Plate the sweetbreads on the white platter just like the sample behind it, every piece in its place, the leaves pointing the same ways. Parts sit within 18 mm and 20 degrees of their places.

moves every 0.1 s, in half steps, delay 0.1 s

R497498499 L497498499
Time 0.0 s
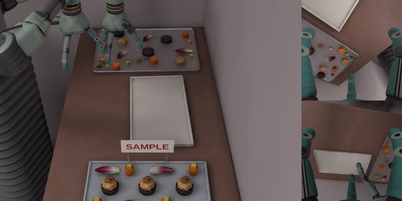C542 R440693528500600500537500593142t500418647i571541647m429541647e403655472 L470708558500600500463500407142t500582647i571459647m429459647e444652623

B501500496
B505501487
R497498497 B510503475
B515504462
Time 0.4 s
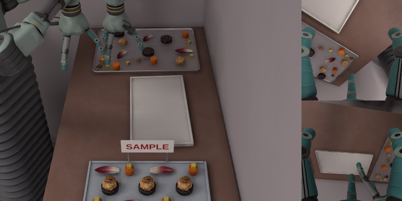C542 R440692524500600500540500592142t500418647i571541647m429541647e402655470 L472707552500600500460500408142t500582647i571459647m429459647e448652618

B520504450
L498498496 B524504440
B527505433
B529505427
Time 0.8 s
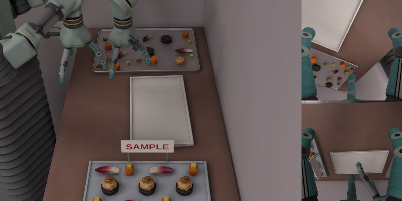C542 R444693500500600500557500582142t500418647i571541647m429541647e397655456 L480708522500600500443500418142t500582647i571459647m429459647e467652595

B530506423
B530506421
L496496502 B530505422
B529505425
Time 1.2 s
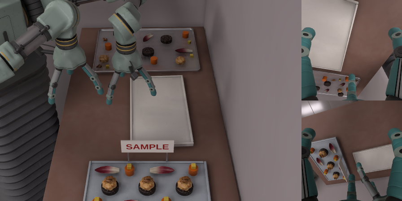C542 R442693476500600500573500569142t500418647i571541647m429541647e385655441 L482708490500600500428500431142t500582647i571459647m429459647e485652560

B527505431
B524505438
B521504448
B516504459
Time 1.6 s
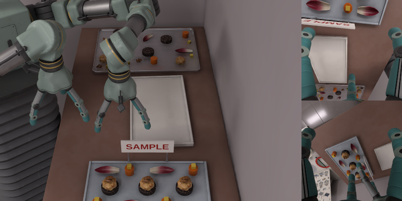C542 R435693452500600501585500553142t500418647i571541647m429541647e373655430 L477708458500600500415500447142t500582647i571459647m429459647e494652529

B511503472
B506501485
hold
hold
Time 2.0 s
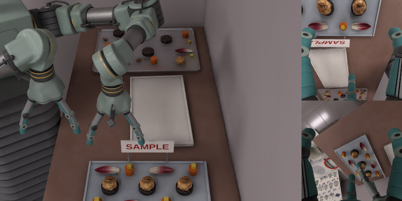C542 R433693448500600501587500550142t500418647i571541647m429541647e370655427 L475708452500600500413500450142t500582647i571459647m429459647e496652520

hold
hold
hold
hold
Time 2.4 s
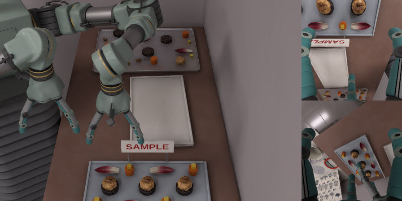C542 R433693448500600501587500550142t500418647i571541647m429541647e370655427 L475708452500600500413500450142t500582647i571459647m429459647e496652520

hold
hold
L500498520500498500500t500496500i496502500m504502500
L504502540499496498500t500488500i489506500m511506500
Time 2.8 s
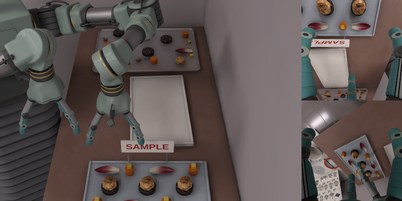C542 R433693448500600501587500550142t500418647i571541647m429541647e370655427 L475708453500600500413500450142t500581647i570459647m430460647e496652521

L511508567499492498500t500488500i490506500m510506500
L514510590500490500500t500490500i491506500m509506500
L518512610500488500500t500494500i491506500m509506500
L518514620500488500500t500495500i490506500m510506500
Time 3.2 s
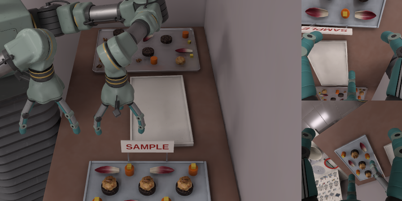C542 R433693448500600501587500550142t500418647i571541647m429541647e370655427 L479710471500600499417500444113t500566647i556468647m444468647e501654535

L520516624500486500500t500495500i490505500m510505500
L519516622501486502500t500494500i490505500m510505500
L519516622503486501500t500492500i490505500m510505500
L519516622502486499500t500492500i490506500m510506500
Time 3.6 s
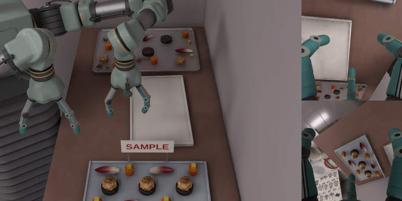C542 R433693449500600501587500550142t500418647i571541647m429541647e370655427 L483714491500600499422499438093t500560647i545474647m455474647e505660558

L520516624502486499500t500491500i490506500m510506500
L522516623502486499500t500491500i490506500m510506500
L520516624500488500500t500492500i489506500m511506500
L519516622500488500500t500490500i489506500m511506500
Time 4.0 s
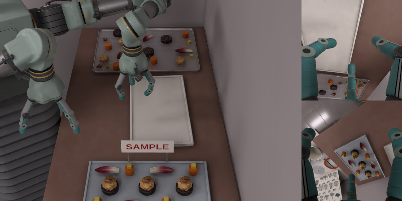C542 R433693448500600501587500550142t500418647i571541647m429541647e370655427 L488717517500600499428499431064t500548647i532482647m468482647e503668582

L519518622502486499500t500488500i495503500m505503500
L521518621503486501500t500488500i495503500m505503500
L522518623503486501500t500487500
L522518623502486499500t500495498i491505497m509505497
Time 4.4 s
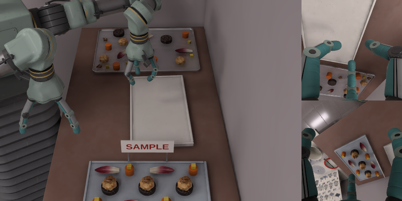C542 R433693448500600501587500550142t500418647i571541647m429541647e370655427 L493721539499600499435499424045t500532647i525485647m475485647e493682604

L520518624502486499500t500497500i499501500m501501500
L520518624502486499500t500498500e411520598
L522518623502486499500e405498594
L522518623502486499500t500498500e402484587
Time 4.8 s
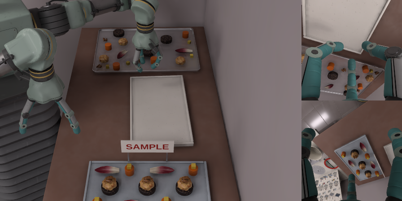C542 R433693449500600501587500550142t500418647i571541647m429541647e370655427 L497726562500600499442499419041t500530647i524486647m476486647e476688624

L522518623502486499500e405488573
L521522621502488499500e407496563
L520524620501488497500e416498549
L519526611502488499500e428500539
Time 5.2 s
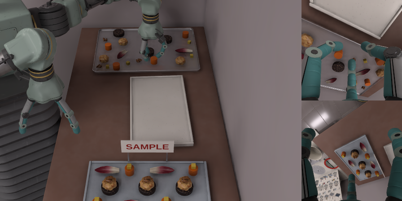C542 R433693448500600501587500550142t500418647i571541647m429541647e370655427 L501729582500600499448499415041t500529647i525486647m475486647e459686636

L515526591502490499500e444506528
L510522570502494499500e463508516
L504514540
L501504517
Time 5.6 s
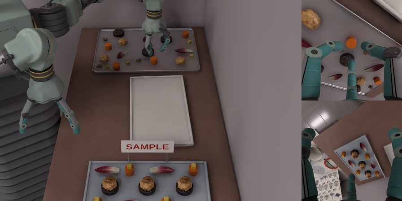C542 R433693449500600501587500550142t500418647i571541647m429541647e370655427 L504734596500600500452500412041t500529647i525486647m475486647e450688640

hold
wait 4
L496496500
L496494500
hold
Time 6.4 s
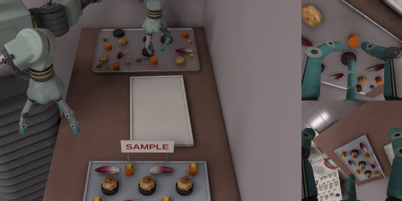C542 R433693448500600501587500550142t500418647i571541647m429541647e370655427 L504734596500600500452500412041t500529647i525486647m475486647e450687640

hold
hold
L495520498
L493540494
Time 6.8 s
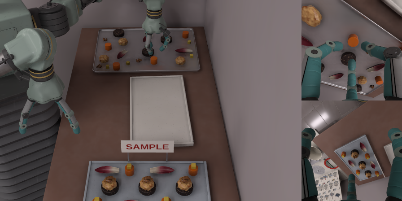C542 R433693448500600501587500550142t500418647i571541647m429541647e370655427 L503735596500600500452500412041t500529647i525486647m475486647e450688640

L493554494
L497552497e499538494
L497540499e498530496
L498526501
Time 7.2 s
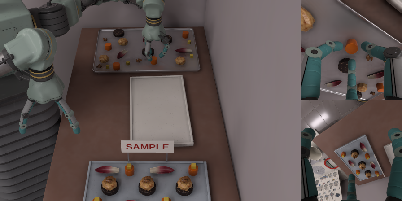C542 R433693448500600501587500550142t500418647i571541647m429541647e370655427 L503745595500600500452500412041t500529647i525486647m475486647e449694640

L496512502
hold
hold
hold
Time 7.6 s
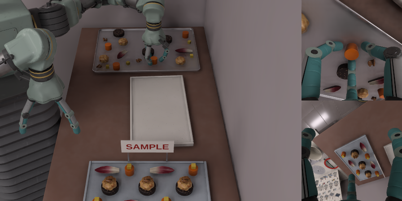C542 R433693448500600501587500550142t500418647i571541647m429541647e370655427 L503747595500600500452500412041t500529647i525486647m475486647e449694640

Lt500495500i495503500m505503500
hold
Lt500495500i495503500m505503500
Lt500495500i495503500m505503500
Lt500495500i495503500m505503500
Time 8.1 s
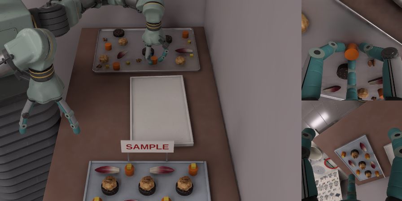C542 R433693448500600501587500550142t500418647i571541647m429541647e370655427 L503747595500600500452500412029t500523647i519489647m481489647e449695640

Lt500495500i495503500m505503500
Lt500499500i497501499m503501499
Lt500496498i493504496m507504496
Lt500494497i491505495m508505495
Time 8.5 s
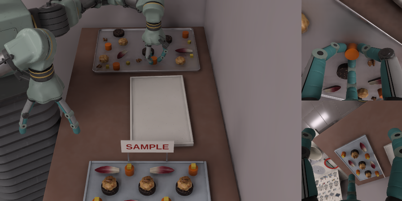C542 R433693448500600501587500550142t500418647i571541647m429541647e370655427 L503747595500600500452500412025t500521647i518490647m483490647e449694640

Li492504496
L497488499500498500500
L497474497m507504497
L493458483500496500500t500495498
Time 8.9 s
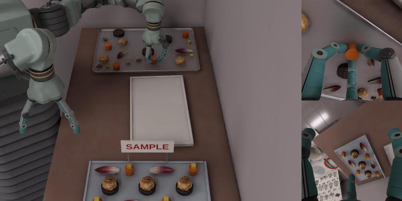C542 R433693448500600501587500550142t500418647i571541647m429541647e370655427 L503745595500600500452500412024t500521647i517490647m483491646e449694640

L484448463
L476446438499496498500e537492484
L469450417500494500500
L466458404500494500500
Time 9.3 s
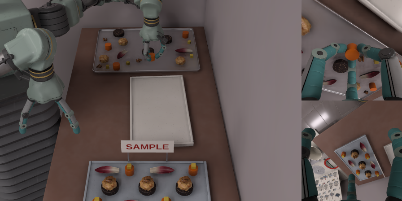C542 R433693448500600501587500550142t500418647i571541647m429541647e370655427 L499735583500600500456500410024t500521647i517490647m483491647e455691638

L463468398500494500500
L462478399498494501500e578510449
L462486401498494501500
L468498414
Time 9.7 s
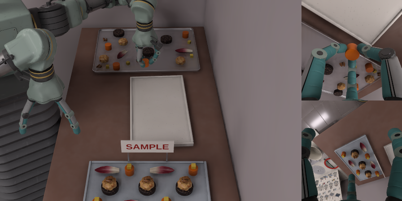C542 R433693448500600501587500550142t500418647i571541647m429541647e370655427 L493732566500600500459500409024t500521647i517490647m483491647e468692629

L475510435500496500500
L483514459
Li494505497m508503497
L494500496
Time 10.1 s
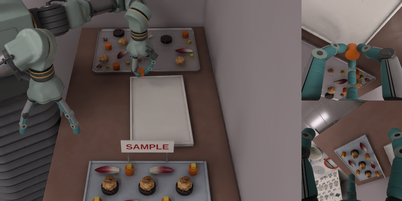C542 R433693448500600501587500550142t500418647i571541647m429541647e370655427 L490734557500600501460501408024t500521647i517490647m483490647e476692623

hold
hold
hold
L498516501i492504497m506504498
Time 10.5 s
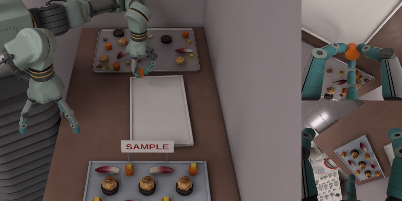C542 R433693448500600501587500550142t500418647i571541647m429541647e370655427 L490734557500600500460500408024t500521647i518491647m483490646e476692624

L501532502e493516505
L499542503e491522504
L499540503
L498530501
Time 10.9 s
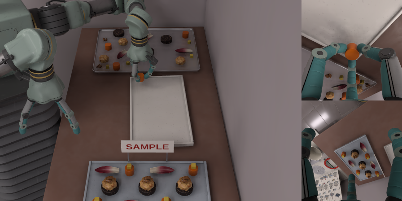C542 R433693448500600501587500550142t500418647i571541647m429541647e370655427 L490741557500600500460500408024t500521647i517490647m483490647e474695624

L498520501
L498508501
L496502502
L496498502
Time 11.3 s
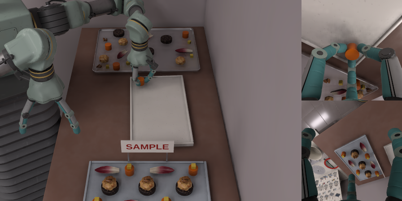C542 R433693448500600501587500550142t500418647i571541647m429541647e370655427 L490744557500600500460500408024t500521647i517490647m483490647e473696625

hold
hold
Lt500497499i496502499m503502499
Lt500501500i499500500m501500500
Lt500502500i501499500m499499500
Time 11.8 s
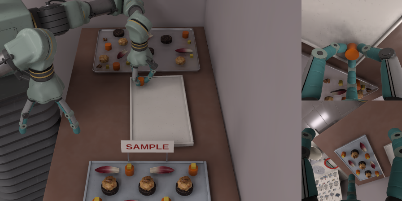C542 R433693448500600501587500550142t500418647i571541647m429541647e370655427 L490744557500600500460500408025t500521647i518490647m482490647e473696625

Lt500503500i502499500m498499500
Lt500503500i503498500m497498500
Lt500507500i507496500m493496500
Lt500505500i506496499m494496499
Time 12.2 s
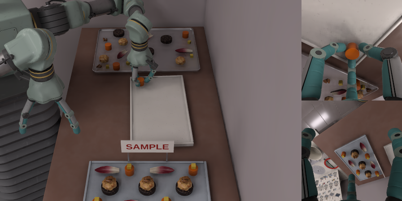C542 R433693448500600501587500550142t500418647i571541647m429541647e370655427 L490744557500600500460500408037t500527647i522487647m478487647e473696625

hold
hold
Lm499500500
L498488501
L498472501500498500500
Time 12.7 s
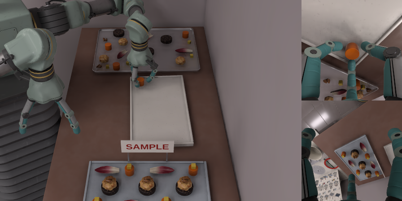C542 R433693448500600501587500550142t500418647i571541647m429541647e370655427 L490744557500600500460500408042t500529647i525485646m475485647e473696625

L504454514
L515438535500496500500e488484514
L530436561500494500500
L541444582500492500500
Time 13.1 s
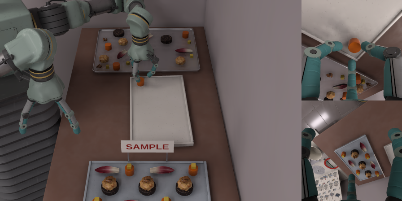C542 R433693448500600501587500550142t500418647i571541647m429541647e370655427 L493734562500600500462500407042t500529647i525485646m475486647e471693627

L550458598500490500500
L555470605500490500500e450476536
L557478608502492499500e458476529
L557484608502492499500e463478525
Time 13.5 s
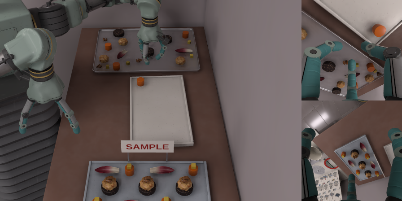C542 R433693449500600501587500550142t500418647i571541647m429541647e370655427 L503728581499600499468499405042t500529647i525485646m475486647e461688635

L557490608501492497500e467478520
L556492607501492497500e476480515
L557496608502492499500e490480507
L557498608502492499500
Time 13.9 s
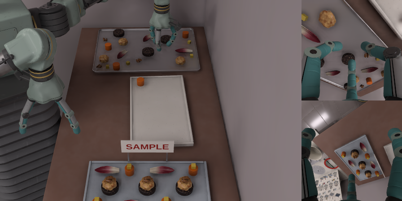C542 R433693448500600501587500550142t500418647i571541647m429541647e370655427 L513727598500600499472499404042t500529647i525485646m475486647e456684638

L557500608502492499500
L554504607502492499500
L556506607501492497500e526488489
L556508607501490497500e536494483
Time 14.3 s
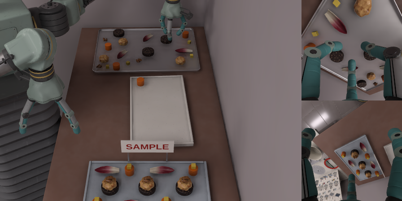C542 R433693448500600501587500550142t500418647i571541647m429541647e370655427 L526728621499600499478499402042t500529647i525485646m475486647e458680637

L555512605501492497500e546498476
L554512601502492499500e554490468
L546520587502494499500e557496465
L536524569e548504464
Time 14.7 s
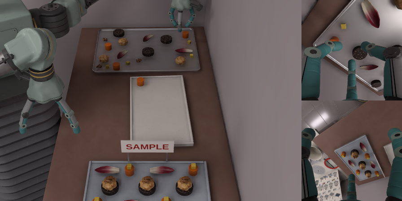C542 R433692449500600501587500550142t500418647i571541647m429541647e370655427 L535731638499600499483499402042t500529647i525485646m475486647e466679632

L523518544501498497500
L509508522
L501500506502498499500
hold
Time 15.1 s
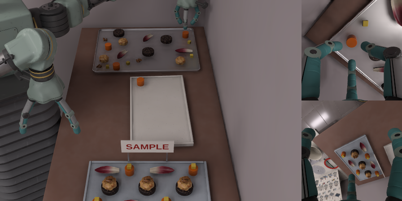C542 R433693448500600501587500550142t500418647i571541647m429541647e370655427 L539734645500600499484499401042t500529647i525485646m475486647e470679629

L497498499
hold
L498510496
L498530496
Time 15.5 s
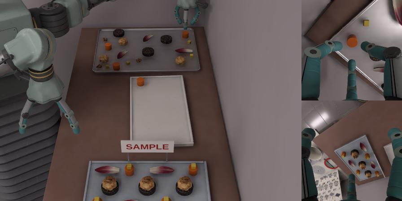C542 R433693448500600501587500550142t500418647i571541647m429541647e370655427 L539735645500600500485500401042t500529647i525485646m475486647e470680629

L496546495
L497552497
L497544499
L498532501
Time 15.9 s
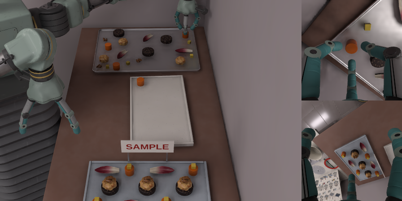C542 R433693448500600501587500550142t500418647i571541647m429541647e370655427 L539743645500600500485500401042t500529647i525485646m475486647e470685629

L496518500
hold
hold
hold
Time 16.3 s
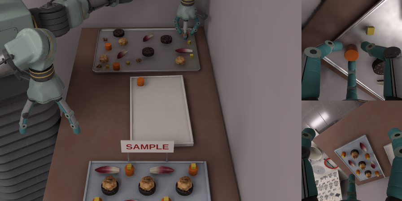C542 R433693448500600501587500550142t500418647i571541647m429541647e370655427 L539747645500600500485500401042t500529647i525485646m475486647e470686629

Lt500495500i497502500m504502500
Li496502500
Lt500495500i496502500m505502500
Lt500495500i496503500m505502500
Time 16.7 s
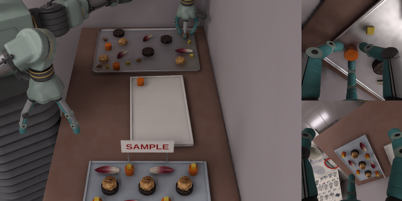C542 R433693448500600501587500550142t500418647i571541647m429541647e370655427 L539747645500600500485500401034t500524647i522487646m478487647e470686629

Lt500495500i496503500m504503500
Lt500495500i496503500m504503500
Lt500495500i496502500m505503500
Lt500498499i498501499m502501499
Lt500495497i494503497m506504496
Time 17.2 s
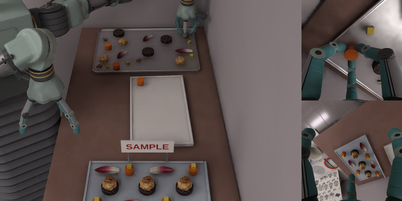C542 R433693448500600501587500550142t500418647i571541647m429541647e370655427 L539747645500600500485500401026t500519647i519489647m482489648e470686629

L498498501t500494497i493504496m508505496
L497494499
L496480495500498500500t500495498m507504497
L493462488500492500500e494490502
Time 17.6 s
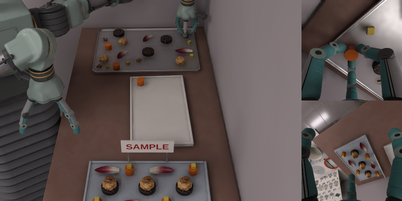C542 R433693448500600501587500550142t500418647i571541647m429541647e370655427 L539747645500600500485500401024t500519646i518490646m482490647e470686629

L483448466500486500500e483492511
L475444437499482498500e472490521
L465448408500478500500e472494521
L461456393500476500500
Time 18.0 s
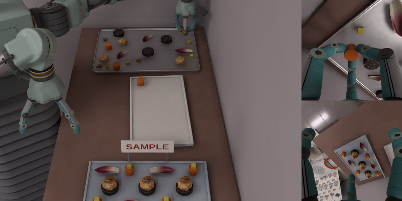C542 R433693448500600501587500550142t500418647i571541647m429541647e370656427 L536737634500600500495500400024t500519646i518490646m482490647e465684633

L459466383500474500500
L458472381498474501500
L458480381498474501500
L457482379498474501500
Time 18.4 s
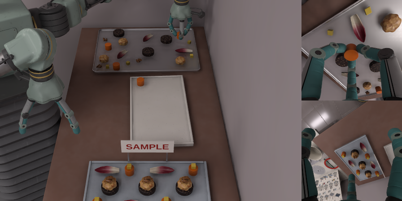C542 R433693448500600501587500550142t500418647i571541647m429541647e370655427 L529732615501600501510501400024t500519646i518490646m482490646e462685635

L457486379498474501500
L457486379498474501500e529502481
L457490379498474501500e536504476
L457492377498472501500
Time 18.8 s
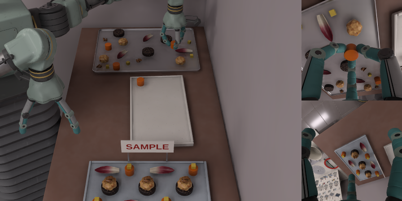C542 R433693448500600501587500550142t500418647i571541647m429541647e370655427 L522730593501600501526501404024t500519646i518490646m482490646e466686632

L456494380498472501500
L457492379498474501500e555502460
L456494380498474501500
L457498379498474501500
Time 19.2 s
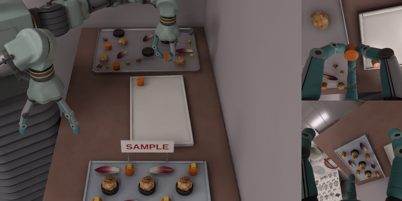C542 R433693448500600501587500550142t500418647i571541647m429541647e370656427 L513729567500600501544500410024t500519646i518490646m482490646e475687625

L457498379498474501500
L457498379498474501500
L456500380498472501500
L456502382500472500500
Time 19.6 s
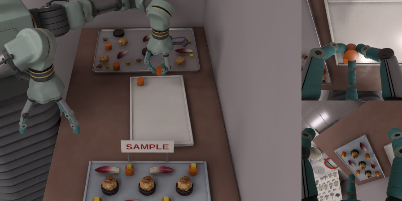C542 R433693448500600501587500550142t500418647i571541647m429541647e370655427 L506730545500600500558500419024t500519646i518490646m483490646e488685611

L456504382500472500500
L456504382498474501500
L457508383498476501500
L460512391498478501500e543448391
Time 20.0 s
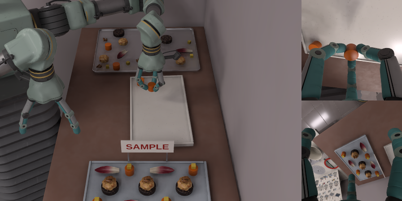C542 R433693448500600501587500550142t500418647i571541647m429541647e370655427 L499731525500600501570501428024t500519646i518489646m483490646e499677592

L468516409498482501500e533462403
L476514432497486499500e521472426
L484512461
L491504484497496499500
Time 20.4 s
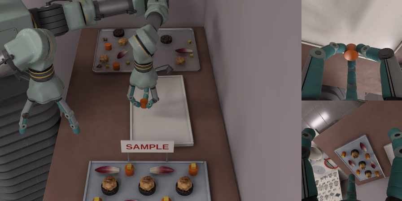C542 R433693448500600501587500550142t500418647i571541647m429541647e370655427 L493734509500600501577501436024t500519646i518489646m483490646e504671578

Li495504498
hold
hold
L497512499
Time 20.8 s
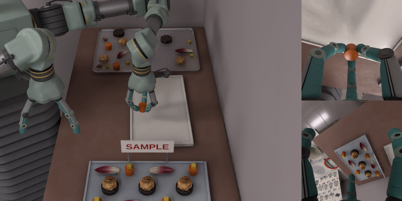C542 R433693449500600500587500550142t500418647i571541647m429541647e370655427 L493735508500600500578500437024t500519646i519490646m483490646e504671578

L497530499
L497542499
L496540502
L496530502
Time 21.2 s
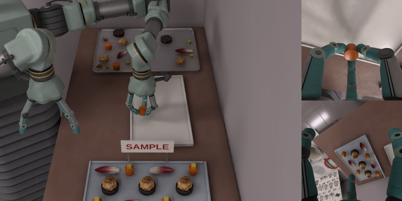C542 R433693448500600501587500550142t500418647i571541647m429541647e370655427 L493742508500600500578500437024t500519646i519490646m483490646e505673577

L496520502
L498508501
hold
hold
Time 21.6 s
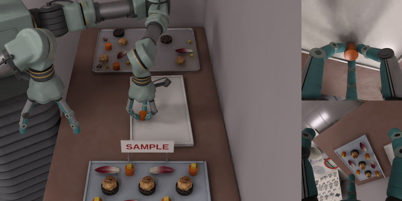C542 R433693448500600501587500550142t500418647i571541647m429541647e370655427 L493745508500600500578500437024t500519646i519490646m483490646e505674576

hold
Lt500497499i497502499m503502499
Lt500501500i499500500m501500500
Lt500502500i501499500m499499500
Lt500503500i503499500m498499500
Lt500503500i504498500m497498500
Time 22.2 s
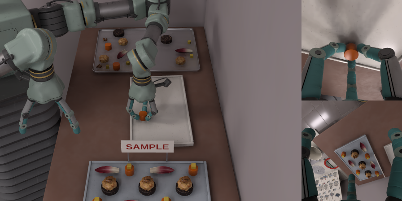C542 R433693448500600501587500550142t500418647i571541647m429541647e370655427 L493745508500600500578500437027t500521647i520489647m482489647e505674577

Lt500505500i504497500m496498500
Li502498500m496498500
Lt500503500
hold
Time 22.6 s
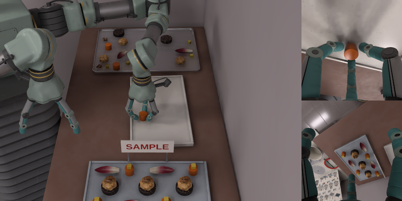C542 R433693448500600501587500550142t500418647i571541647m429541647e370655427 L493745508500600500578500437037t500526647i523487647m477487647e505674577

hold
L496488502500496500500
L497470503500488500500
L505450517500478500500
L520436542500468500500
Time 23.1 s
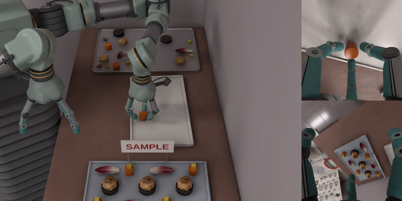C542 R433693448500600501587500550142t500418647i571541647m429541647e370655427 L493740509500600500582500442038t500527647i523487647m477486647e504673578

L534436570500460500500
L544446594500456500500
L551462609500456500500
L555472615502458499500
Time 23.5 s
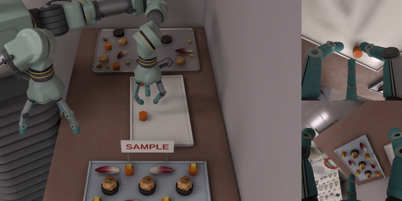C542 R433693449500600501587500550142t500418647i571541647m429541647e370655427 L501731524500600499594500466038t500527647i523487647m477486647e498677595

L555480615502458499500
L555486615502456499500
L556492617502456499500e450538567
L557494619502456499500
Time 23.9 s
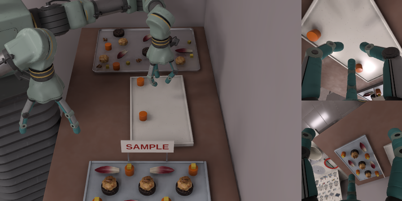C542 R433693448500600501587500550142t500418647i571541647m429541647e370655427 L512728546500600499600500493038t500527647i523487647m477486647e489685611

L557498619502458499500
L559500618502458499500e460494545
L559502618502458499500e461482542
L558502617502456499500e470482532
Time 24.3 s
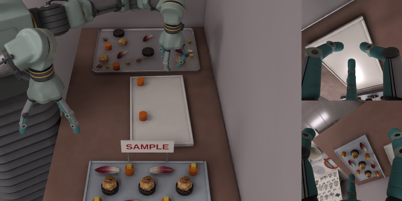C542 R433693449500600501587500550142t500418647i571541647m429541647e370655427 L524729567499600499598501520038t500527647i523487647m477486647e480686621

L556506617502456499500e477492523
L556510617502456499500
L555512615502458499500
L554516612502458499500
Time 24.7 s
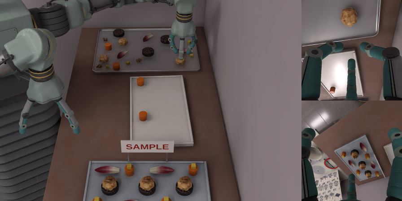C542 R433693448500600501587500550142t500418647i571541647m429541647e370655427 L535730589499600499588501547038t500527647i523487647m477486647e475685625

L546518598504462498500
L535522578503468497500
L522518552501478497500
hold
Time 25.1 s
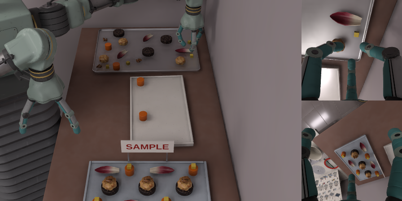C542 R433693448500600501587500550142t500418647i571541647m429541647e370655427 L542735604500600500576500565038t500527647i523487647m477486647e475685625

L501500508
L498498501502500499500
hold
hold
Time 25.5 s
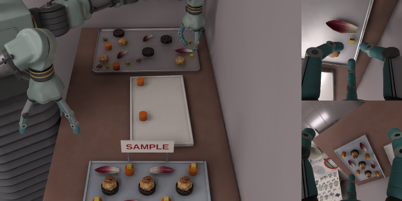C542 R433693448500600501587500550142t500418647i571541647m429541647e370655427 L543735605500600500575500566038t500527647i523487647m477486647e476685625

L497518499t500498500i499501500m502501500
L497540499t500496498i496503498m505503498
L497552499t500496500i497502500m503502500
L498550501t500498499i498501499m502502499
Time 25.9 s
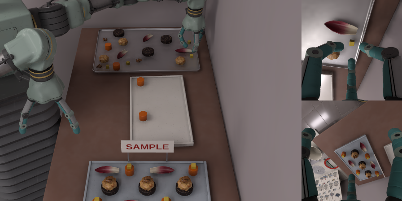C542 R433693448500600501587500550142t500418647i571541647m429541647e370655427 L543740605500600500576500566032t500524646i521488646m479488646e475688624

L498538501t500498499i498501499m502502499
L496526500t500499500i499500500m501501500
Lt500498500i497501500m503502499
L496502500i498501500
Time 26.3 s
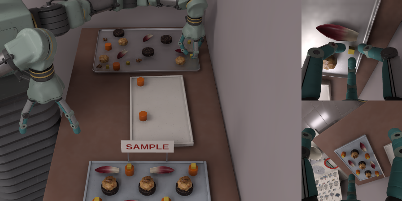C542 R433693448500600501587500550142t500418647i571541647m429541647e370655427 L543748605500600500575500566027t500521646i519489646m481490646e475690624

Lt500499500
Lt500502501i501499501m498498501
L498496501t500502501
Lt500498501i499501501m501500502
Lt500497501i497502501
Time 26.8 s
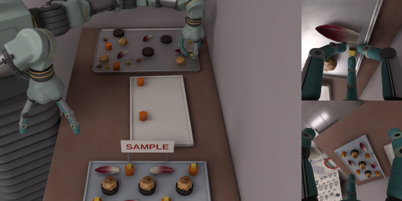C542 R433693448500600501587500550142t500418647i571541647m429541647e370655427 L543748605500600500575500566027t500521646i519489646m481489646e475691624

Lt500496500m503502500
Lt500495500i496503500m505503500
Lt500495500i495503500m505503500
Lt500495500i495503500
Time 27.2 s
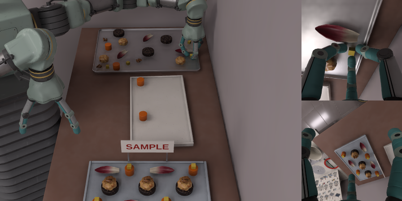C542 R433693448500600501587500550142t500418647i571541647m429541647e370655427 L543748605500600500575500566018t500516647i515491647m485491647e475691624

Lt500495500i495503500m505503500
Lt500498499i497502498m503502498
Lt500496497i493504496m507504496
hold
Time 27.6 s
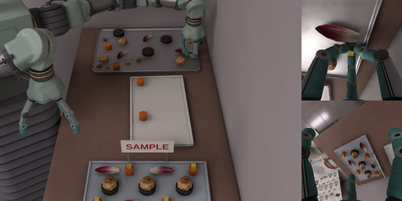C542 R433693448500600501587500550142t500418647i571541647m429541647e370655427 L543748605500600500575500566013t500514647i513493647m488493647e475691624

Li494503497m506503497
Lm505503497
L496494500
L495478498
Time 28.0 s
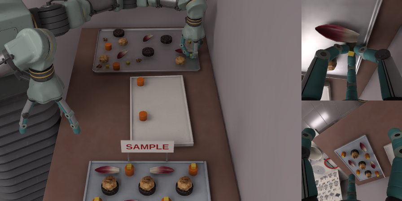C542 R433693448500600501587500550142t500418647i571541647m429541647e370655427 L543748605500600500575500566012t500514646i512493647m488493647e475691624

L492460491
L482442468
L468434444
L454438417e504488498
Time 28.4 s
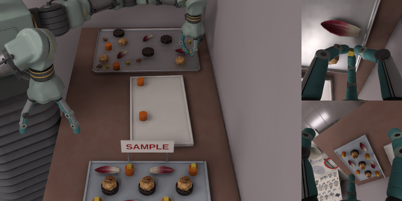C542 R433693449500600501587500550142t500418647i571541647m429541647e370655427 L541739600500600500575500566012t500514646i512493647m488493646e475687625

L445446402e511498491
L442458390
L440464389
L439472387
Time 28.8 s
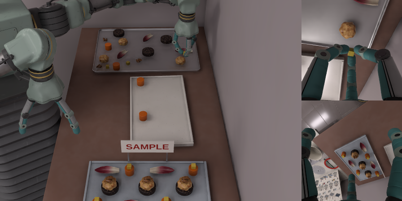C542 R433693448500600501587500550142t500418647i571541647m429541647e370655427 L531731581500600501575499566012t500514646i512493647m488493646e476686624

L439476387
L438480385e541504459
L438482385
L438486385i495504497
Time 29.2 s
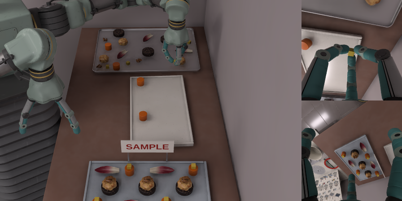C542 R433693448500600501587500550142t500418647i571541647m429541647e370655427 L521728562500600501575499566012t500514646i512493647m488493646e483686617

L437488388
L436492386
L438492385
L438496385
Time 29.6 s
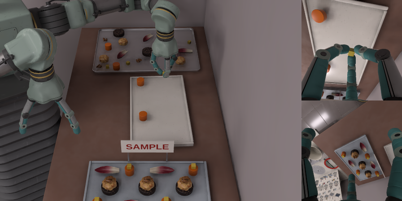C542 R433693448500600501587500550142t500418647i571541647m429541647e370655427 L510727540500600501576499566012t500514646i512494647m488493646e493681605

L439498387
L440502389m504504498
L442506394
L452512412
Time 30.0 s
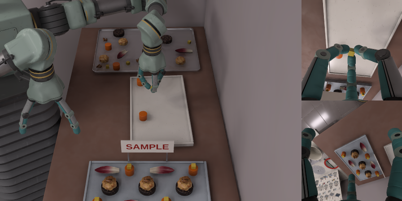C542 R433693448500600501587500550142t500418647i571541647m429541647e370655427 L499727519500600501576499566012t500514646i512494647m488493646e502673586

L461516434
L477512462
hold
hold
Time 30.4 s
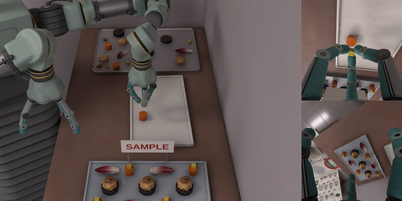C542 R433693448500600501587500550142t500418647i571541647m429541647e370655427 L493730508500600501575499566012t500514646i512494646m488493647e504671577

hold
hold
L497514503
L499530507
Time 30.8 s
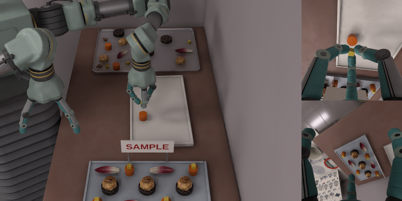C542 R433693449500600501587500550142t500418647i571541647m429541647e370655427 L493730508500600500575500566012t500514646i512494646m488493647e504671577

L499542507
L498540505e500506500
L497532503
L496520502
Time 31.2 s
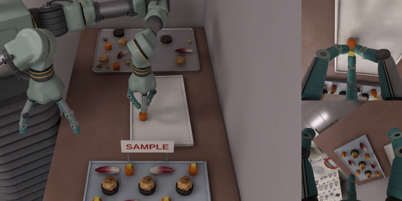C542 R433693448500600501587500550142t500418647i571541647m429541647e370655427 L493738509500600501576500566012t500514646i512494646m488493647e504673578

hold
hold
hold
Lt500497499i496502498m503503498
Lt500499499i499501499m501501499
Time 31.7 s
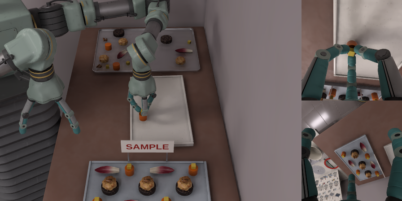C542 R433693448500600501587500550142t500418647i571541647m429541647e370655427 L493740509500600500576500566012t500514646i512494646m488493647e504673578

Lt500501500i501500500m499500500
Lt500502500i502499500m498499500
Lt500503500i503498500m497498500
Lt500504500i504498500m496498500
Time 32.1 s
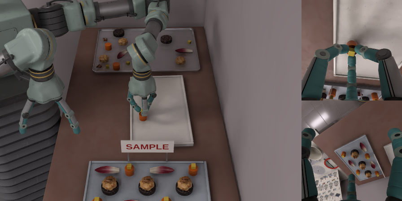C542 R433693448500600501587500550142t500418647i571541647m429541647e370655427 L493740509500600500576500566016t500516646i514493647m486492647e504673578

Lt500512500i510494500m490494500
Lt500515500i513492500m487492500
hold
hold
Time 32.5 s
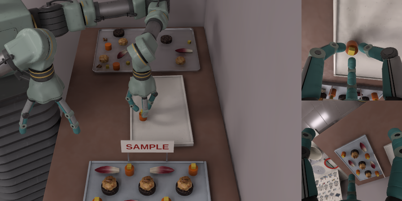C542 R433693448500600501587500550142t500418647i571541647m429541647e370655427 L493740509500600500576500566044t500531646i525486647m474485647e504673578

hold
hold
L498494501
L500480504500496500500
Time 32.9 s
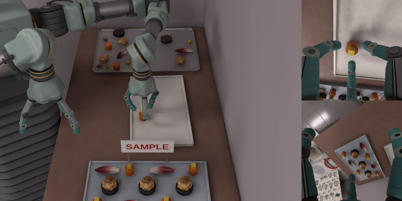C542 R433693448500600501587500550142t500418647i571541647m429541647e370655427 L493740509500600500576500566049t500533646i528484647m472484647e504673578

L503462512500492500500
L512446538500486500500
L522442567500482500500
L534450596500476500500
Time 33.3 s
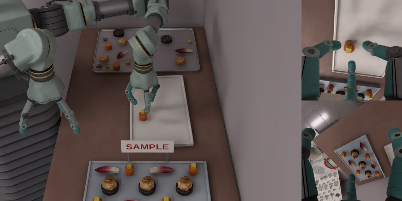C542 R433693448500600501587500550142t500418647i571541647m429541647e370655427 L496730517500600500569500572049t500533646i528484647m472484647e502674585

L541462613500474500500
L544476620500472500500
L545484622502472499500
L545490622502472499500e444544583
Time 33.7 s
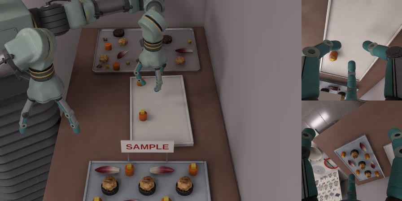C542 R433693449500600501587500550142t500418647i571541647m429541647e370655427 L504727536499600499557501582049t500533646i528484647m472484647e493682605

L545494622502472499500e442538574
L546498624502472499500e442524568
L548500623502474499500e442504564
L547504626502474499500e443490559
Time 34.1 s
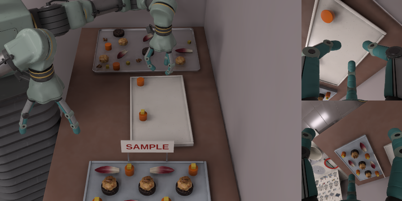C542 R433693448500600501587500550142t500418647i571541647m429541647e370655427 L513726559499600499542501591049t500533646i528484647m472484647e481687619

L546506624502472499500e448484550
L546508624502472499500
L547510621501472497500
L547514621501472497500
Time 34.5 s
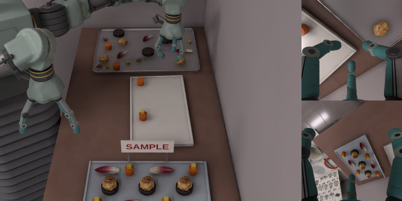C542 R433693448500600501587500550142t500418647i571541647m429541647e370655427 L524729584499600499523501597049t500533646i528484647m472484647e471685628

L545516622502474499500
L544518618502476499500e483502511
L541520611502478499500e490504507
L533524593501480497500e498510501
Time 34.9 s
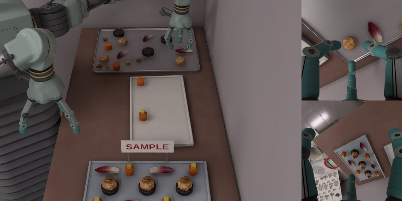C542 R433693448500600501587500550142t500418647i571541647m429541647e370655427 L532733606499600499507501600049t500533646i528484647m472484647e467685631

L523526570502486499500e503510497
L512516538
hold
L499498503
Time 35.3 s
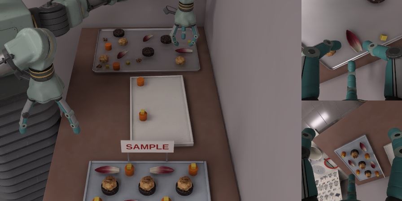C542 R433693448500600501587500550142t500418647i571541647m429541647e370655427 L535736613499600500503500600049t500533646i528484647m472484647e467686631

hold
hold
L497518499
L497540497
L497554497
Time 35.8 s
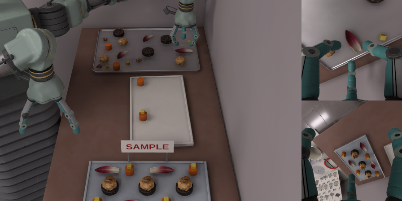C542 R433693448500600501587500550142t500418647i571541647m429541647e370655427 L535738613499600500503500600049t500533646i528484647m472484647e467688631

L497550499
L496538502
L496524502
L496512502
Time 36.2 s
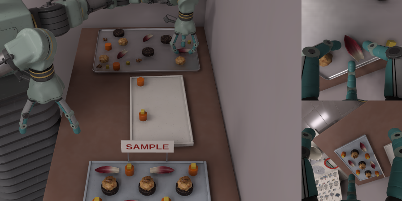C542 R433693448500600501587500550142t500418647i571541647m429541647e370655427 L535747612499600500503500600049t500533646i528484647m472484647e467692631

hold
hold
hold
L496498502t500496500i497502500m503501500
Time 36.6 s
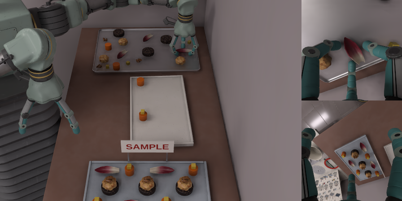C542 R433693448500600501587500550142t500418647i571541647m429541647e370655427 L535748612500600500503500600049t500533646i528484646m472484646e467692631

L496496502t500490500i496502500m508504500
Lt500496500
Lt500495500i496502500m504502500
Lt500497500i496502500m503502500
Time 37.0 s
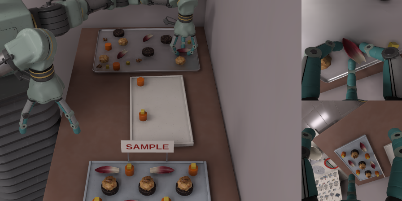C542 R433693448500600501587500550142t500418647i571541647m429541647e370655427 L535748612499600500503500600037t500526646i524486646m478487646e467692631

Li496502500
Lt500500499i499500500m501501500
Lt500501500
Lt500499500i499501500m502501500
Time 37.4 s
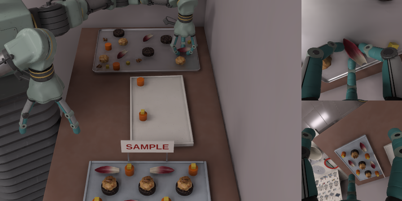C542 R433693448500600501587500550142t500418647i571541647m429541647e370655427 L535748612499600500503500600034t500525646i522487647m479488646e467692631

L498494501500502500500
L498486501500512500500
L497476499499522498500i499501499e502494499
L496464495499534498500t500498499i498501499
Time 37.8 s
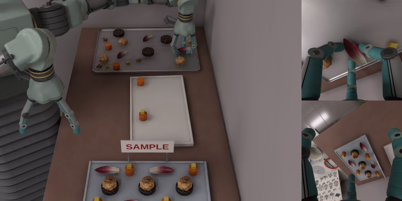C542 R433693448500600501587500550142t500418647i571541647m429541647e370655427 L535746612500600500512500599031t500524647i521488646m481489646e467691631

L493456490500540500500
L489452474500544500500i499501500
L486452456500544500500t500499500
L481458439500546500500
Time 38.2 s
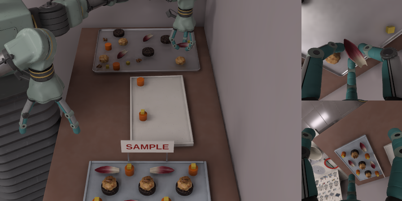C542 R433693448500600501587500550142t500418647i571541647m429541647e370655427 L533738607500600500539500592030t500523646i520488646m481489646e467686631

L479466431500546500500
L477474425500544500500e519492488
L476478423500544500500m501501500
L477482421500544500500
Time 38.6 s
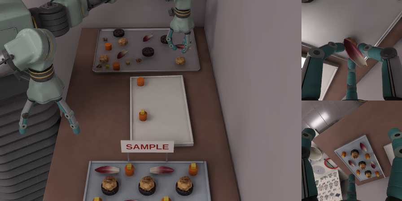C542 R433693448500600501587500550142t500418647i571541647m429541647e370655427 L530734595500600501561500579030t500523646i520488646m481489646e469683630

L475486421498544501500
L475488421498544501500
L475492421498544501500
L477494421500546500500i499501499
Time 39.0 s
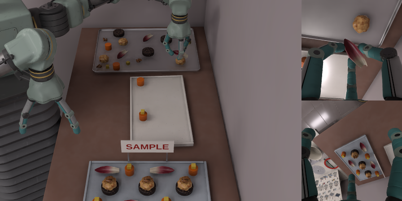C542 R433693448500600501587500550142t500418647i571541647m429541647e370655427 L525732578500600500583500556029t500523646i520488646m482489646e474681627

L477498421500546500500
L475500421500544500500e536500467
L476502423500544500500e537502465
L477506431498544501500t500499500e533504466
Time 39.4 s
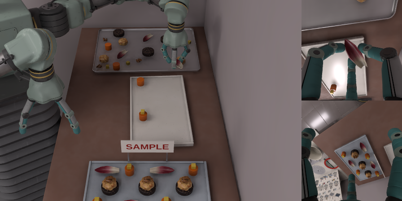C542 R433693448500600501587500550142t500418647i571541647m429541647e370655427 L521733563500600501595500530028t500522646i520488646m482489646e480680621

L481508441498544501500
L485512454498540501500
L489514468500534500500
L493510483
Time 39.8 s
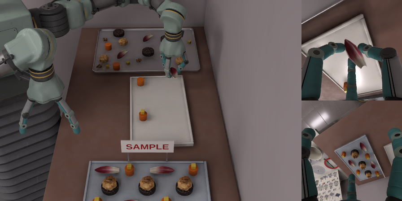C542 R433693448500600501587500550142t500418647i571541647m429541647e370655427 L519735556499600501600500508028t500522646i520488646m482489646e484680616

L495502493499508498500
Li500500501
hold
hold
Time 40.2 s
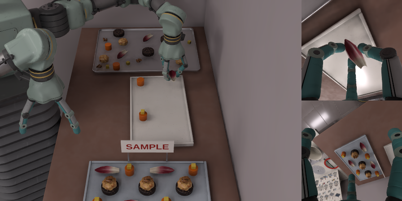C542 R433693449500600501587500550142t500418647i571541647m429541647e370655427 L519736555500600500600500504029t500522646i520488647m482489646e484680616

L497514503500508500500
L499532507500516500500
L499544507500514500500
L498540505
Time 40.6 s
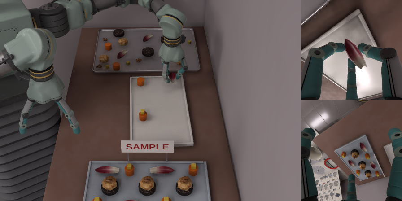C542 R433693448500600501587500550142t500418647i571541647m429541647e370655427 L519741555500600500600500497029t500522646i520488647m482489646e484680617

L496530502500502500500
L496520502
hold
hold
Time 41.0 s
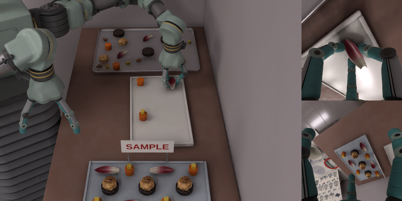C542 R433693448500600501587500550142t500418647i571541647m429541647e370655427 L519746556500600501600500496029t500522646i520488647m482489646e484681617

hold
L500496500
L503494501
L503480501t500501500i501500500m499500500
L499462509t500503500i502499500m498499500e498502501
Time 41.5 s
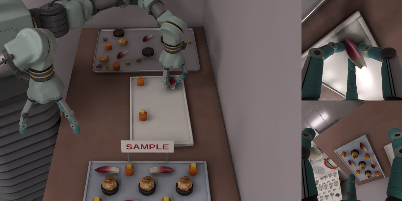C542 R433693448500600501587500550142t500418647i571541647m429541647e370655427 L520744556500600501600500496029t500523646i520488647m481489646e484680616

L496444532t500504500i504498500m496498500
L495436559500498500500t500507500i506496500m493496500
L494440589t500508500i507496500m492495500
L492452610500498500500
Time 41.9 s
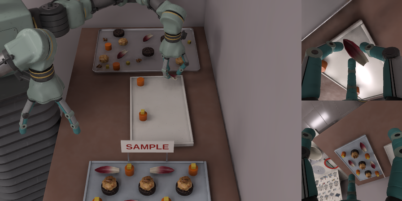C542 R433693448500600501587500550142t500418647i571541647m429541647e370655427 L520735565500600500600500497042t500530646i526485647m475486646e479679622

L492466621500498500500e431490558
L492476625500498500500i501500500m498499500e430490551
L492484625500498500500e431490547
L491488628e433484541
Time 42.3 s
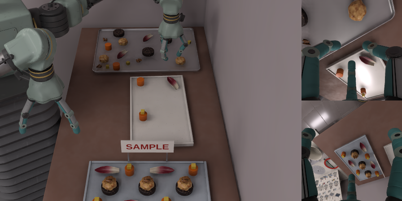C542 R433693448500600501587500550142t500418647i571541647m429541647e370655427 L519730590500600500600500498050t500533646i529483647m472484647e465677633

L491494628502496499500e437488535
L493496627
L493502627
L492504625500498500500
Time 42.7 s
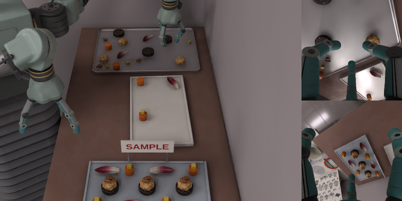C542 R433693448500600501587500550142t500418647i571541647m429541647e370655427 L518730614500600500600500500050t500533646i529484647m472484647e453675639

L493510622e467500514
L492514614
L492520595502498499500
L493522570
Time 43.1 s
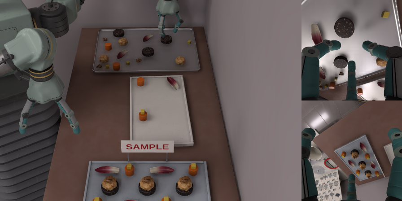C542 R433693449500600501587500550142t500418647i571541647m429541647e370655427 L517733632500600500600500501050t500533646i529484647m472484647e447674642

L495514539
hold
L499498503
hold
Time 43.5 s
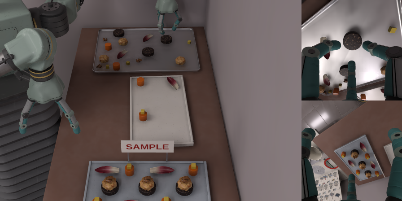C542 R433693448500600501587500550142t500418647i571541647m429541647e370655427 L517735637500600500600500501050t500533646i529484647m472484647e446675642

hold
L500518500t500505500i504498500m496498500
L500540500t500507500i506497500m494496500
L500554500
L500552500i503498500e507538497
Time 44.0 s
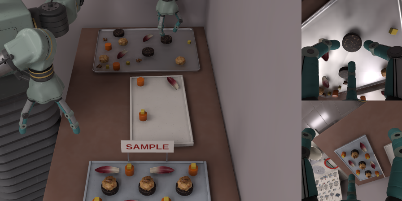C542 R433693448500600501587500550142t500418647i571541647m429541647e370655427 L517741637500600500600500501061t500539646i533481647m467481647e447678642

L497540499e507536497
L497526499e506522498
L496510502e506512498
Le504506498
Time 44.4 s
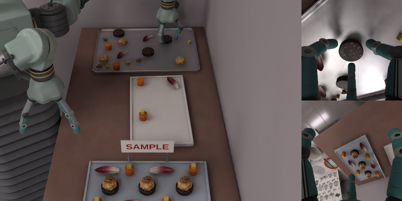C542 R433693448500600501587500550142t500418647i571541647m429541647e370656427 L518748637500600500600500501063t500540646i534480647m466480647e447683642

hold
hold
hold
Lt500496500i496502500m503502500
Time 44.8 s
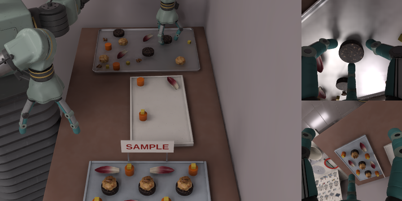C542 R433693448500600501587500550142t500418647i571541647m429541647e370655427 L518748637500600501600500501063t500539646i534480647m466480647e447683642

Lt500495500i495503500m504503500
Lm504503500
Lt500495500i495503500m504503500
Lt500495500i495503500m504502500
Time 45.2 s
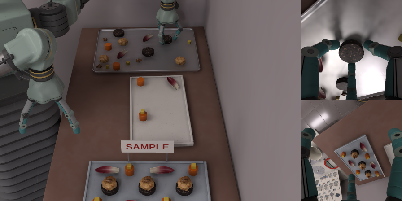C542 R433693448500600501587500550142t500418647i571541647m429541647e370655427 L518748637500600500600500501051t500533646i528484647m470483647e447683642

Lt500495500i495503500m504502500
Lt500495500i499500500m501500500
Lt500498499i496502498m503502499
Lt500495498i492505497m508504497
Li491506497m508505497
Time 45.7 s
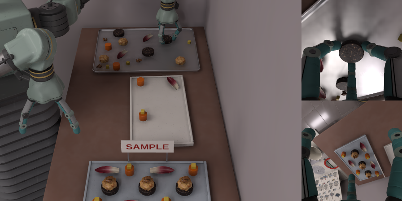C542 R433693448500600501587500550142t500418647i571541647m429541647e370655427 L518748637500600501600500501048t500530647i527484647m471483647e447683642

L497494499i492505498
L497482497500502500500m507504498
L494464492500504500500i493504498
L493448473500506500500
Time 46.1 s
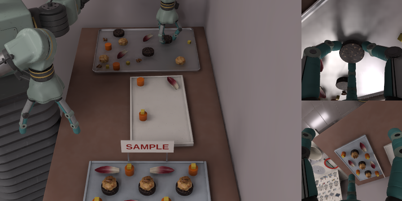C542 R433693449500600501587500550142t500418647i571541647m429541647e370655427 L517745636500600501600500500046t500531646i526485647m472484646e447681642

L492440449500508500500
L488442420500512500500
L486450401500514500500e511482495
L484462390498512501500e518492492
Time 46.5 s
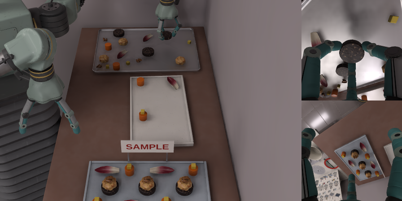C542 R433693448500600501587500550142t500418647i571541647m429541647e370655427 L516735624500600501600500494046t500531646i526485647m472484646e447676642

L484472385498512501500e530502489
L483480383498512501500
L485482383500514500500
L483490383500514500500
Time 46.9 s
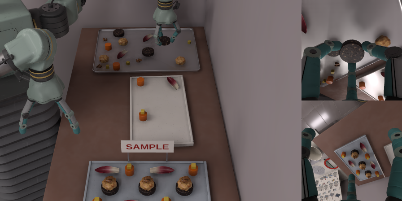C542 R433692448500600500587500550142t500418647i571541647m429541647e370655427 L514731605500600501599500487046t500531646i526485647m472484646e453675639

L483490383498512501500e559512471
L482494381498512501500e567514463
L482498381498512501500e573518458
L483500383499514498500
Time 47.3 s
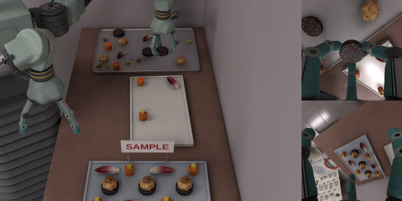C542 R433693448500600501587500550142t500418647i571541647m429541647e370655427 L510731580500600501597500478046t500531646i526485647m472484646e465677633

L483504383497514499500
L483508388498512501500
L483512394498510501500
L486516415500508500500
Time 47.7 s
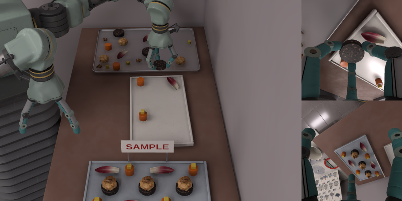C542 R433693448500600501587500550142t500418647i571541647m429541647e370655427 L508732561500600500596500471046t500531646i526485647m472484646e478679623

L489518437500506500500
L492512466
hold
hold
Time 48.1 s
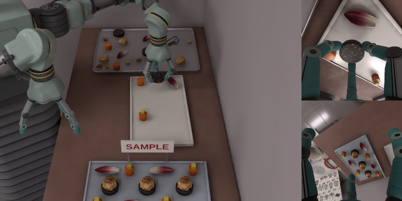C542 R433693448500600501587500550142t500418647i571541647m429541647e370655427 L507736550500600501595500468046t500531646i526485647m472484646e484679617

hold
hold
L498514501
L499532503e499512498
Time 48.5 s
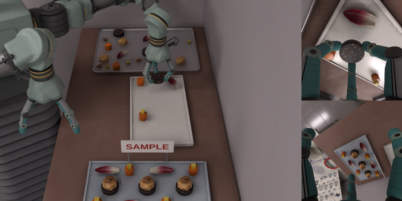C542 R433693449500600501587500550142t500418647i571541647m429541647e370655427 L507736550500600500595500468046t500531646i526485647m472484646e484679617

L499542503
L498540501
L496530502
L496520502
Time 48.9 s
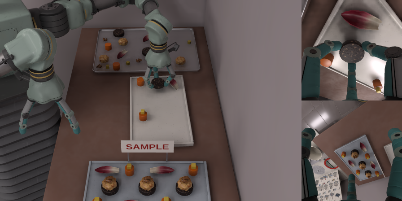C542 R433693448500600501587500550142t500418647i571541647m429541647e370655427 L507743551500600501595500468046t500531646i526485647m472484646e484681617

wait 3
Lt500496499i494503498m505502499
Lt500499500i498501500m502501500
Lt500501500i501500500m499500500
Lt500502500i502499500m498499500
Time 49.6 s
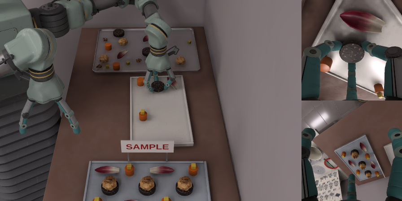C542 R433693448500600501587500550142t500418647i571541647m429541647e370655427 L507745551500600500595500468049t500532647i527484647m471484647e484681617

Lt500503500i503498500m497498500
Lt500504500i504498500m496498500
Lt500505500i505497500m497498500
Lm499499500
L498498501
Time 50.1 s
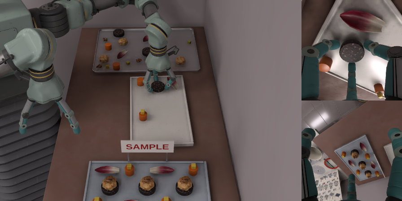C542 R433693448500600501587500550142t500418647i571541647m429541647e370655427 L507745551500600500595500468059t500537647i532482647m467481647e484681617

hold
hold
L496492500
L496486502
L498478501500488500500
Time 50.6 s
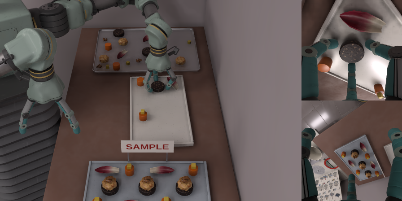C542 R433693448500600501587500550142t500418647i571541647m429541647e370655427 L507745551500600500595500468060t500538647i533481647m467481647e484681617

L503474503500474500500
L509470505500462500500
L515468509499458498500
L521468513499456498500
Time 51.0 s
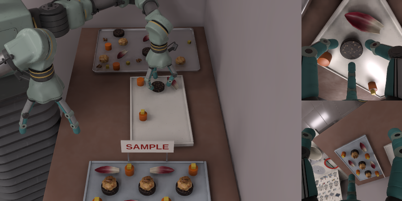C542 R433693448500600501587500550142t500418647i571541647m429541647e370655427 L508741551500600500599500484060t500538647i533481647m467481647e483680617

L526468515500458500500
L531470517500456500500e504504494
L531474517500456500500e503508497
L529480518500456500500
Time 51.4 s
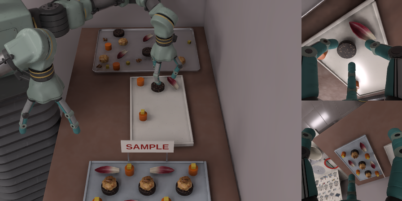C542 R433693448500600501587500550142t500418647i571541647m429541647e370655427 L513736554500600500599500512060t500538647i533481647m467481647e483681618

L527486517500458500500
L521492513502460499500
L515498509502464499500
L509500505500476500500
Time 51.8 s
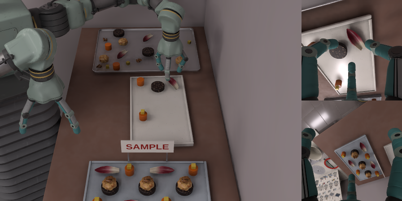C542 R433693448500600501587500550142t500418647i571541647m429541647e370655427 L519734557500600500591500541060t500538647i533481647m467481647e483681617

hold
hold
hold
L494518502t500496500i495502500m504502500
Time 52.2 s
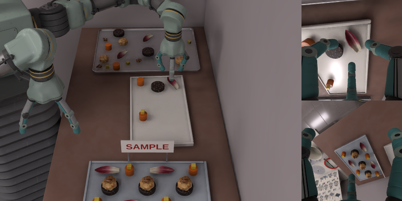C542 R433693448500600501587500550142t500418647i571541647m429541647e370655427 L520734557500600500589500545060t500538647i533481647m467481647e483681617

L494540502t500495500i495503500
L494554502t500499500i497501499m502501500
L496550502t500496499i495503498m505503499
L496538502t500498499i497502499m502501499
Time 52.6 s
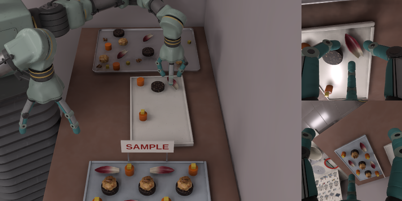C542 R433693448500600501587500550142t500418647i571541647m429541647e370655427 L519744557499600500589500545049t500533646i528484646m472484646e483682618

L496524500t500496499i495503499m504502499
L497512499t500501501i501499501m499500501
Lt500501501m499499501
L498498501m498499501
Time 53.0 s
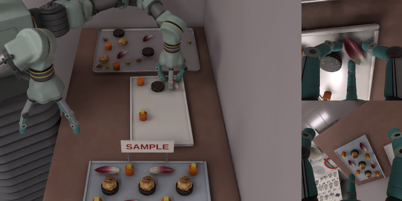C542 R433693448500600501587500550142t500418647i571541647m429541647e370655427 L519746557500600500589500545046t500532646i526485646m473485646e483683618

Li503499501m498499501e504508494
Li503499501m497499501
hold
Lt500501501i503499501m497499501
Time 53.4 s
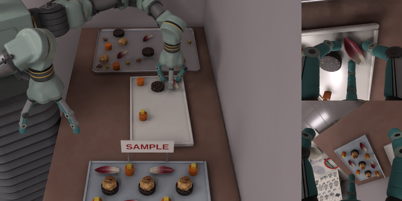C542 R433693448500600501587500550142t500418647i571541647m429541647e370655427 L519746557500600500589500545048t500532647i527484647m473484646e483683618

Lt500497501i498502501m502501501
L496498502t500495500i496502500m504502500
L496498502t500494500i495503500
Lt500494500i495503500m505503500
Lt500498499i498501499m502501499
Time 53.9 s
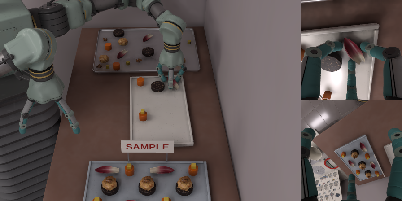C542 R433693448500600501587500550142t500418647i571541647m429541647e370655427 L519746557500600500589500545038t500527647i523486647m476486647e483684618

Lt500498499i498501499m502501499
Lt500498499i498501499m502501499
L496496502
hold
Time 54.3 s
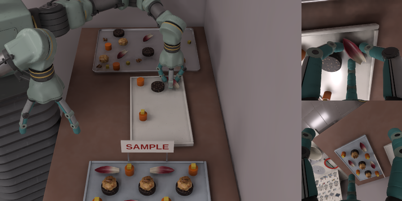C542 R433693448500600501587500550142t500418647i571541647m429541647e370655427 L519746557500600500589500545034t500525646i522487646m478487646e483684618

L498496501m501501500
hold
L499494498500506500500
L497492499500514500500
L498490496500526500500
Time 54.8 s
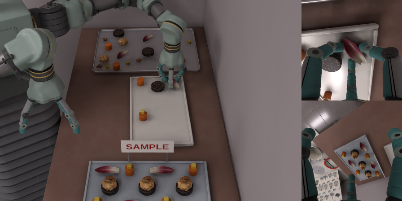C542 R433693448500600501587500550142t500418647i571541647m429541647e370655427 L519746557499600500592500540034t500525646i522487646m479487646e483683617

L498492496500532500500i499501500
L500494496500538500500
L500494496499538498500
L499496494499540498500
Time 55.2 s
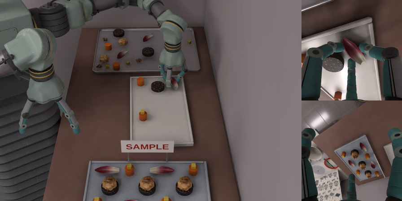C542 R433693448500600501587500550142t500418647i571541647m429541647e370655427 L520745556499600500598500520034t500525646i521487646m479487646e484682617

L498500494500538500500
L498502496500532500500
L499502498500524500500
hold
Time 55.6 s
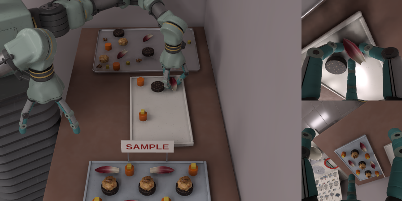C542 R433693448500600501587500550142t500418647i571541647m429541647e370655427 L520746555500600500600500498034t500525646i521487646m479487646e485681616

L497498499
hold
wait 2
Lt500501500i499500500m501500500
Lt500502500i501499500m499499500
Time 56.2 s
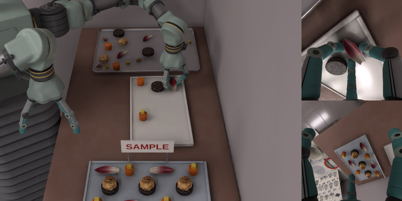C542 R433693448500600501587500550142t500418647i571541647m429541647e370655427 L520746555500600500600500497034t500525646i521487646m479487646e485681616

Lt500503500i503498500m497498500
Lt500504500i505498500m495498500
Lt500505500i505497500m495497500
Li504498500
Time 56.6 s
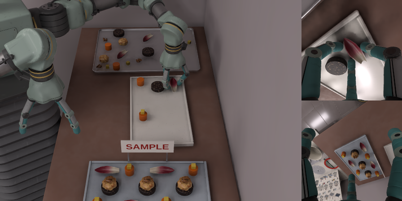C542 R433693448500600501587500550142t500418647i571541647m429541647e370655427 L520746555500600500600500497043t500530646i525485646m475485646e485681616

Lm497499500
L496486502
L495468504t500501500e501504497
L490450522
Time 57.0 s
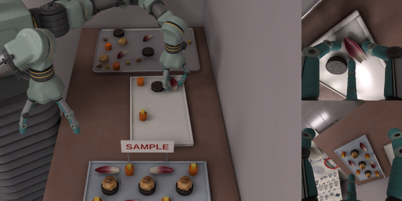C542 R433693448500600501587500550142t500418647i571541647m429541647e370655427 L520743555500600500600500497048t500532646i527484646m472484646e484681616

L479440548
L466442579500498500500
L454450602
L449462615500498500500e409496573
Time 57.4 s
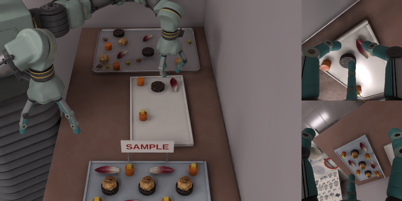C542 R433693448500600501587500550142t500418647i571541647m429541647e370655427 L515734567500600500600500498048t500532646i527484646m472484646e475680626

L449474620502498499500
L449484620502496499500
L449492621e396488557
L449498620e396492546
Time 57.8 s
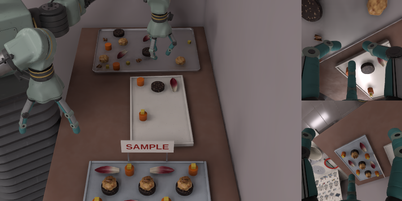C542 R433693448500600501587500550142t500418647i571541647m429541647e370655427 L506731590500600500600500500048t500532646i527484646m472484646e455678639

L450506617500498500500e395494540
L455512604e410496529
L463520583500498500500e432502520
L477520553e461506510
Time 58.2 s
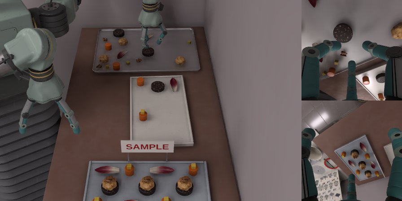C542 R433693449500600501587500550142t500418647i571541647m429541647e370655427 L498734611500600500600500501048t500532646i528484646m472484646e437678645

L487512525e484508503
Le500502500
hold
hold
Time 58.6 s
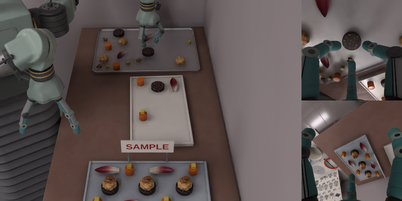C542 R433693448500600501587500550142t500418647i571541647m429541647e370655427 L497735612500600500600500501048t500532646i527484646m472484646e434678646

hold
L496518502t500508500i507496500m493496500
L496540502
L498554501
L498552501
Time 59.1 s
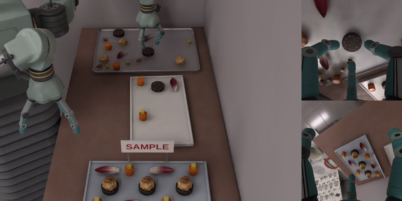C542 R433693448500600501587500550142t500418647i571541647m429541647e370655427 L497741612500600500600500501063t500540646i534480646m466481646e434682646

L498540501
L496526502e503524497
hold
L496502502500500500500
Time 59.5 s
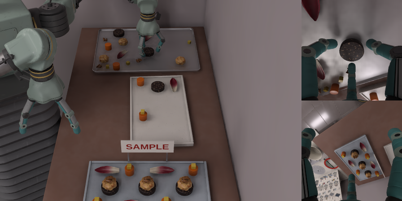C542 R433693448500600501587500550142t500418647i571541647m429541647e370655427 L497747613500600500600500501064t500540646i534480646m465480646e434686645

hold
hold
hold
Lt500496500i497502500m503502500
Li496503500m504502500
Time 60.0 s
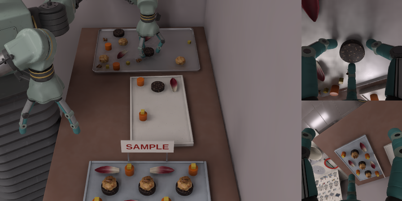C542 R433693448500600501587500550142t500418647i571541647m429541647e370655427 L497748613500600500600500501063t500540646i534480646m465480646e434686645

Lt500496500
Lt500496500i496502500m504502500
Lt500496500i496502500m504502500
Lt500496500i496502500m504502500
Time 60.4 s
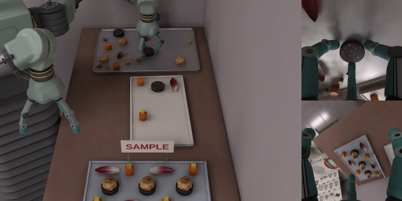C542 R433693448500600501587500550142t500418647i571541647m429541647e370655427 L497748613500600500600500501051t500533646i529483646m471483646e434686645

Lt500496500i496502500m504502500
Lt500496500i496502500m504502500
L497494499t500499500i499501500m501501500
L498480496t500496499i495503498m505503498
L500462489t500495498i493504497m507504497
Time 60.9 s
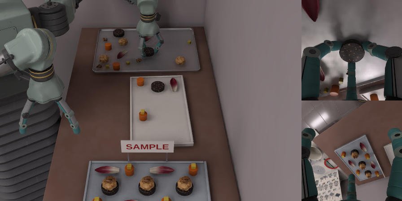C542 R433693448500600501587500550142t500418647i571541647m429541647e370655427 L497747612500600500600500501048t500532647i527484647m472484647e434685645

L501446467t500494498i492505497m508505497
L504438438i493504498m507504498
L507442408e568482482
L510450389e583492476
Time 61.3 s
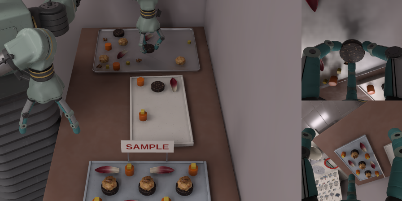C542 R433693449500600501587500550142t500418647i571541647m429541647e370655427 L498738605500600500600500501046t500531646i526485646m473484646e441680644

L510460381e596502466
L509466377e605502455
L509474377e609504445
L510480376e611506438
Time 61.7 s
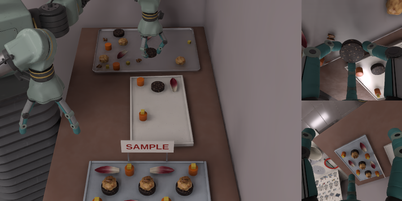C542 R433693448500600501587500550142t500418647i571541647m429541647e370656427 L500731583500600501600500501046t500531646i526485646m473484646e459681636

L510482376e610504427
L510486374e611502414
L510486374
L510490374
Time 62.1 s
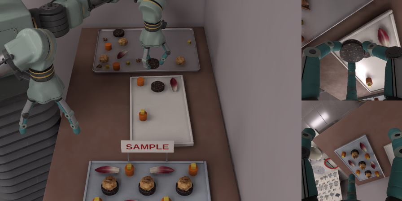C542 R433693448500600500587500550142t500418647i571541647m429541647e370656427 L502729559500600501600500501046t500531646i526485646m473484646e479681622

L510494374
L510496374
L510498374
L510500374
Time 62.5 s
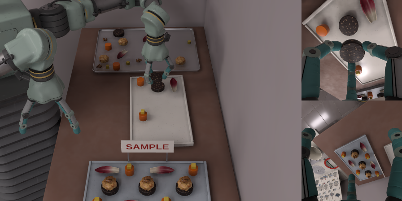C542 R433693448500600501587500550142t500418647i571541647m429541647e370655427 L504728536500600501600500501046t500531646i526485646m473484646e495678602

L510504374e553484380
L510508376e545484376
L509512379e537486378
L509518388
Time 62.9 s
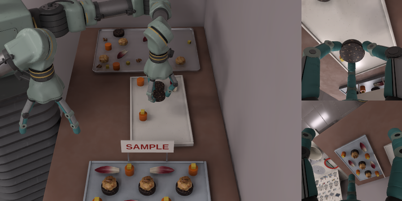C542 R433693448500600500587500550142t500418647i571541647m429541647e370655427 L507730509500600501600500501046t500531646i526485646m473484646e504675579

L507524410
L504528438
L501520467
hold
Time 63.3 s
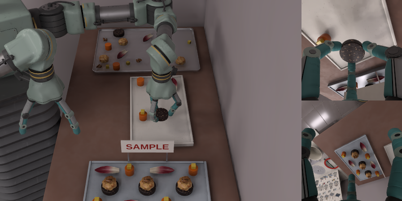C542 R433693448500600501587500550142t500418647i571541647m429541647e370655427 L508735496500600501600500501046t500531646i526485646m473484646e507676566

L497498499
hold
hold
L498514501i494505498m506505498
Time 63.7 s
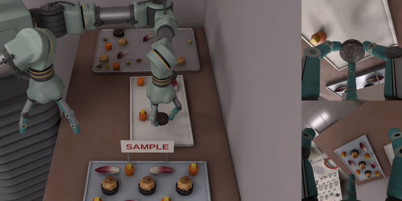C542 R433693449500600501587500550142t500418647i571541647m429541647e370655427 L508736495500600500600500501046t500531646i526485646m473484646e507677566

L499532503
L499542503
L499540503
L496530502
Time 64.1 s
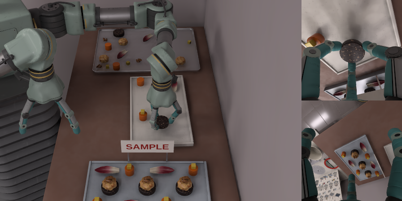C542 R433693448500600501587500550142t500418647i571541647m429541647e370655427 L509742495500600500600500501046t500532646i526485646m473485646e507679566

L496520502
hold
hold
hold
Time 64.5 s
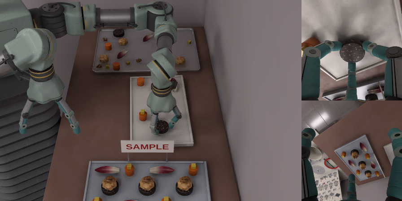C542 R433693448500600501587500550142t500418647i571541647m429541647e370655427 L509746496500600500600500501046t500532646i526485646m473484646e507680566

Lt500495499i496503499m505503499
Lt500498500i498501500m502501500
Lt500501500i501500500m499500500
Lt500502500i502499500m498499500
Lt500503500i503498500m497499500
Lt500504500i504498500m496498500
Li504498500m497498500
Li503498500
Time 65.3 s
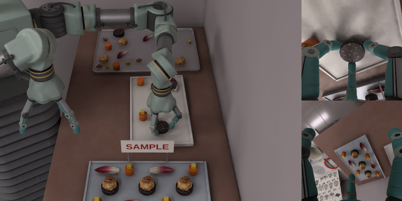C542 R433693448500600501587500550142t500418647i571541647m429541647e370655427 L509745496500600500600500501055t500536647i530483647m469483647e507680566

Lt500501500i502499500m499499500
hold
L496494502
L498480505500496500500
L500462511500492500500
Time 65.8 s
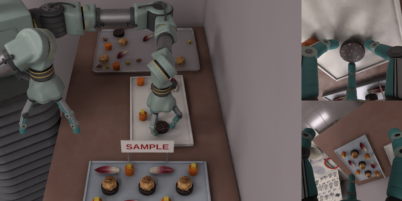C542 R433693448500600501587500550142t500418647i571541647m429541647e370655427 L509744496500600500600500503059t500537647i532481647m467481647e506680566

L505442533500488500500
L511432556500486500500
L517434586500482500500
L522444604500480500500
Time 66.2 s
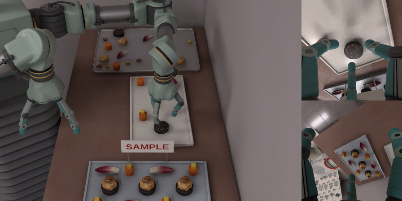C542 R433693448500600501587500550142t500418647i571541647m429541647e370655427 L512733507500600500599500512059t500537647i532481647m467481647e505677575

L525458615500478500500
L527468619502478499500
L527476621502478499500
L527480621502478499500
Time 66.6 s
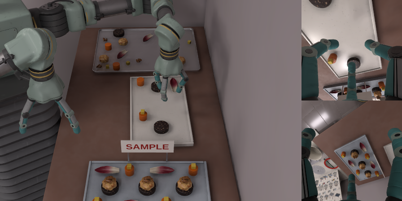C542 R433693449500600501587500550142t500418647i571541647m429541647e370655427 L517727529500600500596500526059t500537647i532481647m467481647e499677594

L526486624500478500500
L526488624500478500500
L526492624500478500500e447514570
L528496623502478499500e452514562
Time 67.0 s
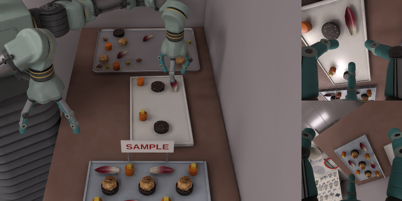C542 R433693448500600501587500550142t500418647i571541647m429541647e370655427 L522726549500600499592500538059t500537647i532481647m467481647e489679611

L528498623502478499500
L529500625503480501500
L526500624502480499500
L526502624502478499500
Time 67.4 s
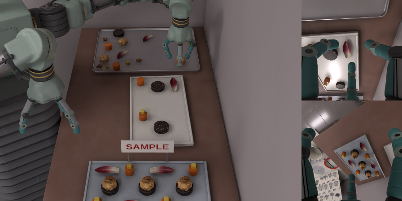C542 R433693448500600501587500550142t500418647i571541647m429541647e370655427 L529726575500600500586500552059t500537647i532481647m467481647e479680622

L526504624502478499500e462502533
L528506623500478500500
L528508623500478500500
L528510623502478499500
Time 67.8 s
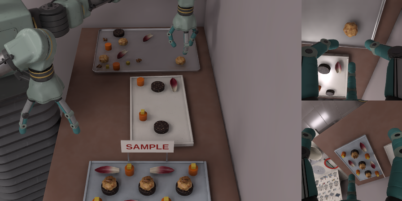C542 R433693448500600501587500550142t500418647i571541647m429541647e370655427 L534728598499600500577501563059t500537647i532481647m467481647e472680628

L526512624502478499500
L527514621501478497500e497502503
L526516617501480497500e501508497
L523518612501482497500
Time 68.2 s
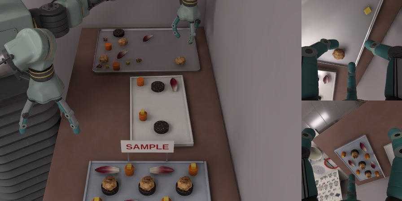C542 R433693448500600501587500550142t500418647i571541647m429541647e370656427 L539731617499600500569501572059t500537647i532481647m467481647e470680629

L519520592502486499500
L514522568502490499500
L507514538502494499500
hold
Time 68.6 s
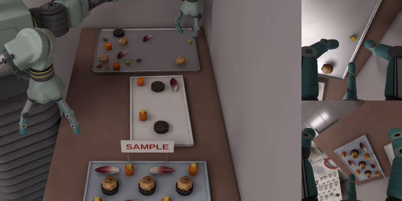C542 R433693448500600501587500550142t500418647i571541647m429541647e370655427 L543735632499600500563500577059t500537647i532481647m467481647e472680628

hold
hold
L496502500t500495500i496502500m504502500
L496510500t500488500i489506500m510506500
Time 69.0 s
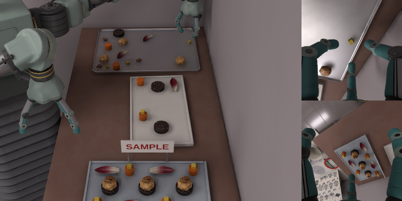C542 R433693448500600501587500550142t500418647i571541647m429541647e370655427 L543736632500600500563500578055t500535647i531482647m469482647e472680628

L496522500t500488500m510506500
L496534500t500495500i493504500
L496542500t500496498i495503498m505503498
L496546500t500497500i497502500m503501500
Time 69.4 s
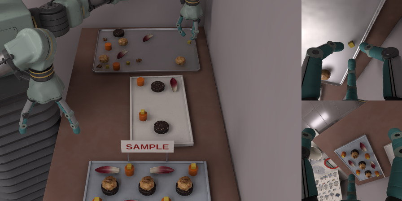C542 R433693448500600501587500550142t500418647i571541647m429541647e370655427 L543743632500600500563500578033t500525646i521488646m478488646e472683628

L498536501t500497499i497502499m502501499
L498524501t500498499i497502499m503501499e506520493
L497510499t500499501i500500501m501501501e504518494
Lt500499500i498501500m502501500e505508496
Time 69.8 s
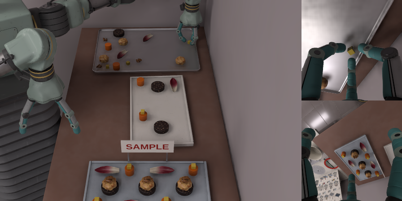C542 R433693448500600501587500550142t500418647i571541647m429541647e370656427 L543748632500600500563500578029t500523646i519489646m480489646e472687627

Lt500498500
Lt500500501i501500500m500500501
Lt500501501m499500501
Lt500498501i497501501m502501501
Lt500495500m504503500
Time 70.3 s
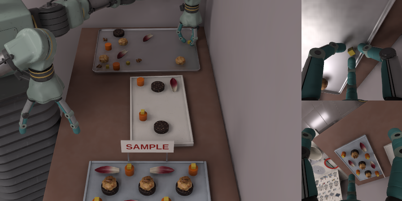C542 R433693448500600501587500550142t500418647i571541647m429541647e370655427 L543748632500600500563500578026t500521647i518490647m481489647e472687627

Lt500494500i496502500m505503500
Lt500494500i495503500m505503500
Lt500494500i495503500m505503500
Lt500494500i495503500m505503500
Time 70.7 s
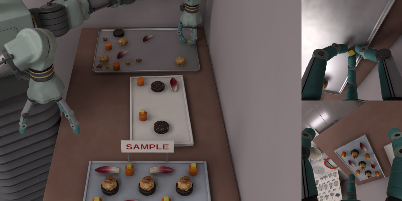C542 R433693448500600501587500550142t500418647i571541647m429541647e370655427 L543748632500600500563500578015t500514647i514492647m486492647e472687627

Lt500494500i499501500m501500500
Lt500497498i495503497m505502497
Lt500496497i493504496m508504496
Lm508505496
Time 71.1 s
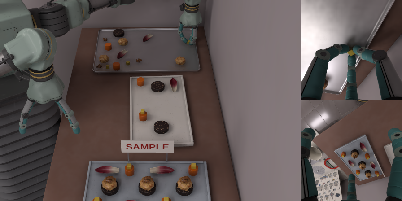C542 R433693448500600501587500550142t500418647i571541647m429541647e370655427 L543748632500600500563500578011t500512647i513493647m487493647e472687627

L496494502m507504497
L495480498500504500500
L491462493500510500500
L479444476500518500500
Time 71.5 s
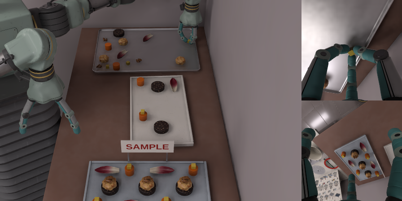C542 R433693448500600501587500550142t500418647i571541647m429541647e370655427 L542745631500600500565500576011t500512647i513493647m488493647e472685628

L466434456500522500500
L450436432500528500500e467480525
L438444415498530501500e464490524
L430456406498532501500i493502497
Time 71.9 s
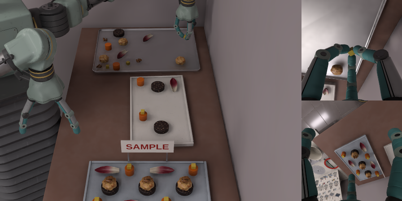C542 R433693448500600501587500550142t500418647i571541647m429541647e370656427 L535734620500600501577499564011t500512646i513493647m488493647e465681633

L428464402498532501500
L427472400498532501500
L427476399498532501500
L427480399498532501500e498502501
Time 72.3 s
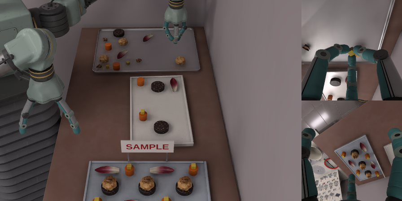C542 R433693448500600501587500550142t500418647i571541647m429541647e370655427 L520728600501600501589499545011t500512646i512493647m487493647e460679636

L427484399498532501500e510508493
L426488397499532503500e518512490
L426490397499532503500e528510484
L426494397498532501500e537508475
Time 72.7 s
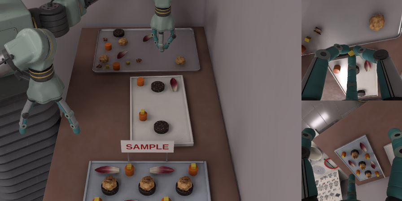C542 R433693448500600501587500550142t500418647i571541647m429541647e370655427 L508726583500600501596499528011t500512646i512493647m487493647e462681635

L427498399498532501500e547512467
L427502400498530501500e553516462
L432504407498528501500
L444510424498522501500
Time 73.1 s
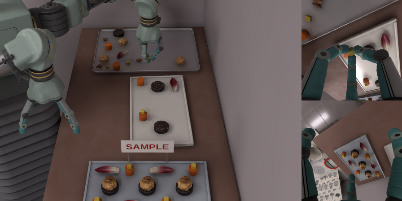C542 R433693448500600501587500550142t500418647i571541647m429541647e370655427 L494727563501600501600499507011t500512646i512493647m487493647e471683629

L459514444498516501500
L474510470
L488504488t500497499i492501497
hold
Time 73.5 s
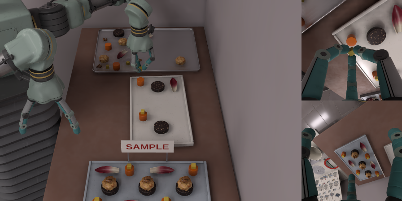C542 R433693448500600501587500550142t500418647i571541647m429541647e370655427 L490729557500600500600500502011t500512646i512493647m487493647e476683625

hold
hold
L499514503
L499532503i493502497m508502496
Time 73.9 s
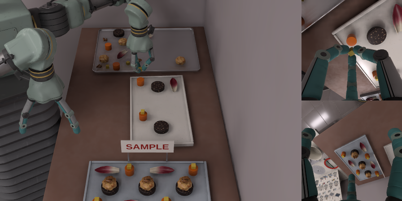C542 R433693448500600501587500550142t500418647i571541647m429541647e370655427 L490730557500600500600500502011t500512647i512492647m487493647e476684625

L497542503
L497540503500500500500
L496530502e498514501
L498520501
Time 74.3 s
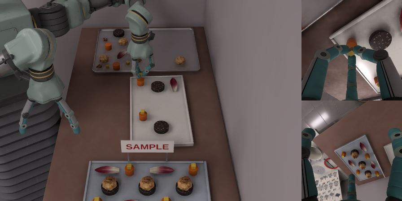C542 R433693448500600501587500550142t500418647i571541647m429541647e370655427 L490738557500600500600500502011t500512647i512492647m487493647e474685626

L498508501
L498502501
hold
hold
Lt500498499i495502498m506502498
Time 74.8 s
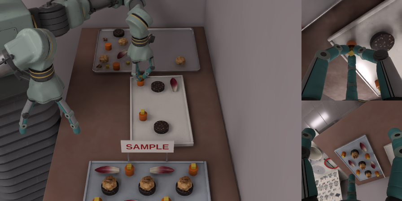C542 R433693448500600501587500550142t500418647i571541647m429541647e370655427 L490740557500600500600500502011t500512647i512492647m487493647e474686626

Lt500499499i498501499m502501499
Lt500501500i501500500m499500500
Lt500502500i502499500m498499500
Lt500504500i503498500m497498500
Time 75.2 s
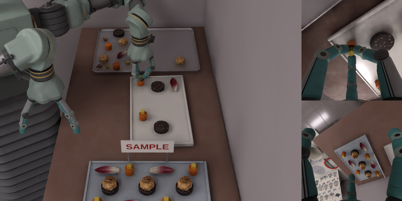C542 R433693448500600501587500550142t500418647i571541647m429541647e370655427 L490740557500600500600500502014t500513647i513492647m486493647e474686626

Lt500505500i503497500m497498500
Lt500512500i509494500m491494500
Lt500513500i510494499m491494499
Li508496500
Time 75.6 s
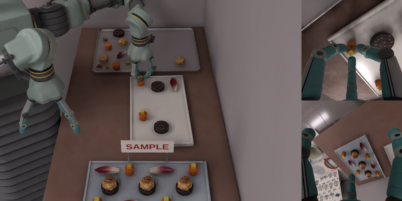C542 R433693448500600501587500550142t500418647i571541647m429541647e370655427 L490740557500600500600500502036t500526647i522486647m477487647e474686626

hold
Lm498499500
Li501500500
L496494502
L497482503
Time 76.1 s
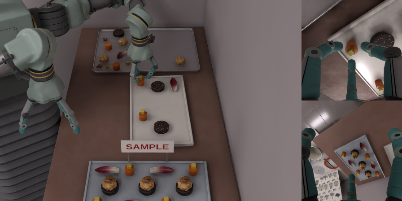C542 R433693448500600501587500550142t500418647i571541647m429541647e370655427 L490739557500600500600500502042t500529647i525485647m475486646e474686626

L500466511
L508454534
L514448559500502500500
L524456588
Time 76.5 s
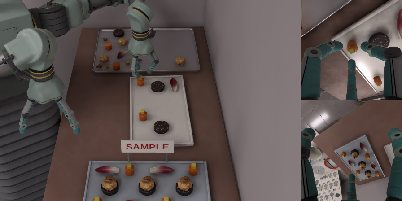C542 R433693448500600501587500550142t500418647i571541647m429541647e370655427 L493731564500600500600500501042t500529647i525485647m475486646e470684629

L528468603e429482548
L531482615e424482545
L532490617e428480539
L534496616502502499500e435480532
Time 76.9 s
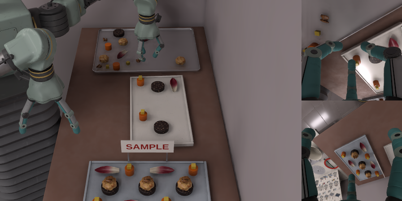C542 R433693449500600501587500550142t500418647i571541647m429541647e370655427 L498729583500600500600500501042t500529647i525485647m475486646e456680638

L533502614
L532510610
L527518604
L521522585
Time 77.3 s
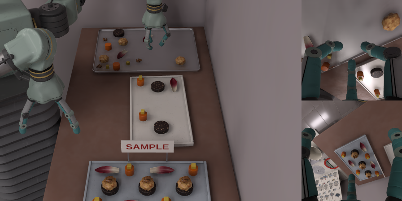C542 R433693448500600501587500550142t500418647i571541647m429541647e370655427 L505731605499600500600501500042t500529647i525486647m475486646e446678642

L515524561
L507516532
L501506513
hold
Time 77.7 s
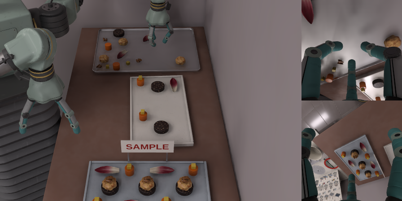C542 R433693448500600501587500550142t500418647i571541647m429541647e370655427 L507734611500600500600500500042t500529647i525486647m475486646e444678643

hold
hold
L498498501 B500499501
B503494509
B508483524
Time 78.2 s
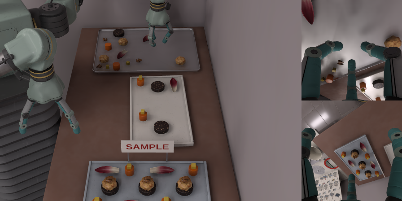C542 R434693449500600500586500551142t500418647i571541647m429541647e370655427 L505735613500600500600500502042t500529647i525486647m475486646e443678643

B514471541
B519461555
B523455564
B524453568
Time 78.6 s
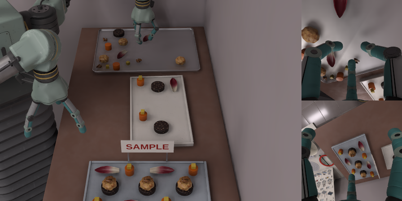C542 R437693445500600501576499565142t500418647i571541647m429541647e377656414 L480734618500600501598500518042t500529647i525486647m475486646e417678639

B524454566
B522458560
B517466549
B511477534
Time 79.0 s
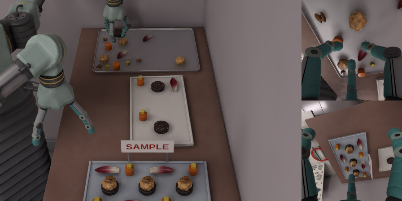C542 R442693442500600501565500576142t500418647i571541647m429541647e389655403 L456734620500600501594500534042t500529647i525486647m475486646e389678630

B505489517
hold
hold
hold
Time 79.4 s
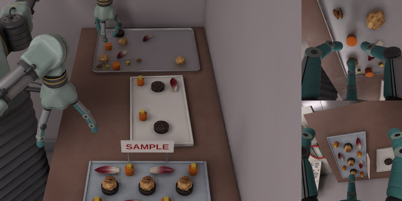C542 R443692444500600500563500577142t500418647i571541647m429541647e391655401 L454735622500600500594500535042t500529647i525486647m475486646e383678628

hold
hold
hold
hold
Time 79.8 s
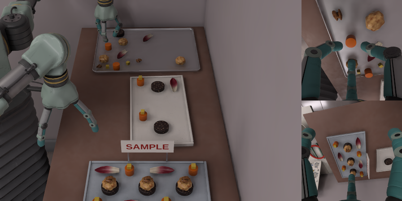C542 R443693442500600501563500577142t500418647i571541647m429541647e391655400 L454734621500600500594500535042t500529647i525486647m475486646e384678628

hold
L496520506
L494542507
R497498497 L493554505
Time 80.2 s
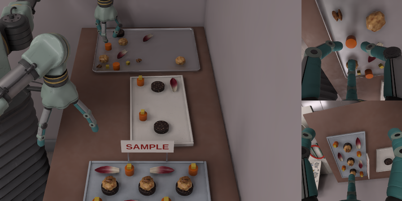C542 R443693443500600500563500577142t500418647i571541647m429541647e391655401 L453739622499600500594500535042t500529647i525486647m475486646e383680628

L496552502
L498540501
L498528501
hold
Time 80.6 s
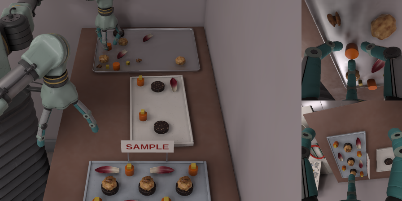C542 R443693443500600500563500577142t500418647i571541647m429541647e391655400 L453746622500600500594500535042t500529647i525486647m475486646e383684628

L497502499
Le502512499
hold
hold
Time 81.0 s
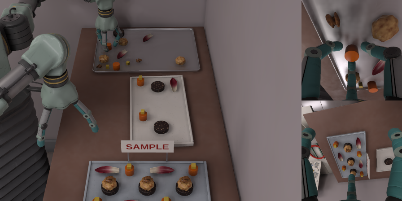C542 R443693443500600500563500577142t500418647i571541647m429541647e391655400 L454747622500600500594500535042t500529647i525486647m475486646e383686628

hold
Lt500496500i496502500m503502500
Lt500495500i495503500m504502500
Lt500495500
Lt500495500i495503500m504502500
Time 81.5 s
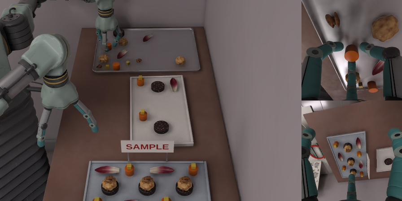C542 R443693443500600500563500577142t500418647i571541647m429541647e391655400 L454747622500600500594500535035t500525647i522487647m478487646e383686628

Lt500495500i495503500m504502500
Lt500495500i495503500m504502500
Lt500495500i495503500m504502500
Lt500498499i496502498m503502499
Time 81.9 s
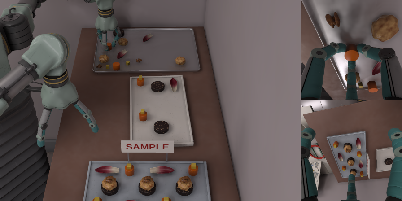C542 R443693443500600500563500577142t500418647i571541647m429541647e391655400 L454747622500600500594500535025t500520647i517490648m481489647e383686628

Lt500495497i492505495m507504496
hold
L497496499
L498480496i494504497m506503498
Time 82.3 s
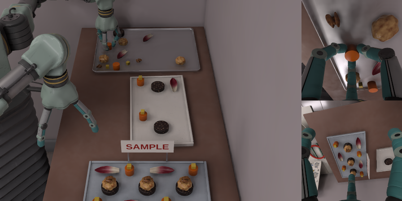C542 R443693443500600500563500577142t500418647i571541647m429541647e391655400 L454747622500600500594500535024t500520646i516490646m481489646e383686628

L505462491500502500500
L521444472500504500500
L539438449
L556442426500504500500
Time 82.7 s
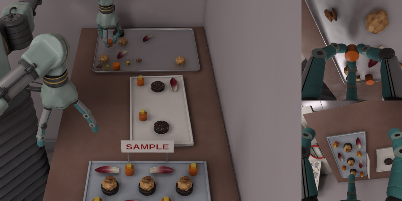C542 R443693443500600500563500577142t500418647i571541647m429541647e391655400 L458737616500600500594500534024t500520646i517490646m481489646e388681629

L569452412500506500500e592490496
L575464405499506498500
L577472400499506498500
L577480400500506500500
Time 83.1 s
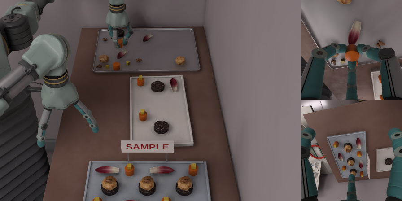C542 R443693443500600500563500577142t500418647i571541647m429541647e391655400 L471732601500600500595500531024t500520646i517490646m481489646e405679627

L577484400498506501500e621498468
L577488400498506501500e620502460
L579490399499506498500e616502451
L579492399499506498500e615498443
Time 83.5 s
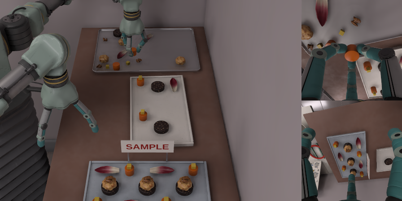C542 R443693443500600500563500577142t500418647i571541647m429541647e391655400 L486730582499600500596501527024t500520646i517490646m481489646e427678620

L579494399499506498500e611498438
L577498400500506500500
L577500400
L577504400499506498500
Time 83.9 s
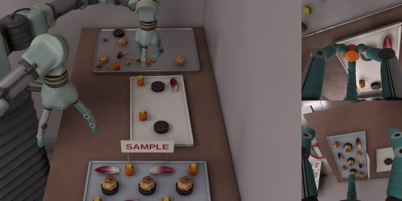C542 R443693443500600500563500577142t500418647i571541647m429541647e391655400 L501730563499600500597501523024t500520646i517490646m481489646e447678607

L577506400499506498500
L576508403499506498500
L572510409501504497500
L559516423501504497500
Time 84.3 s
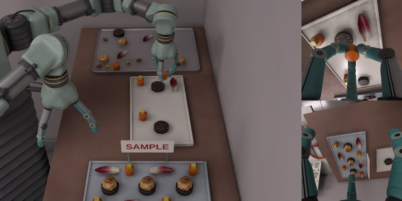C542 R443693443500600500563500577142t500418647i571541647m429541647e391655400 L516732545499600500598501520024t500520646i517490646m481489646e462678591

L541518443e544502436
L522512469499502498500e524502464
Le510500483
hold
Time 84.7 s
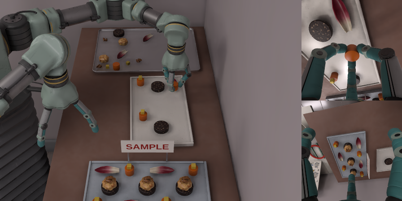C542 R443693443500600500563500577142t500418647i571541647m429541647e391655400 L522735537500600500598500519024t500520646i517490646m481489646e467678583

L496496500
hold
L497500499
L497514499
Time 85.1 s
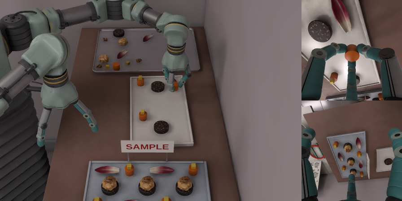C542 R443693443500600500563500577142t500418647i571541647m429541647e391655400 L522735537500600500598500518024t500520646i517490646m481489646e467679583

L497530499
L497540499
L497538499
L498530501
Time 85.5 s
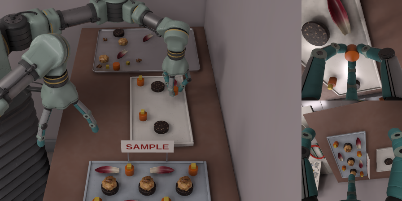C542 R443693443500600500563500577142t500418647i571541647m429541647e391655400 L522742537500600500598500518024t500520646i517490646m481489646e467681583

L496520502
hold
L496500500i495503498m507504497
hold
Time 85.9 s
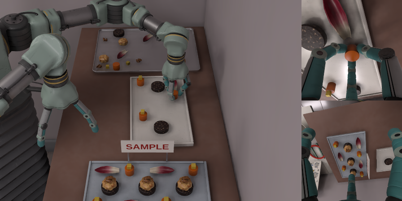C542 R443693443500600500563500577142t500418647i571541647m429541647e391655400 L522745537500600500598500519024t500520646i517490646m481489646e467682583

hold
Lt500497499i497502499m503502499
Lt500501500i499500500m499500500
Lt500502500i501499500m499499500
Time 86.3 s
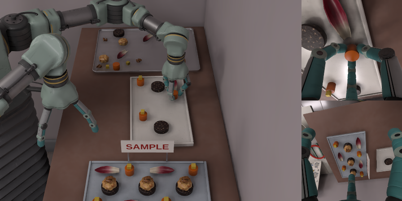C542 R443693443500600500563500577142t500418647i571541647m429541647e391655400 L522745537500600500598500519025t500520646i517490647m481489646e467682583

Lt500503500i502499500m498499500
Lt500503500i504498500m497498500
Lt500504500i505497500m496498500
Lm498499500
Lt500503500m499499500
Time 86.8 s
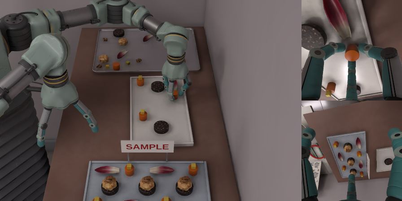C542 R443693443500600500563500577142t500418647i571541647m429541647e391655400 L522745537500600500598500518035t500525646i521488647m477487646e467682583

hold
Li501500500
L496488500
L496472500
L486454508500502500500
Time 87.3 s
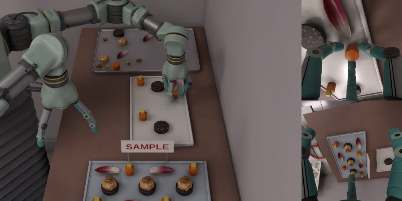C542 R443693443500600500563500577142t500418647i571541647m429541647e391655400 L522743537500600500598500518038t500527646i523487647m477487646e467681583

L470442521500506500500
L450440541500510500500
L429446558500514500500
L416458568500518500500
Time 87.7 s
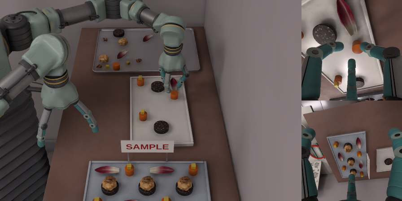C542 R443693443500600501563500577142t500418647i571541647m429541647e391655400 L516735542500600500599500514038t500527646i523487647m477487646e461678592

L409470571500522500500
L407480572501526502500
L408486574501526502500
L408490574501526502500e417502570
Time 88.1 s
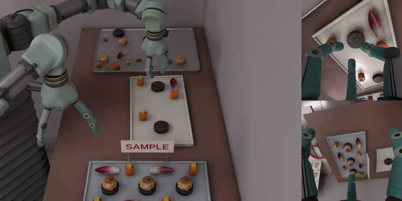C542 R443693443500600501563500577142t500418647i571541647m429541647e391655400 L500730555500600500600500500038t500527646i523487647m477487646e447677607

L406494575501524502500e411506566
L406500575501524502500e407506561
L406504575501524502500e401504557
L409506573498524501500e397502548
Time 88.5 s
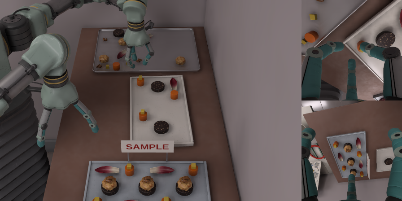C542 R443693443500600501563500577142t500418647i571541647m429541647e391655400 L481730571500600500598500482038t500527646i523487647m477487646e429678619

L412510570498522501500e396502542
L423516559500520500500e409500532
L441522545500516500500e431502521
L462518529501510502500e458502513
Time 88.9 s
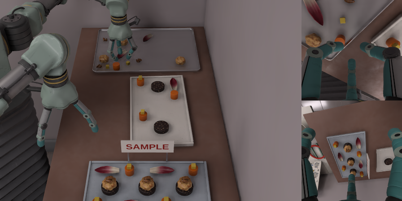C542 R443693443500600501563500577142t500418647i571541647m429541647e391656400 L467733583501600500595499469038t500527646i523487647m477487646e411679626

L480510515
hold
hold
hold
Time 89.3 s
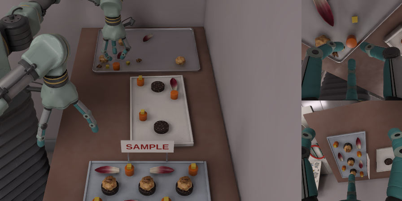C542 R443693443500600501563500577142t500418647i571541647m429541647e391656401 L465735585499600500594500467038t500527646i523487647m477487646e408679626

hold
L496518502t500502500i502499500m498499500
L496540502
L496554502
L498550501
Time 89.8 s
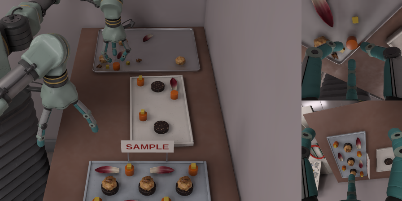C542 R443693443500600500563500577142t500418647i571541647m429541647e391656401 L465741585499600500595501467042t500529646i525486647m475486647e408680626

L498538501e502520499
L497524499
L497510499
hold
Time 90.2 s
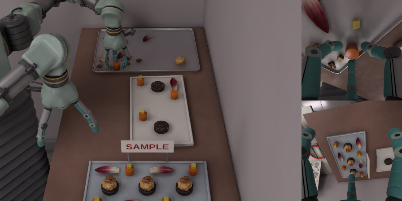C542 R443693443500600500563500577142t500418647i571541647m429541647e391655400 L465747585499600500595501467042t500529646i525486647m475486647e408683626

L497498499
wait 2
Lt500495500i495503500m504502500
hold
Lt500495500i495503500m504502500
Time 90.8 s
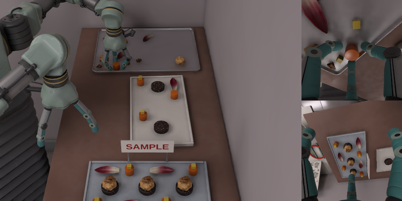C542 R443693443500600500563500577142t500418647i571541647m429541647e391655400 L465747585499600500595501467038t500527646i523487647m477486646e408683626

Lt500495500i495503499m504503500
Lt500495500i495503499m504503500
Lt500495500i495503500m504503500
Lt500500501i499500500m502501500
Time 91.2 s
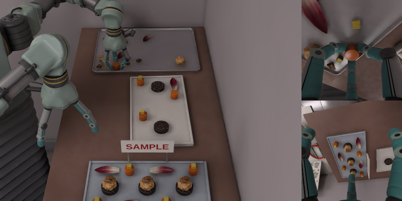C542 R443693443500600500563500577142t500418647i571541647m429541647e391655400 L465747585499600500595501467026t500521647i518490647m481489647e408683626

Lt500497499i496502498m504502498
Lt500495497i493504496m507504496
Lt500494497
L497488499m506503497
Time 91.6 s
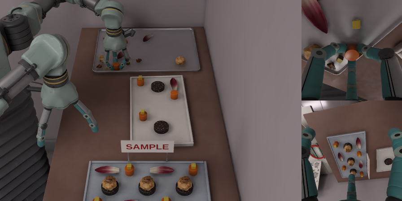C542 R443693443500600500563500577142t500418647i571541647m429541647e391655400 L465747585499600500595501467024t500520646i517490646m482490646e408683626

L500472496t500495498
L508454483
L520442461
L536440437
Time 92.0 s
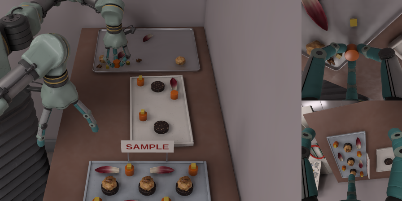C542 R443693443500600500563500577142t500418647i571541647m429541647e391655400 L466740582500600500595500467024t500520646i517490646m482490646e411681626

L549444416e603492465
L557454404e616496455
L561462398e618496446
L560472396
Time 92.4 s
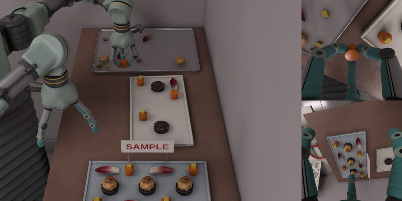C542 R443693443500600500563500577142t500418647i571541647m429541647e391656400 L477732566499600500595501467024t500520646i517490646m482490646e430679618

L559476394
L559480394
L562482395
L564486395
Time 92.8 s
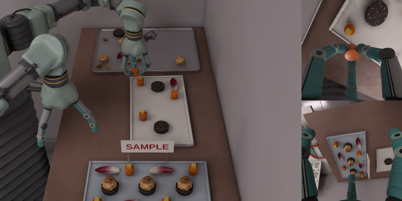C542 R443693443500600500563500577142t500418647i571541647m429541647e391655400 L489728546499600500595501467024t500520646i517490646m482490646e450678604

L561490394
L561492394e578490402
L561494394e570488399
L562496395
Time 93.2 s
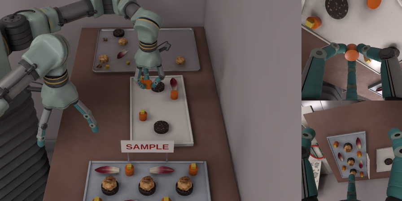C542 R443693443500600500563500577142t500418647i571541647m429541647e391655400 L501727526499600500595501467024t500520646i517490646m482490646e465676586

L562500395
L562502395
L561506394
L558510397
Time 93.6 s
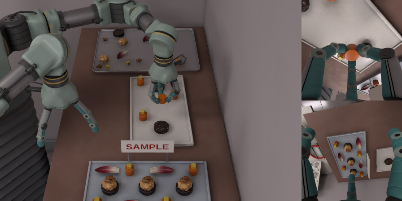C542 R443693443500600500563500577142t500418647i571541647m429541647e391655400 L514729504499600500595501467024t500520646i517490646m482490646e475675566

L557516400
L549522416
L535528435
L520524461
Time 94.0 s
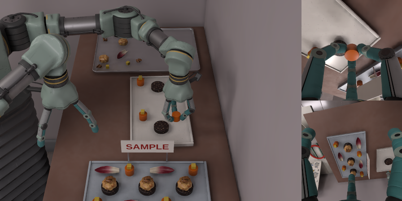C542 R443693442500600501563500577142t500418647i571541647m429541647e391655400 L523734489498600500595502467024t500520646i517490646m482490646e479676546

L508512483
hold
L496498502
L496498500499500498500
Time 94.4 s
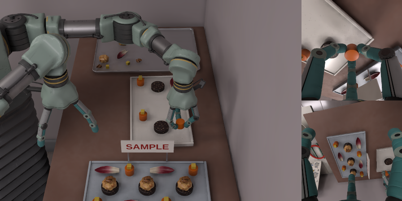C542 R443693443500600500563500577142t500418647i571541647m429541647e391655401 L524735488499600500595501467024t500520646i517490646m482490646e479677543

hold
Li495505497m505503498
L498504501
L498520501
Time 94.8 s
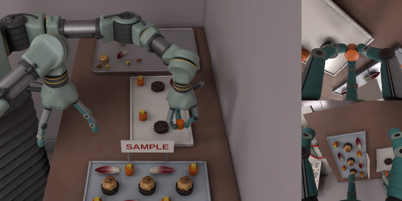C542 R443693443500600500563500577142t500418647i571541647m429541647e391655400 L524736488500600500595500467024t500520646i517491646m482490646e479678543

L496536502
L496542500
L496536500
L497524499
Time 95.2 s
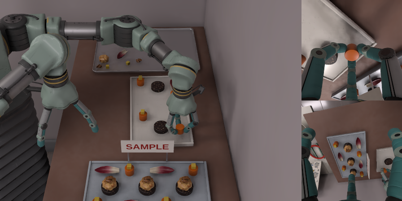C542 R443693443500600500563500577142t500418647i571541647m429541647e391655400 L524743488499600500595500467024t500520646i517491646m482490646e479682543

L497512499
hold
L496498500
hold
hold
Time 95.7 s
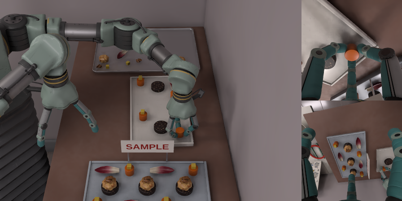C542 R443693443500600500563500577142t500418647i571541647m429541647e391655400 L524745488500600500595500467024t500520646i517491646m482490646e479683543

hold
hold
L496496502
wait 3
L496496500t500497499i497502499m502502499
Lt500499500i499500500m501500500
Lt500502500i501499500m499499500
Lt500503500i503499500m498499500
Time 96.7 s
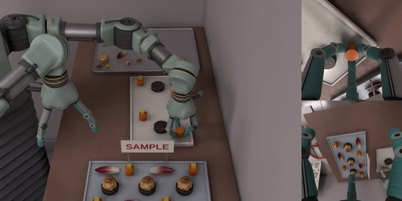C542 R443693443500600500563500577142t500418647i571541647m429541647e391655400 L524745488500600500595500467027t500521647i518490647m481489646e479683543

L496496502t500504500i503498500m496498500
Lt500504500i503498500
Lt500503500i503498500
Lt500502500
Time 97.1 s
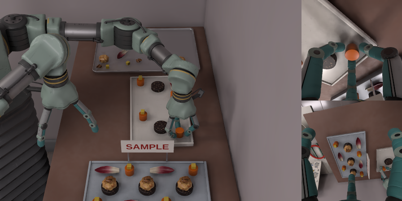C542 R443693443500600500563500577142t500418647i571541647m429541647e391655401 L524745488500600500595500467036t500526647i522487646m478487646e479683543

hold
Li501499500
L496486500m499499500
L494470502
L485450517
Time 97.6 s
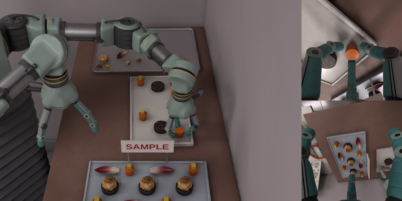C542 R443693443500600500563500577142t500418647i571541647m429541647e391655401 L524743488500600500595500467037t500527647i523487647m477487646e479682544

L470438541
L451438569
L438448589
L429462600
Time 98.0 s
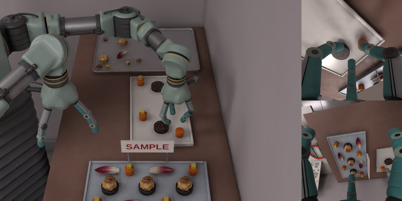C542 R443693443500600501563500577142t500418647i571541647m429541647e391655401 L517733499500600500595499467038t500527647i523487647m477486646e477677558

L425472606
L423478606
L423484606
L423488606
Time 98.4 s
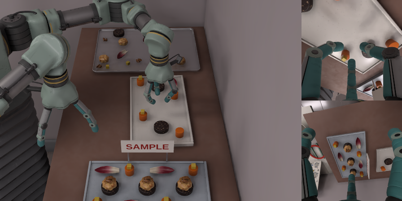C542 R443693443500600501563500577142t500418647i571541647m429541647e391655400 L504729519501600499595499467038t500527647i523487647m477486646e469676580

L424490608
L424492608
L424494608
L424496608
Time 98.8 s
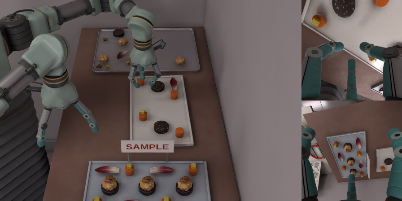C542 R443693443500600501563500577142t500418647i571541647m429541647e391655400 L489728541500600499595499467038t500527647i523487647m477486646e455677600

L426498607
L426500607
L426502607e392508574
L424504608e384510564
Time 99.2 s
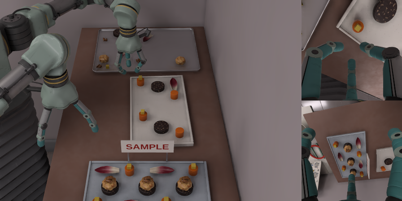C542 R443693443500600501563500577142t500418647i571541647m429541647e391655400 L477728559500600499595500467038t500527647i523487647m477486646e435678616

L426506607e380510555
L426506607e377504548
L425508606e372498541
L425512606e371498529
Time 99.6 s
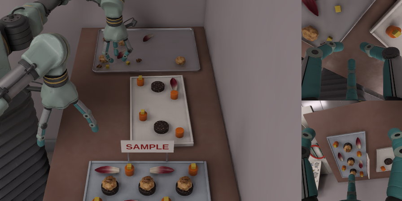C542 R443693443500600501563500577142t500418647i571541647m429541647e391655400 L464730579500600499595500467038t500527647i523487647m477486646e411679626

L428514602e377496522
L436514590e389498510
L448520572e415500504
L466516547e449500502
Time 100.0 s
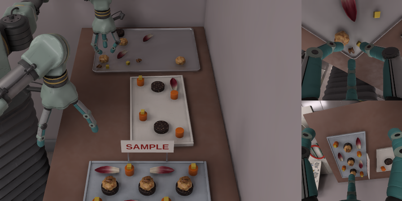C542 R443693443500600501563500577142t500418647i571541647m429541647e391656400 L452733596500600499595500467038t500527647i523487647m477486646e389679629

Le478500500
L494502507
hold
hold
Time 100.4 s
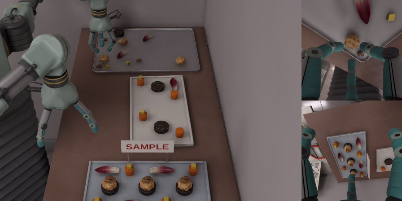C542 R443693443500600501563500577142t500418647i571541647m429541647e391656401 L451735599500600500595500467038t500527647i523487647m477486646e386679629

hold
L497520497t500508500i507496500m493496500
L497540497
L497554497
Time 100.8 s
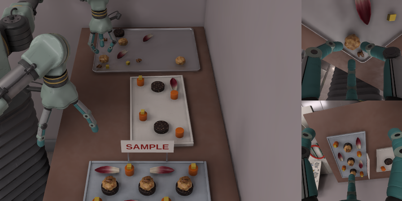C542 R443693443500600500563500577142t500418647i571541647m429541647e391656401 L450738599500600500595500468048t500533647i528484647m472484646e386681629

L497550499e506530498
L497540499e506526498
L497526499e506518498
L497512499e502512499
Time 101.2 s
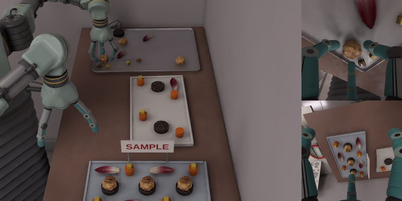C542 R443693443500600500563500577142t500418647i571541647m429541647e391655401 L450747599500600500595500467054t500535647i530483647m470482646e386685628

Le500508500
hold
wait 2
Lt500495500i496502500m503502500
Lm504502500
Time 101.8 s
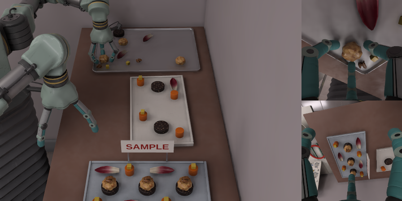C542 R443693443500600500563500577142t500418647i571541647m429541647e391655400 L450747599500600500595500467054t500535647i530483647m470482646e386686628

Lt500495500i496502500m504502500
Lt500495500i496503500m504502500
Lt500495500i496503500m504502500
Lt500495500i496503500m504503500
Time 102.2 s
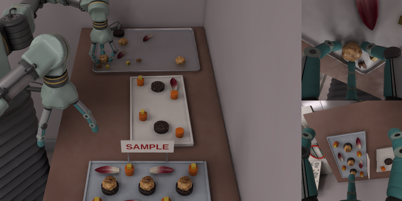C542 R443693443500600500563500577142t500418647i571541647m429541647e391655400 L450747599500600500595500467040t500527647i525486647m475485646e386686628

Lt500495500i496502500m504503500
Lt500499500i499501500m500501500
Lt500496498i494503498m505503498
Lt500494497i492505497m507504497
L497494499
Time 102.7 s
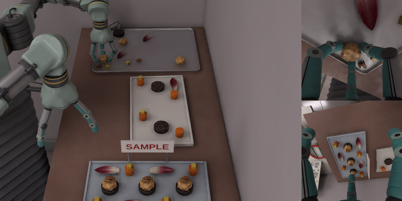C542 R443693443500600500563500577142t500418647i571541647m429541647e391655400 L450747599500600500595500467036t500525647i523487647m477486646e386686628

L498480496t500493498i492505497m508504498
L502462490t500494498
L515446470
L529438444
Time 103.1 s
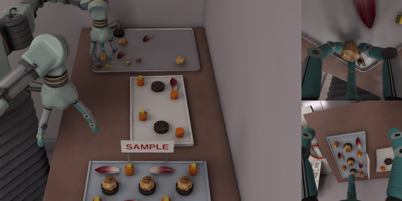C542 R443693443500600500563500577142t500418647i571541647m429541647e391655400 L451742597500600500595500467035t500524646i523487647m477486647e388683628

L544442418e599488493
L553450404e616496488
L558460395e630498478
L559470393e636496466
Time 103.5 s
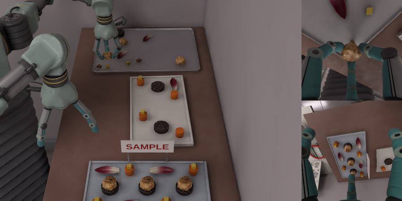C542 R443693443500600500563500577142t500418647i571541647m429541647e391656400 L461733580500600500595500467035t500524646i523487647m477486647e408682626

L558474391e637492455
L558476391e633492446
L557480389
L559484388
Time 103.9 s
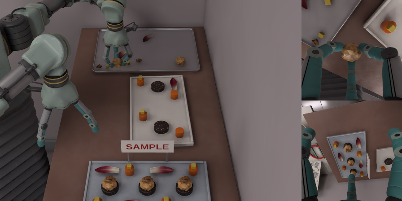C542 R443693443500600500563500577142t500418647i571541647m429541647e391655400 L471729563500600500595500468035t500524646i523487647m477486647e432680617

L559488388
L559490388
L560490390
L560492390
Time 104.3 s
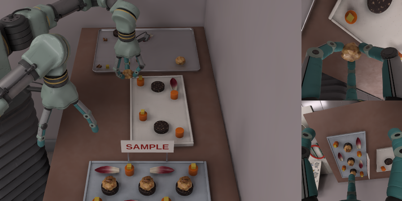C542 R443693443500600500563500577142t500418647i571541647m429541647e391655400 L484728539499600500595501467035t500524646i523487647m477486647e453677602

L560494390e582484400
L559498388
L559498388
L557502389
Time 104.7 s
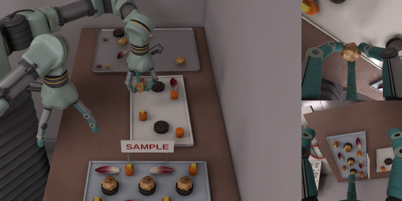C542 R443693443500600500563500577142t500418647i571541647m429541647e391655400 L495728518499600500595501467035t500524646i523487647m477486647e467675583

L557504393i492504497m507505497
L553508399
L543512417
L532514437
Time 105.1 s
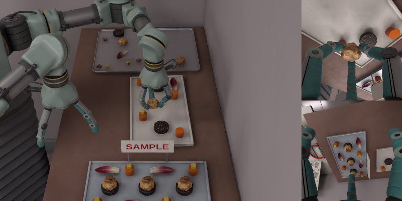C542 R443693443500600500563500577142t500418647i571541647m429541647e391655400 L506730500499600500595501467035t500524646i523487647m477486647e476674563

L516510465
L505504487
hold
hold
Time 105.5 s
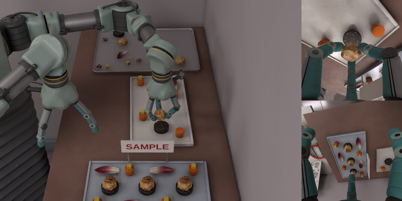C542 R443693443500600500563500577142t500418647i571541647m429541647e391655401 L508731495499600500595501467035t500524646i523487647m477486647e477675559

hold
L500512500
L503530501
L503542501
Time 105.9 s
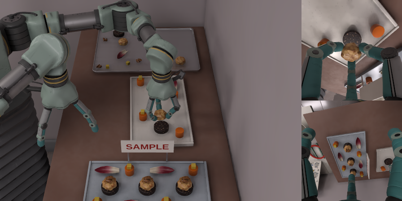C542 R443693443500600500563500577142t500418647i571541647m429541647e391655400 L509734495500600500595500467035t500524646i523487647m477486647e477677559

L500540500
L498530501
L498518501
L497508499
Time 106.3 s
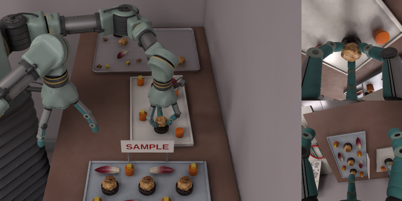C542 R443693443500600500563500577142t500418647i571541647m429541647e391655400 L509741495500600500595500467035t500524646i523487647m477486647e477680559

hold
hold
hold
L496496502t500496499i494504498m506504498
Lt500499499i498501499m502501499
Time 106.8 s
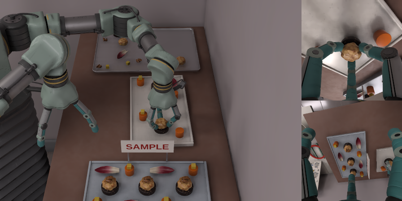C542 R443693443500600500563500577142t500418647i571541647m429541647e391655400 L509741495500600500595500467036t500525647i523487647m477486647e477680558

Lt500501500i501500500m499500500
Lt500502500i502499500m498499500
Lt500503500i503498500m497498500
Lt500504500i504498500m496498500
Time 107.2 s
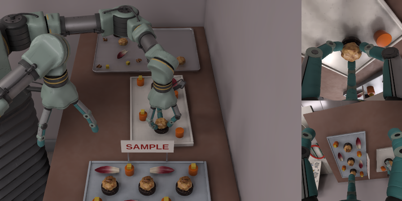C542 R443693443500600500563500577142t500418647i571541647m429541647e391655400 L509741495500600500595500467042t500528647i525486647m474485647e477680559

Lt500506500i504497500m496498500
hold
hold
hold
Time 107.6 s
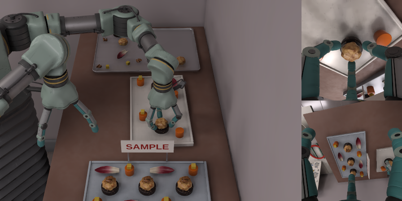C542 R443693443500600500563500577142t500418647i571541647m429541647e391655400 L509741495500600500595500467050t500533647i529483647m471483647e477680559

L497494499
L496478500
L493460505
L480444526
L467436551
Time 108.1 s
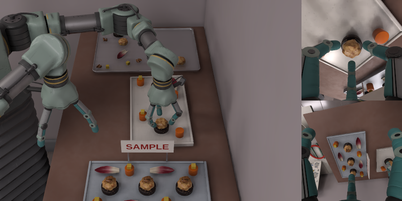C542 R443693443500600501563500577142t500418647i571541647m429541647e391655400 L508736497500600500595500467050t500533647i529483647m471483647e476678560

L450442578
L440456595
L433472604
L431480608
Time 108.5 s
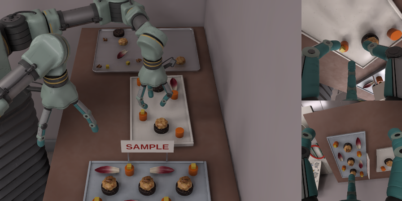C542 R443693443500600501563500577142t500418647i571541647m429541647e391655401 L499727513500600499595499467050t500533647i529483647m471483647e470675578

L431486608
L431492608
L432496607
L431498610
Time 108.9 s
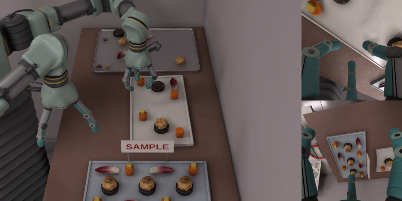C542 R443693443500600501563500577142t500418647i571541647m429541647e391655400 L487726533500600499595499467050t500533647i529483647m471483647e457676597

L431502610
L431504608
L432508607e394520573
L432510607e390520568
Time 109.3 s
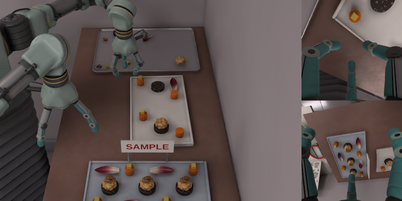C542 R443693443500600501563500577142t500418647i571541647m429541647e391655400 L474727554500600499595500467050t500533647i529483647m471483647e438679614

L432514607e382520561
L432514607e376512555
L433518604e374508545
L437522598e380506534
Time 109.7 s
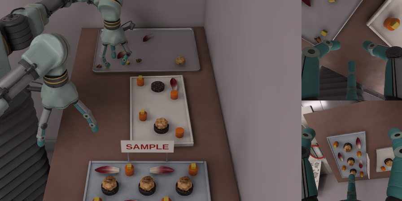C542 R443693443500600501563500577142t500418647i571541647m429541647e391656400 L463731574500600499595500467050t500533647i529483647m471483647e414682625

L448522578e403504522
L461522558e427504513
L477516532
hold
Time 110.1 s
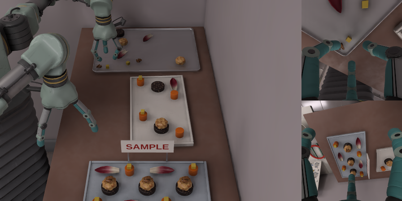C542 R443693443500600501563500577142t500418647i571541647m429541647e391656401 L455735586500600500595500467050t500533647i529483647m471483647e399683628

hold
hold
hold
L499520503t500495500i496503500m504503500
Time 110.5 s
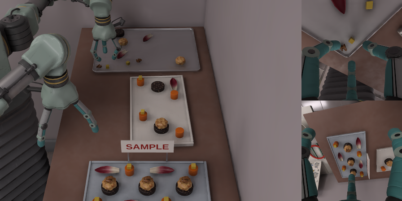C542 R443693443500600500563500577142t500418647i571541647m429541647e391656401 L455735586500600500595500467050t500533647i529483647m471483647e399683628

L502540504t500494500
L502554504t500496499i495503498m505503498
L500550500t500497500i497502500m503502500
L497540499t500495500i496502500m504502500e501522497
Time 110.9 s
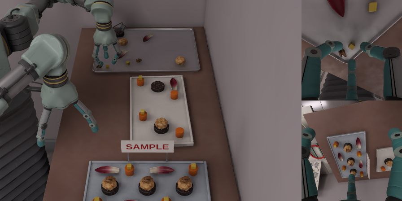C542 R443693443500600500563500577142t500418647i571541647m429541647e391656401 L455744586499600500595501467039t500527646i524486646m476486646e398686628

L497526499
Lt500499500i498501500m502501500
Lt500497499i495503498m505503498
Lt500499500i498501500m502501500
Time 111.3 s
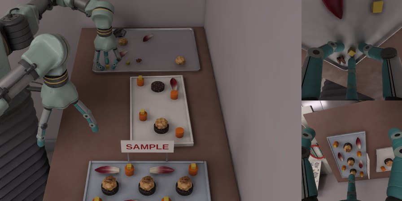C542 R443693443500600500563500577142t500418647i571541647m429541647e391655400 L456748586500600500595500467030t500523646i520489646m480489646e398688627

Lt500497499i497502499m504502499
Lt500497499i498501499
Lt500497501i498501501m502501501
Lt500497501i498501501m503501501
Lt500497501i498501501m503501501
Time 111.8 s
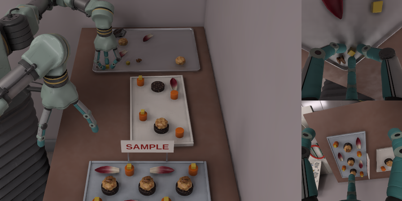C542 R443693443500600500563500577142t500418647i571541647m429541647e391655400 L456748586500600500595500467024t500519647i518490646m483490647e398688627

Lt500495500i496502500m504502500
Lt500495500i496502500m504503500
Lt500495500i496502500m505503500
Lt500495500i496503500m505503500
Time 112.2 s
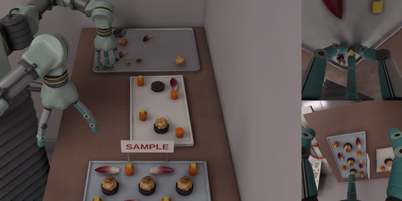C542 R443693443500600500563500577142t500418647i571541647m429541647e391655400 L456748586500600500595500467014t500514647i513492647m487492647e398688627

Lt500500499i496503500m500500499
Lt500497499i498501499m503503498
Lt500494497i494503497m507505496
L498496501t500495498i497501497m506504497
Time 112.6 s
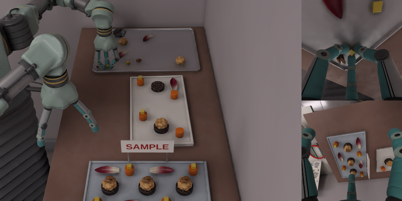C542 R443693443500600500563500577142t500418647i571541647m429541647e391655400 L456748586500600500595500467012t500513647i512493647m487492647e398688627

L499480498
L502462490
L517446469i496502498
L536438446e580484488
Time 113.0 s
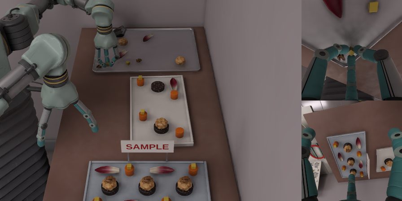C542 R443693443500600500563500577142t500418647i571541647m429541647e391655400 L458741583500600500595500467012t500513647i513493646m488492647e401686627

L552440424e610488477
L564448410e629490465
L569458401
L569466397
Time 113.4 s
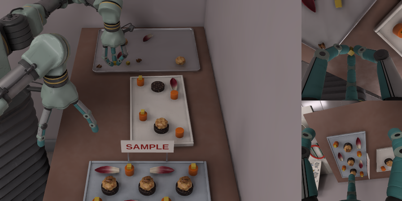C542 R443693443500600500563500577142t500418647i571541647m429541647e391656400 L470732567500600500595500467012t500513647i513493646m488492647e422683622

L568472395
L568476395
L569480397
L571482396
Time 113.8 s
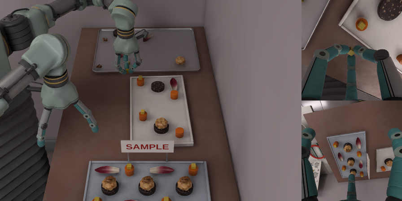C542 R443693443500600500563500577142t500418647i571541647m429541647e391655400 L481729549499600500595501467012t500513647i513493646m488492647e445679609

L571484396
L570486394e589478402
L571488396i496501499m505505498e581476398
L571490396e572476398
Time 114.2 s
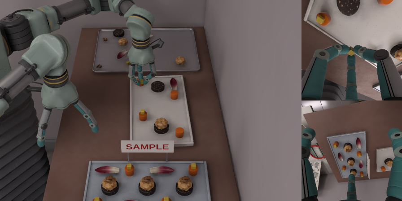C542 R443693443500600500563500577142t500418647i571541647m429541647e391655400 L495727530499600500595501467012t500513647i513493646m488492647e462675591

L571492396
L570494394t500496498i495501498m506505497
L570498394t500495498i495502498
L571500396m507505496
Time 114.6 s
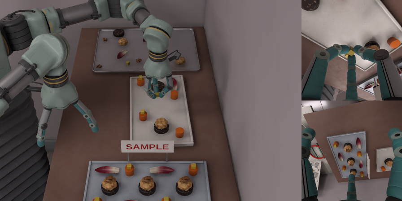C542 R443693443500600500563500577142t500418647i571541647m429541647e391655400 L509726510499600500595501467012t500513647i512492646m488492647e473672571

L568502399
L563504404
L553510419
L538514441
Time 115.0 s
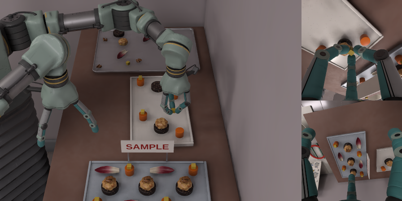C542 R443693443500600500563500577142t500418647i571541647m429541647e391655400 L522728491499600500595501467012t500513647i512493646m488492647e479671549

L522512469
L506504489
hold
hold
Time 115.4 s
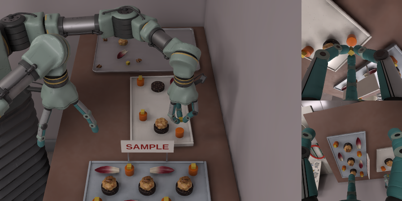C542 R443693443500600500563500577142t500418647i571541647m429541647e391655401 L524730488499600500595500467012t500513647i512493646m488492647e479672543

hold
L497514497
L498530496
L497542497
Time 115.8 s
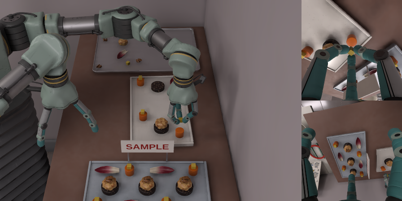C542 R443693443500600500563500577142t500418647i571541647m429541647e391655400 L524732488500600500595500467012t500513647i512493646m488492647e479674543

L497540499
L496530500
L496518500
L496508500
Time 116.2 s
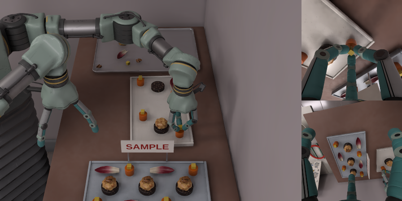C542 R443693443500600500563500577142t500418647i571541647m429541647e391655400 L524739488500600500595500467012t500513647i512493646m488492647e479677543

hold
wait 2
Lt500496498i496502498m505504497
Lt500499499i499501499m502501499
Lt500501500i501500500m499500500
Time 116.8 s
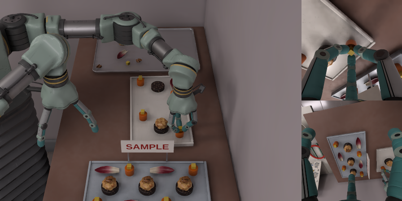C542 R443693443500600500563500577142t500418647i571541647m429541647e391655400 L524740488500600500595500467012t500513647i512493646m488492647e479678543

Lt500502500i502499500m498499500
Lt500503500i503498500m497498500
Lt500504500i504497500m496498500
Lt500507500i505497500m494497500
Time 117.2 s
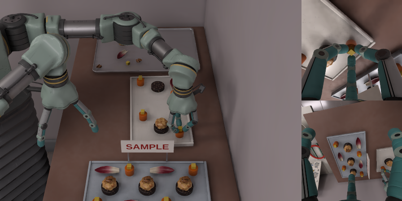C542 R443693443500600500563500577142t500418647i571541647m429541647e391655400 L524740488500600500595500467021t500517647i516491646m484490647e479678543

Lt500506500
Lm497499499
hold
L496492500
L493480505
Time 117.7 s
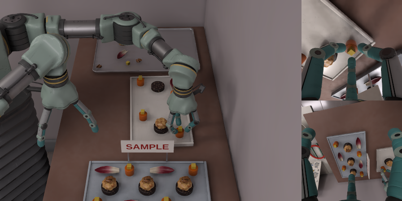C542 R443693443500600500563500577142t500418647i571541647m429541647e391655400 L524740488500600500595500467029t500522647i519489646m480489646e479678543

L490464513500502500500
L481452536500504500500
L469448561500506500500
L456454586500508500500
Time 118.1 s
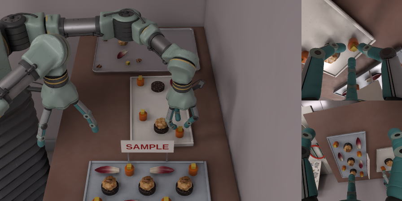C542 R443693443500600501563500577142t500418647i571541647m429541647e391655400 L523734491500600500594500466029t500522647i519489646m480489646e478674550

L450464602500508500500
L447474610500508500500
L447480610501506502500
L446486608501508502500
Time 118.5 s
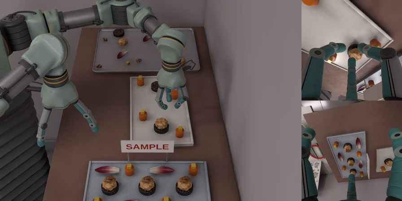C542 R443693443500600500563500577142t500418647i571541647m429541647e391655400 L513727513500600499592499461029t500522647i519489646m480489646e473672571

L444490609501508502500
L445494610500508500500
L445496612500508500500
L445498612503508501500
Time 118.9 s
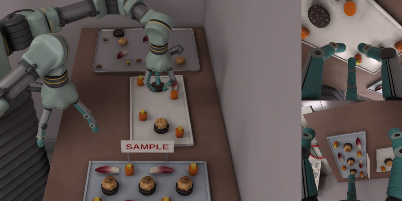C542 R443693443500600501563500577142t500418647i571541647m429541647e391655400 L505727531500600499590499457029t500522647i519489646m480489646e462674591

L445500610503508501500
L447504610501508502500
L447506610500508500500
L445508610500508500500
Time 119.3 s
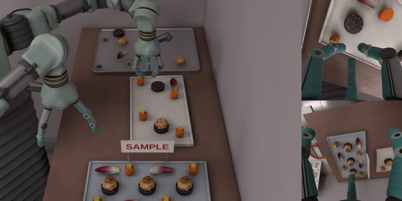C542 R443693443500600501563500577142t500418647i571541647m429541647e391655400 L494728554500600500587500451029t500522647i519489646m480489646e447678607

L445508610500508500500e413528561
L445510610501506502500
L447512610501506502500
L449516606503506501500
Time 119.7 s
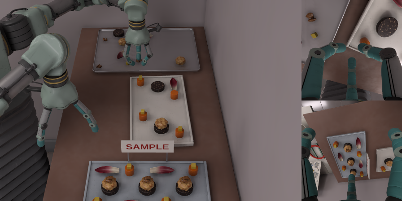C542 R443693443500600501563500577142t500418647i571541647m429541647e391655400 L486730572500600499585500448029t500522647i519489646m480489646e430683618

L453518598502508499500
L460522580e434514524
L469522559500504500500e449512517
L482514534e473506509
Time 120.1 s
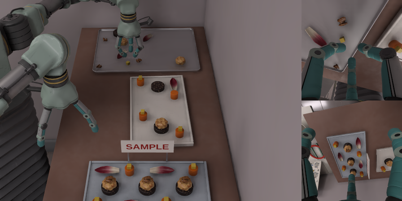C542 R443692443500600500563500577142t500418647i571541647m429541647e391655400 L477734591500600500583500444029t500522647i519489646m480489646e416685624

Le491500504
hold
hold
hold
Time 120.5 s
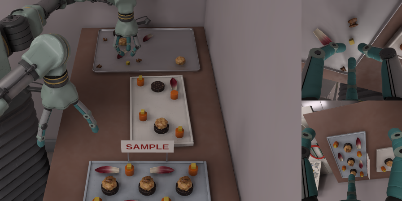C542 R443693443500600501563500577142t500418647i571541647m429541647e391656401 L477735593500600500583500444029t500522647i519489646m480489646e414685625

L496518500500516500500
L496540500500530500500
L496554500500530500500
L497552499500520500500e499522498
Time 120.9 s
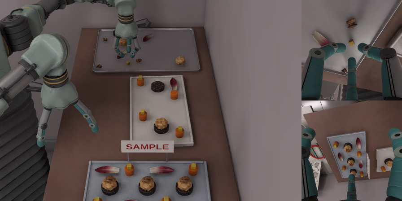C542 R443693443500600500563500577142t500418647i571541647m429541647e391656401 L476741592499600500575500433029t500522647i519489646m480489646e414686625

L497540499e501520497
L497526499
hold
L496502500
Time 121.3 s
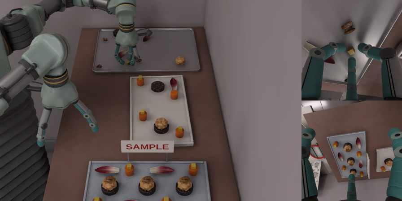C542 R443693443500600500563500577142t500418647i571541647m429541647e391655400 L476748592499600500572501431029t500522647i519489646m480489646e414688624

hold
hold
Lt500495500i497502500m503502500
Lt500494500i496502500m504502500
Lt500494500i496502500
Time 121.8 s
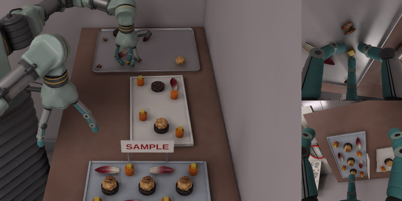C542 R443693443500600500563500577142t500418647i571541647m429541647e391655400 L476748592499600500572500431023t500519647i517490646m482490646e413689624

Lt500494500i496502500m504502500
Lt500494500i496502500m504502500
Lt500494500i496502500m504502500
Lt500494500i496503500m504502500
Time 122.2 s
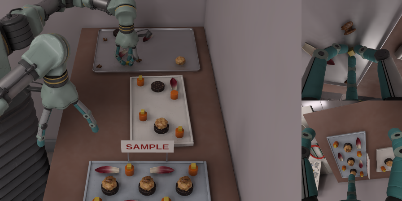C542 R443693443500600500563500577142t500418647i571541647m429541647e391655400 L476748592499600500572500431013t500512647i513492647m486492647e413689624

Lt500498499i498501499m502501499
Lt500496497i494504497m506504497
Lm506504496
Li495503497
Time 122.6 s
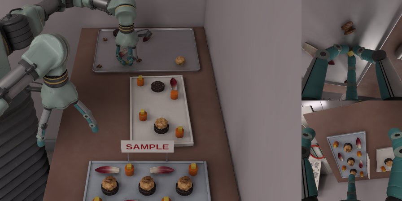C542 R443693443500600500563500577142t500418647i571541647m429541647e391655400 L476748592499600500572500431011t500511647i512493647m487492647e413689624

Lm505503497
L497494499i495502497m505502498
L499478498499496498500
L505460491499488498500
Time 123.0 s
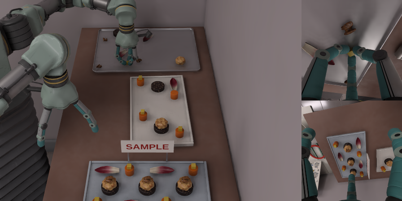C542 R443693443500600500563500577142t500418647i571541647m429541647e391655400 L476748592499600500572500431010t500511646i512493646m487493646e413688624

L519444472500480500500
L538434451500474500500
L556436428500468500500e594486465
R497498499 L568444415500464500500
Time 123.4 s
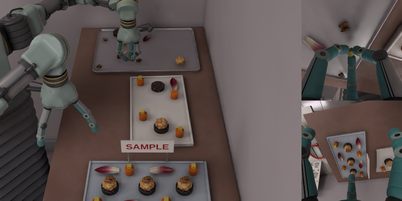C542 R443693443500600500563500577142t500418647i571541647m429541647e391655400 L481738587500600500581500441010t500511646i512493646m487492646e423685621

L575456405500462500500
L577464404502462499500
L576470403502462499500
L575474401500462500500
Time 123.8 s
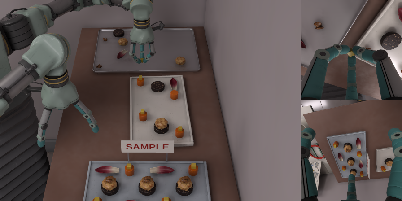C542 R443693443500600500563500577142t500418647i571541647m429541647e391655400 L497730567500600500594500465010t500511646i512493646m487492646e442680611

L577480400500462500500
L578486402499464498500
L577492404499466498500
L572498409499468498500
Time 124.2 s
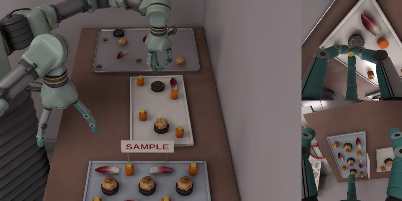C542 R443693443500600500563500577142t500418647i571541647m429541647e391655400 L512727549499600500599501488010t500510646i512493646m487492646e459675595

L559506423499474498500
L543512443499482498500e540488435
L522510469499490498500e523496462
L508502488e511496480
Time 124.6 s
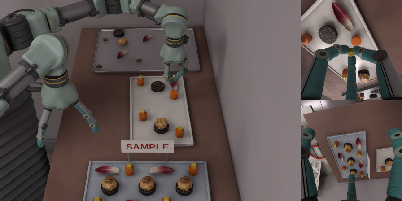C542 R443693443500600500563500577142t500418647i571541647m429541647e391655400 L522730537499600500600501501010t500510646i512493646m487492646e467673583

Le505500491
hold
Li494501498
L496500500
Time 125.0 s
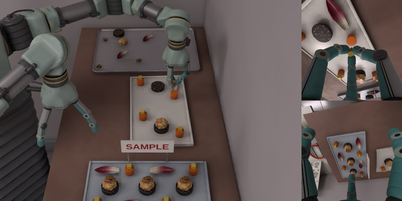C542 R443693443500600500563500577142t500418647i571541647m429541647e391655400 L522730537500600500600500502010t500510646i512493646m487492646e467673582

L498514501
L499530503
L499538503
L498538501
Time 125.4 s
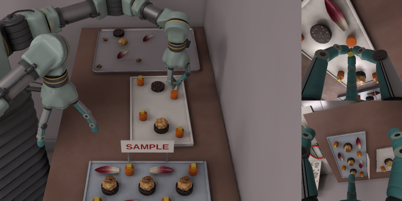C542 R443693443500600500563500577142t500418647i571541647m429541647e391655400 L522734537500600500600500501011t500510646i512492646m487492646e467674582

L498530501
L498520501
L496508500
hold
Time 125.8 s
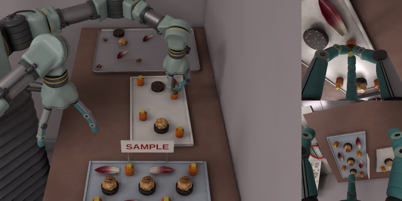C542 R443693443500600500563500577142t500418647i571541647m429541647e391655400 L522740537500600500600500501011t500510646i512492646m487492646e467676582

hold
hold
Lt500498500i496502498m505502498
Lt500499500i499501499m502501499
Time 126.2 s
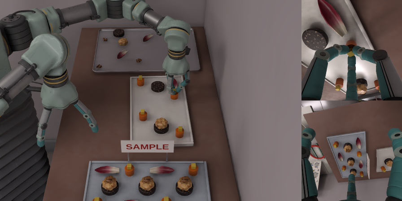C542 R443693443500600500563500577142t500418647i571541647m429541647e391655400 L522740537500600500600500501011t500510647i512492646m487492646e467676582

Lt500501500i501500500m499500500
Lt500502499i502499500m498499500
Lt500504499i503498500m497498500
Lt500505500i503497500m496498500
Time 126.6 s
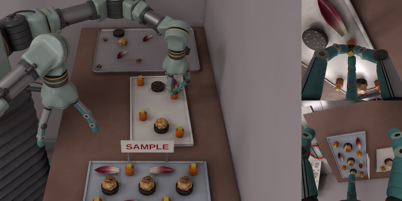C542 R443693443500600500563500577142t500418647i571541647m429541647e391655400 L522740537500600500600500501016t500513646i515491646m484491646e467676582

Lt500514500i510494500m490494500
Lt500518501i513493500m487492500
Lm490494500
hold
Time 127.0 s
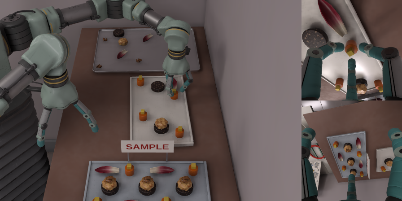C542 R443693443500600500563500577142t500418647i571541647m429541647e391655400 L522740537500600500600500501046t500531647i527484646m473484647e467676582

hold
hold
L496494502
L495482504500502500500
L489466511500506500500
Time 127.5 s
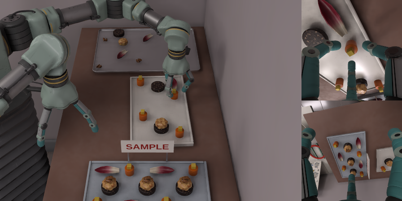C542 R443693443500600500563500577142t500418647i571541647m429541647e391655400 L522739537500600500600500501049t500532647i528484646m472484647e467676583

L475452528500510500500
L458446548502514499500
L441452571500516500500
L431462584500518500500
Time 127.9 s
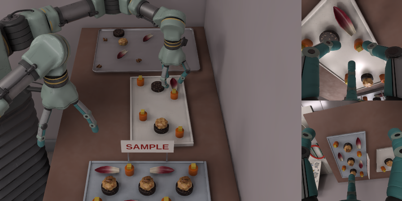C542 R443693443500600501563500577142t500418647i571541647m429541647e391655400 L516731545500600500600500493049t500532647i528484646m472484647e462675591

L426474592500518500500
L425482595500520500500
L425490595501520502500
L425496595501520502500
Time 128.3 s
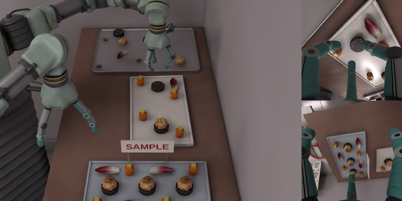C542 R443693443500600501563500577142t500418647i571541647m429541647e391655400 L501727565500600499598500479049t500532647i528484646m472484647e448679606

L424500593501520502500
L422502594500520500500
L423504596500520500500e409520552
L423508596501518502500e407518546
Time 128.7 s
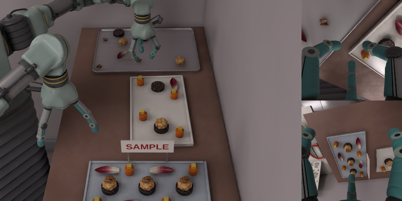C542 R443693443500600501563500577142t500418647i571541647m429541647e391655400 L488728583500600499594499467049t500532647i528484646m472484647e430683618

L425512595501518502500e408516539
L426514592503520501500e407512533
L429518589502518499500e408506528
L433522583500516500500e410506523
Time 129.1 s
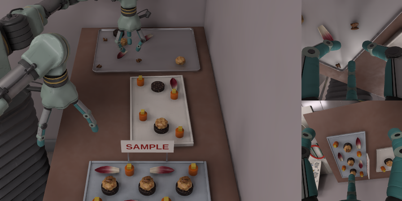C542 R443693443500600500563500577142t500418647i571541647m429541647e391655400 L475732600500600500590500456049t500532647i528484646m472484647e412686625

L444524567500512500500e426506516
L458524550500510500500e449508508
L477516527
L489506511
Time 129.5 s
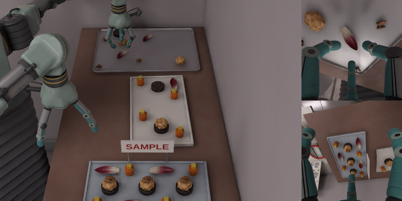C542 R443693443500600501563500577142t500418647i571541647m429541647e391655400 L468736608500600500587500451049t500532647i528484646m472484647e401687627

hold
hold
hold
L497518499
L498540501500498500500
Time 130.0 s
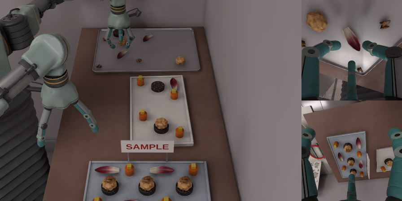C542 R443693443500600500563500577142t500418647i571541647m429541647e391655400 L468737608500600500587500451049t500532647i528484646m472484647e400687627

L498554501
L498552501e500532496
L497540499
L496526500
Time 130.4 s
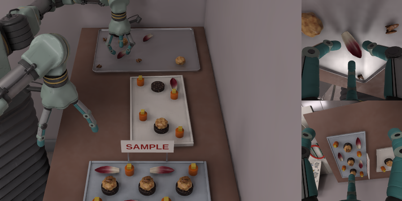C542 R443693443500600500563500577142t500418647i571541647m429541647e391655400 L468746609500600500588500452049t500532647i528484646m472484647e400693627

L496510500
hold
hold
hold
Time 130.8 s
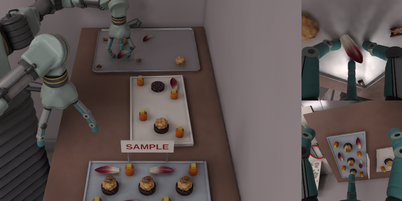C542 R443693443500600501563500577142t500418647i571541647m429541647e391655400 L468748609500600500588500452049t500532647i528484646m472484646e400693627

L497498499t500495500i493504500m504502500
L497496499i492505500m508505500
Lt500494500i496502500m504502500
Lt500494500i496502500m504502500
Lt500498499
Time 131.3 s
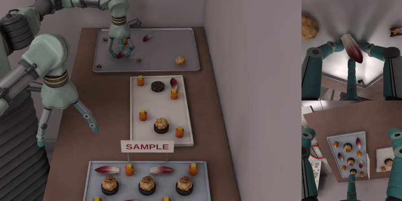C542 R443693443500600500563500577142t500418647i571541647m429541647e391655400 L468748608500600500588500452036t500526647i522487646m477487647e400693627

Lt500499499
Lt500499499i498502499m502502499
hold
hold
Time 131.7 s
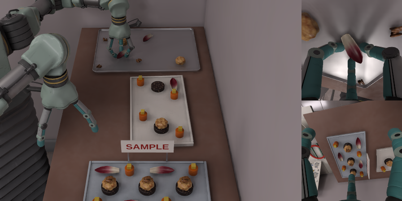C542 R443693443500600500563500577142t500418647i571541647m429541647e391655400 L468748608500600500588500452034t500526646i521488646m478487646e400693627

L499478498500496500500
L501458493500494500500
L515440470500490500500
L528434443500488500500e558480493
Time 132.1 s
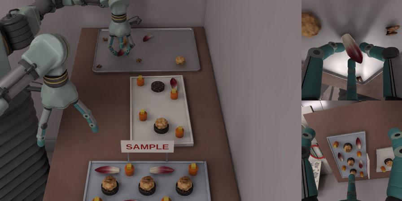C542 R443693443500600500563500577142t500418647i571541647m429541647e391655400 L470741605500600500590500456033t500526646i520488646m479487646e402690627

L544440414500484500500e584488484
L552452398500484500500e600492475
L560464390500482500500e610490467
L560474385500482500500
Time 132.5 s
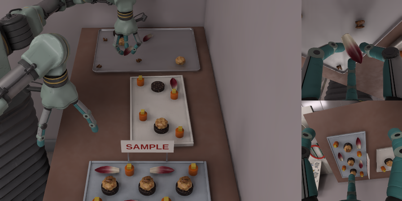C542 R443693443500600500563500577142t500418647i571541647m429541647e391655400 L480733587500600500594500466033t500526646i520488646m479487646e418688623

L560478385500482500500
L560482385500482500500
L560486385499482498500
L560490385499482498500i500501500
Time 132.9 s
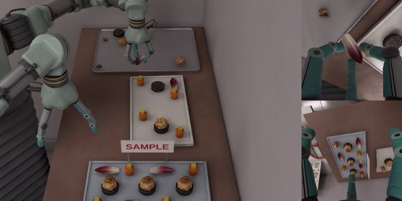C542 R443693443500600500563500577142t500418647i571541647m429541647e391655400 L490731568499600501597501476033t500526646i520488646m479487646e438683613

L559494384499482498500
L560496385500482500500
L560500385497482499500
L560500385497482499500
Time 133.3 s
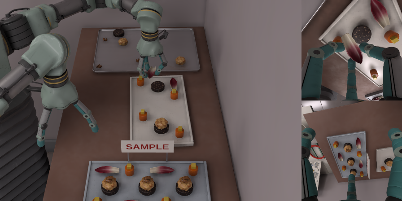C542 R443693443500600500563500577142t500418647i571541647m429541647e391655400 L502730546499600501599501487033t500526646i521489646m479487646e455675599

L560504385499482498500
L560504385499484498500e572470389
L556508387499484498500e565476386
L555510394499486498500e555486388
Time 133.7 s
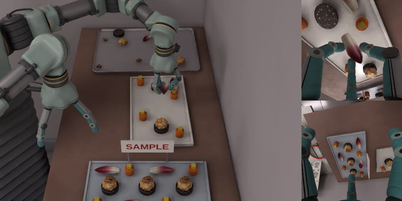C542 R443693443500600500563500577142t500418647i571541647m429541647e391655400 L514732525499600500600501498033t500526646i521489646m479487646e469670579

L543516412499488498500e545502401
L533520434499492498500
L516514465499494498500
L505504487
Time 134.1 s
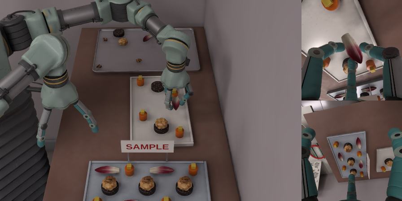C542 R443693443500600501563500577142t500418647i571541647m429541647e391655400 L521736512499600500600501504033t500526646i521489646m479487646e475670565

hold
hold
hold
L495514498500498500500m500502500
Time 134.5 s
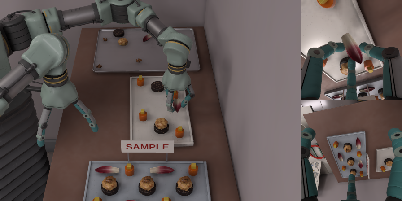C542 R443693443500600500563500577142t500418647i571541647m429541647e391655400 L521736511500600500600500505033t500526646i521489646m479487646e475670565

L495532498500496500500
L495542498500496500500m500501500
L496540500m501501500
L496530500
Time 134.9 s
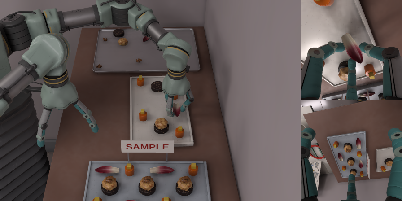C542 R443693443500600501563500577142t500418647i571541647m429541647e391655400 L521743511499600500600501507033t500526646i521489646m478488646e475674565

L496520502
hold
hold
hold
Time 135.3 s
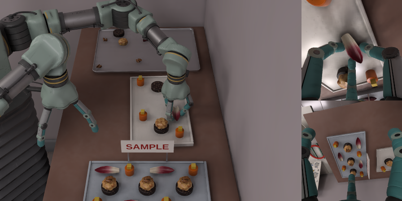C542 R443693443500600500563500577142t500418647i571541647m429541647e391655400 L521746511500600500600500507033t500526646i521489646m478488646e475675565

Lt500499500
Lm500501500
Lt500501500i501500500m499500500
Lt500502500i502499500m498499500
Lt500504500i504498500m497498500
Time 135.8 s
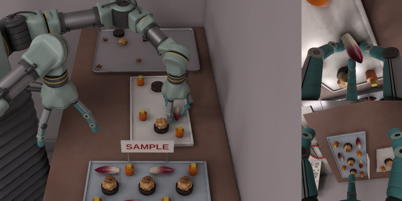C542 R443693443500600500563500577142t500418647i571541647m429541647e391655400 L521746511500600500600500507035t500527646i521488646m478488647e475675565

Lt500505500i504497500m496497500
Li506496500m495497500
Lt500503500
Lm497498500
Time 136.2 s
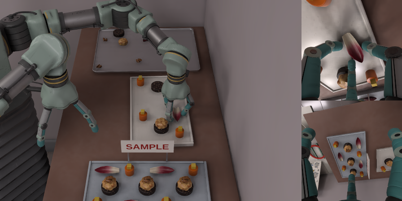C542 R443693443500600500563500577142t500418647i571541647m429541647e391655400 L521746511500600500600500507047t500532647i527485646m473485647e475675565

hold
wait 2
L499496498
L502494499
L501478502500502500500
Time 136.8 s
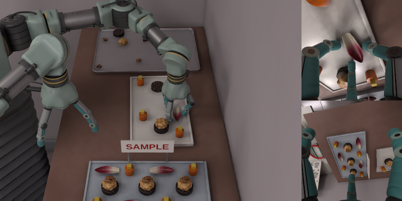C542 R443693443500600500563500577142t500418647i571541647m429541647e391655400 L521746511500600500600500507050t500533647i528484646m471483647e475675564

L497460508500504500500
L491440530500508500500
L484432559500512500500
L477436590500516500500
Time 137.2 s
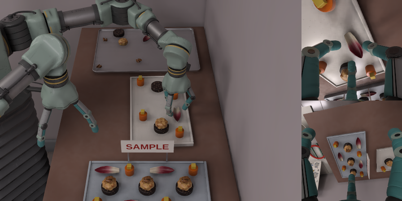C542 R443693443500600501563500577142t500418647i571541647m429541647e391655400 L520735518500600500600500501050t500533647i528484646m471483647e473671569

L473448609500518500500
L471462621500518500500
L472470623502518499500
L470478624502518499500
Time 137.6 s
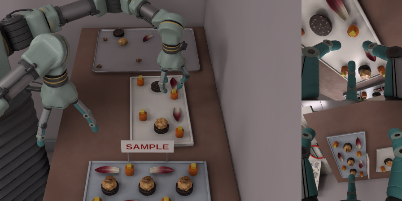C542 R443693443500600500563500577142t500418647i571541647m429541647e391655400 L516729540500600500599500489050t500533647i528484646m471483647e464671587

L470484624501518502500
L469490626501518502500
L471492625501518502500
L471494625502518499500
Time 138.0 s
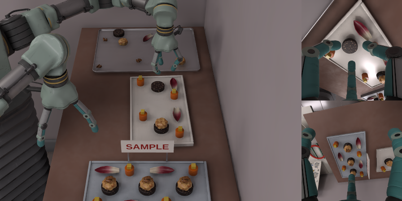C542 R443693443500600501563500577142t500418647i571541647m429541647e391655400 L511727561500600499598500479050t500533647i528484646m471483647e453676601

L469496626502518499500
L470498628502518499500
L470500628501518502500
L471504627501518502500
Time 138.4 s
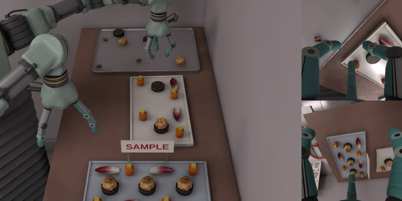C542 R443693443500600501563500577142t500418647i571541647m429541647e391655400 L506728588500600499594500467050t500533647i528484646m471483647e442683611

L471506625500518500500
L471508625502518499500
L469508626502518499500
L471508625502518499500
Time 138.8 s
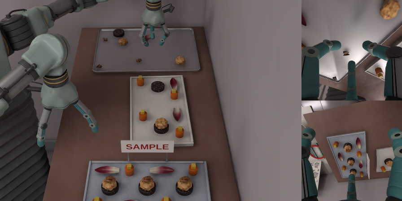C542 R443693443500600501563500577142t500418647i571541647m429541647e391655400 L501730611500600499590500456050t500533647i528484646m471483647e433685617

L471510625502518499500
L471514621502516499500
L473518616502514499500
L477520594502512499500
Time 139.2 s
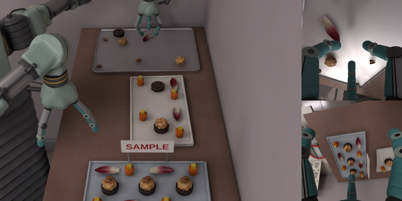C542 R443693443500600501563500577142t500418647i571541647m429541647e391655400 L497733631500600499586500448050t500533647i528484646m471483647e428683619

L482520571502510499500
L488514538
hold
L496498502
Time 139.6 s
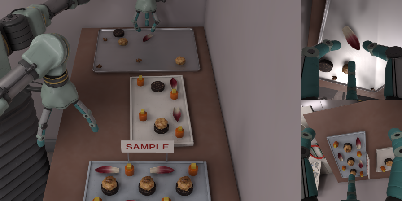C542 R443693443500600500563500577142t500418647i571541647m429541647e391656400 L495736641500600500583500445050t500533647i528484646m471483647e427683620

hold
hold
L498518501500498500500
L501540502500496500500
L501554502
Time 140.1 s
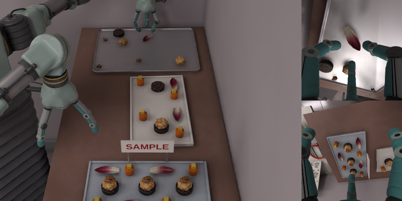C542 R443693443500600501563500577142t500418647i571541647m429541647e391655400 L495738641500600500584500445050t500533647i528484646m471483647e428684619

L500550500e510524493
L497538499e504524494
L497524499
L496510500
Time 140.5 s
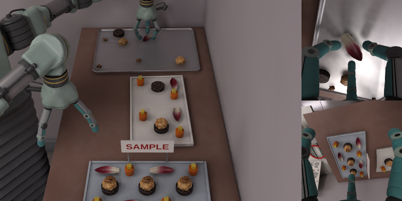C542 R443693443500600500563500577142t500418647i571541647m429541647e391655400 L495747641500600500584501446050t500533647i528484646m471483647e428688619

hold
L496500500
hold
hold
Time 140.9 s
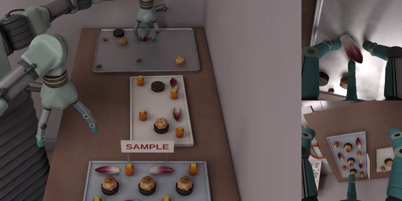C542 R443693443500600501563500577142t500418647i571541647m429541647e391655400 L495748641500600500584500446049t500533646i528484646m472483646e428688619

L496498500t500496500i493504500m507504500
L496496500i492505500m508505500
Lt500495500i496502500m504502500
Lt500495500i496502500m504502500
L497496499m503502500
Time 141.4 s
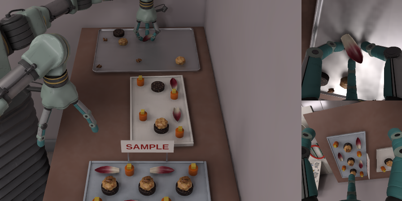C542 R443693443500600500563500577142t500418647i571541647m429541647e391655400 L495748641500600500584500446037t500527646i522487646m477487646e428688619

Lt500499500i499500500m500501500
Li499501500m501501500
hold
Lt500498500i498501500m502501500
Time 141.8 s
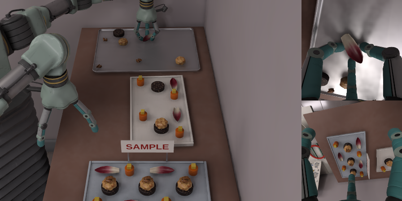C542 R443693443500600500563500577142t500418647i571541647m429541647e391655400 L495748641500600500584500446035t500527647i521488647m478487647e428688619

hold
hold
L496488500500514500500
L497478499500528500500i499501499
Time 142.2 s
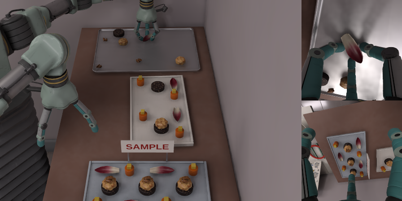C542 R443693443500600500563500577142t500418647i571541647m429541647e391655400 L495748641500600500583500444033t500526647i520488647m479487647e428688619

L498466494500538500500
L496460486500542500500m501502499
L496454471500544500500i500501500
L495454457500544500500
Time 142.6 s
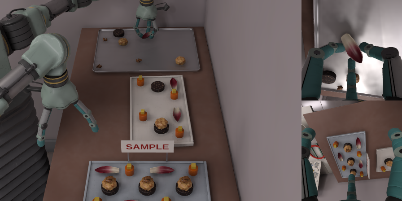C542 R443693443500600500563500577142t500418647i571541647m429541647e391655400 L495742639500600500566500425033t500526647i520488646m479488647e427684620

L495458441500544500500e491494504
L495464432500544500500
L499470426497544499500
L498476425498544501500
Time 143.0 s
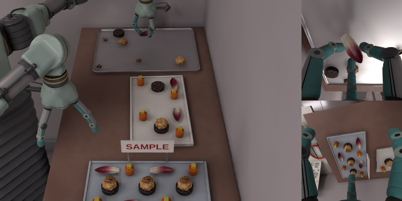C542 R443693443500600500563500577142t500418647i571541647m429541647e391655400 L495735627500600501542501409033t500526647i520488646m479488646e425683621

L496480424498544501500
L495482422500544500500
L495484422500544500500
L497486421498544501500
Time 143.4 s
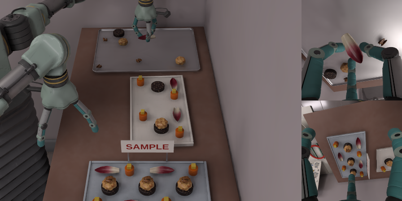C542 R443693443500600500563500577142t500418647i571541647m429541647e391655400 L495732613500600501515501401033t500526647i520488646m479488646e425681621

L497488421498544501500e522498491
L497490421498544501500e521504489
L497490421500544500500
L498490423500544500500
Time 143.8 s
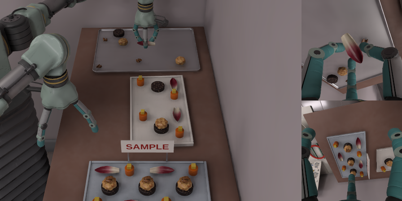C542 R443693443500600501563500577142t500418647i571541647m429541647e391655400 L495731600500600500490500401033t500526647i520488646m479488646e428681619

L497494421500544500500
L495496422498544501500
L495496422498544501500
L497496421497544499500
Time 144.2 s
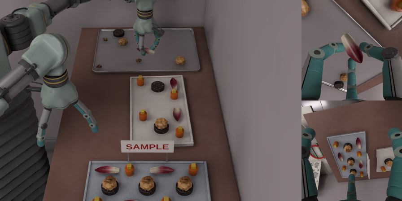C542 R443693443500600500563500577142t500418647i571541647m429541647e391655400 L495730584500600501459500409033t500526647i520488646m479488646e433679617

L497496421499544498500
L497498421500544500500
L495498422500544500500
L497500421498544501500
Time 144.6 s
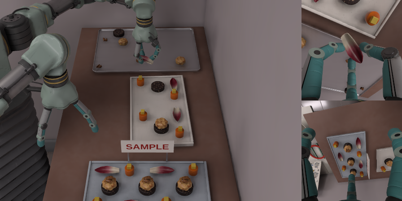C542 R443693443500600500563500577142t500418647i571541647m429541647e391655400 L494730569500600501435500424033t500526647i520488646m479488646e439678613

L495500422498544501500
L497502421500544500500
L498502423499544498500
L497504421499544498500
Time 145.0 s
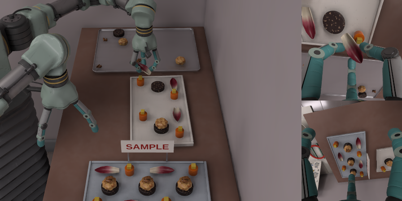C542 R443693443500600500563500577142t500418647i571541647m429541647e391655400 L494731554500600500416500446033t500526647i520488646m479488646e447678607

L496506424498544501500
L495508426500544500500
L496508434500544500500
L497508442500544500500
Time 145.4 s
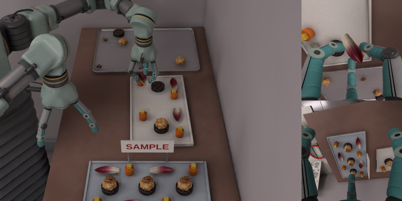C542 R443693443500600500563500577142t500418647i571541647m429541647e391655400 L494733542500600500405500468033t500526647i520488646m479488646e455678599

L498510455498542501500
L497512467497538499500
L497508482499524498500
hold
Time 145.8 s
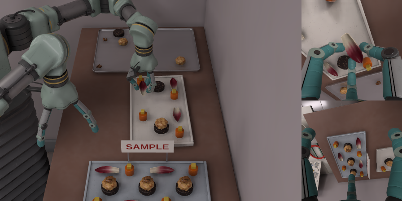C542 R443693443500600500563500577142t500418647i571541647m429541647e391655400 L494736534500600500400500495033t500526647i520488646m479488646e458678595

L497498499500502500500
hold
hold
Re504500505 L496514500500496500500e503496497
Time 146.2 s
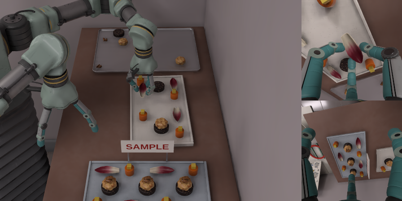C542 R443693443500600500563500577142t500418647i571541647m429541647e391655400 L494736534500600500400500496033t500526647i520488646m479488646e459679595

L496530500500494500500
L496540500
L496540500
L497530499
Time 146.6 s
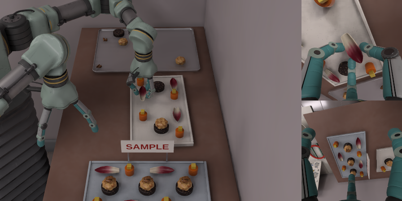C542 R443693443500600500563500577142t500418647i571541647m429541647e391655400 L494742534500600500400500494033t500526647i520488646m479488646e459679595

L497520499
L498508501
hold
hold
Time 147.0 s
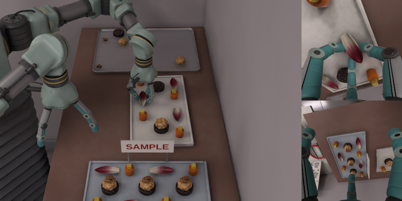C542 R443693443500600500563500577142t500418647i571541647m429541647e391655400 L494746534500600500400500494033t500526647i520488646m479488646e459679595

hold
Lm501500500
Lt500499500m501500500
Lt500501500i501500500m499500500
Lt500503500i502499500m498499500
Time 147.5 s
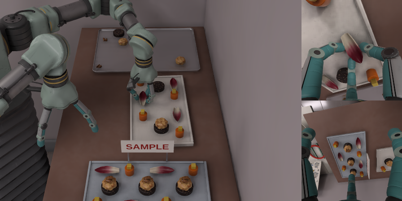C542 R443693443500600500563500577142t500418647i571541647m429541647e391655400 L494746534500600500400500494033t500526647i520488646m479487647e459679595

Lt500504500i504498500m496499500
Lt500505500i504497500m495498500
Lt500505500i507496500m494497500
hold
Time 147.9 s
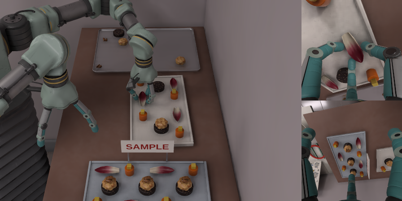C542 R443693443500600500563500577142t500418647i571541647m429541647e391655400 L494746534500600500400500494044t500532647i525486646m474485647e459679595

hold
hold
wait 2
L493498499
L491494499502498499500
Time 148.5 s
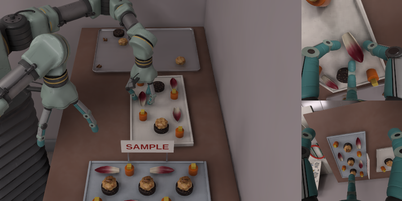C542 R443693443500600500563500577142t500418647i571541647m429541647e391655400 L494746534500600500400500494050t500533647i529483646m472484647e459679595

L491478499502490499500
L493458505500478500500
L490440528500468500500
L483434557500460500500
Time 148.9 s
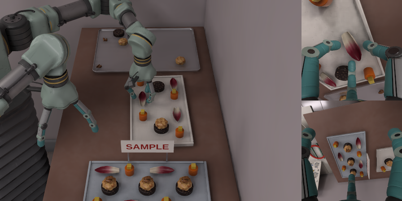C542 R443693443500600501563500577142t500418647i571541647m429541647e391655400 L493740535500600500402500482050t500533647i529483646m472484647e457679597

L473440590500456500500
L468450609500456500500
L465464621500456500500
L465474623500456500500
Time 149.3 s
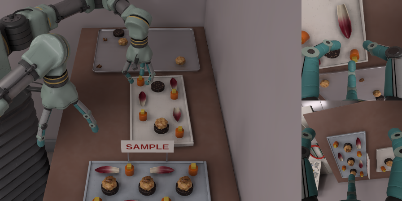C542 R443693443500600500563500577142t500418647i571541647m429541647e391655400 L488731554500600500410500456050t500533647i529483646m472484647e444678609

L464482624500456500500e409508558
L464486624503456501500e412512548
L464488624503456501500
L464492626502456499500
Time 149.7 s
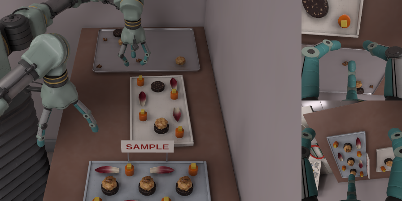C542 R443693443500600501563500577142t500418647i571541647m429541647e391655400 L482728577500600500427500432050t500533647i529483646m472484647e427680620

L464496626500456500500
L464498626500456500500e422502526
L464498626500456500500e430504519
L464500626502456499500e437504516
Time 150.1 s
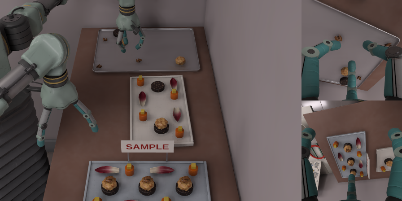C542 R443693443500600501563500577142t500418647i571541647m429541647e391656400 L476728601500600499449499414050t500533647i529483646m472484647e410680626

L464502626502456499500e444502511
L464506624503456501500e449504508
L464506624500456500500
L464512624500456500500
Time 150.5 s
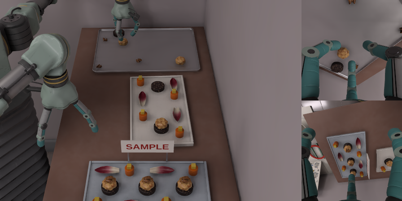C542 R443692443500600500563500577142t500418647i571541647m429541647e391655400 L471729621500600500472500404050t500533647i529483646m472484647e400681628

L465514621502456499500
L467516616503458501500e489508500
L473518594503462501500
L478520570502468499500
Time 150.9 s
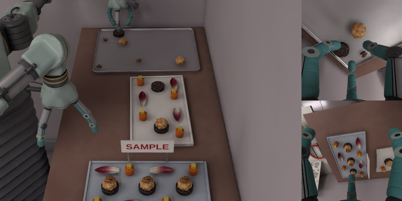C542 R443693443500600501563500577142t500418647i571541647m429541647e391656400 L464733646500600499502499400050t500533647i529483646m472484647e396681628

L486514539502480499500
L492504517
hold
hold
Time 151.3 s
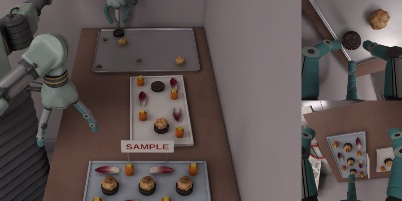C542 R443693443500600500563500577142t500418647i571541647m429541647e391655400 L463735651500600500511500401050t500533647i529483646m472484647e396682628

hold
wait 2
L499498498
hold
hold
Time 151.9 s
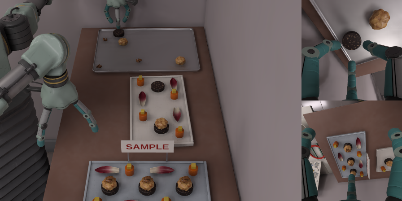C542 R443693443500600500563500577142t500418647i571541647m429541647e391655400 L463735651500600500511500401050t500533647i529483646m472484647e396682628

hold
L497518499t500503499i503498500m496498500
L497540499t500507499i506497500m494496500
L498554501t500506500
L498552501e505538496
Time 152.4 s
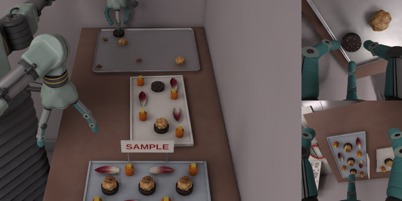C542 R443693443500600501563500577142t500418647i571541647m429541647e391655400 L463741651500600500511500401061t500539646i533481647m467481647e396686628

L497538499e505534496
L497526499
hold
hold
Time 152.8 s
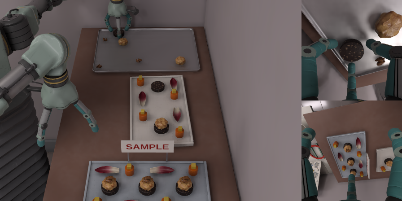C542 R443693443500600500563500577142t500418647i571541647m429541647e391655400 L463747651500600500511500401063t500540647i534480647m466480647e397691627

hold
Lt500495500i496502500m504502500
Lm504503500
Lt500495500i496502500m504503500
Lt500494500i496502500m504503500
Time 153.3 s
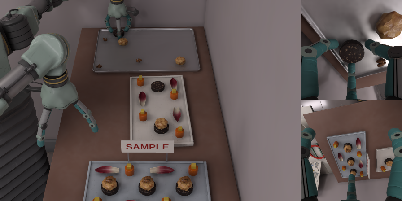C542 R443693443500600500563500577142t500418647i571541647m429541647e391655400 L463748651500600500511500401056t500536647i531482647m469482647e396691627

Lt500495500i496502500m505502500
Lt500494500i496502500m505502500
Lt500499500i496502500m501500500
Lt500498499i498501499m502502499
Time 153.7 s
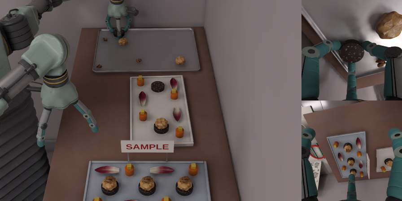C542 R443693443500600501563500577142t500418647i571541647m429541647e391655400 L463748651500600500511500401048t500531647i528484647m472483647e396691627

Lt500494498i494504498m507505498
Lt500493498i493504498m508505497
L497494499
L498480494
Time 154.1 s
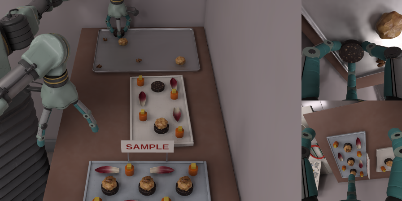C542 R443693443500600500563500577142t500418647i571541647m429541647e391655400 L463748651500600500511500401046t500530647i527484646m473484647e396691627

L501462487
L510444461
L521438432
L532442406e523484499
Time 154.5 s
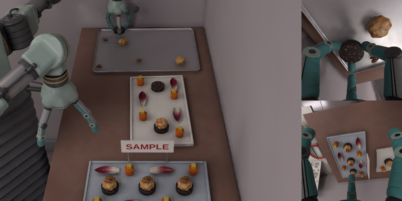C542 R443693443500600500563500577142t500418647i571541647m429541647e391655400 L465739644500600500511500401046t500530647i527484647m473484646e397686628

L536452389e533494497
L541462381e545502494
L540470379
L542474378
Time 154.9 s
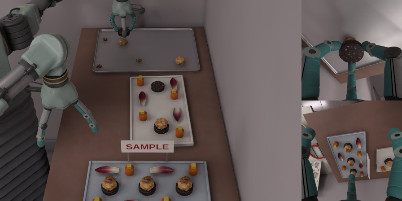C542 R443693443500600500563500577142t500418647i571541647m429541647e391655400 L473732623500600501511501401046t500530647i527484647m473484646e403685627

L541478376
L540482374e578506480
L540486374e583508476
L541488376e587506470
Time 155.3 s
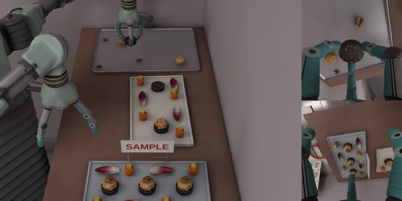C542 R443693443500600500563500577142t500418647i571541647m429541647e391656400 L481729600500600500511500401046t500530647i527484647m473484646e416685624

L541490376e593500463
L541490376
L541492376
L541494376
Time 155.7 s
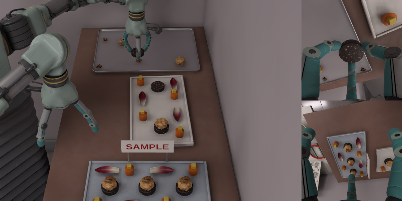C542 R443693443500600500563500577142t500418647i571541647m429541647e391655400 L489728577500600501511501401046t500530647i527484647m473484646e433684617

L540496374
L540500374
L541502376
L541504376
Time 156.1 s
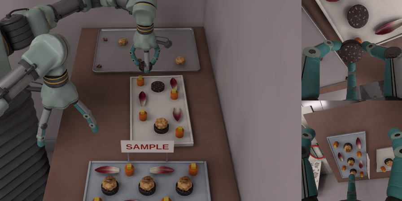C542 R443693443500600500563500577142t500418647i571541647m429541647e391655400 L497729554499600501511501401046t500530647i527484647m473484646e449678605

L539506377
L538512380
L537518389e566476409
L529524410e554486418
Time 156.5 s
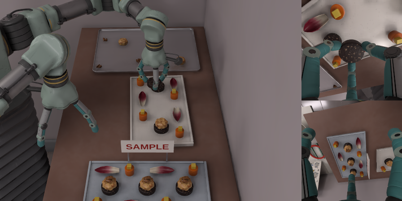C542 R443693443500600500563500577142t500418647i571541647m429541647e391655400 L505732531499600501511501401046t500530647i527484647m473484646e464673588

L520524435
L509520464
hold
hold
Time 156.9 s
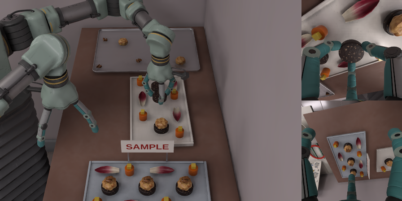C542 R443693443500600500563500577142t500418647i571541647m429541647e391655400 L508736522499600500511500401046t500530647i527484647m473484646e468673581

hold
hold
L497512499
L495530498
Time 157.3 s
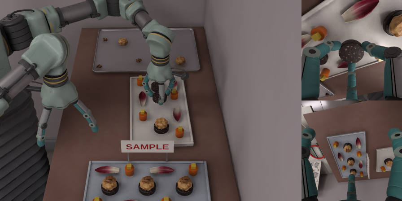C542 R443693443500600500563500577142t500418647i571541647m429541647e391655400 L508736522500600500511500401046t500530647i527484647m473484646e468673581

L495542498
L496540500
L498528501
L498518501
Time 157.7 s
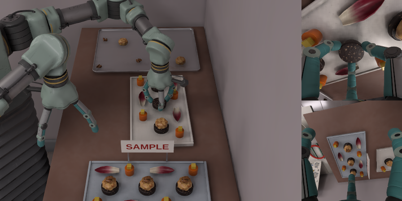C542 R443693443500600500563500577142t500418647i571541647m429541647e391655400 L508744522500600500511500401046t500530647i527484647m473484646e468676581

hold
L496500500
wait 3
Lt500497499i496502499m503502499
Lt500499500i499500500m501500500
Lt500502500i501499500m499499500
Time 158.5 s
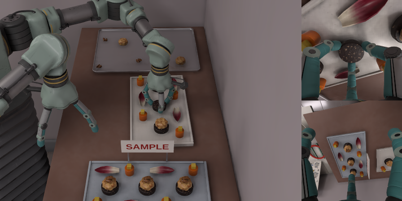C542 R443693443500600500563500577142t500418647i571541647m429541647e391655400 L508745522500600500511500401048t500530647i528484647m472483647e468676581

Lt500503500i503499500m498499500
Lt500504500i504498500m497498500
Lt500506500i505497500m495497500
L497498499i503498500m497498500
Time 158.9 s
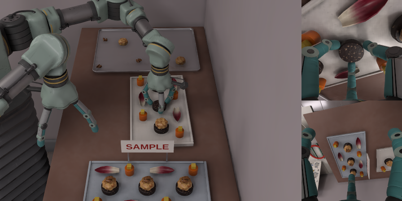C542 R443693443500600500563500577142t500418647i571541647m429541647e391655400 L508745522500600500511500401055t500535647i531482647m469482647e468676581

hold
hold
hold
L496488502
L497472503
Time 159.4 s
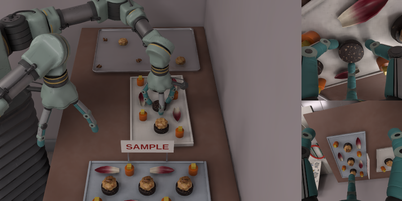C542 R443693443500600500563500577142t500418647i571541647m429541647e391655400 L508745522500600500511500401060t500538647i533481647m468481647e468676581

L502450514500498500500
L507432532
L516428558500496500500
L522434582
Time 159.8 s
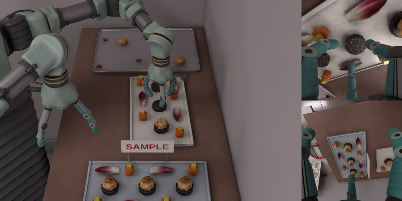C542 R443693443500600501563500577142t500418647i571541647m429541647e391655400 L510734530500600500512500401060t500538647i533481647m468481647e466673584

L528448601500496500500
L532462610
L533476614502496499500
L533486614502496499500
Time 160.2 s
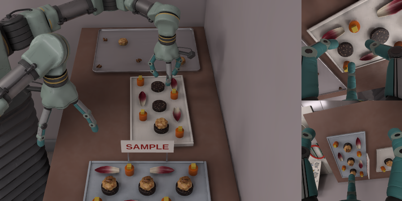C542 R443693443500600500563500577142t500418647i571541647m429541647e391655400 L517727550500600499514499401060t500538647i533481647m468481647e461673592

L534492616502496499500
L534498616
L534504616502496499500
L534510616502496499500
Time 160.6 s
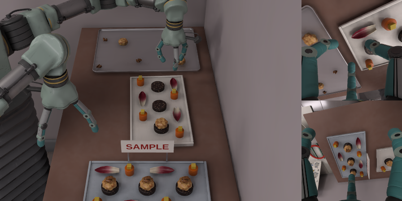C542 R443693443500600500563500577142t500418647i571541647m429541647e391655400 L523728569500600499516499401060t500538647i533481647m468481647e458675596

L532514612502496499500
L531518609
L525522594502498499500
L518526573
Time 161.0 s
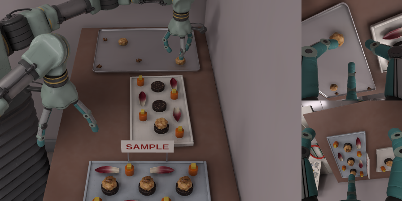C542 R443693443500600500563500577142t500418647i571541647m429541647e391655400 L529732589499600499518500402060t500538647i533481647m468481647e459675595

L511520545501498497500
L505510522
hold
L496496500
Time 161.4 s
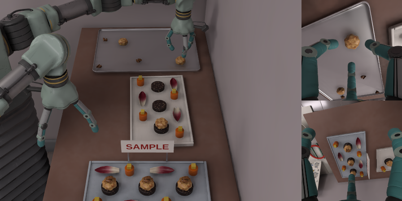C542 R443693443500600500563500577142t500418647i571541647m429541647e391655400 L531735595500600500519500402060t500538647i533481647m468481647e460676594

hold
hold
L495518498t500497499i497502499m503502499
L492540497t500496499i495503499m505503499
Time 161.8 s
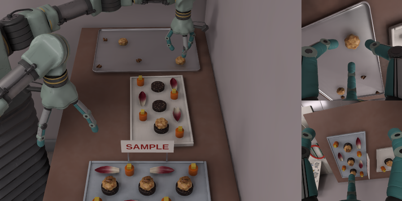C542 R443693443500600500563500577142t500418647i571541647m429541647e391655400 L531737595500600500519500402057t500537646i532482646m469481646e460676594

L492554497t500498500i498502500m502502500
L493550499500500500500t500497499i496502499m503502499
L495536498t500500501i501500501m499500501
L496524500i501499500
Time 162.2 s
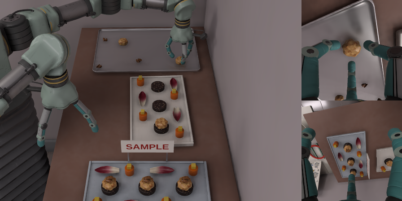C542 R443693443500600500563500577142t500418647i571541647m429541647e391655400 L531746595500600500519500402052t500534646i529483646m471483646e460679594

Lt500501501
L496502500
hold
hold
hold
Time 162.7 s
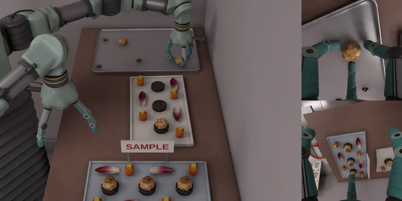C542 R443693443500600500563500577142t500418647i571541647m429541647e391655400 L531748595500600500519500402054t500535647i530482646m470483647e460679594

hold
L495494498
L493494499
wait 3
Lt500495500i497502501m504502500
Lt500494500i496502501m505503500
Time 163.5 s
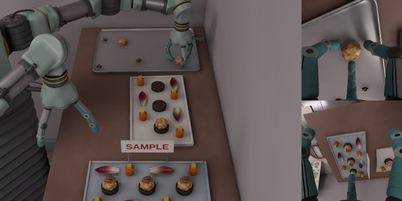C542 R443693443500600500563500577142t500418647i571541647m429541647e391655400 L530747595500600500519500402054t500535647i530482646m470483647e459679594

Lt500494500i496502500m505503500
Lt500494500i495503500m505503500
Lt500494500i495503500m505503500
Lt500494500i495503500m505503500
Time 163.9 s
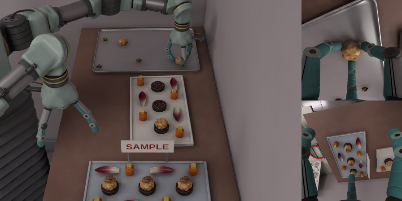C542 R443693443500600500563500577142t500418647i571541647m429541647e391655400 L530747595500600500519500402040t500527647i526485647m476486647e459679594

Lt500499500i499501500m505503500
Lt500496498i496503498m504502498
Lt500493497i491506496m508504496
Li492505497m506503497
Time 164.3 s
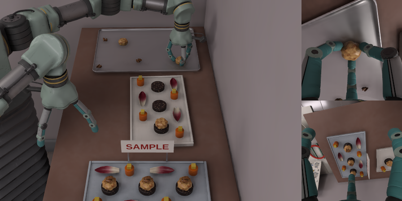C542 R443693443500600500563500577142t500418647i571541647m429541647e391655400 L530747595500600500519500402036t500525647i524486647m478487647e459679594

L497492499t500494498
L495480498
L492464492m506504498
L483450475
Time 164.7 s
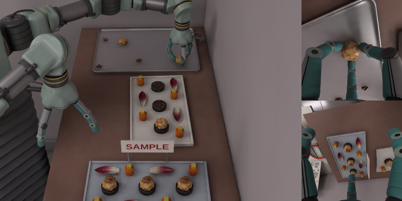C542 R443693443500600500563500577142t500418647i571541647m429541647e391655400 L530745594500600500519500402035t500524647i524486647m479487647e459679595

L472442455
L461442434i492504497
L452446418m506504497
L448454407t500494498i492505497m507504497
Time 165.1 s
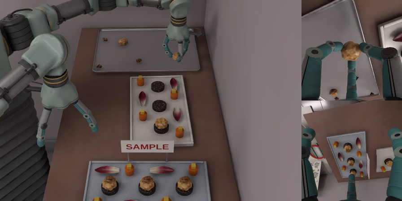C542 R443693443500600500563500577142t500418647i571541647m429541647e391655400 L523734581501600500519500402035t500524647i524486647m478488647e455677600

L444462404
L443472402
L443478402
L444484404
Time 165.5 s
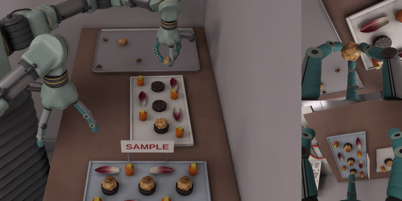C542 R443693443500600501563500577142t500418647i571541647m429541647e391655400 L515730566501600500519500402035t500524647i524486647m479488646e453677601

L449492411
L458502427
L468510446
L481508471
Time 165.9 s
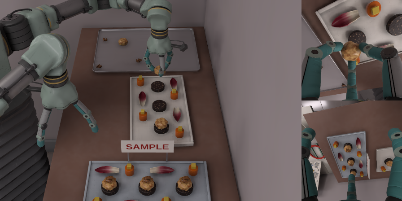C542 R443693443500600501563500577142t500418647i571541647m429541647e391655400 L507730552500600501519500402035t500524647i524486647m479488646e455677600

hold
hold
hold
hold
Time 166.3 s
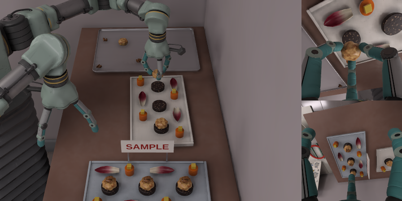C542 R443693443500600500563500577142t500418647i571541647m429541647e391655400 L506731550500600500519500402035t500524647i524486647m479488646e455677599

hold
L498498501
hold
hold
L497496499
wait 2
L497514497
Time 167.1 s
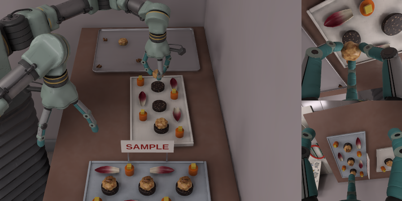C542 R443693443500600500563500577142t500418647i571541647m429541647e391655400 L506731550500600500519500402035t500524647i524486647m479488646e455677599

L494530496
L494542496
L495540498
L497530499
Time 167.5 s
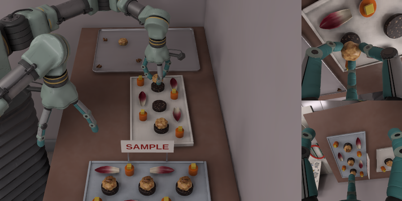C542 R443693443500600500563500577142t500418647i571541647m429541647e391655400 L506738550500600500519500402035t500524647i524486647m479488646e455678599

L497520499
hold
hold
hold
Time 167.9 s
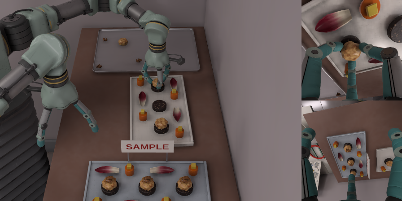C542 R443693443500600500563500577142t500418647i571541647m429541647e391655400 L506741550500600500519500402035t500524647i524486647m479488646e455678599

L496496502t500495498i494504498m505503498
Lt500498499i498501499m502501499
Lt500501500i501500500m499500500
Lt500502500i502499500m498499500
Lt500503500i503499500m497498500
Lt500504500i503498500m496498500
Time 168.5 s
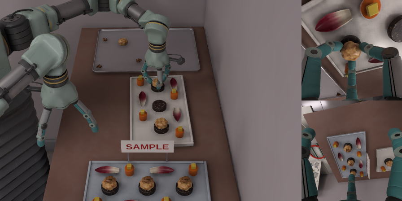C542 R443693443500600500563500577142t500418647i571541647m429541647e391655400 L506741550500600500519500402040t500527647i526485647m476487647e455678599

Lt500508500i506496500m493496500
Li503498500
hold
hold
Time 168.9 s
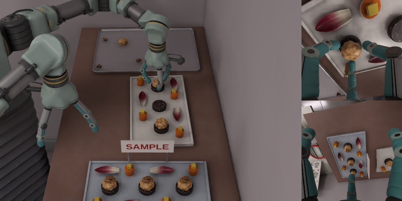C542 R443693443500600500563500577142t500418647i571541647m429541647e391655400 L506741550500600500519500402053t500535647i530482647m470483647e455678599

L497494499
L496480502
L494464507
L483448527
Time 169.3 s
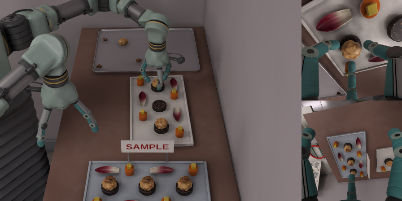C542 R443693443500600500563500577142t500418647i571541647m429541647e391655400 L506738550500600500519500402054t500535647i530482647m470483647e455678600

L474442550500498500500
L461446577500496500500
L454458596500494500500
L447470605500494500500
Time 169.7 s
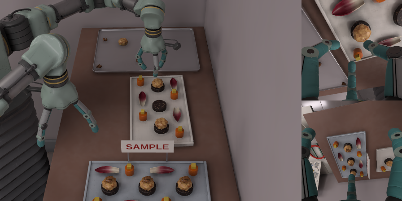C542 R443693443500600501563500577142t500418647i571541647m429541647e391655400 L500729563500600500521500402054t500535647i530482647m470483647e446679608

L446480608501494502500e426516551
L446486608501494502500e426518546
L448492607501492502500
L447496610500492500500
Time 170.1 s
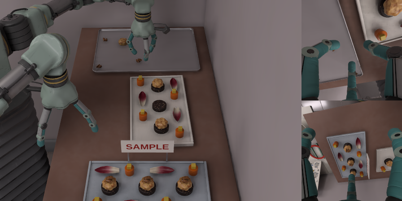C542 R443693443500600501563500577142t500418647i571541647m429541647e391655400 L490727585500600499526499403054t500535647i530482647m470483647e431682618

L445500610502492499500
L445502610502492499500e424500530
L447506610e426504525
L448510609500494500500e432502520
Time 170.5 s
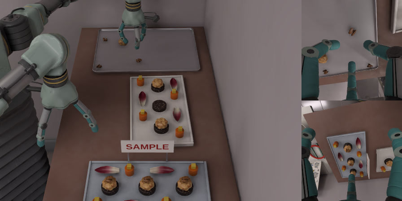C542 R443693443500600501563500577142t500418647i571541647m429541647e391656400 L481728603500600500530500405054t500535647i530482647m470483647e415682624

L448512607500492500500e435500517
L448516602500492500500e438500513
L452520596502494499500e447506509
L459522578502496499500e461510506
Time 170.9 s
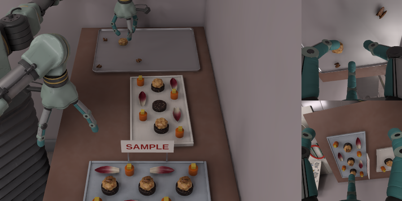C542 R443693443500600501563500577142t500418647i571541647m429541647e391655400 L471732625500600500534500406054t500535647i530482647m470483647e402683627

L470524558
L483516531501498502500
L492506512
hold
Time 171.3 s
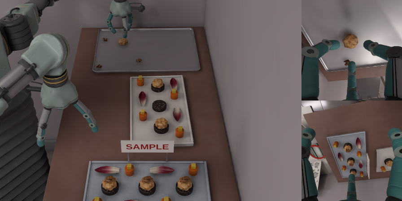C542 R443693443500600500563500577142t500418647i571541647m429541647e391655400 L469735631499600500535500406054t500535647i530482647m470483647e399684628

hold
hold
L496518502
L497540503
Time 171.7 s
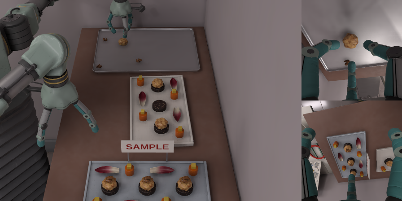C542 R443693443500600501563500577142t500418647i571541647m429541647e391655400 L469736631499600500535500406054t500535647i530482647m470483647e399684628

L497554503
L498552501e505536496
L498540501
L497526499
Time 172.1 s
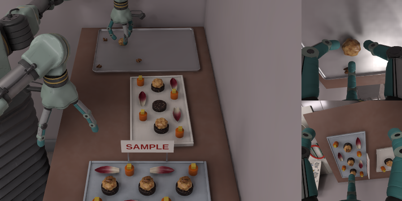C542 R443693443500600500563500577142t500418647i571541647m429541647e391655400 L469746631499600500535500407054t500535647i530482647m470483647e399690627

hold
L497502499
hold
hold
hold
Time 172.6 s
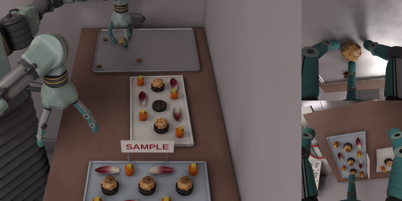C542 R443693443500600500563500577142t500418647i571541647m429541647e391655400 L469747631499600500536500407054t500535647i530482647m470483647e399691627

Lt500494500i495503500m505502500
hold
Lt500494500i495503500m504502500
Lt500494500i495503500m504503500
Lt500494500i495503500m504503500
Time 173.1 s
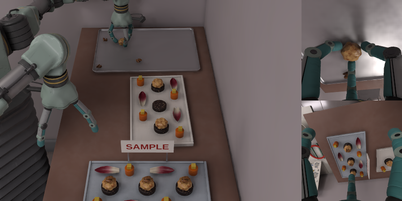C542 R443693443500600500563500577142t500418647i571541647m429541647e391655400 L469747631499600500535500407039t500526647i524486647m475486647e399691627

Lt500494500i495503500m504503500
Lt500498499i498502499m502501499
Lt500495498i494504497m506503498
Lt500494497i492505496m508504497
Lm507504497
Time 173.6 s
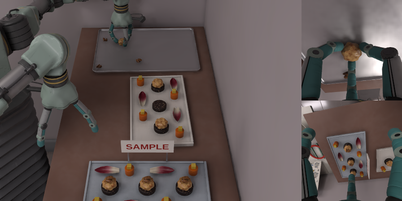C542 R443693443500600500563500577142t500418647i571541647m429541647e391655400 L469747631499600500535500407037t500525647i523487647m476486647e399691627

L497486499
L498470494
L504454479
L514442455
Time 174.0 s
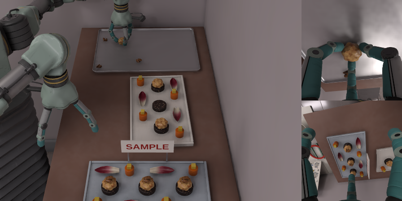C542 R443693443500600500563500577142t500418647i571541647m429541647e391655400 L469745631499600500536500407036t500525647i522487647m477486646e399689627

L524438429e532480497
L531444409e545488494
L535454394e561492489
L537464389e570492486
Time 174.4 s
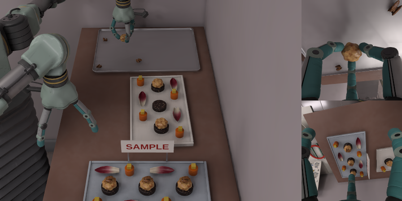C542 R443693443500600501563500577142t500418647i571541647m429541647e391655400 L474735617500600500535500407036t500525647i522487647m477486646e406685627

L539470386e575496481
L539476386e579496477
L540480383e585500470
L539484381
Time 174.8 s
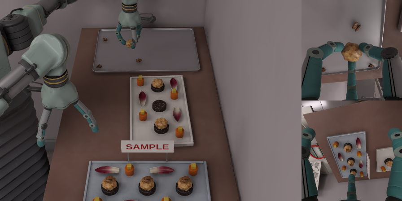C542 R443693443500600500563500577142t500418647i571541647m429541647e391656400 L482730596499600500535501407036t500525647i522487647m477486646e420685623

L540484383499500498500
L540488383
L540490383
L539490381
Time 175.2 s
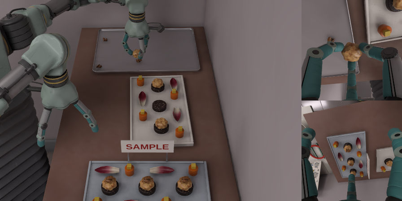C542 R443693443500600500563500577142t500418647i571541647m429541647e391655400 L489728574500600500536501407036t500525647i522487647m477486646e436682615

L537492382
L540494383
L540498383
L540500383
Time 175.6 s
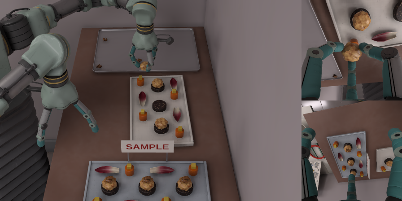C542 R443693443500600500563500577142t500418647i571541647m429541647e391655400 L497727552500600500536501407036t500525647i522487647m477486646e452677602

L538504384
L537506389
L532510402e556484417
L524514423
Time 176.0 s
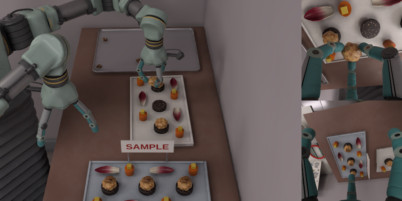C542 R443693443500600500563500577142t500418647i571541647m429541647e391655400 L505729531499600500536501407036t500525647i522487647m477487646e465673586

L514512451
L505506476
hold
hold
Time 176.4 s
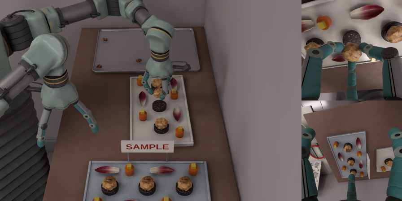C542 R443693443500600500563500577142t500418647i571541647m429541647e391655400 L508731522500600500536500407036t500525647i522487647m477487646e468673581

hold
hold
L498512501
L498530501
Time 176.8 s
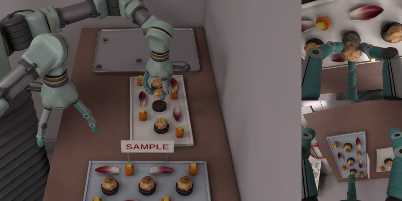C542 R443693443500600500563500577142t500418647i571541647m429541647e391655400 L508732522500600500535500406036t500525647i522487647m477487646e468673581

L496542502
L496540502
L496530502
L496518502
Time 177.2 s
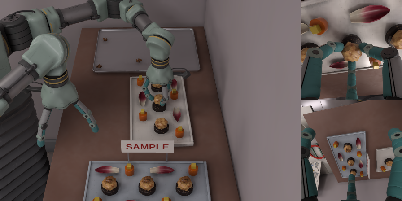C542 R443693443500600500563500577142t500418647i571541647m429541647e391655400 L508740523500600500536500407036t500525647i522487647m477486646e468676581

L497508499
Lm506505498
hold
hold
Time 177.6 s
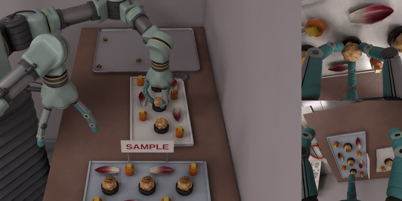C542 R443693443500600500563500577142t500418647i571541647m429541647e391655400 L508741522500600500536500407036t500525647i522487647m476487646e468676581

Lt500496498i495504498m505503498
Lt500498499i499501499m502501499
Lt500501500i501500500m499499500
Lt500502500i502499500m498499500
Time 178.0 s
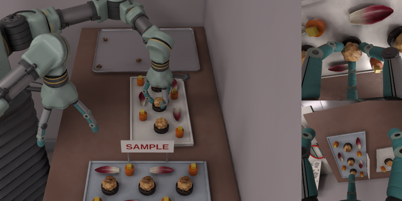C542 R443693443500600500563500577142t500418647i571541647m429541647e391655400 L508741523500600500536500407038t500526647i523486647m475486646e468676581

Lt500503500i503498500m497498500
Lt500504500i504498500m496498500
Lt500505500i504498500
Lt500504500
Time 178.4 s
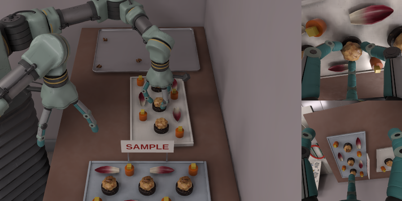C542 R443693443500600500563500577142t500418647i571541647m429541647e391655400 L508741522500600500536500407046t500530647i527484647m472484646e468676581

hold
hold
L496494502
L494480502
L490464507
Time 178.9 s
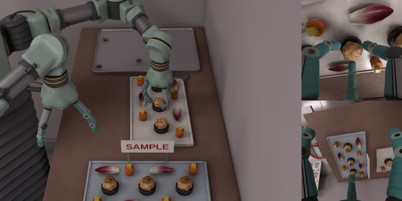C542 R443693443500600500563500577142t500418647i571541647m429541647e391655400 L508740523500600500536500407049t500533647i528484647m471484646e468676581

L476448521500504500500
L458442539500508500500
L439448561500516500500
L424458576500520500500
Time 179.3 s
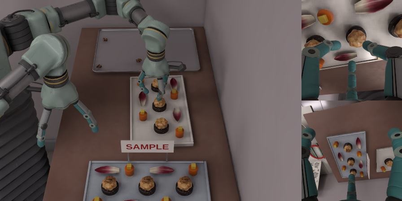C542 R443693443500600501563500577142t500418647i571541647m429541647e391655400 L500730531500600500529500404049t500533647i528484647m471484646e463674589

L416470583500524500500
L415480586501528502500
L415488586501530502500
L415494586501530502500
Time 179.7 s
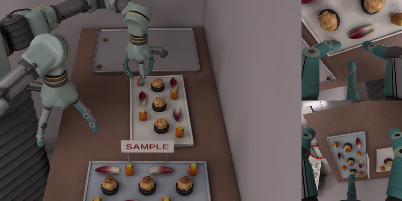C542 R443693443500600501563500577142t500418647i571541647m429541647e391655400 L487727545500600500514500401049t500533647i528484647m471484646e450678605

L415498586501528502500
L413500587501528502500e405532562
L413504587500528500500e395530560
L414508584500530500500e390526553
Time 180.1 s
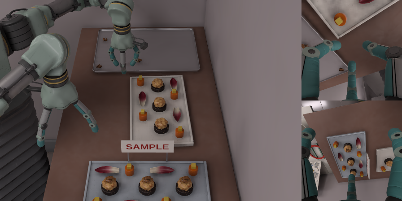C542 R443693443500600501563500577142t500418647i571541647m429541647e391655400 L469728563500600499494499400049t500533647i528484647m471484646e431684618

L415512586503530501500e382516550
L417512585503528501500e378510541
L418516583501526502500e371504535
L424520576500524500500e374502525
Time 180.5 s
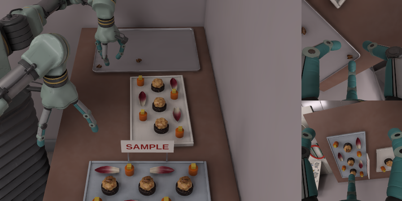C542 R443693443500600501563500577142t500418647i571541647m429541647e391655400 L454731579500600500476500403049t500533647i528484647m471484646e407687626

L437524561500520500500e399502512
L454522546500514500500
L473514524500508500500
hold
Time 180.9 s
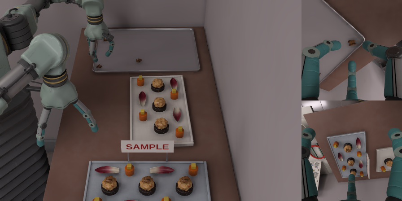C542 R443693443500600500563500577142t500418647i571541647m429541647e391655400 L447735587500600499468499405049t500533647i528484647m471484646e391687628

L496500502
hold
hold
hold
hold
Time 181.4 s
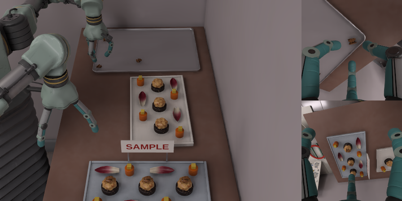C542 R443693443500600500563500577142t500418647i571541647m429541647e391655400 L447735587500600500468500405049t500533647i528484647m471484646e390687628

L497518497500510500500t500495500i496503500m504502500
L497540497500518500500
L495554498500516500500t500495500i496503500m504502500e498524496
L496552500500508500500t500495500i495502500m504502500
L496540500i496502500m504502500
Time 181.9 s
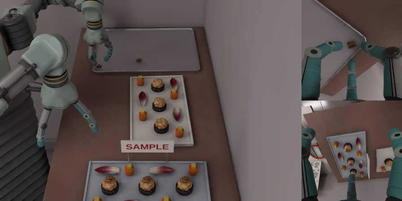C542 R443693443500600501563500577142t500418647i571541647m429541647e391656400 L446744587500600500460500409038t500527647i524487647m475486646e389691628

L497526499t500498499i497501499m503501499
Lt500497499i495503498m505502498
L497502499t500499500i498501500m501501500
Lt500497499i497502499m503502499
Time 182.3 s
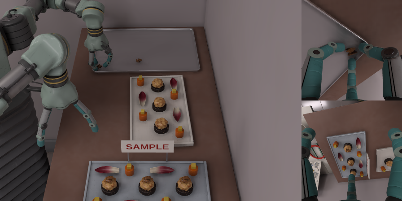C542 R443693443500600500563500577142t500418647i571541647m429541647e391655400 L446748587500600500459500409030t500523646i519489646m480488645e389692628

Lt500498500m502501500
Lt500501501i502499501m499500501
Lt500499501i499501501m501500501
Lt500497501i498501501m502501501
Lt500495500i496502500m503502500
Lt500495500i496502500m504502500
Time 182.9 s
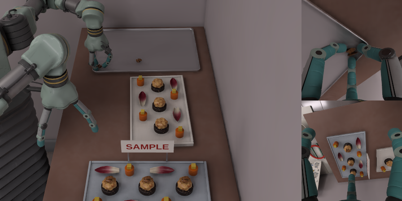C542 R443693443500600500563500577142t500418647i571541647m429541647e391655400 L446748587500600500459500409024t500519647i517490646m482490646e389692628

Lm504502500
Lt500497499i497502499m503502499
Li497502498m503502498
L504498505t500496498i495503498m504503498
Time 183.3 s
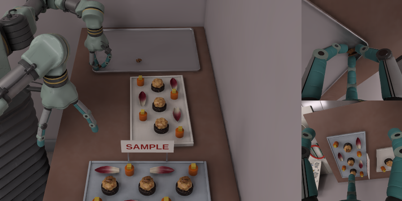C542 R443693443500600500563500577142t500418647i571541647m429541647e391655400 L447748587500600500459500409018t500516646i514492646m484491646e389692628

L511498511
L518498516t500497499m504502499
L521498519i497501499
L520498517e515500500
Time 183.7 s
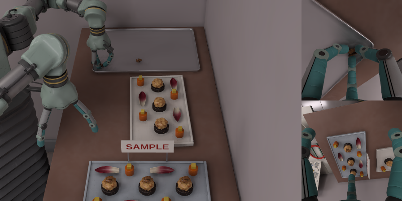C542 R443693443500600501563500577142t500418647i571541647m429541647e391655400 L450748589500600500459500409017t500516646i514492646m484492646e391691628

L515498515e513504499
L508498508
hold
hold
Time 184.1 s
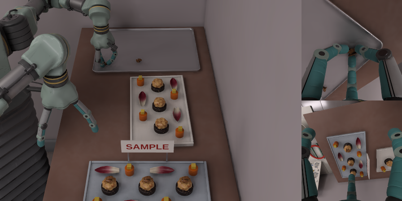C542 R443693443500600500563500577142t500418647i571541647m429541647e391655401 L452748591500600500459500409017t500516646i514492646m484492646e392691628

hold
Lt500499499i499501499m502501499
Lt500501500i499500500m500501500
Lt500502500i501499500m499499500
Lt500503500i503498500m497498500
Lt500504500i504498500m496498500
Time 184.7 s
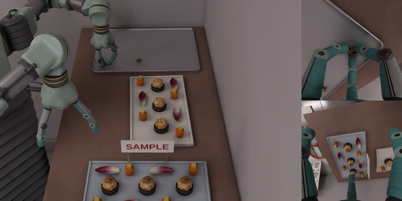C542 R443693443500600500563500577142t500418647i571541647m429541647e391656401 L452748591500600500459500409021t500518646i515491646m482491646e392691628

Lt500506500i506497500m495497500
Lm497498500
hold
L497488499m500499500
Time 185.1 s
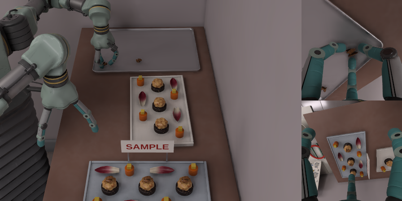C542 R443693443500600500563500577142t500418647i571541647m429541647e391656401 L452748591500600500459500409031t500523646i520489646m479489646e392692628

L497472499502498499500
L497448499502496499500
L496424500500494500500e510468502
L496416500e510466502
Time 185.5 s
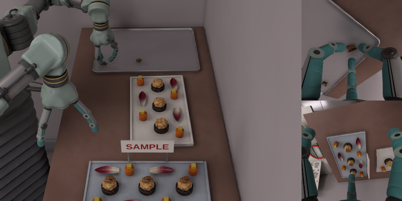C542 R443693443500600500563500577142t500418647i571541647m429541647e391655400 L452740591500600500461500408031t500524646i521489646m479488646e392687628

L496420500500496500500e513468501
L497442499
L497468499500498500500
hold
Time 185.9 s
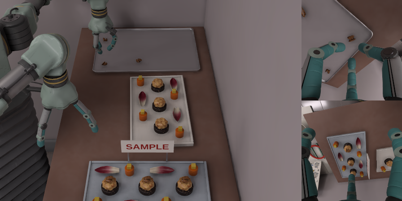C542 R443693443500600501563500577142t500418647i571541647m429541647e391656400 L452729591500600500463500407031t500524646i521489646m479488646e393683628

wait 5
L498498501
hold
hold
L496498500
hold
Lt500501501i501499501
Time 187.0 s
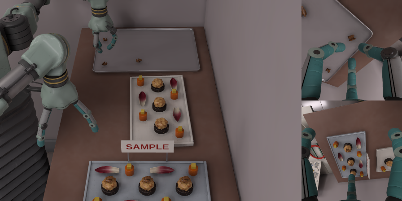C542 R443693443500600500563500577142t500418647i571541647m429541647e391655400 L452729591500600500463500407031t500524646i521489646m479488646e393683628

Lt500509503i507495503m493496503
Lt500526506i523486506m477486506
Lt500544503i539477503m461477503
Lt500544498i542476497m458476497
Lt500532494i530483494m470483494
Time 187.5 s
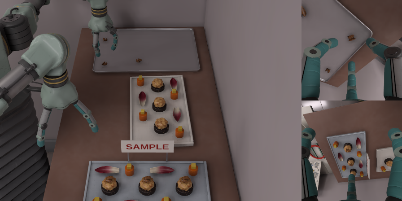C542 R443693443500600500563500577142t500418647i571541647m429541647e391655400 L452729591500600500463500407114t500566651i556468651m444468651e393683628

Lt500517495
Lt500507498
hold
hold
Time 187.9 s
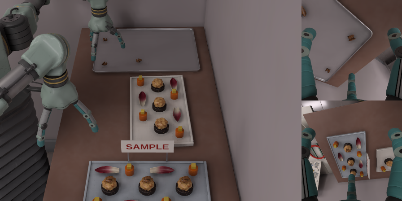C542 R443693443500600500563500577142t500418647i571541647m429541647e391655400 L452729591500600500463500407142t500582647i571459647m429459647e393683628

L497494499t500491500i495503500m505503500
L497494499500498500500t500487500i489506500m510506500
L497498499i490506500m510506500
L497506499500498500500t500492500i490506500m509505500
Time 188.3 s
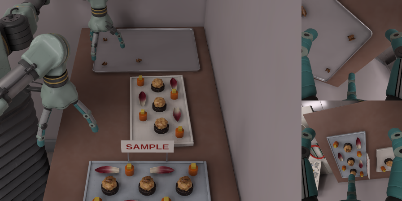C542 R443693443500600500563500577142t500418647i571541647m429541647e391655400 L452729591500600500464500407129t500572647i563464647m437463647e393683628

L497510499500498500500t500494500i490506500m510505500
L496514500t500495500i490506500m510506500
L496516500500498500500t500495500i490506500m509506500
L496520500500498500500t500494500i490506500m509506500
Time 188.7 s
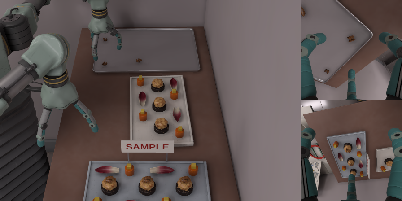C542 R443693443500600500563500577142t500418647i571541647m429541647e391655400 L452731591500600500465500406106t500564647i551471647m448470647e393684628

L497520499499496498500t500493500i490506500m510506500
L497520499t500492500i490506498m510505500
L497518499t500491500i490506494m510506496
L497516499500498500500t500491500i490506490m510506491e504514498
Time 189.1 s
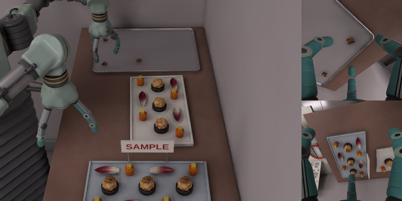C542 R443693443500600500563500577142t500418647i571541647m429541647e391655400 L452736591500600500466500406079t500554647i537479645m461478646e392686628

L496512500t500491499i489506488m511506487e502512499
L496510500t500489495i490505491m510506489e504510498
Lt500488491i491505496m510505494e504506498
Lt500488489i497501499m503502498
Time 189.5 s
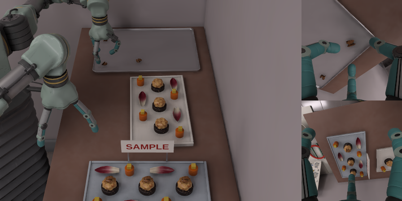C542 R443693443500600501563500577142t500418647i571541647m429541647e391656401 L451739591500600500467500405049t500540642i525486633m474485633e392688628

L498498501t500488491i497502500m505503500
Lt500491494
Lt500493497
L497496499t500498500i499501499m501501499
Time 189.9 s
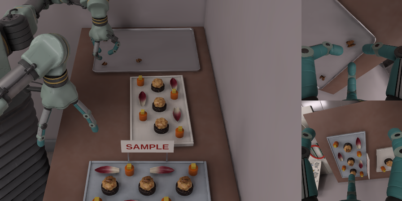C542 R443693443500600500563500577142t500418647i571541647m429541647e391655400 L452739591500600500467500406035t500527633i522487633m479488633e392688628

Lt500503502i494504497m505503497
Lt500507502i499500500m500499500
Lt500497499m499499501
L498514501
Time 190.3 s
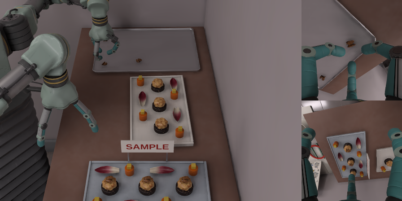C542 R443693443500600500563500577142t500418647i571541647m429541647e391655400 L452739591500600500467500406034t500531635i519489632m481489632e392688628

L499538503
L499554503i501500500
L497558503e498534494
L496548502
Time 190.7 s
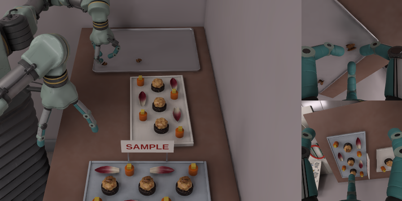C542 R443693443500600501563500577142t500418647i571541647m429541647e391655400 L452746591500600500467500406033t500525633i521488633m479488633e391692628

L496534500
L497516499
hold
L497500499
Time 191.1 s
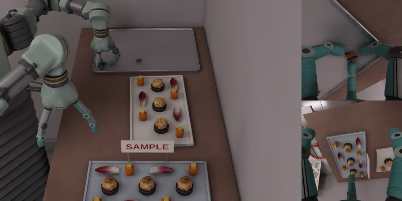C542 R443693443500600500563500577142t500418647i571541647m429541647e391655400 L452752591500600500467500405033t500525633i521488632m479488632e391694627

hold
hold
Lt500495500i496502500m504503500
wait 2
Lt500497500i496502500m504502500
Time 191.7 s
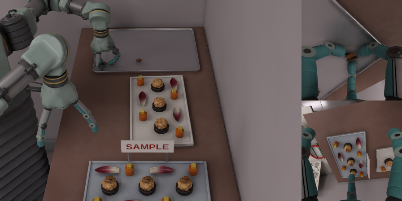C542 R443693443500600501563500577142t500418647i571541647m429541647e391655401 L452752591500600500467500406025t500520632i518490632m482490632e391694627

Li496502501m504502501
Lt500497501i501500501m501501501
L498498501t500501500i500500501
L498492501t500499499i497502498m503501498
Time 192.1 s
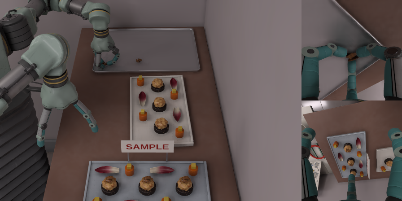C542 R443693443500600501563500577142t500418647i571541647m429541647e391655401 L452752591500600500467500406021t500518633i517491633m484491633e391694627

L498484501t500498498i495503497m505502497
L498478501
L497474497500498500500i495502498
L499466494500496500500i495502498
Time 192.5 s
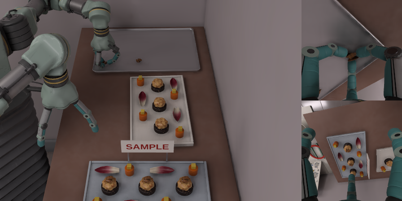C542 R443693443500600500563500577142t500418647i571541647m429541647e391655400 L452750591500600500467500405020t500518632i516492632m485492632e391693627

L505456487502492499500
L521444472500488500500m505502498e548484499
L537440454500484500500e577490493
L554442434500480500500e609492484
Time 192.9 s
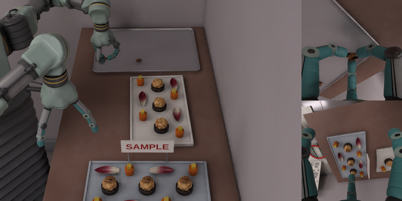C542 R443693443500600500563500577142t500418647i571541647m429541647e391655400 L454742588500600500473500404019t500518632i516492632m485492632e398690627

L564448421500478500500e624490476
L569456412500478500500e633484465
L570464409500478500500e630482458
L570472409500478500500e626478449
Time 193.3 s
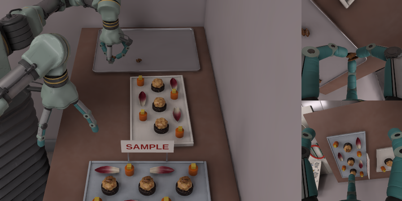C542 R443693443500600500563500577142t500418647i571541647m429541647e391656400 L468732571500600500488500401019t500518632i516492632m485492632e422687622

L572474409500478500500i495501497e619472443
L572478409499478498500e609468439
L571482407499478498500
L571484407499476498500m505502497
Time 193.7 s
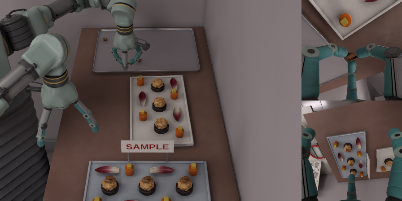C542 R443693443500600500563500577142t500418647i571541647m429541647e391655400 L482729554499600500502500400019t500518632i515491632m485492632e442682611

L573488406499478498500
L574492408499478498500
L572496409499478498500
L569498412499478498500
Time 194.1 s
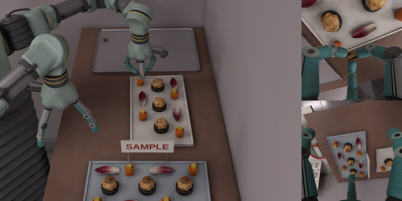C542 R443693443500600500563500577142t500418647i571541647m429541647e391655400 L494728539499600500515500401019t500518632i515491632m485492632e458674596

L563502419499482498500
L551510435499486498500e546482428
L534514453499490498500e533490445
L516508476
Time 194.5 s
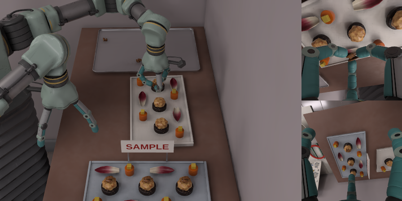C542 R443693443500600500563500577142t500418647i571541647m429541647e391655400 L506729525499600500526501404019t500518632i515491632m485492632e467671582

hold
L498496501
hold
hold
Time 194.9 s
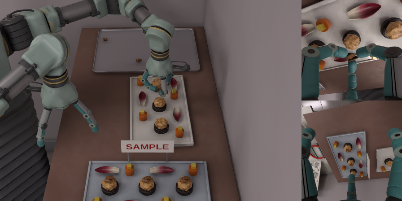C542 R443693443500600500563500577142t500418647i571541647m429541647e391655400 L508730523500600500528500404019t500518632i515491632m485492632e468671581

L497514499
L497532499
L496542500
L496540500m506501497
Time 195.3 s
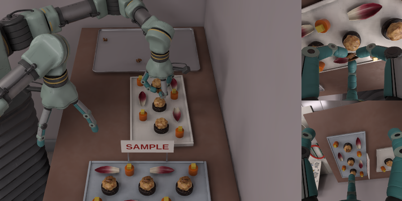C542 R443693443500600501563500577142t500418647i571541647m429541647e391655400 L508734523500600500528500404019t500518632i515491632m485492632e468673581

L496530500
L497520499
Lt500498500
hold
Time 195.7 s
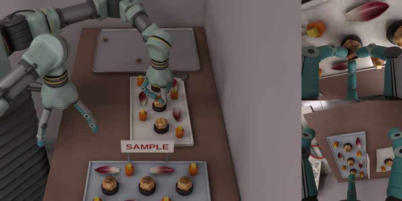C542 R443693443500600500563500577142t500418647i571541647m429541647e391655400 L508740522500600500528500404019t500518632i516491632m485492632e468675581

hold
Lt500499499i496501498m504501497
Li499500499m501501499
Lt500501500i501500500m499500500
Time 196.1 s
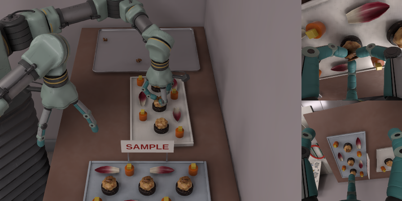C542 R443693443500600500563500577142t500418647i571541647m429541647e391655400 L508740522500600500528500404019t500518632i516491632m485492632e468675581

Lt500502500i502499500m498499500
Lt500504500i503498500m497498500
Lt500505500i504498500m497498500
Li503498500m497498500
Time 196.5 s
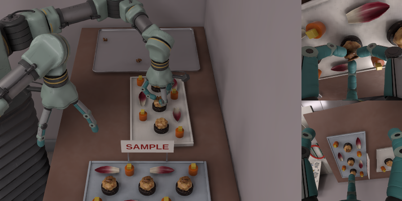C542 R443693443500600500563500577142t500418647i571541647m429541647e391655400 L508740522500600500528500404025t500521632i518490632m482491632e468675581

Lm498498500
hold
hold
L496494502
L494482507500496500500
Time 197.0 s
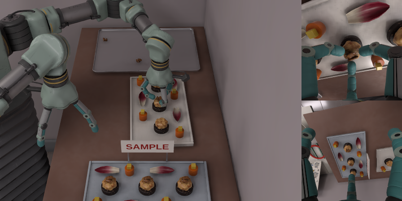C542 R443693443500600500563500577142t500418647i571541647m429541647e391655400 L508740523500600500528500404031t500523632i521488632m480488632e468675581

L489466515500490500500
L477454538500484500500
L463450561500478500500
L452458586500474500500
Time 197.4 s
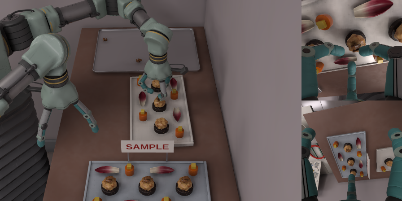C542 R443693443500600501563500577142t500418647i571541647m429541647e391655400 L505733529500600500536500407031t500524632i521488632m480488632e464674587

L444466600500470500500
L442476609500470500500
L440482610501470502500
L440488610501470502500
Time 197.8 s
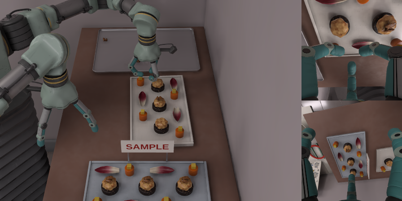C542 R443693443500600501563500577142t500418647i571541647m429541647e391655400 L495729548500600499553499415031t500524632i521488632m480488632e451678604

L439492608501470502500
L438496609503468501500e411536562
L438498611503470501500e407538557
L439500608500470500500
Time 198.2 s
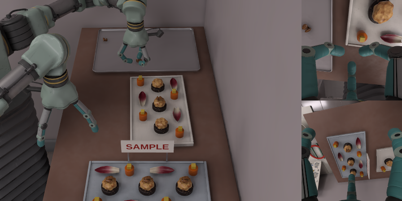C542 R443693443500600501563500577142t500418647i571541647m429541647e391655400 L484728569500600500569500428031t500524632i521488632m480488632e434685616

L440502610500470500500
L440504610501468502500
L440504610503468501500
L440506610503470501500
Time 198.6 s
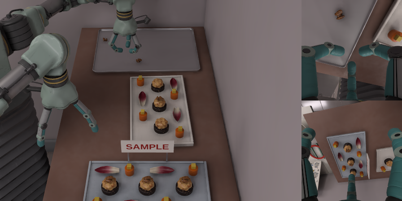C542 R443693443500600501563500577142t500418647i571541647m429541647e391655400 L473729589500600499582500443031t500524632i521488632m480488632e414688624

L440508610502470499500
L440510610500470500500
L439510608500468500500
L439512608500470500500e420502506
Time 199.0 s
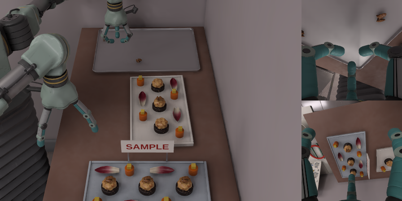C542 R443693443500600501563500577142t500418647i571541647m429541647e391655400 L461732612500600499593500462031t500524632i521488632m480488632e396687628

L441514607502470499500e429506502
L442518605503472501500e441510499
L446520599503474501500e451512497
L455524582500480500500e462510497
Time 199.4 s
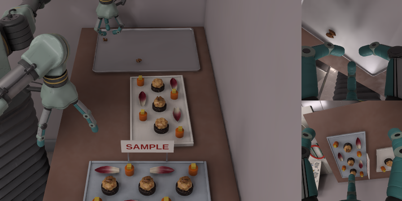C542 R443693443500600501563500577142t500418647i571541647m429541647e391656400 L453735630500600500597500477031t500524632i521488632m480488632e383689628

L465522561500484500500e472510496
L479514533
L490504513
hold
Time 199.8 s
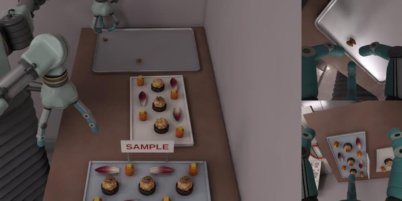C542 R443693443500600500563500577142t500418647i571541647m429541647e391655400 L448739638500600500599500484031t500524632i521488632m480488632e379690627

hold
hold
L498522501
L499544503
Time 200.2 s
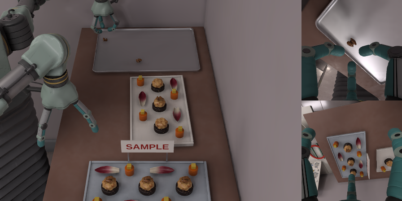C542 R443693443500600501563500577142t500418647i571541647m429541647e391655400 L448741638500600500599500484031t500524632i521488632m480488632e379691627

L499560503
L498556501e500526496
L497544499e501516497
L497528499
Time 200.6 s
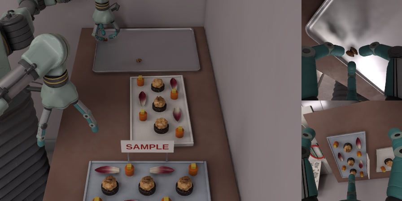C542 R443693443500600500563500577142t500418647i571541647m429541647e391656400 L449751638499600500599501484031t500524632i521488632m480488632e379696627

L497512499
hold
hold
Lt500495501i497501501m503502501
Li496502501m504502501
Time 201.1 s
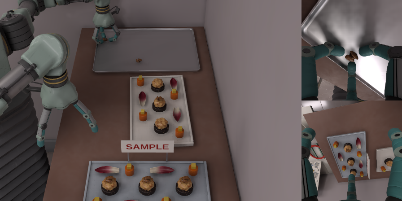C542 R443693443500600501563500577142t500418647i571541647m429541647e391655400 L449752638500600500599500484031t500523632i521488632m480488632e379696626

Lt500495500
Lt500496500i496502500m504502500
Lt500502500i495503500m501500500
Lt500500499i498501499m502501499
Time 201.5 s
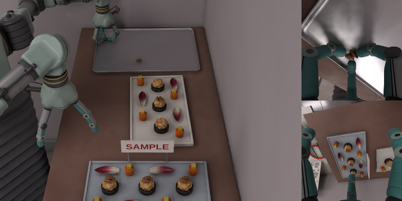C542 R443693443500600501563500577142t500418647i571541647m429541647e391655401 L449752638500600500599500484022t500518633i517490633m483490633e379696626

Lt500498498i496502497m505503497
L497494499
L497486499i497502498
L497478499t500498499i499501500m502502499
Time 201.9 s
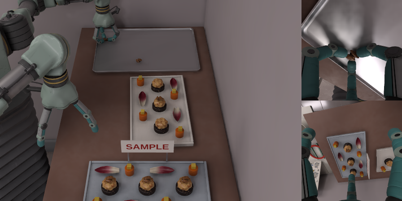C542 R443693443500600500563500577142t500418647i571541647m429541647e391656401 L449752638500600500599500484020t500519632i515491632m485491632e379696626

L499474498
L500466496
L506458489i499502499
L517446469
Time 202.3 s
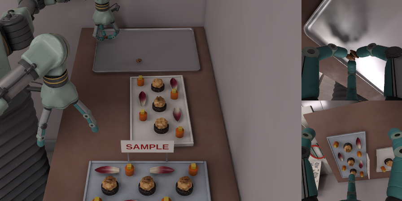C542 R443693443500600500563500577142t500418647i571541647m429541647e391656400 L449746637500600500599500484020t500519632i515491632m484491632e379692627

L532440447500502500500e537476506
L548440423500504500500e554480505
L558448410e569484503
L563458402500502500500e582488500
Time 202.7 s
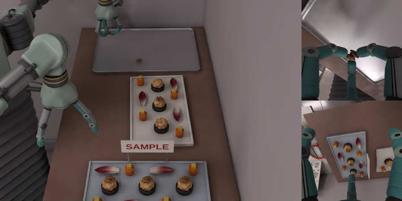C542 R443693443500600500563500577142t500418647i571541647m429541647e391656400 L456737627500600500599500483020t500519632i516492632m484491632e388688628

L564464401500502500500e585494496
L566470398e592498491
L566474398499504498500e600494486
L565478397e604494480
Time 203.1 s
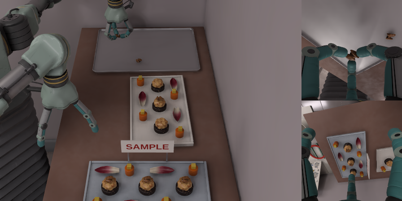C542 R443693443500600500563500577142t500418647i571541647m429541647e391655400 L470730606500600500598500481020t500519632i516492632m484491632e404687627

L565482397498504501500e606496474
L566484394e606492468
L567488396500504500500e605490462
L567488396e606490453
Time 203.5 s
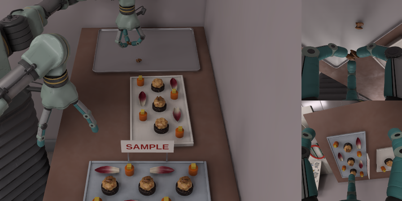C542 R443693443500600500563500577142t500418647i571541647m429541647e391655400 L483728587499600500598501479020t500519632i516492632m484491632e423685621

L567492396
L567492396499502498500
L565496397
L564500399499504498500t500497499m502503498
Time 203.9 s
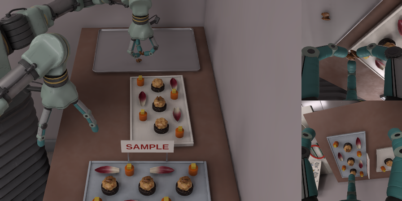C542 R443693443500600500563500577142t500418647i571541647m429541647e391655400 L495727567499600501597501478020t500519632i516492632m484491632e442681611

L560504405i498502499m503504498
L549510421t500496498i498502498
L534512442
L519510468
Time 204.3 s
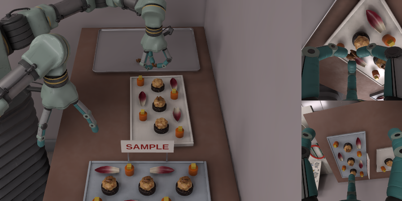C542 R443693443500600500563500577142t500418647i571541647m429541647e391655400 L505729553499600501597501476020t500519632i515492632m484492632e454676600

L505502487t500498499i500501500m502502499
hold
hold
Lt500497498
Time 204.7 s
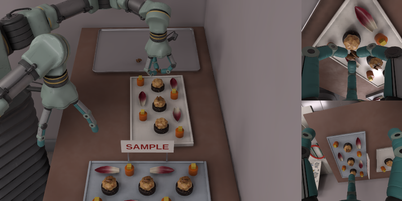C542 R443693443500600500563500577142t500418647i571541647m429541647e391655400 L506730550500600500597500476020t500519632i516492632m484491632e455676599

hold
hold
L498514501
L498530501
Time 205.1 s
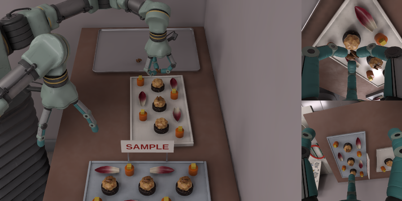C542 R443693443500600500563500577142t500418647i571541647m429541647e391655400 L507730550500600500597500476020t500519632i516492632m484491633e455676599

L496542502
L496540502
L496530500
L497518499
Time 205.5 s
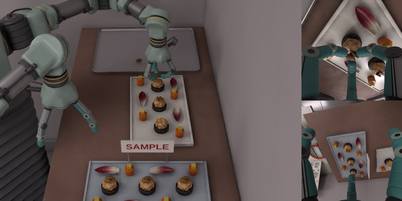C542 R443693443500600500563500577142t500418647i571541647m429541647e391655400 L507738551500600500597500476020t500519632i516492632m484491633e455677599

L497508499
hold
hold
hold
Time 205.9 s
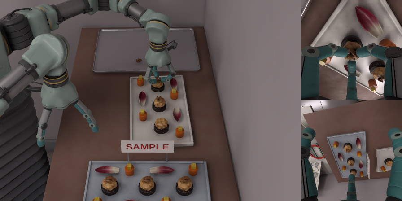C542 R443693443500600500563500577142t500418647i571541647m429541647e391655400 L507740550500600500597500476020t500519632i516492632m484491633e455677599

Lt500498499
Lt500499500m501501500
Lt500501500i501500500m499500500
Lt500502500i502499500m498499500
Lt500504500i503498500m497498500
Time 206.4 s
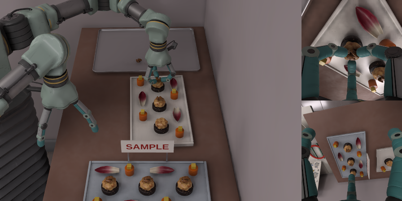C542 R443693443500600500563500577142t500418647i571541647m429541647e391655400 L507740550500600500597500476022t500520632i516492632m483491633e455677599

Lt500504500i504497500m496498500
hold
hold
Lm499499500
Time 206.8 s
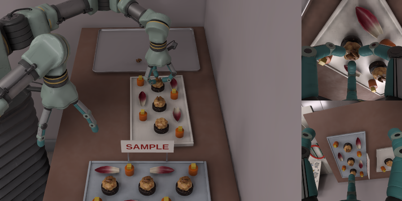C542 R443693443500600500563500577142t500418647i571541647m429541647e391655400 L507740550500600500597500476030t500524632i520489632m480489633e455677599

hold
L496492500
L494480507
L490466517i500499500
L478458544500498500500
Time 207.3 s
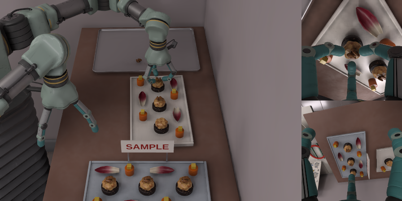C542 R443693443500600501563500577142t500418647i571541647m429541647e391655400 L506737552500600500597500476031t500524632i520488632m479488633e454677600

L466458573500496500500
L457468599500494500500e436522555
L452480612500494500500e428528556
L450494617500494500500e425532554
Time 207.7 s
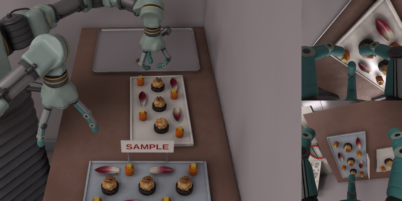C542 R443693443500600501563500577142t500418647i571541647m429541647e391656400 L500732568500600500598500479032t500524632i520488632m479488633e443681610

L449502615501494502500
L450512612
L454518606501496502500
L461526586500496500500
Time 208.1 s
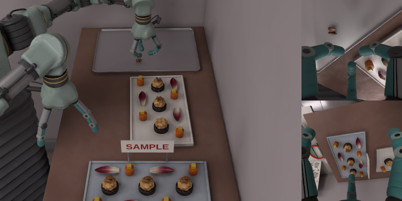C542 R443693443500600501563500577142t500418647i571541647m429541647e391655400 L490735591500600500599500483032t500524632i520488632m479488633e428685619

L470528563
L484520533
hold
hold
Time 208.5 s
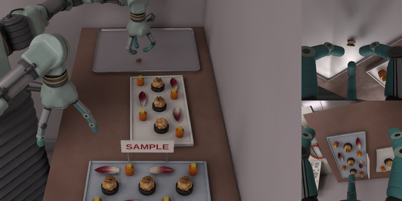C542 R443693443500600500563500577142t500418647i571541647m429541647e391655400 L488739597500600500599500484032t500524632i520488632m479488633e422686622

hold
hold
L494520501e499518498
L494544502
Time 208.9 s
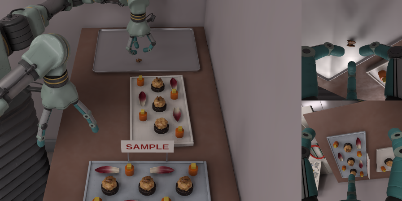C542 R443693443500600501563500577142t500418647i571541647m429541647e391655400 L488739597500600500599500484032t500524632i520488632m479488633e421687622

L494560502
L497558499
L497544499
L497528499
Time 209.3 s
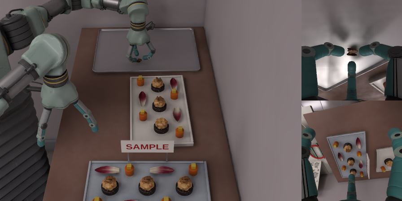C542 R443693443500600500563500577142t500418647i571541647m429541647e391655400 L487750598499600500599501484032t500524632i520488632m479488633e421690622

hold
hold
L496500500
hold
hold
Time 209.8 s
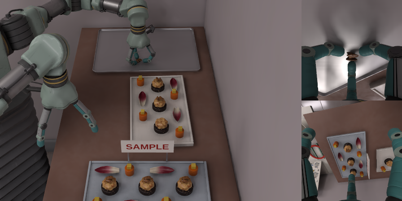C542 R443693443500600501563500577142t500418647i571541647m429541647e391655400 L487752597500600500599500484031t500524632i520488632m480488632e421691622

Lt500495500i496502500m504502500
hold
hold
Lt500497501i497502501m504502501
Lt500502500i500501500m501500500
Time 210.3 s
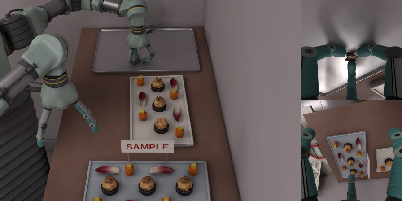C542 R443693443500600501563500577142t500418647i571541647m429541647e391655400 L487752597500600500599500484023t500519632i517490632m483490632e421691622

Lt500500499i498502498m503502498
L498496501t500499498i496502497m504502497
L498488501t500497499i496502498
L497480499m503502499
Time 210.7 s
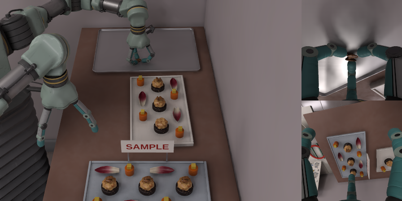C542 R443693443500600500563500577142t500418647i571541647m429541647e391655400 L487752598500600500599500484021t500520631i516491631m484491631e421691622

L497476499
L498470496
L499462492500504500500e512492497
L502450475500508500500e519490494
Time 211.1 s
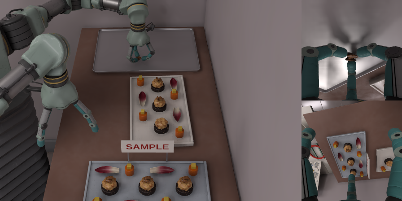C542 R443693443500600500563500577142t500418647i571541647m429541647e391655400 L487747597500600500599500483021t500519632i516491631m484491632e421689622

L508442451500512500500m503503498
L514438425500516500500
L518444403500518500500
L521452391500520500500
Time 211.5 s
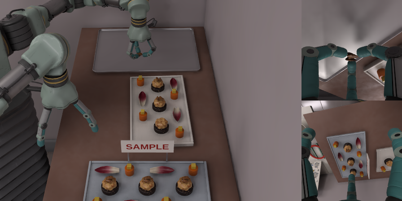C542 R443693443500600500563500577142t500418647i571541647m429541647e391655400 L490737585500600500597500474021t500519632i516491631m484491632e428685619

L523460384500520500500
L522468382500520500500
L521472380500520500500
L523476380500520500500
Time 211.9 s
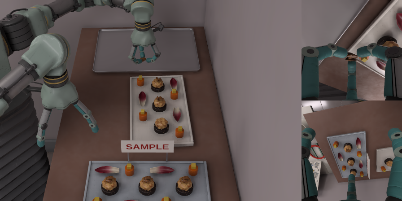C542 R443693443500600500563500577142t500418647i571541647m429541647e391655400 L494732566500600500593500463021t500519632i516491631m484491632e443681610

L523478380500520500500
L523482380500520500500
L522486378497520499500e574470419
L522488378497520499500e571466411
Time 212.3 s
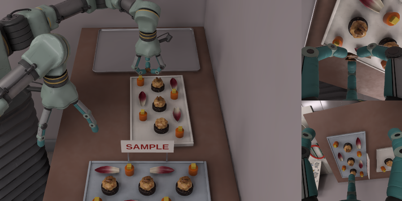C542 R443693443500600500563500577142t500418647i571541647m429541647e391655400 L499728544499600501587501451021t500519632i516491631m484491632e457676597

L523490380499520498500e566470409
L523492380499520498500
L523494380500520500500
L523498380500520500500
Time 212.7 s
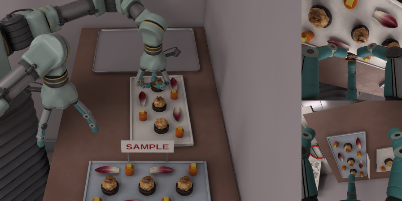C542 R443693443500600500563500577142t500418647i571541647m429541647e391655400 L504727518500600500579501439021t500519632i516491631m484491632e469671579

L523502384500518500500
L520506398497514499500i498502500m503503498
L514512420497512499500
L506512447
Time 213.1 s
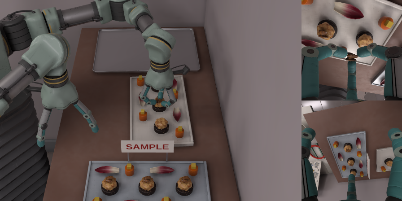C542 R443693443500600501563500577142t500418647i571541647m429541647e391655400 L508728500499600500574501432021t500519632i516491632m484491632e476670562

L501508476499504498500
hold
hold
hold
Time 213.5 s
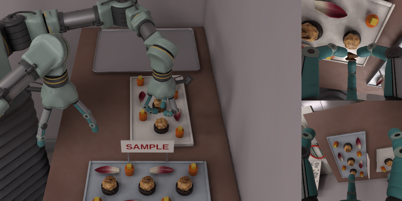C542 R443693443500600500563500577142t500418647i571541647m429541647e391655401 L509730496500600500572500430021t500519632i516491632m484492632e477670559

L497496499
L497506499
L497522499
L496536500
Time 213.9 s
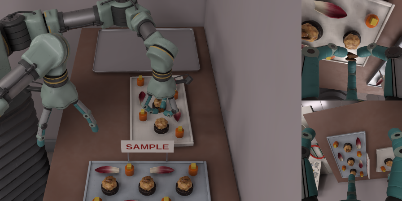C542 R443693443500600500563500577142t500418647i571541647m429541647e391655401 L509731495500600500572500430021t500519632i516491632m484492632e477671559

L496540500
L497536499
L497526499
L497514499
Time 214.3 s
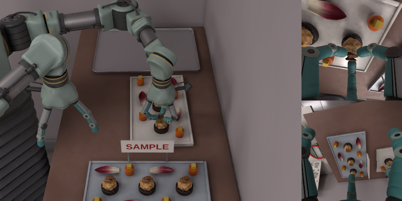C542 R443693443500600500563500577142t500418647i571541647m429541647e391655401 L509739495500600500572500430021t500519632i516491632m484492632e477675558

hold
hold
hold
Lt500498499i499501499m501502499
Lt500500501i499500500m501500500
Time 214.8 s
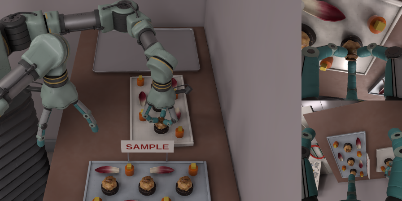C542 R443693443500600500563500577142t500418647i571541647m429541647e391655400 L509740495500600500572500430021t500519632i516491632m484491632e477675558

Lt500502500i501499500m499499500
Lt500503500i503499500m497499500
Lt500504499i504498500m496498500
Lt500506500i506496500m494496500
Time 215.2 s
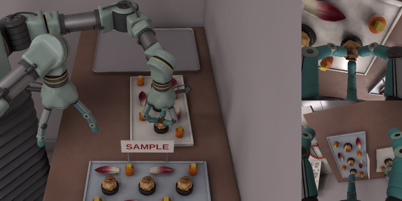C542 R443693443500600500563500577142t500418647i571541647m429541647e391655400 L509740495500600500572500430028t500523632i519490633m481490632e477675558

hold
hold
Li502499500m498499500
hold
L494488502
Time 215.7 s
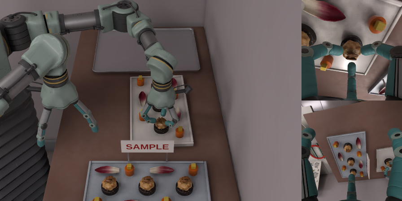C542 R443693443500600500563500577142t500418647i571541647m429541647e391655401 L509740495500600500572500430038t500527633i523487633m477487632e477675559

L494472507
L490454522
L482440540
L473434566
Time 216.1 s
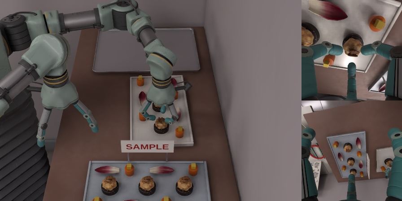C542 R443693443500600501563500577142t500418647i571541647m429541647e391655401 L508734499500600500572500430038t500527633i523487633m477487632e476672563

L466434584
L461438597
L459446602
L458452605
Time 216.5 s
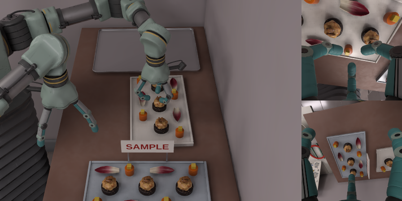C542 R443693443500600501563500577142t500418647i571541647m429541647e391655401 L501723516500600499572499430038t500527633i523487633m477487632e469669579

L458456607
L458458607
L457462609
L455464610
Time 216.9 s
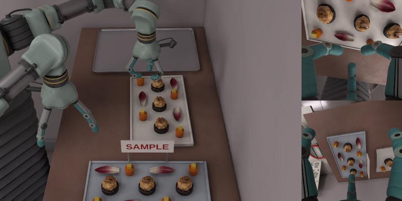C542 R443693443500600501563500577142t500418647i571541647m429541647e391655400 L495716533500600499572499430038t500527633i523487633m477487632e458672595

L455468610
L455468610
L457470609
L458472611
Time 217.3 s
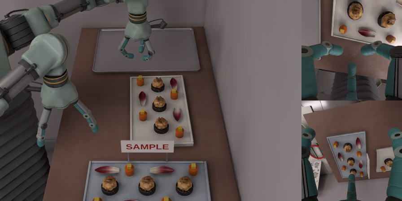C542 R443693443500600501563500577142t500418647i571541647m429541647e391655400 L487710557500600499572499430038t500527633i523487633m477487632e446679608

Re504500505 L456476612e429510552
Re504500505 L455476615e417488555
Re504500505 L455476615e410472553
Re504500505 L456480612e407464546
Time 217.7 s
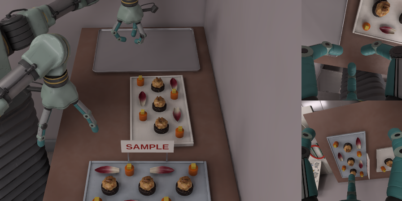C542 R443693443500600501563500577142t500418647i571541647m429541647e391655400 L479706578500600499572499430038t500527633i523487633m477487632e431679618

L459484609e406462540
L464492595e417464531
L469500576e432468520
L478504551
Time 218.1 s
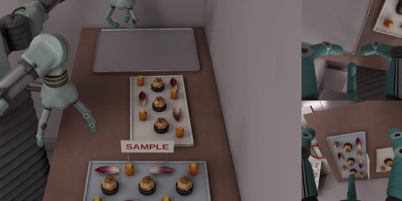C542 R443692443500600500563500577142t500418647i571541647m429541647e391655400 L473705596500600500572500430038t500527633i523487633m477487632e414673625

hold
hold
hold
L497498499
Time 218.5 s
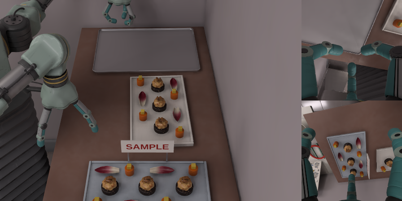C542 R443693443500600501563500577142t500418647i571541647m429541647e391656401 L472705599500600500572500430038t500527633i523487633m477487632e411672625

hold
hold
hold
hold
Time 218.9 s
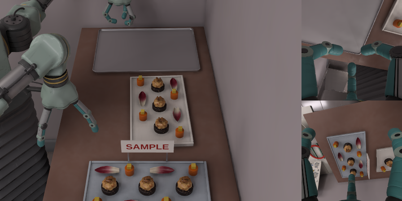C542 R443693443500600500563500577142t500418647i571541647m429541647e391656401 L472705599500600500572500430038t500527633i523487633m477487632e411672625

hold
hold
hold
hold
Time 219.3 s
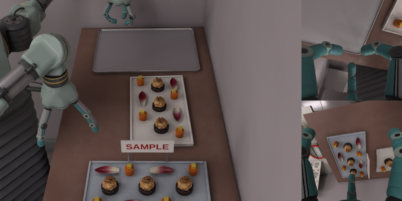C542 R443693443500600500563500577142t500418647i571541647m429541647e391656401 L472705599500600500572500430038t500527633i523487633m477487632e411672625

done
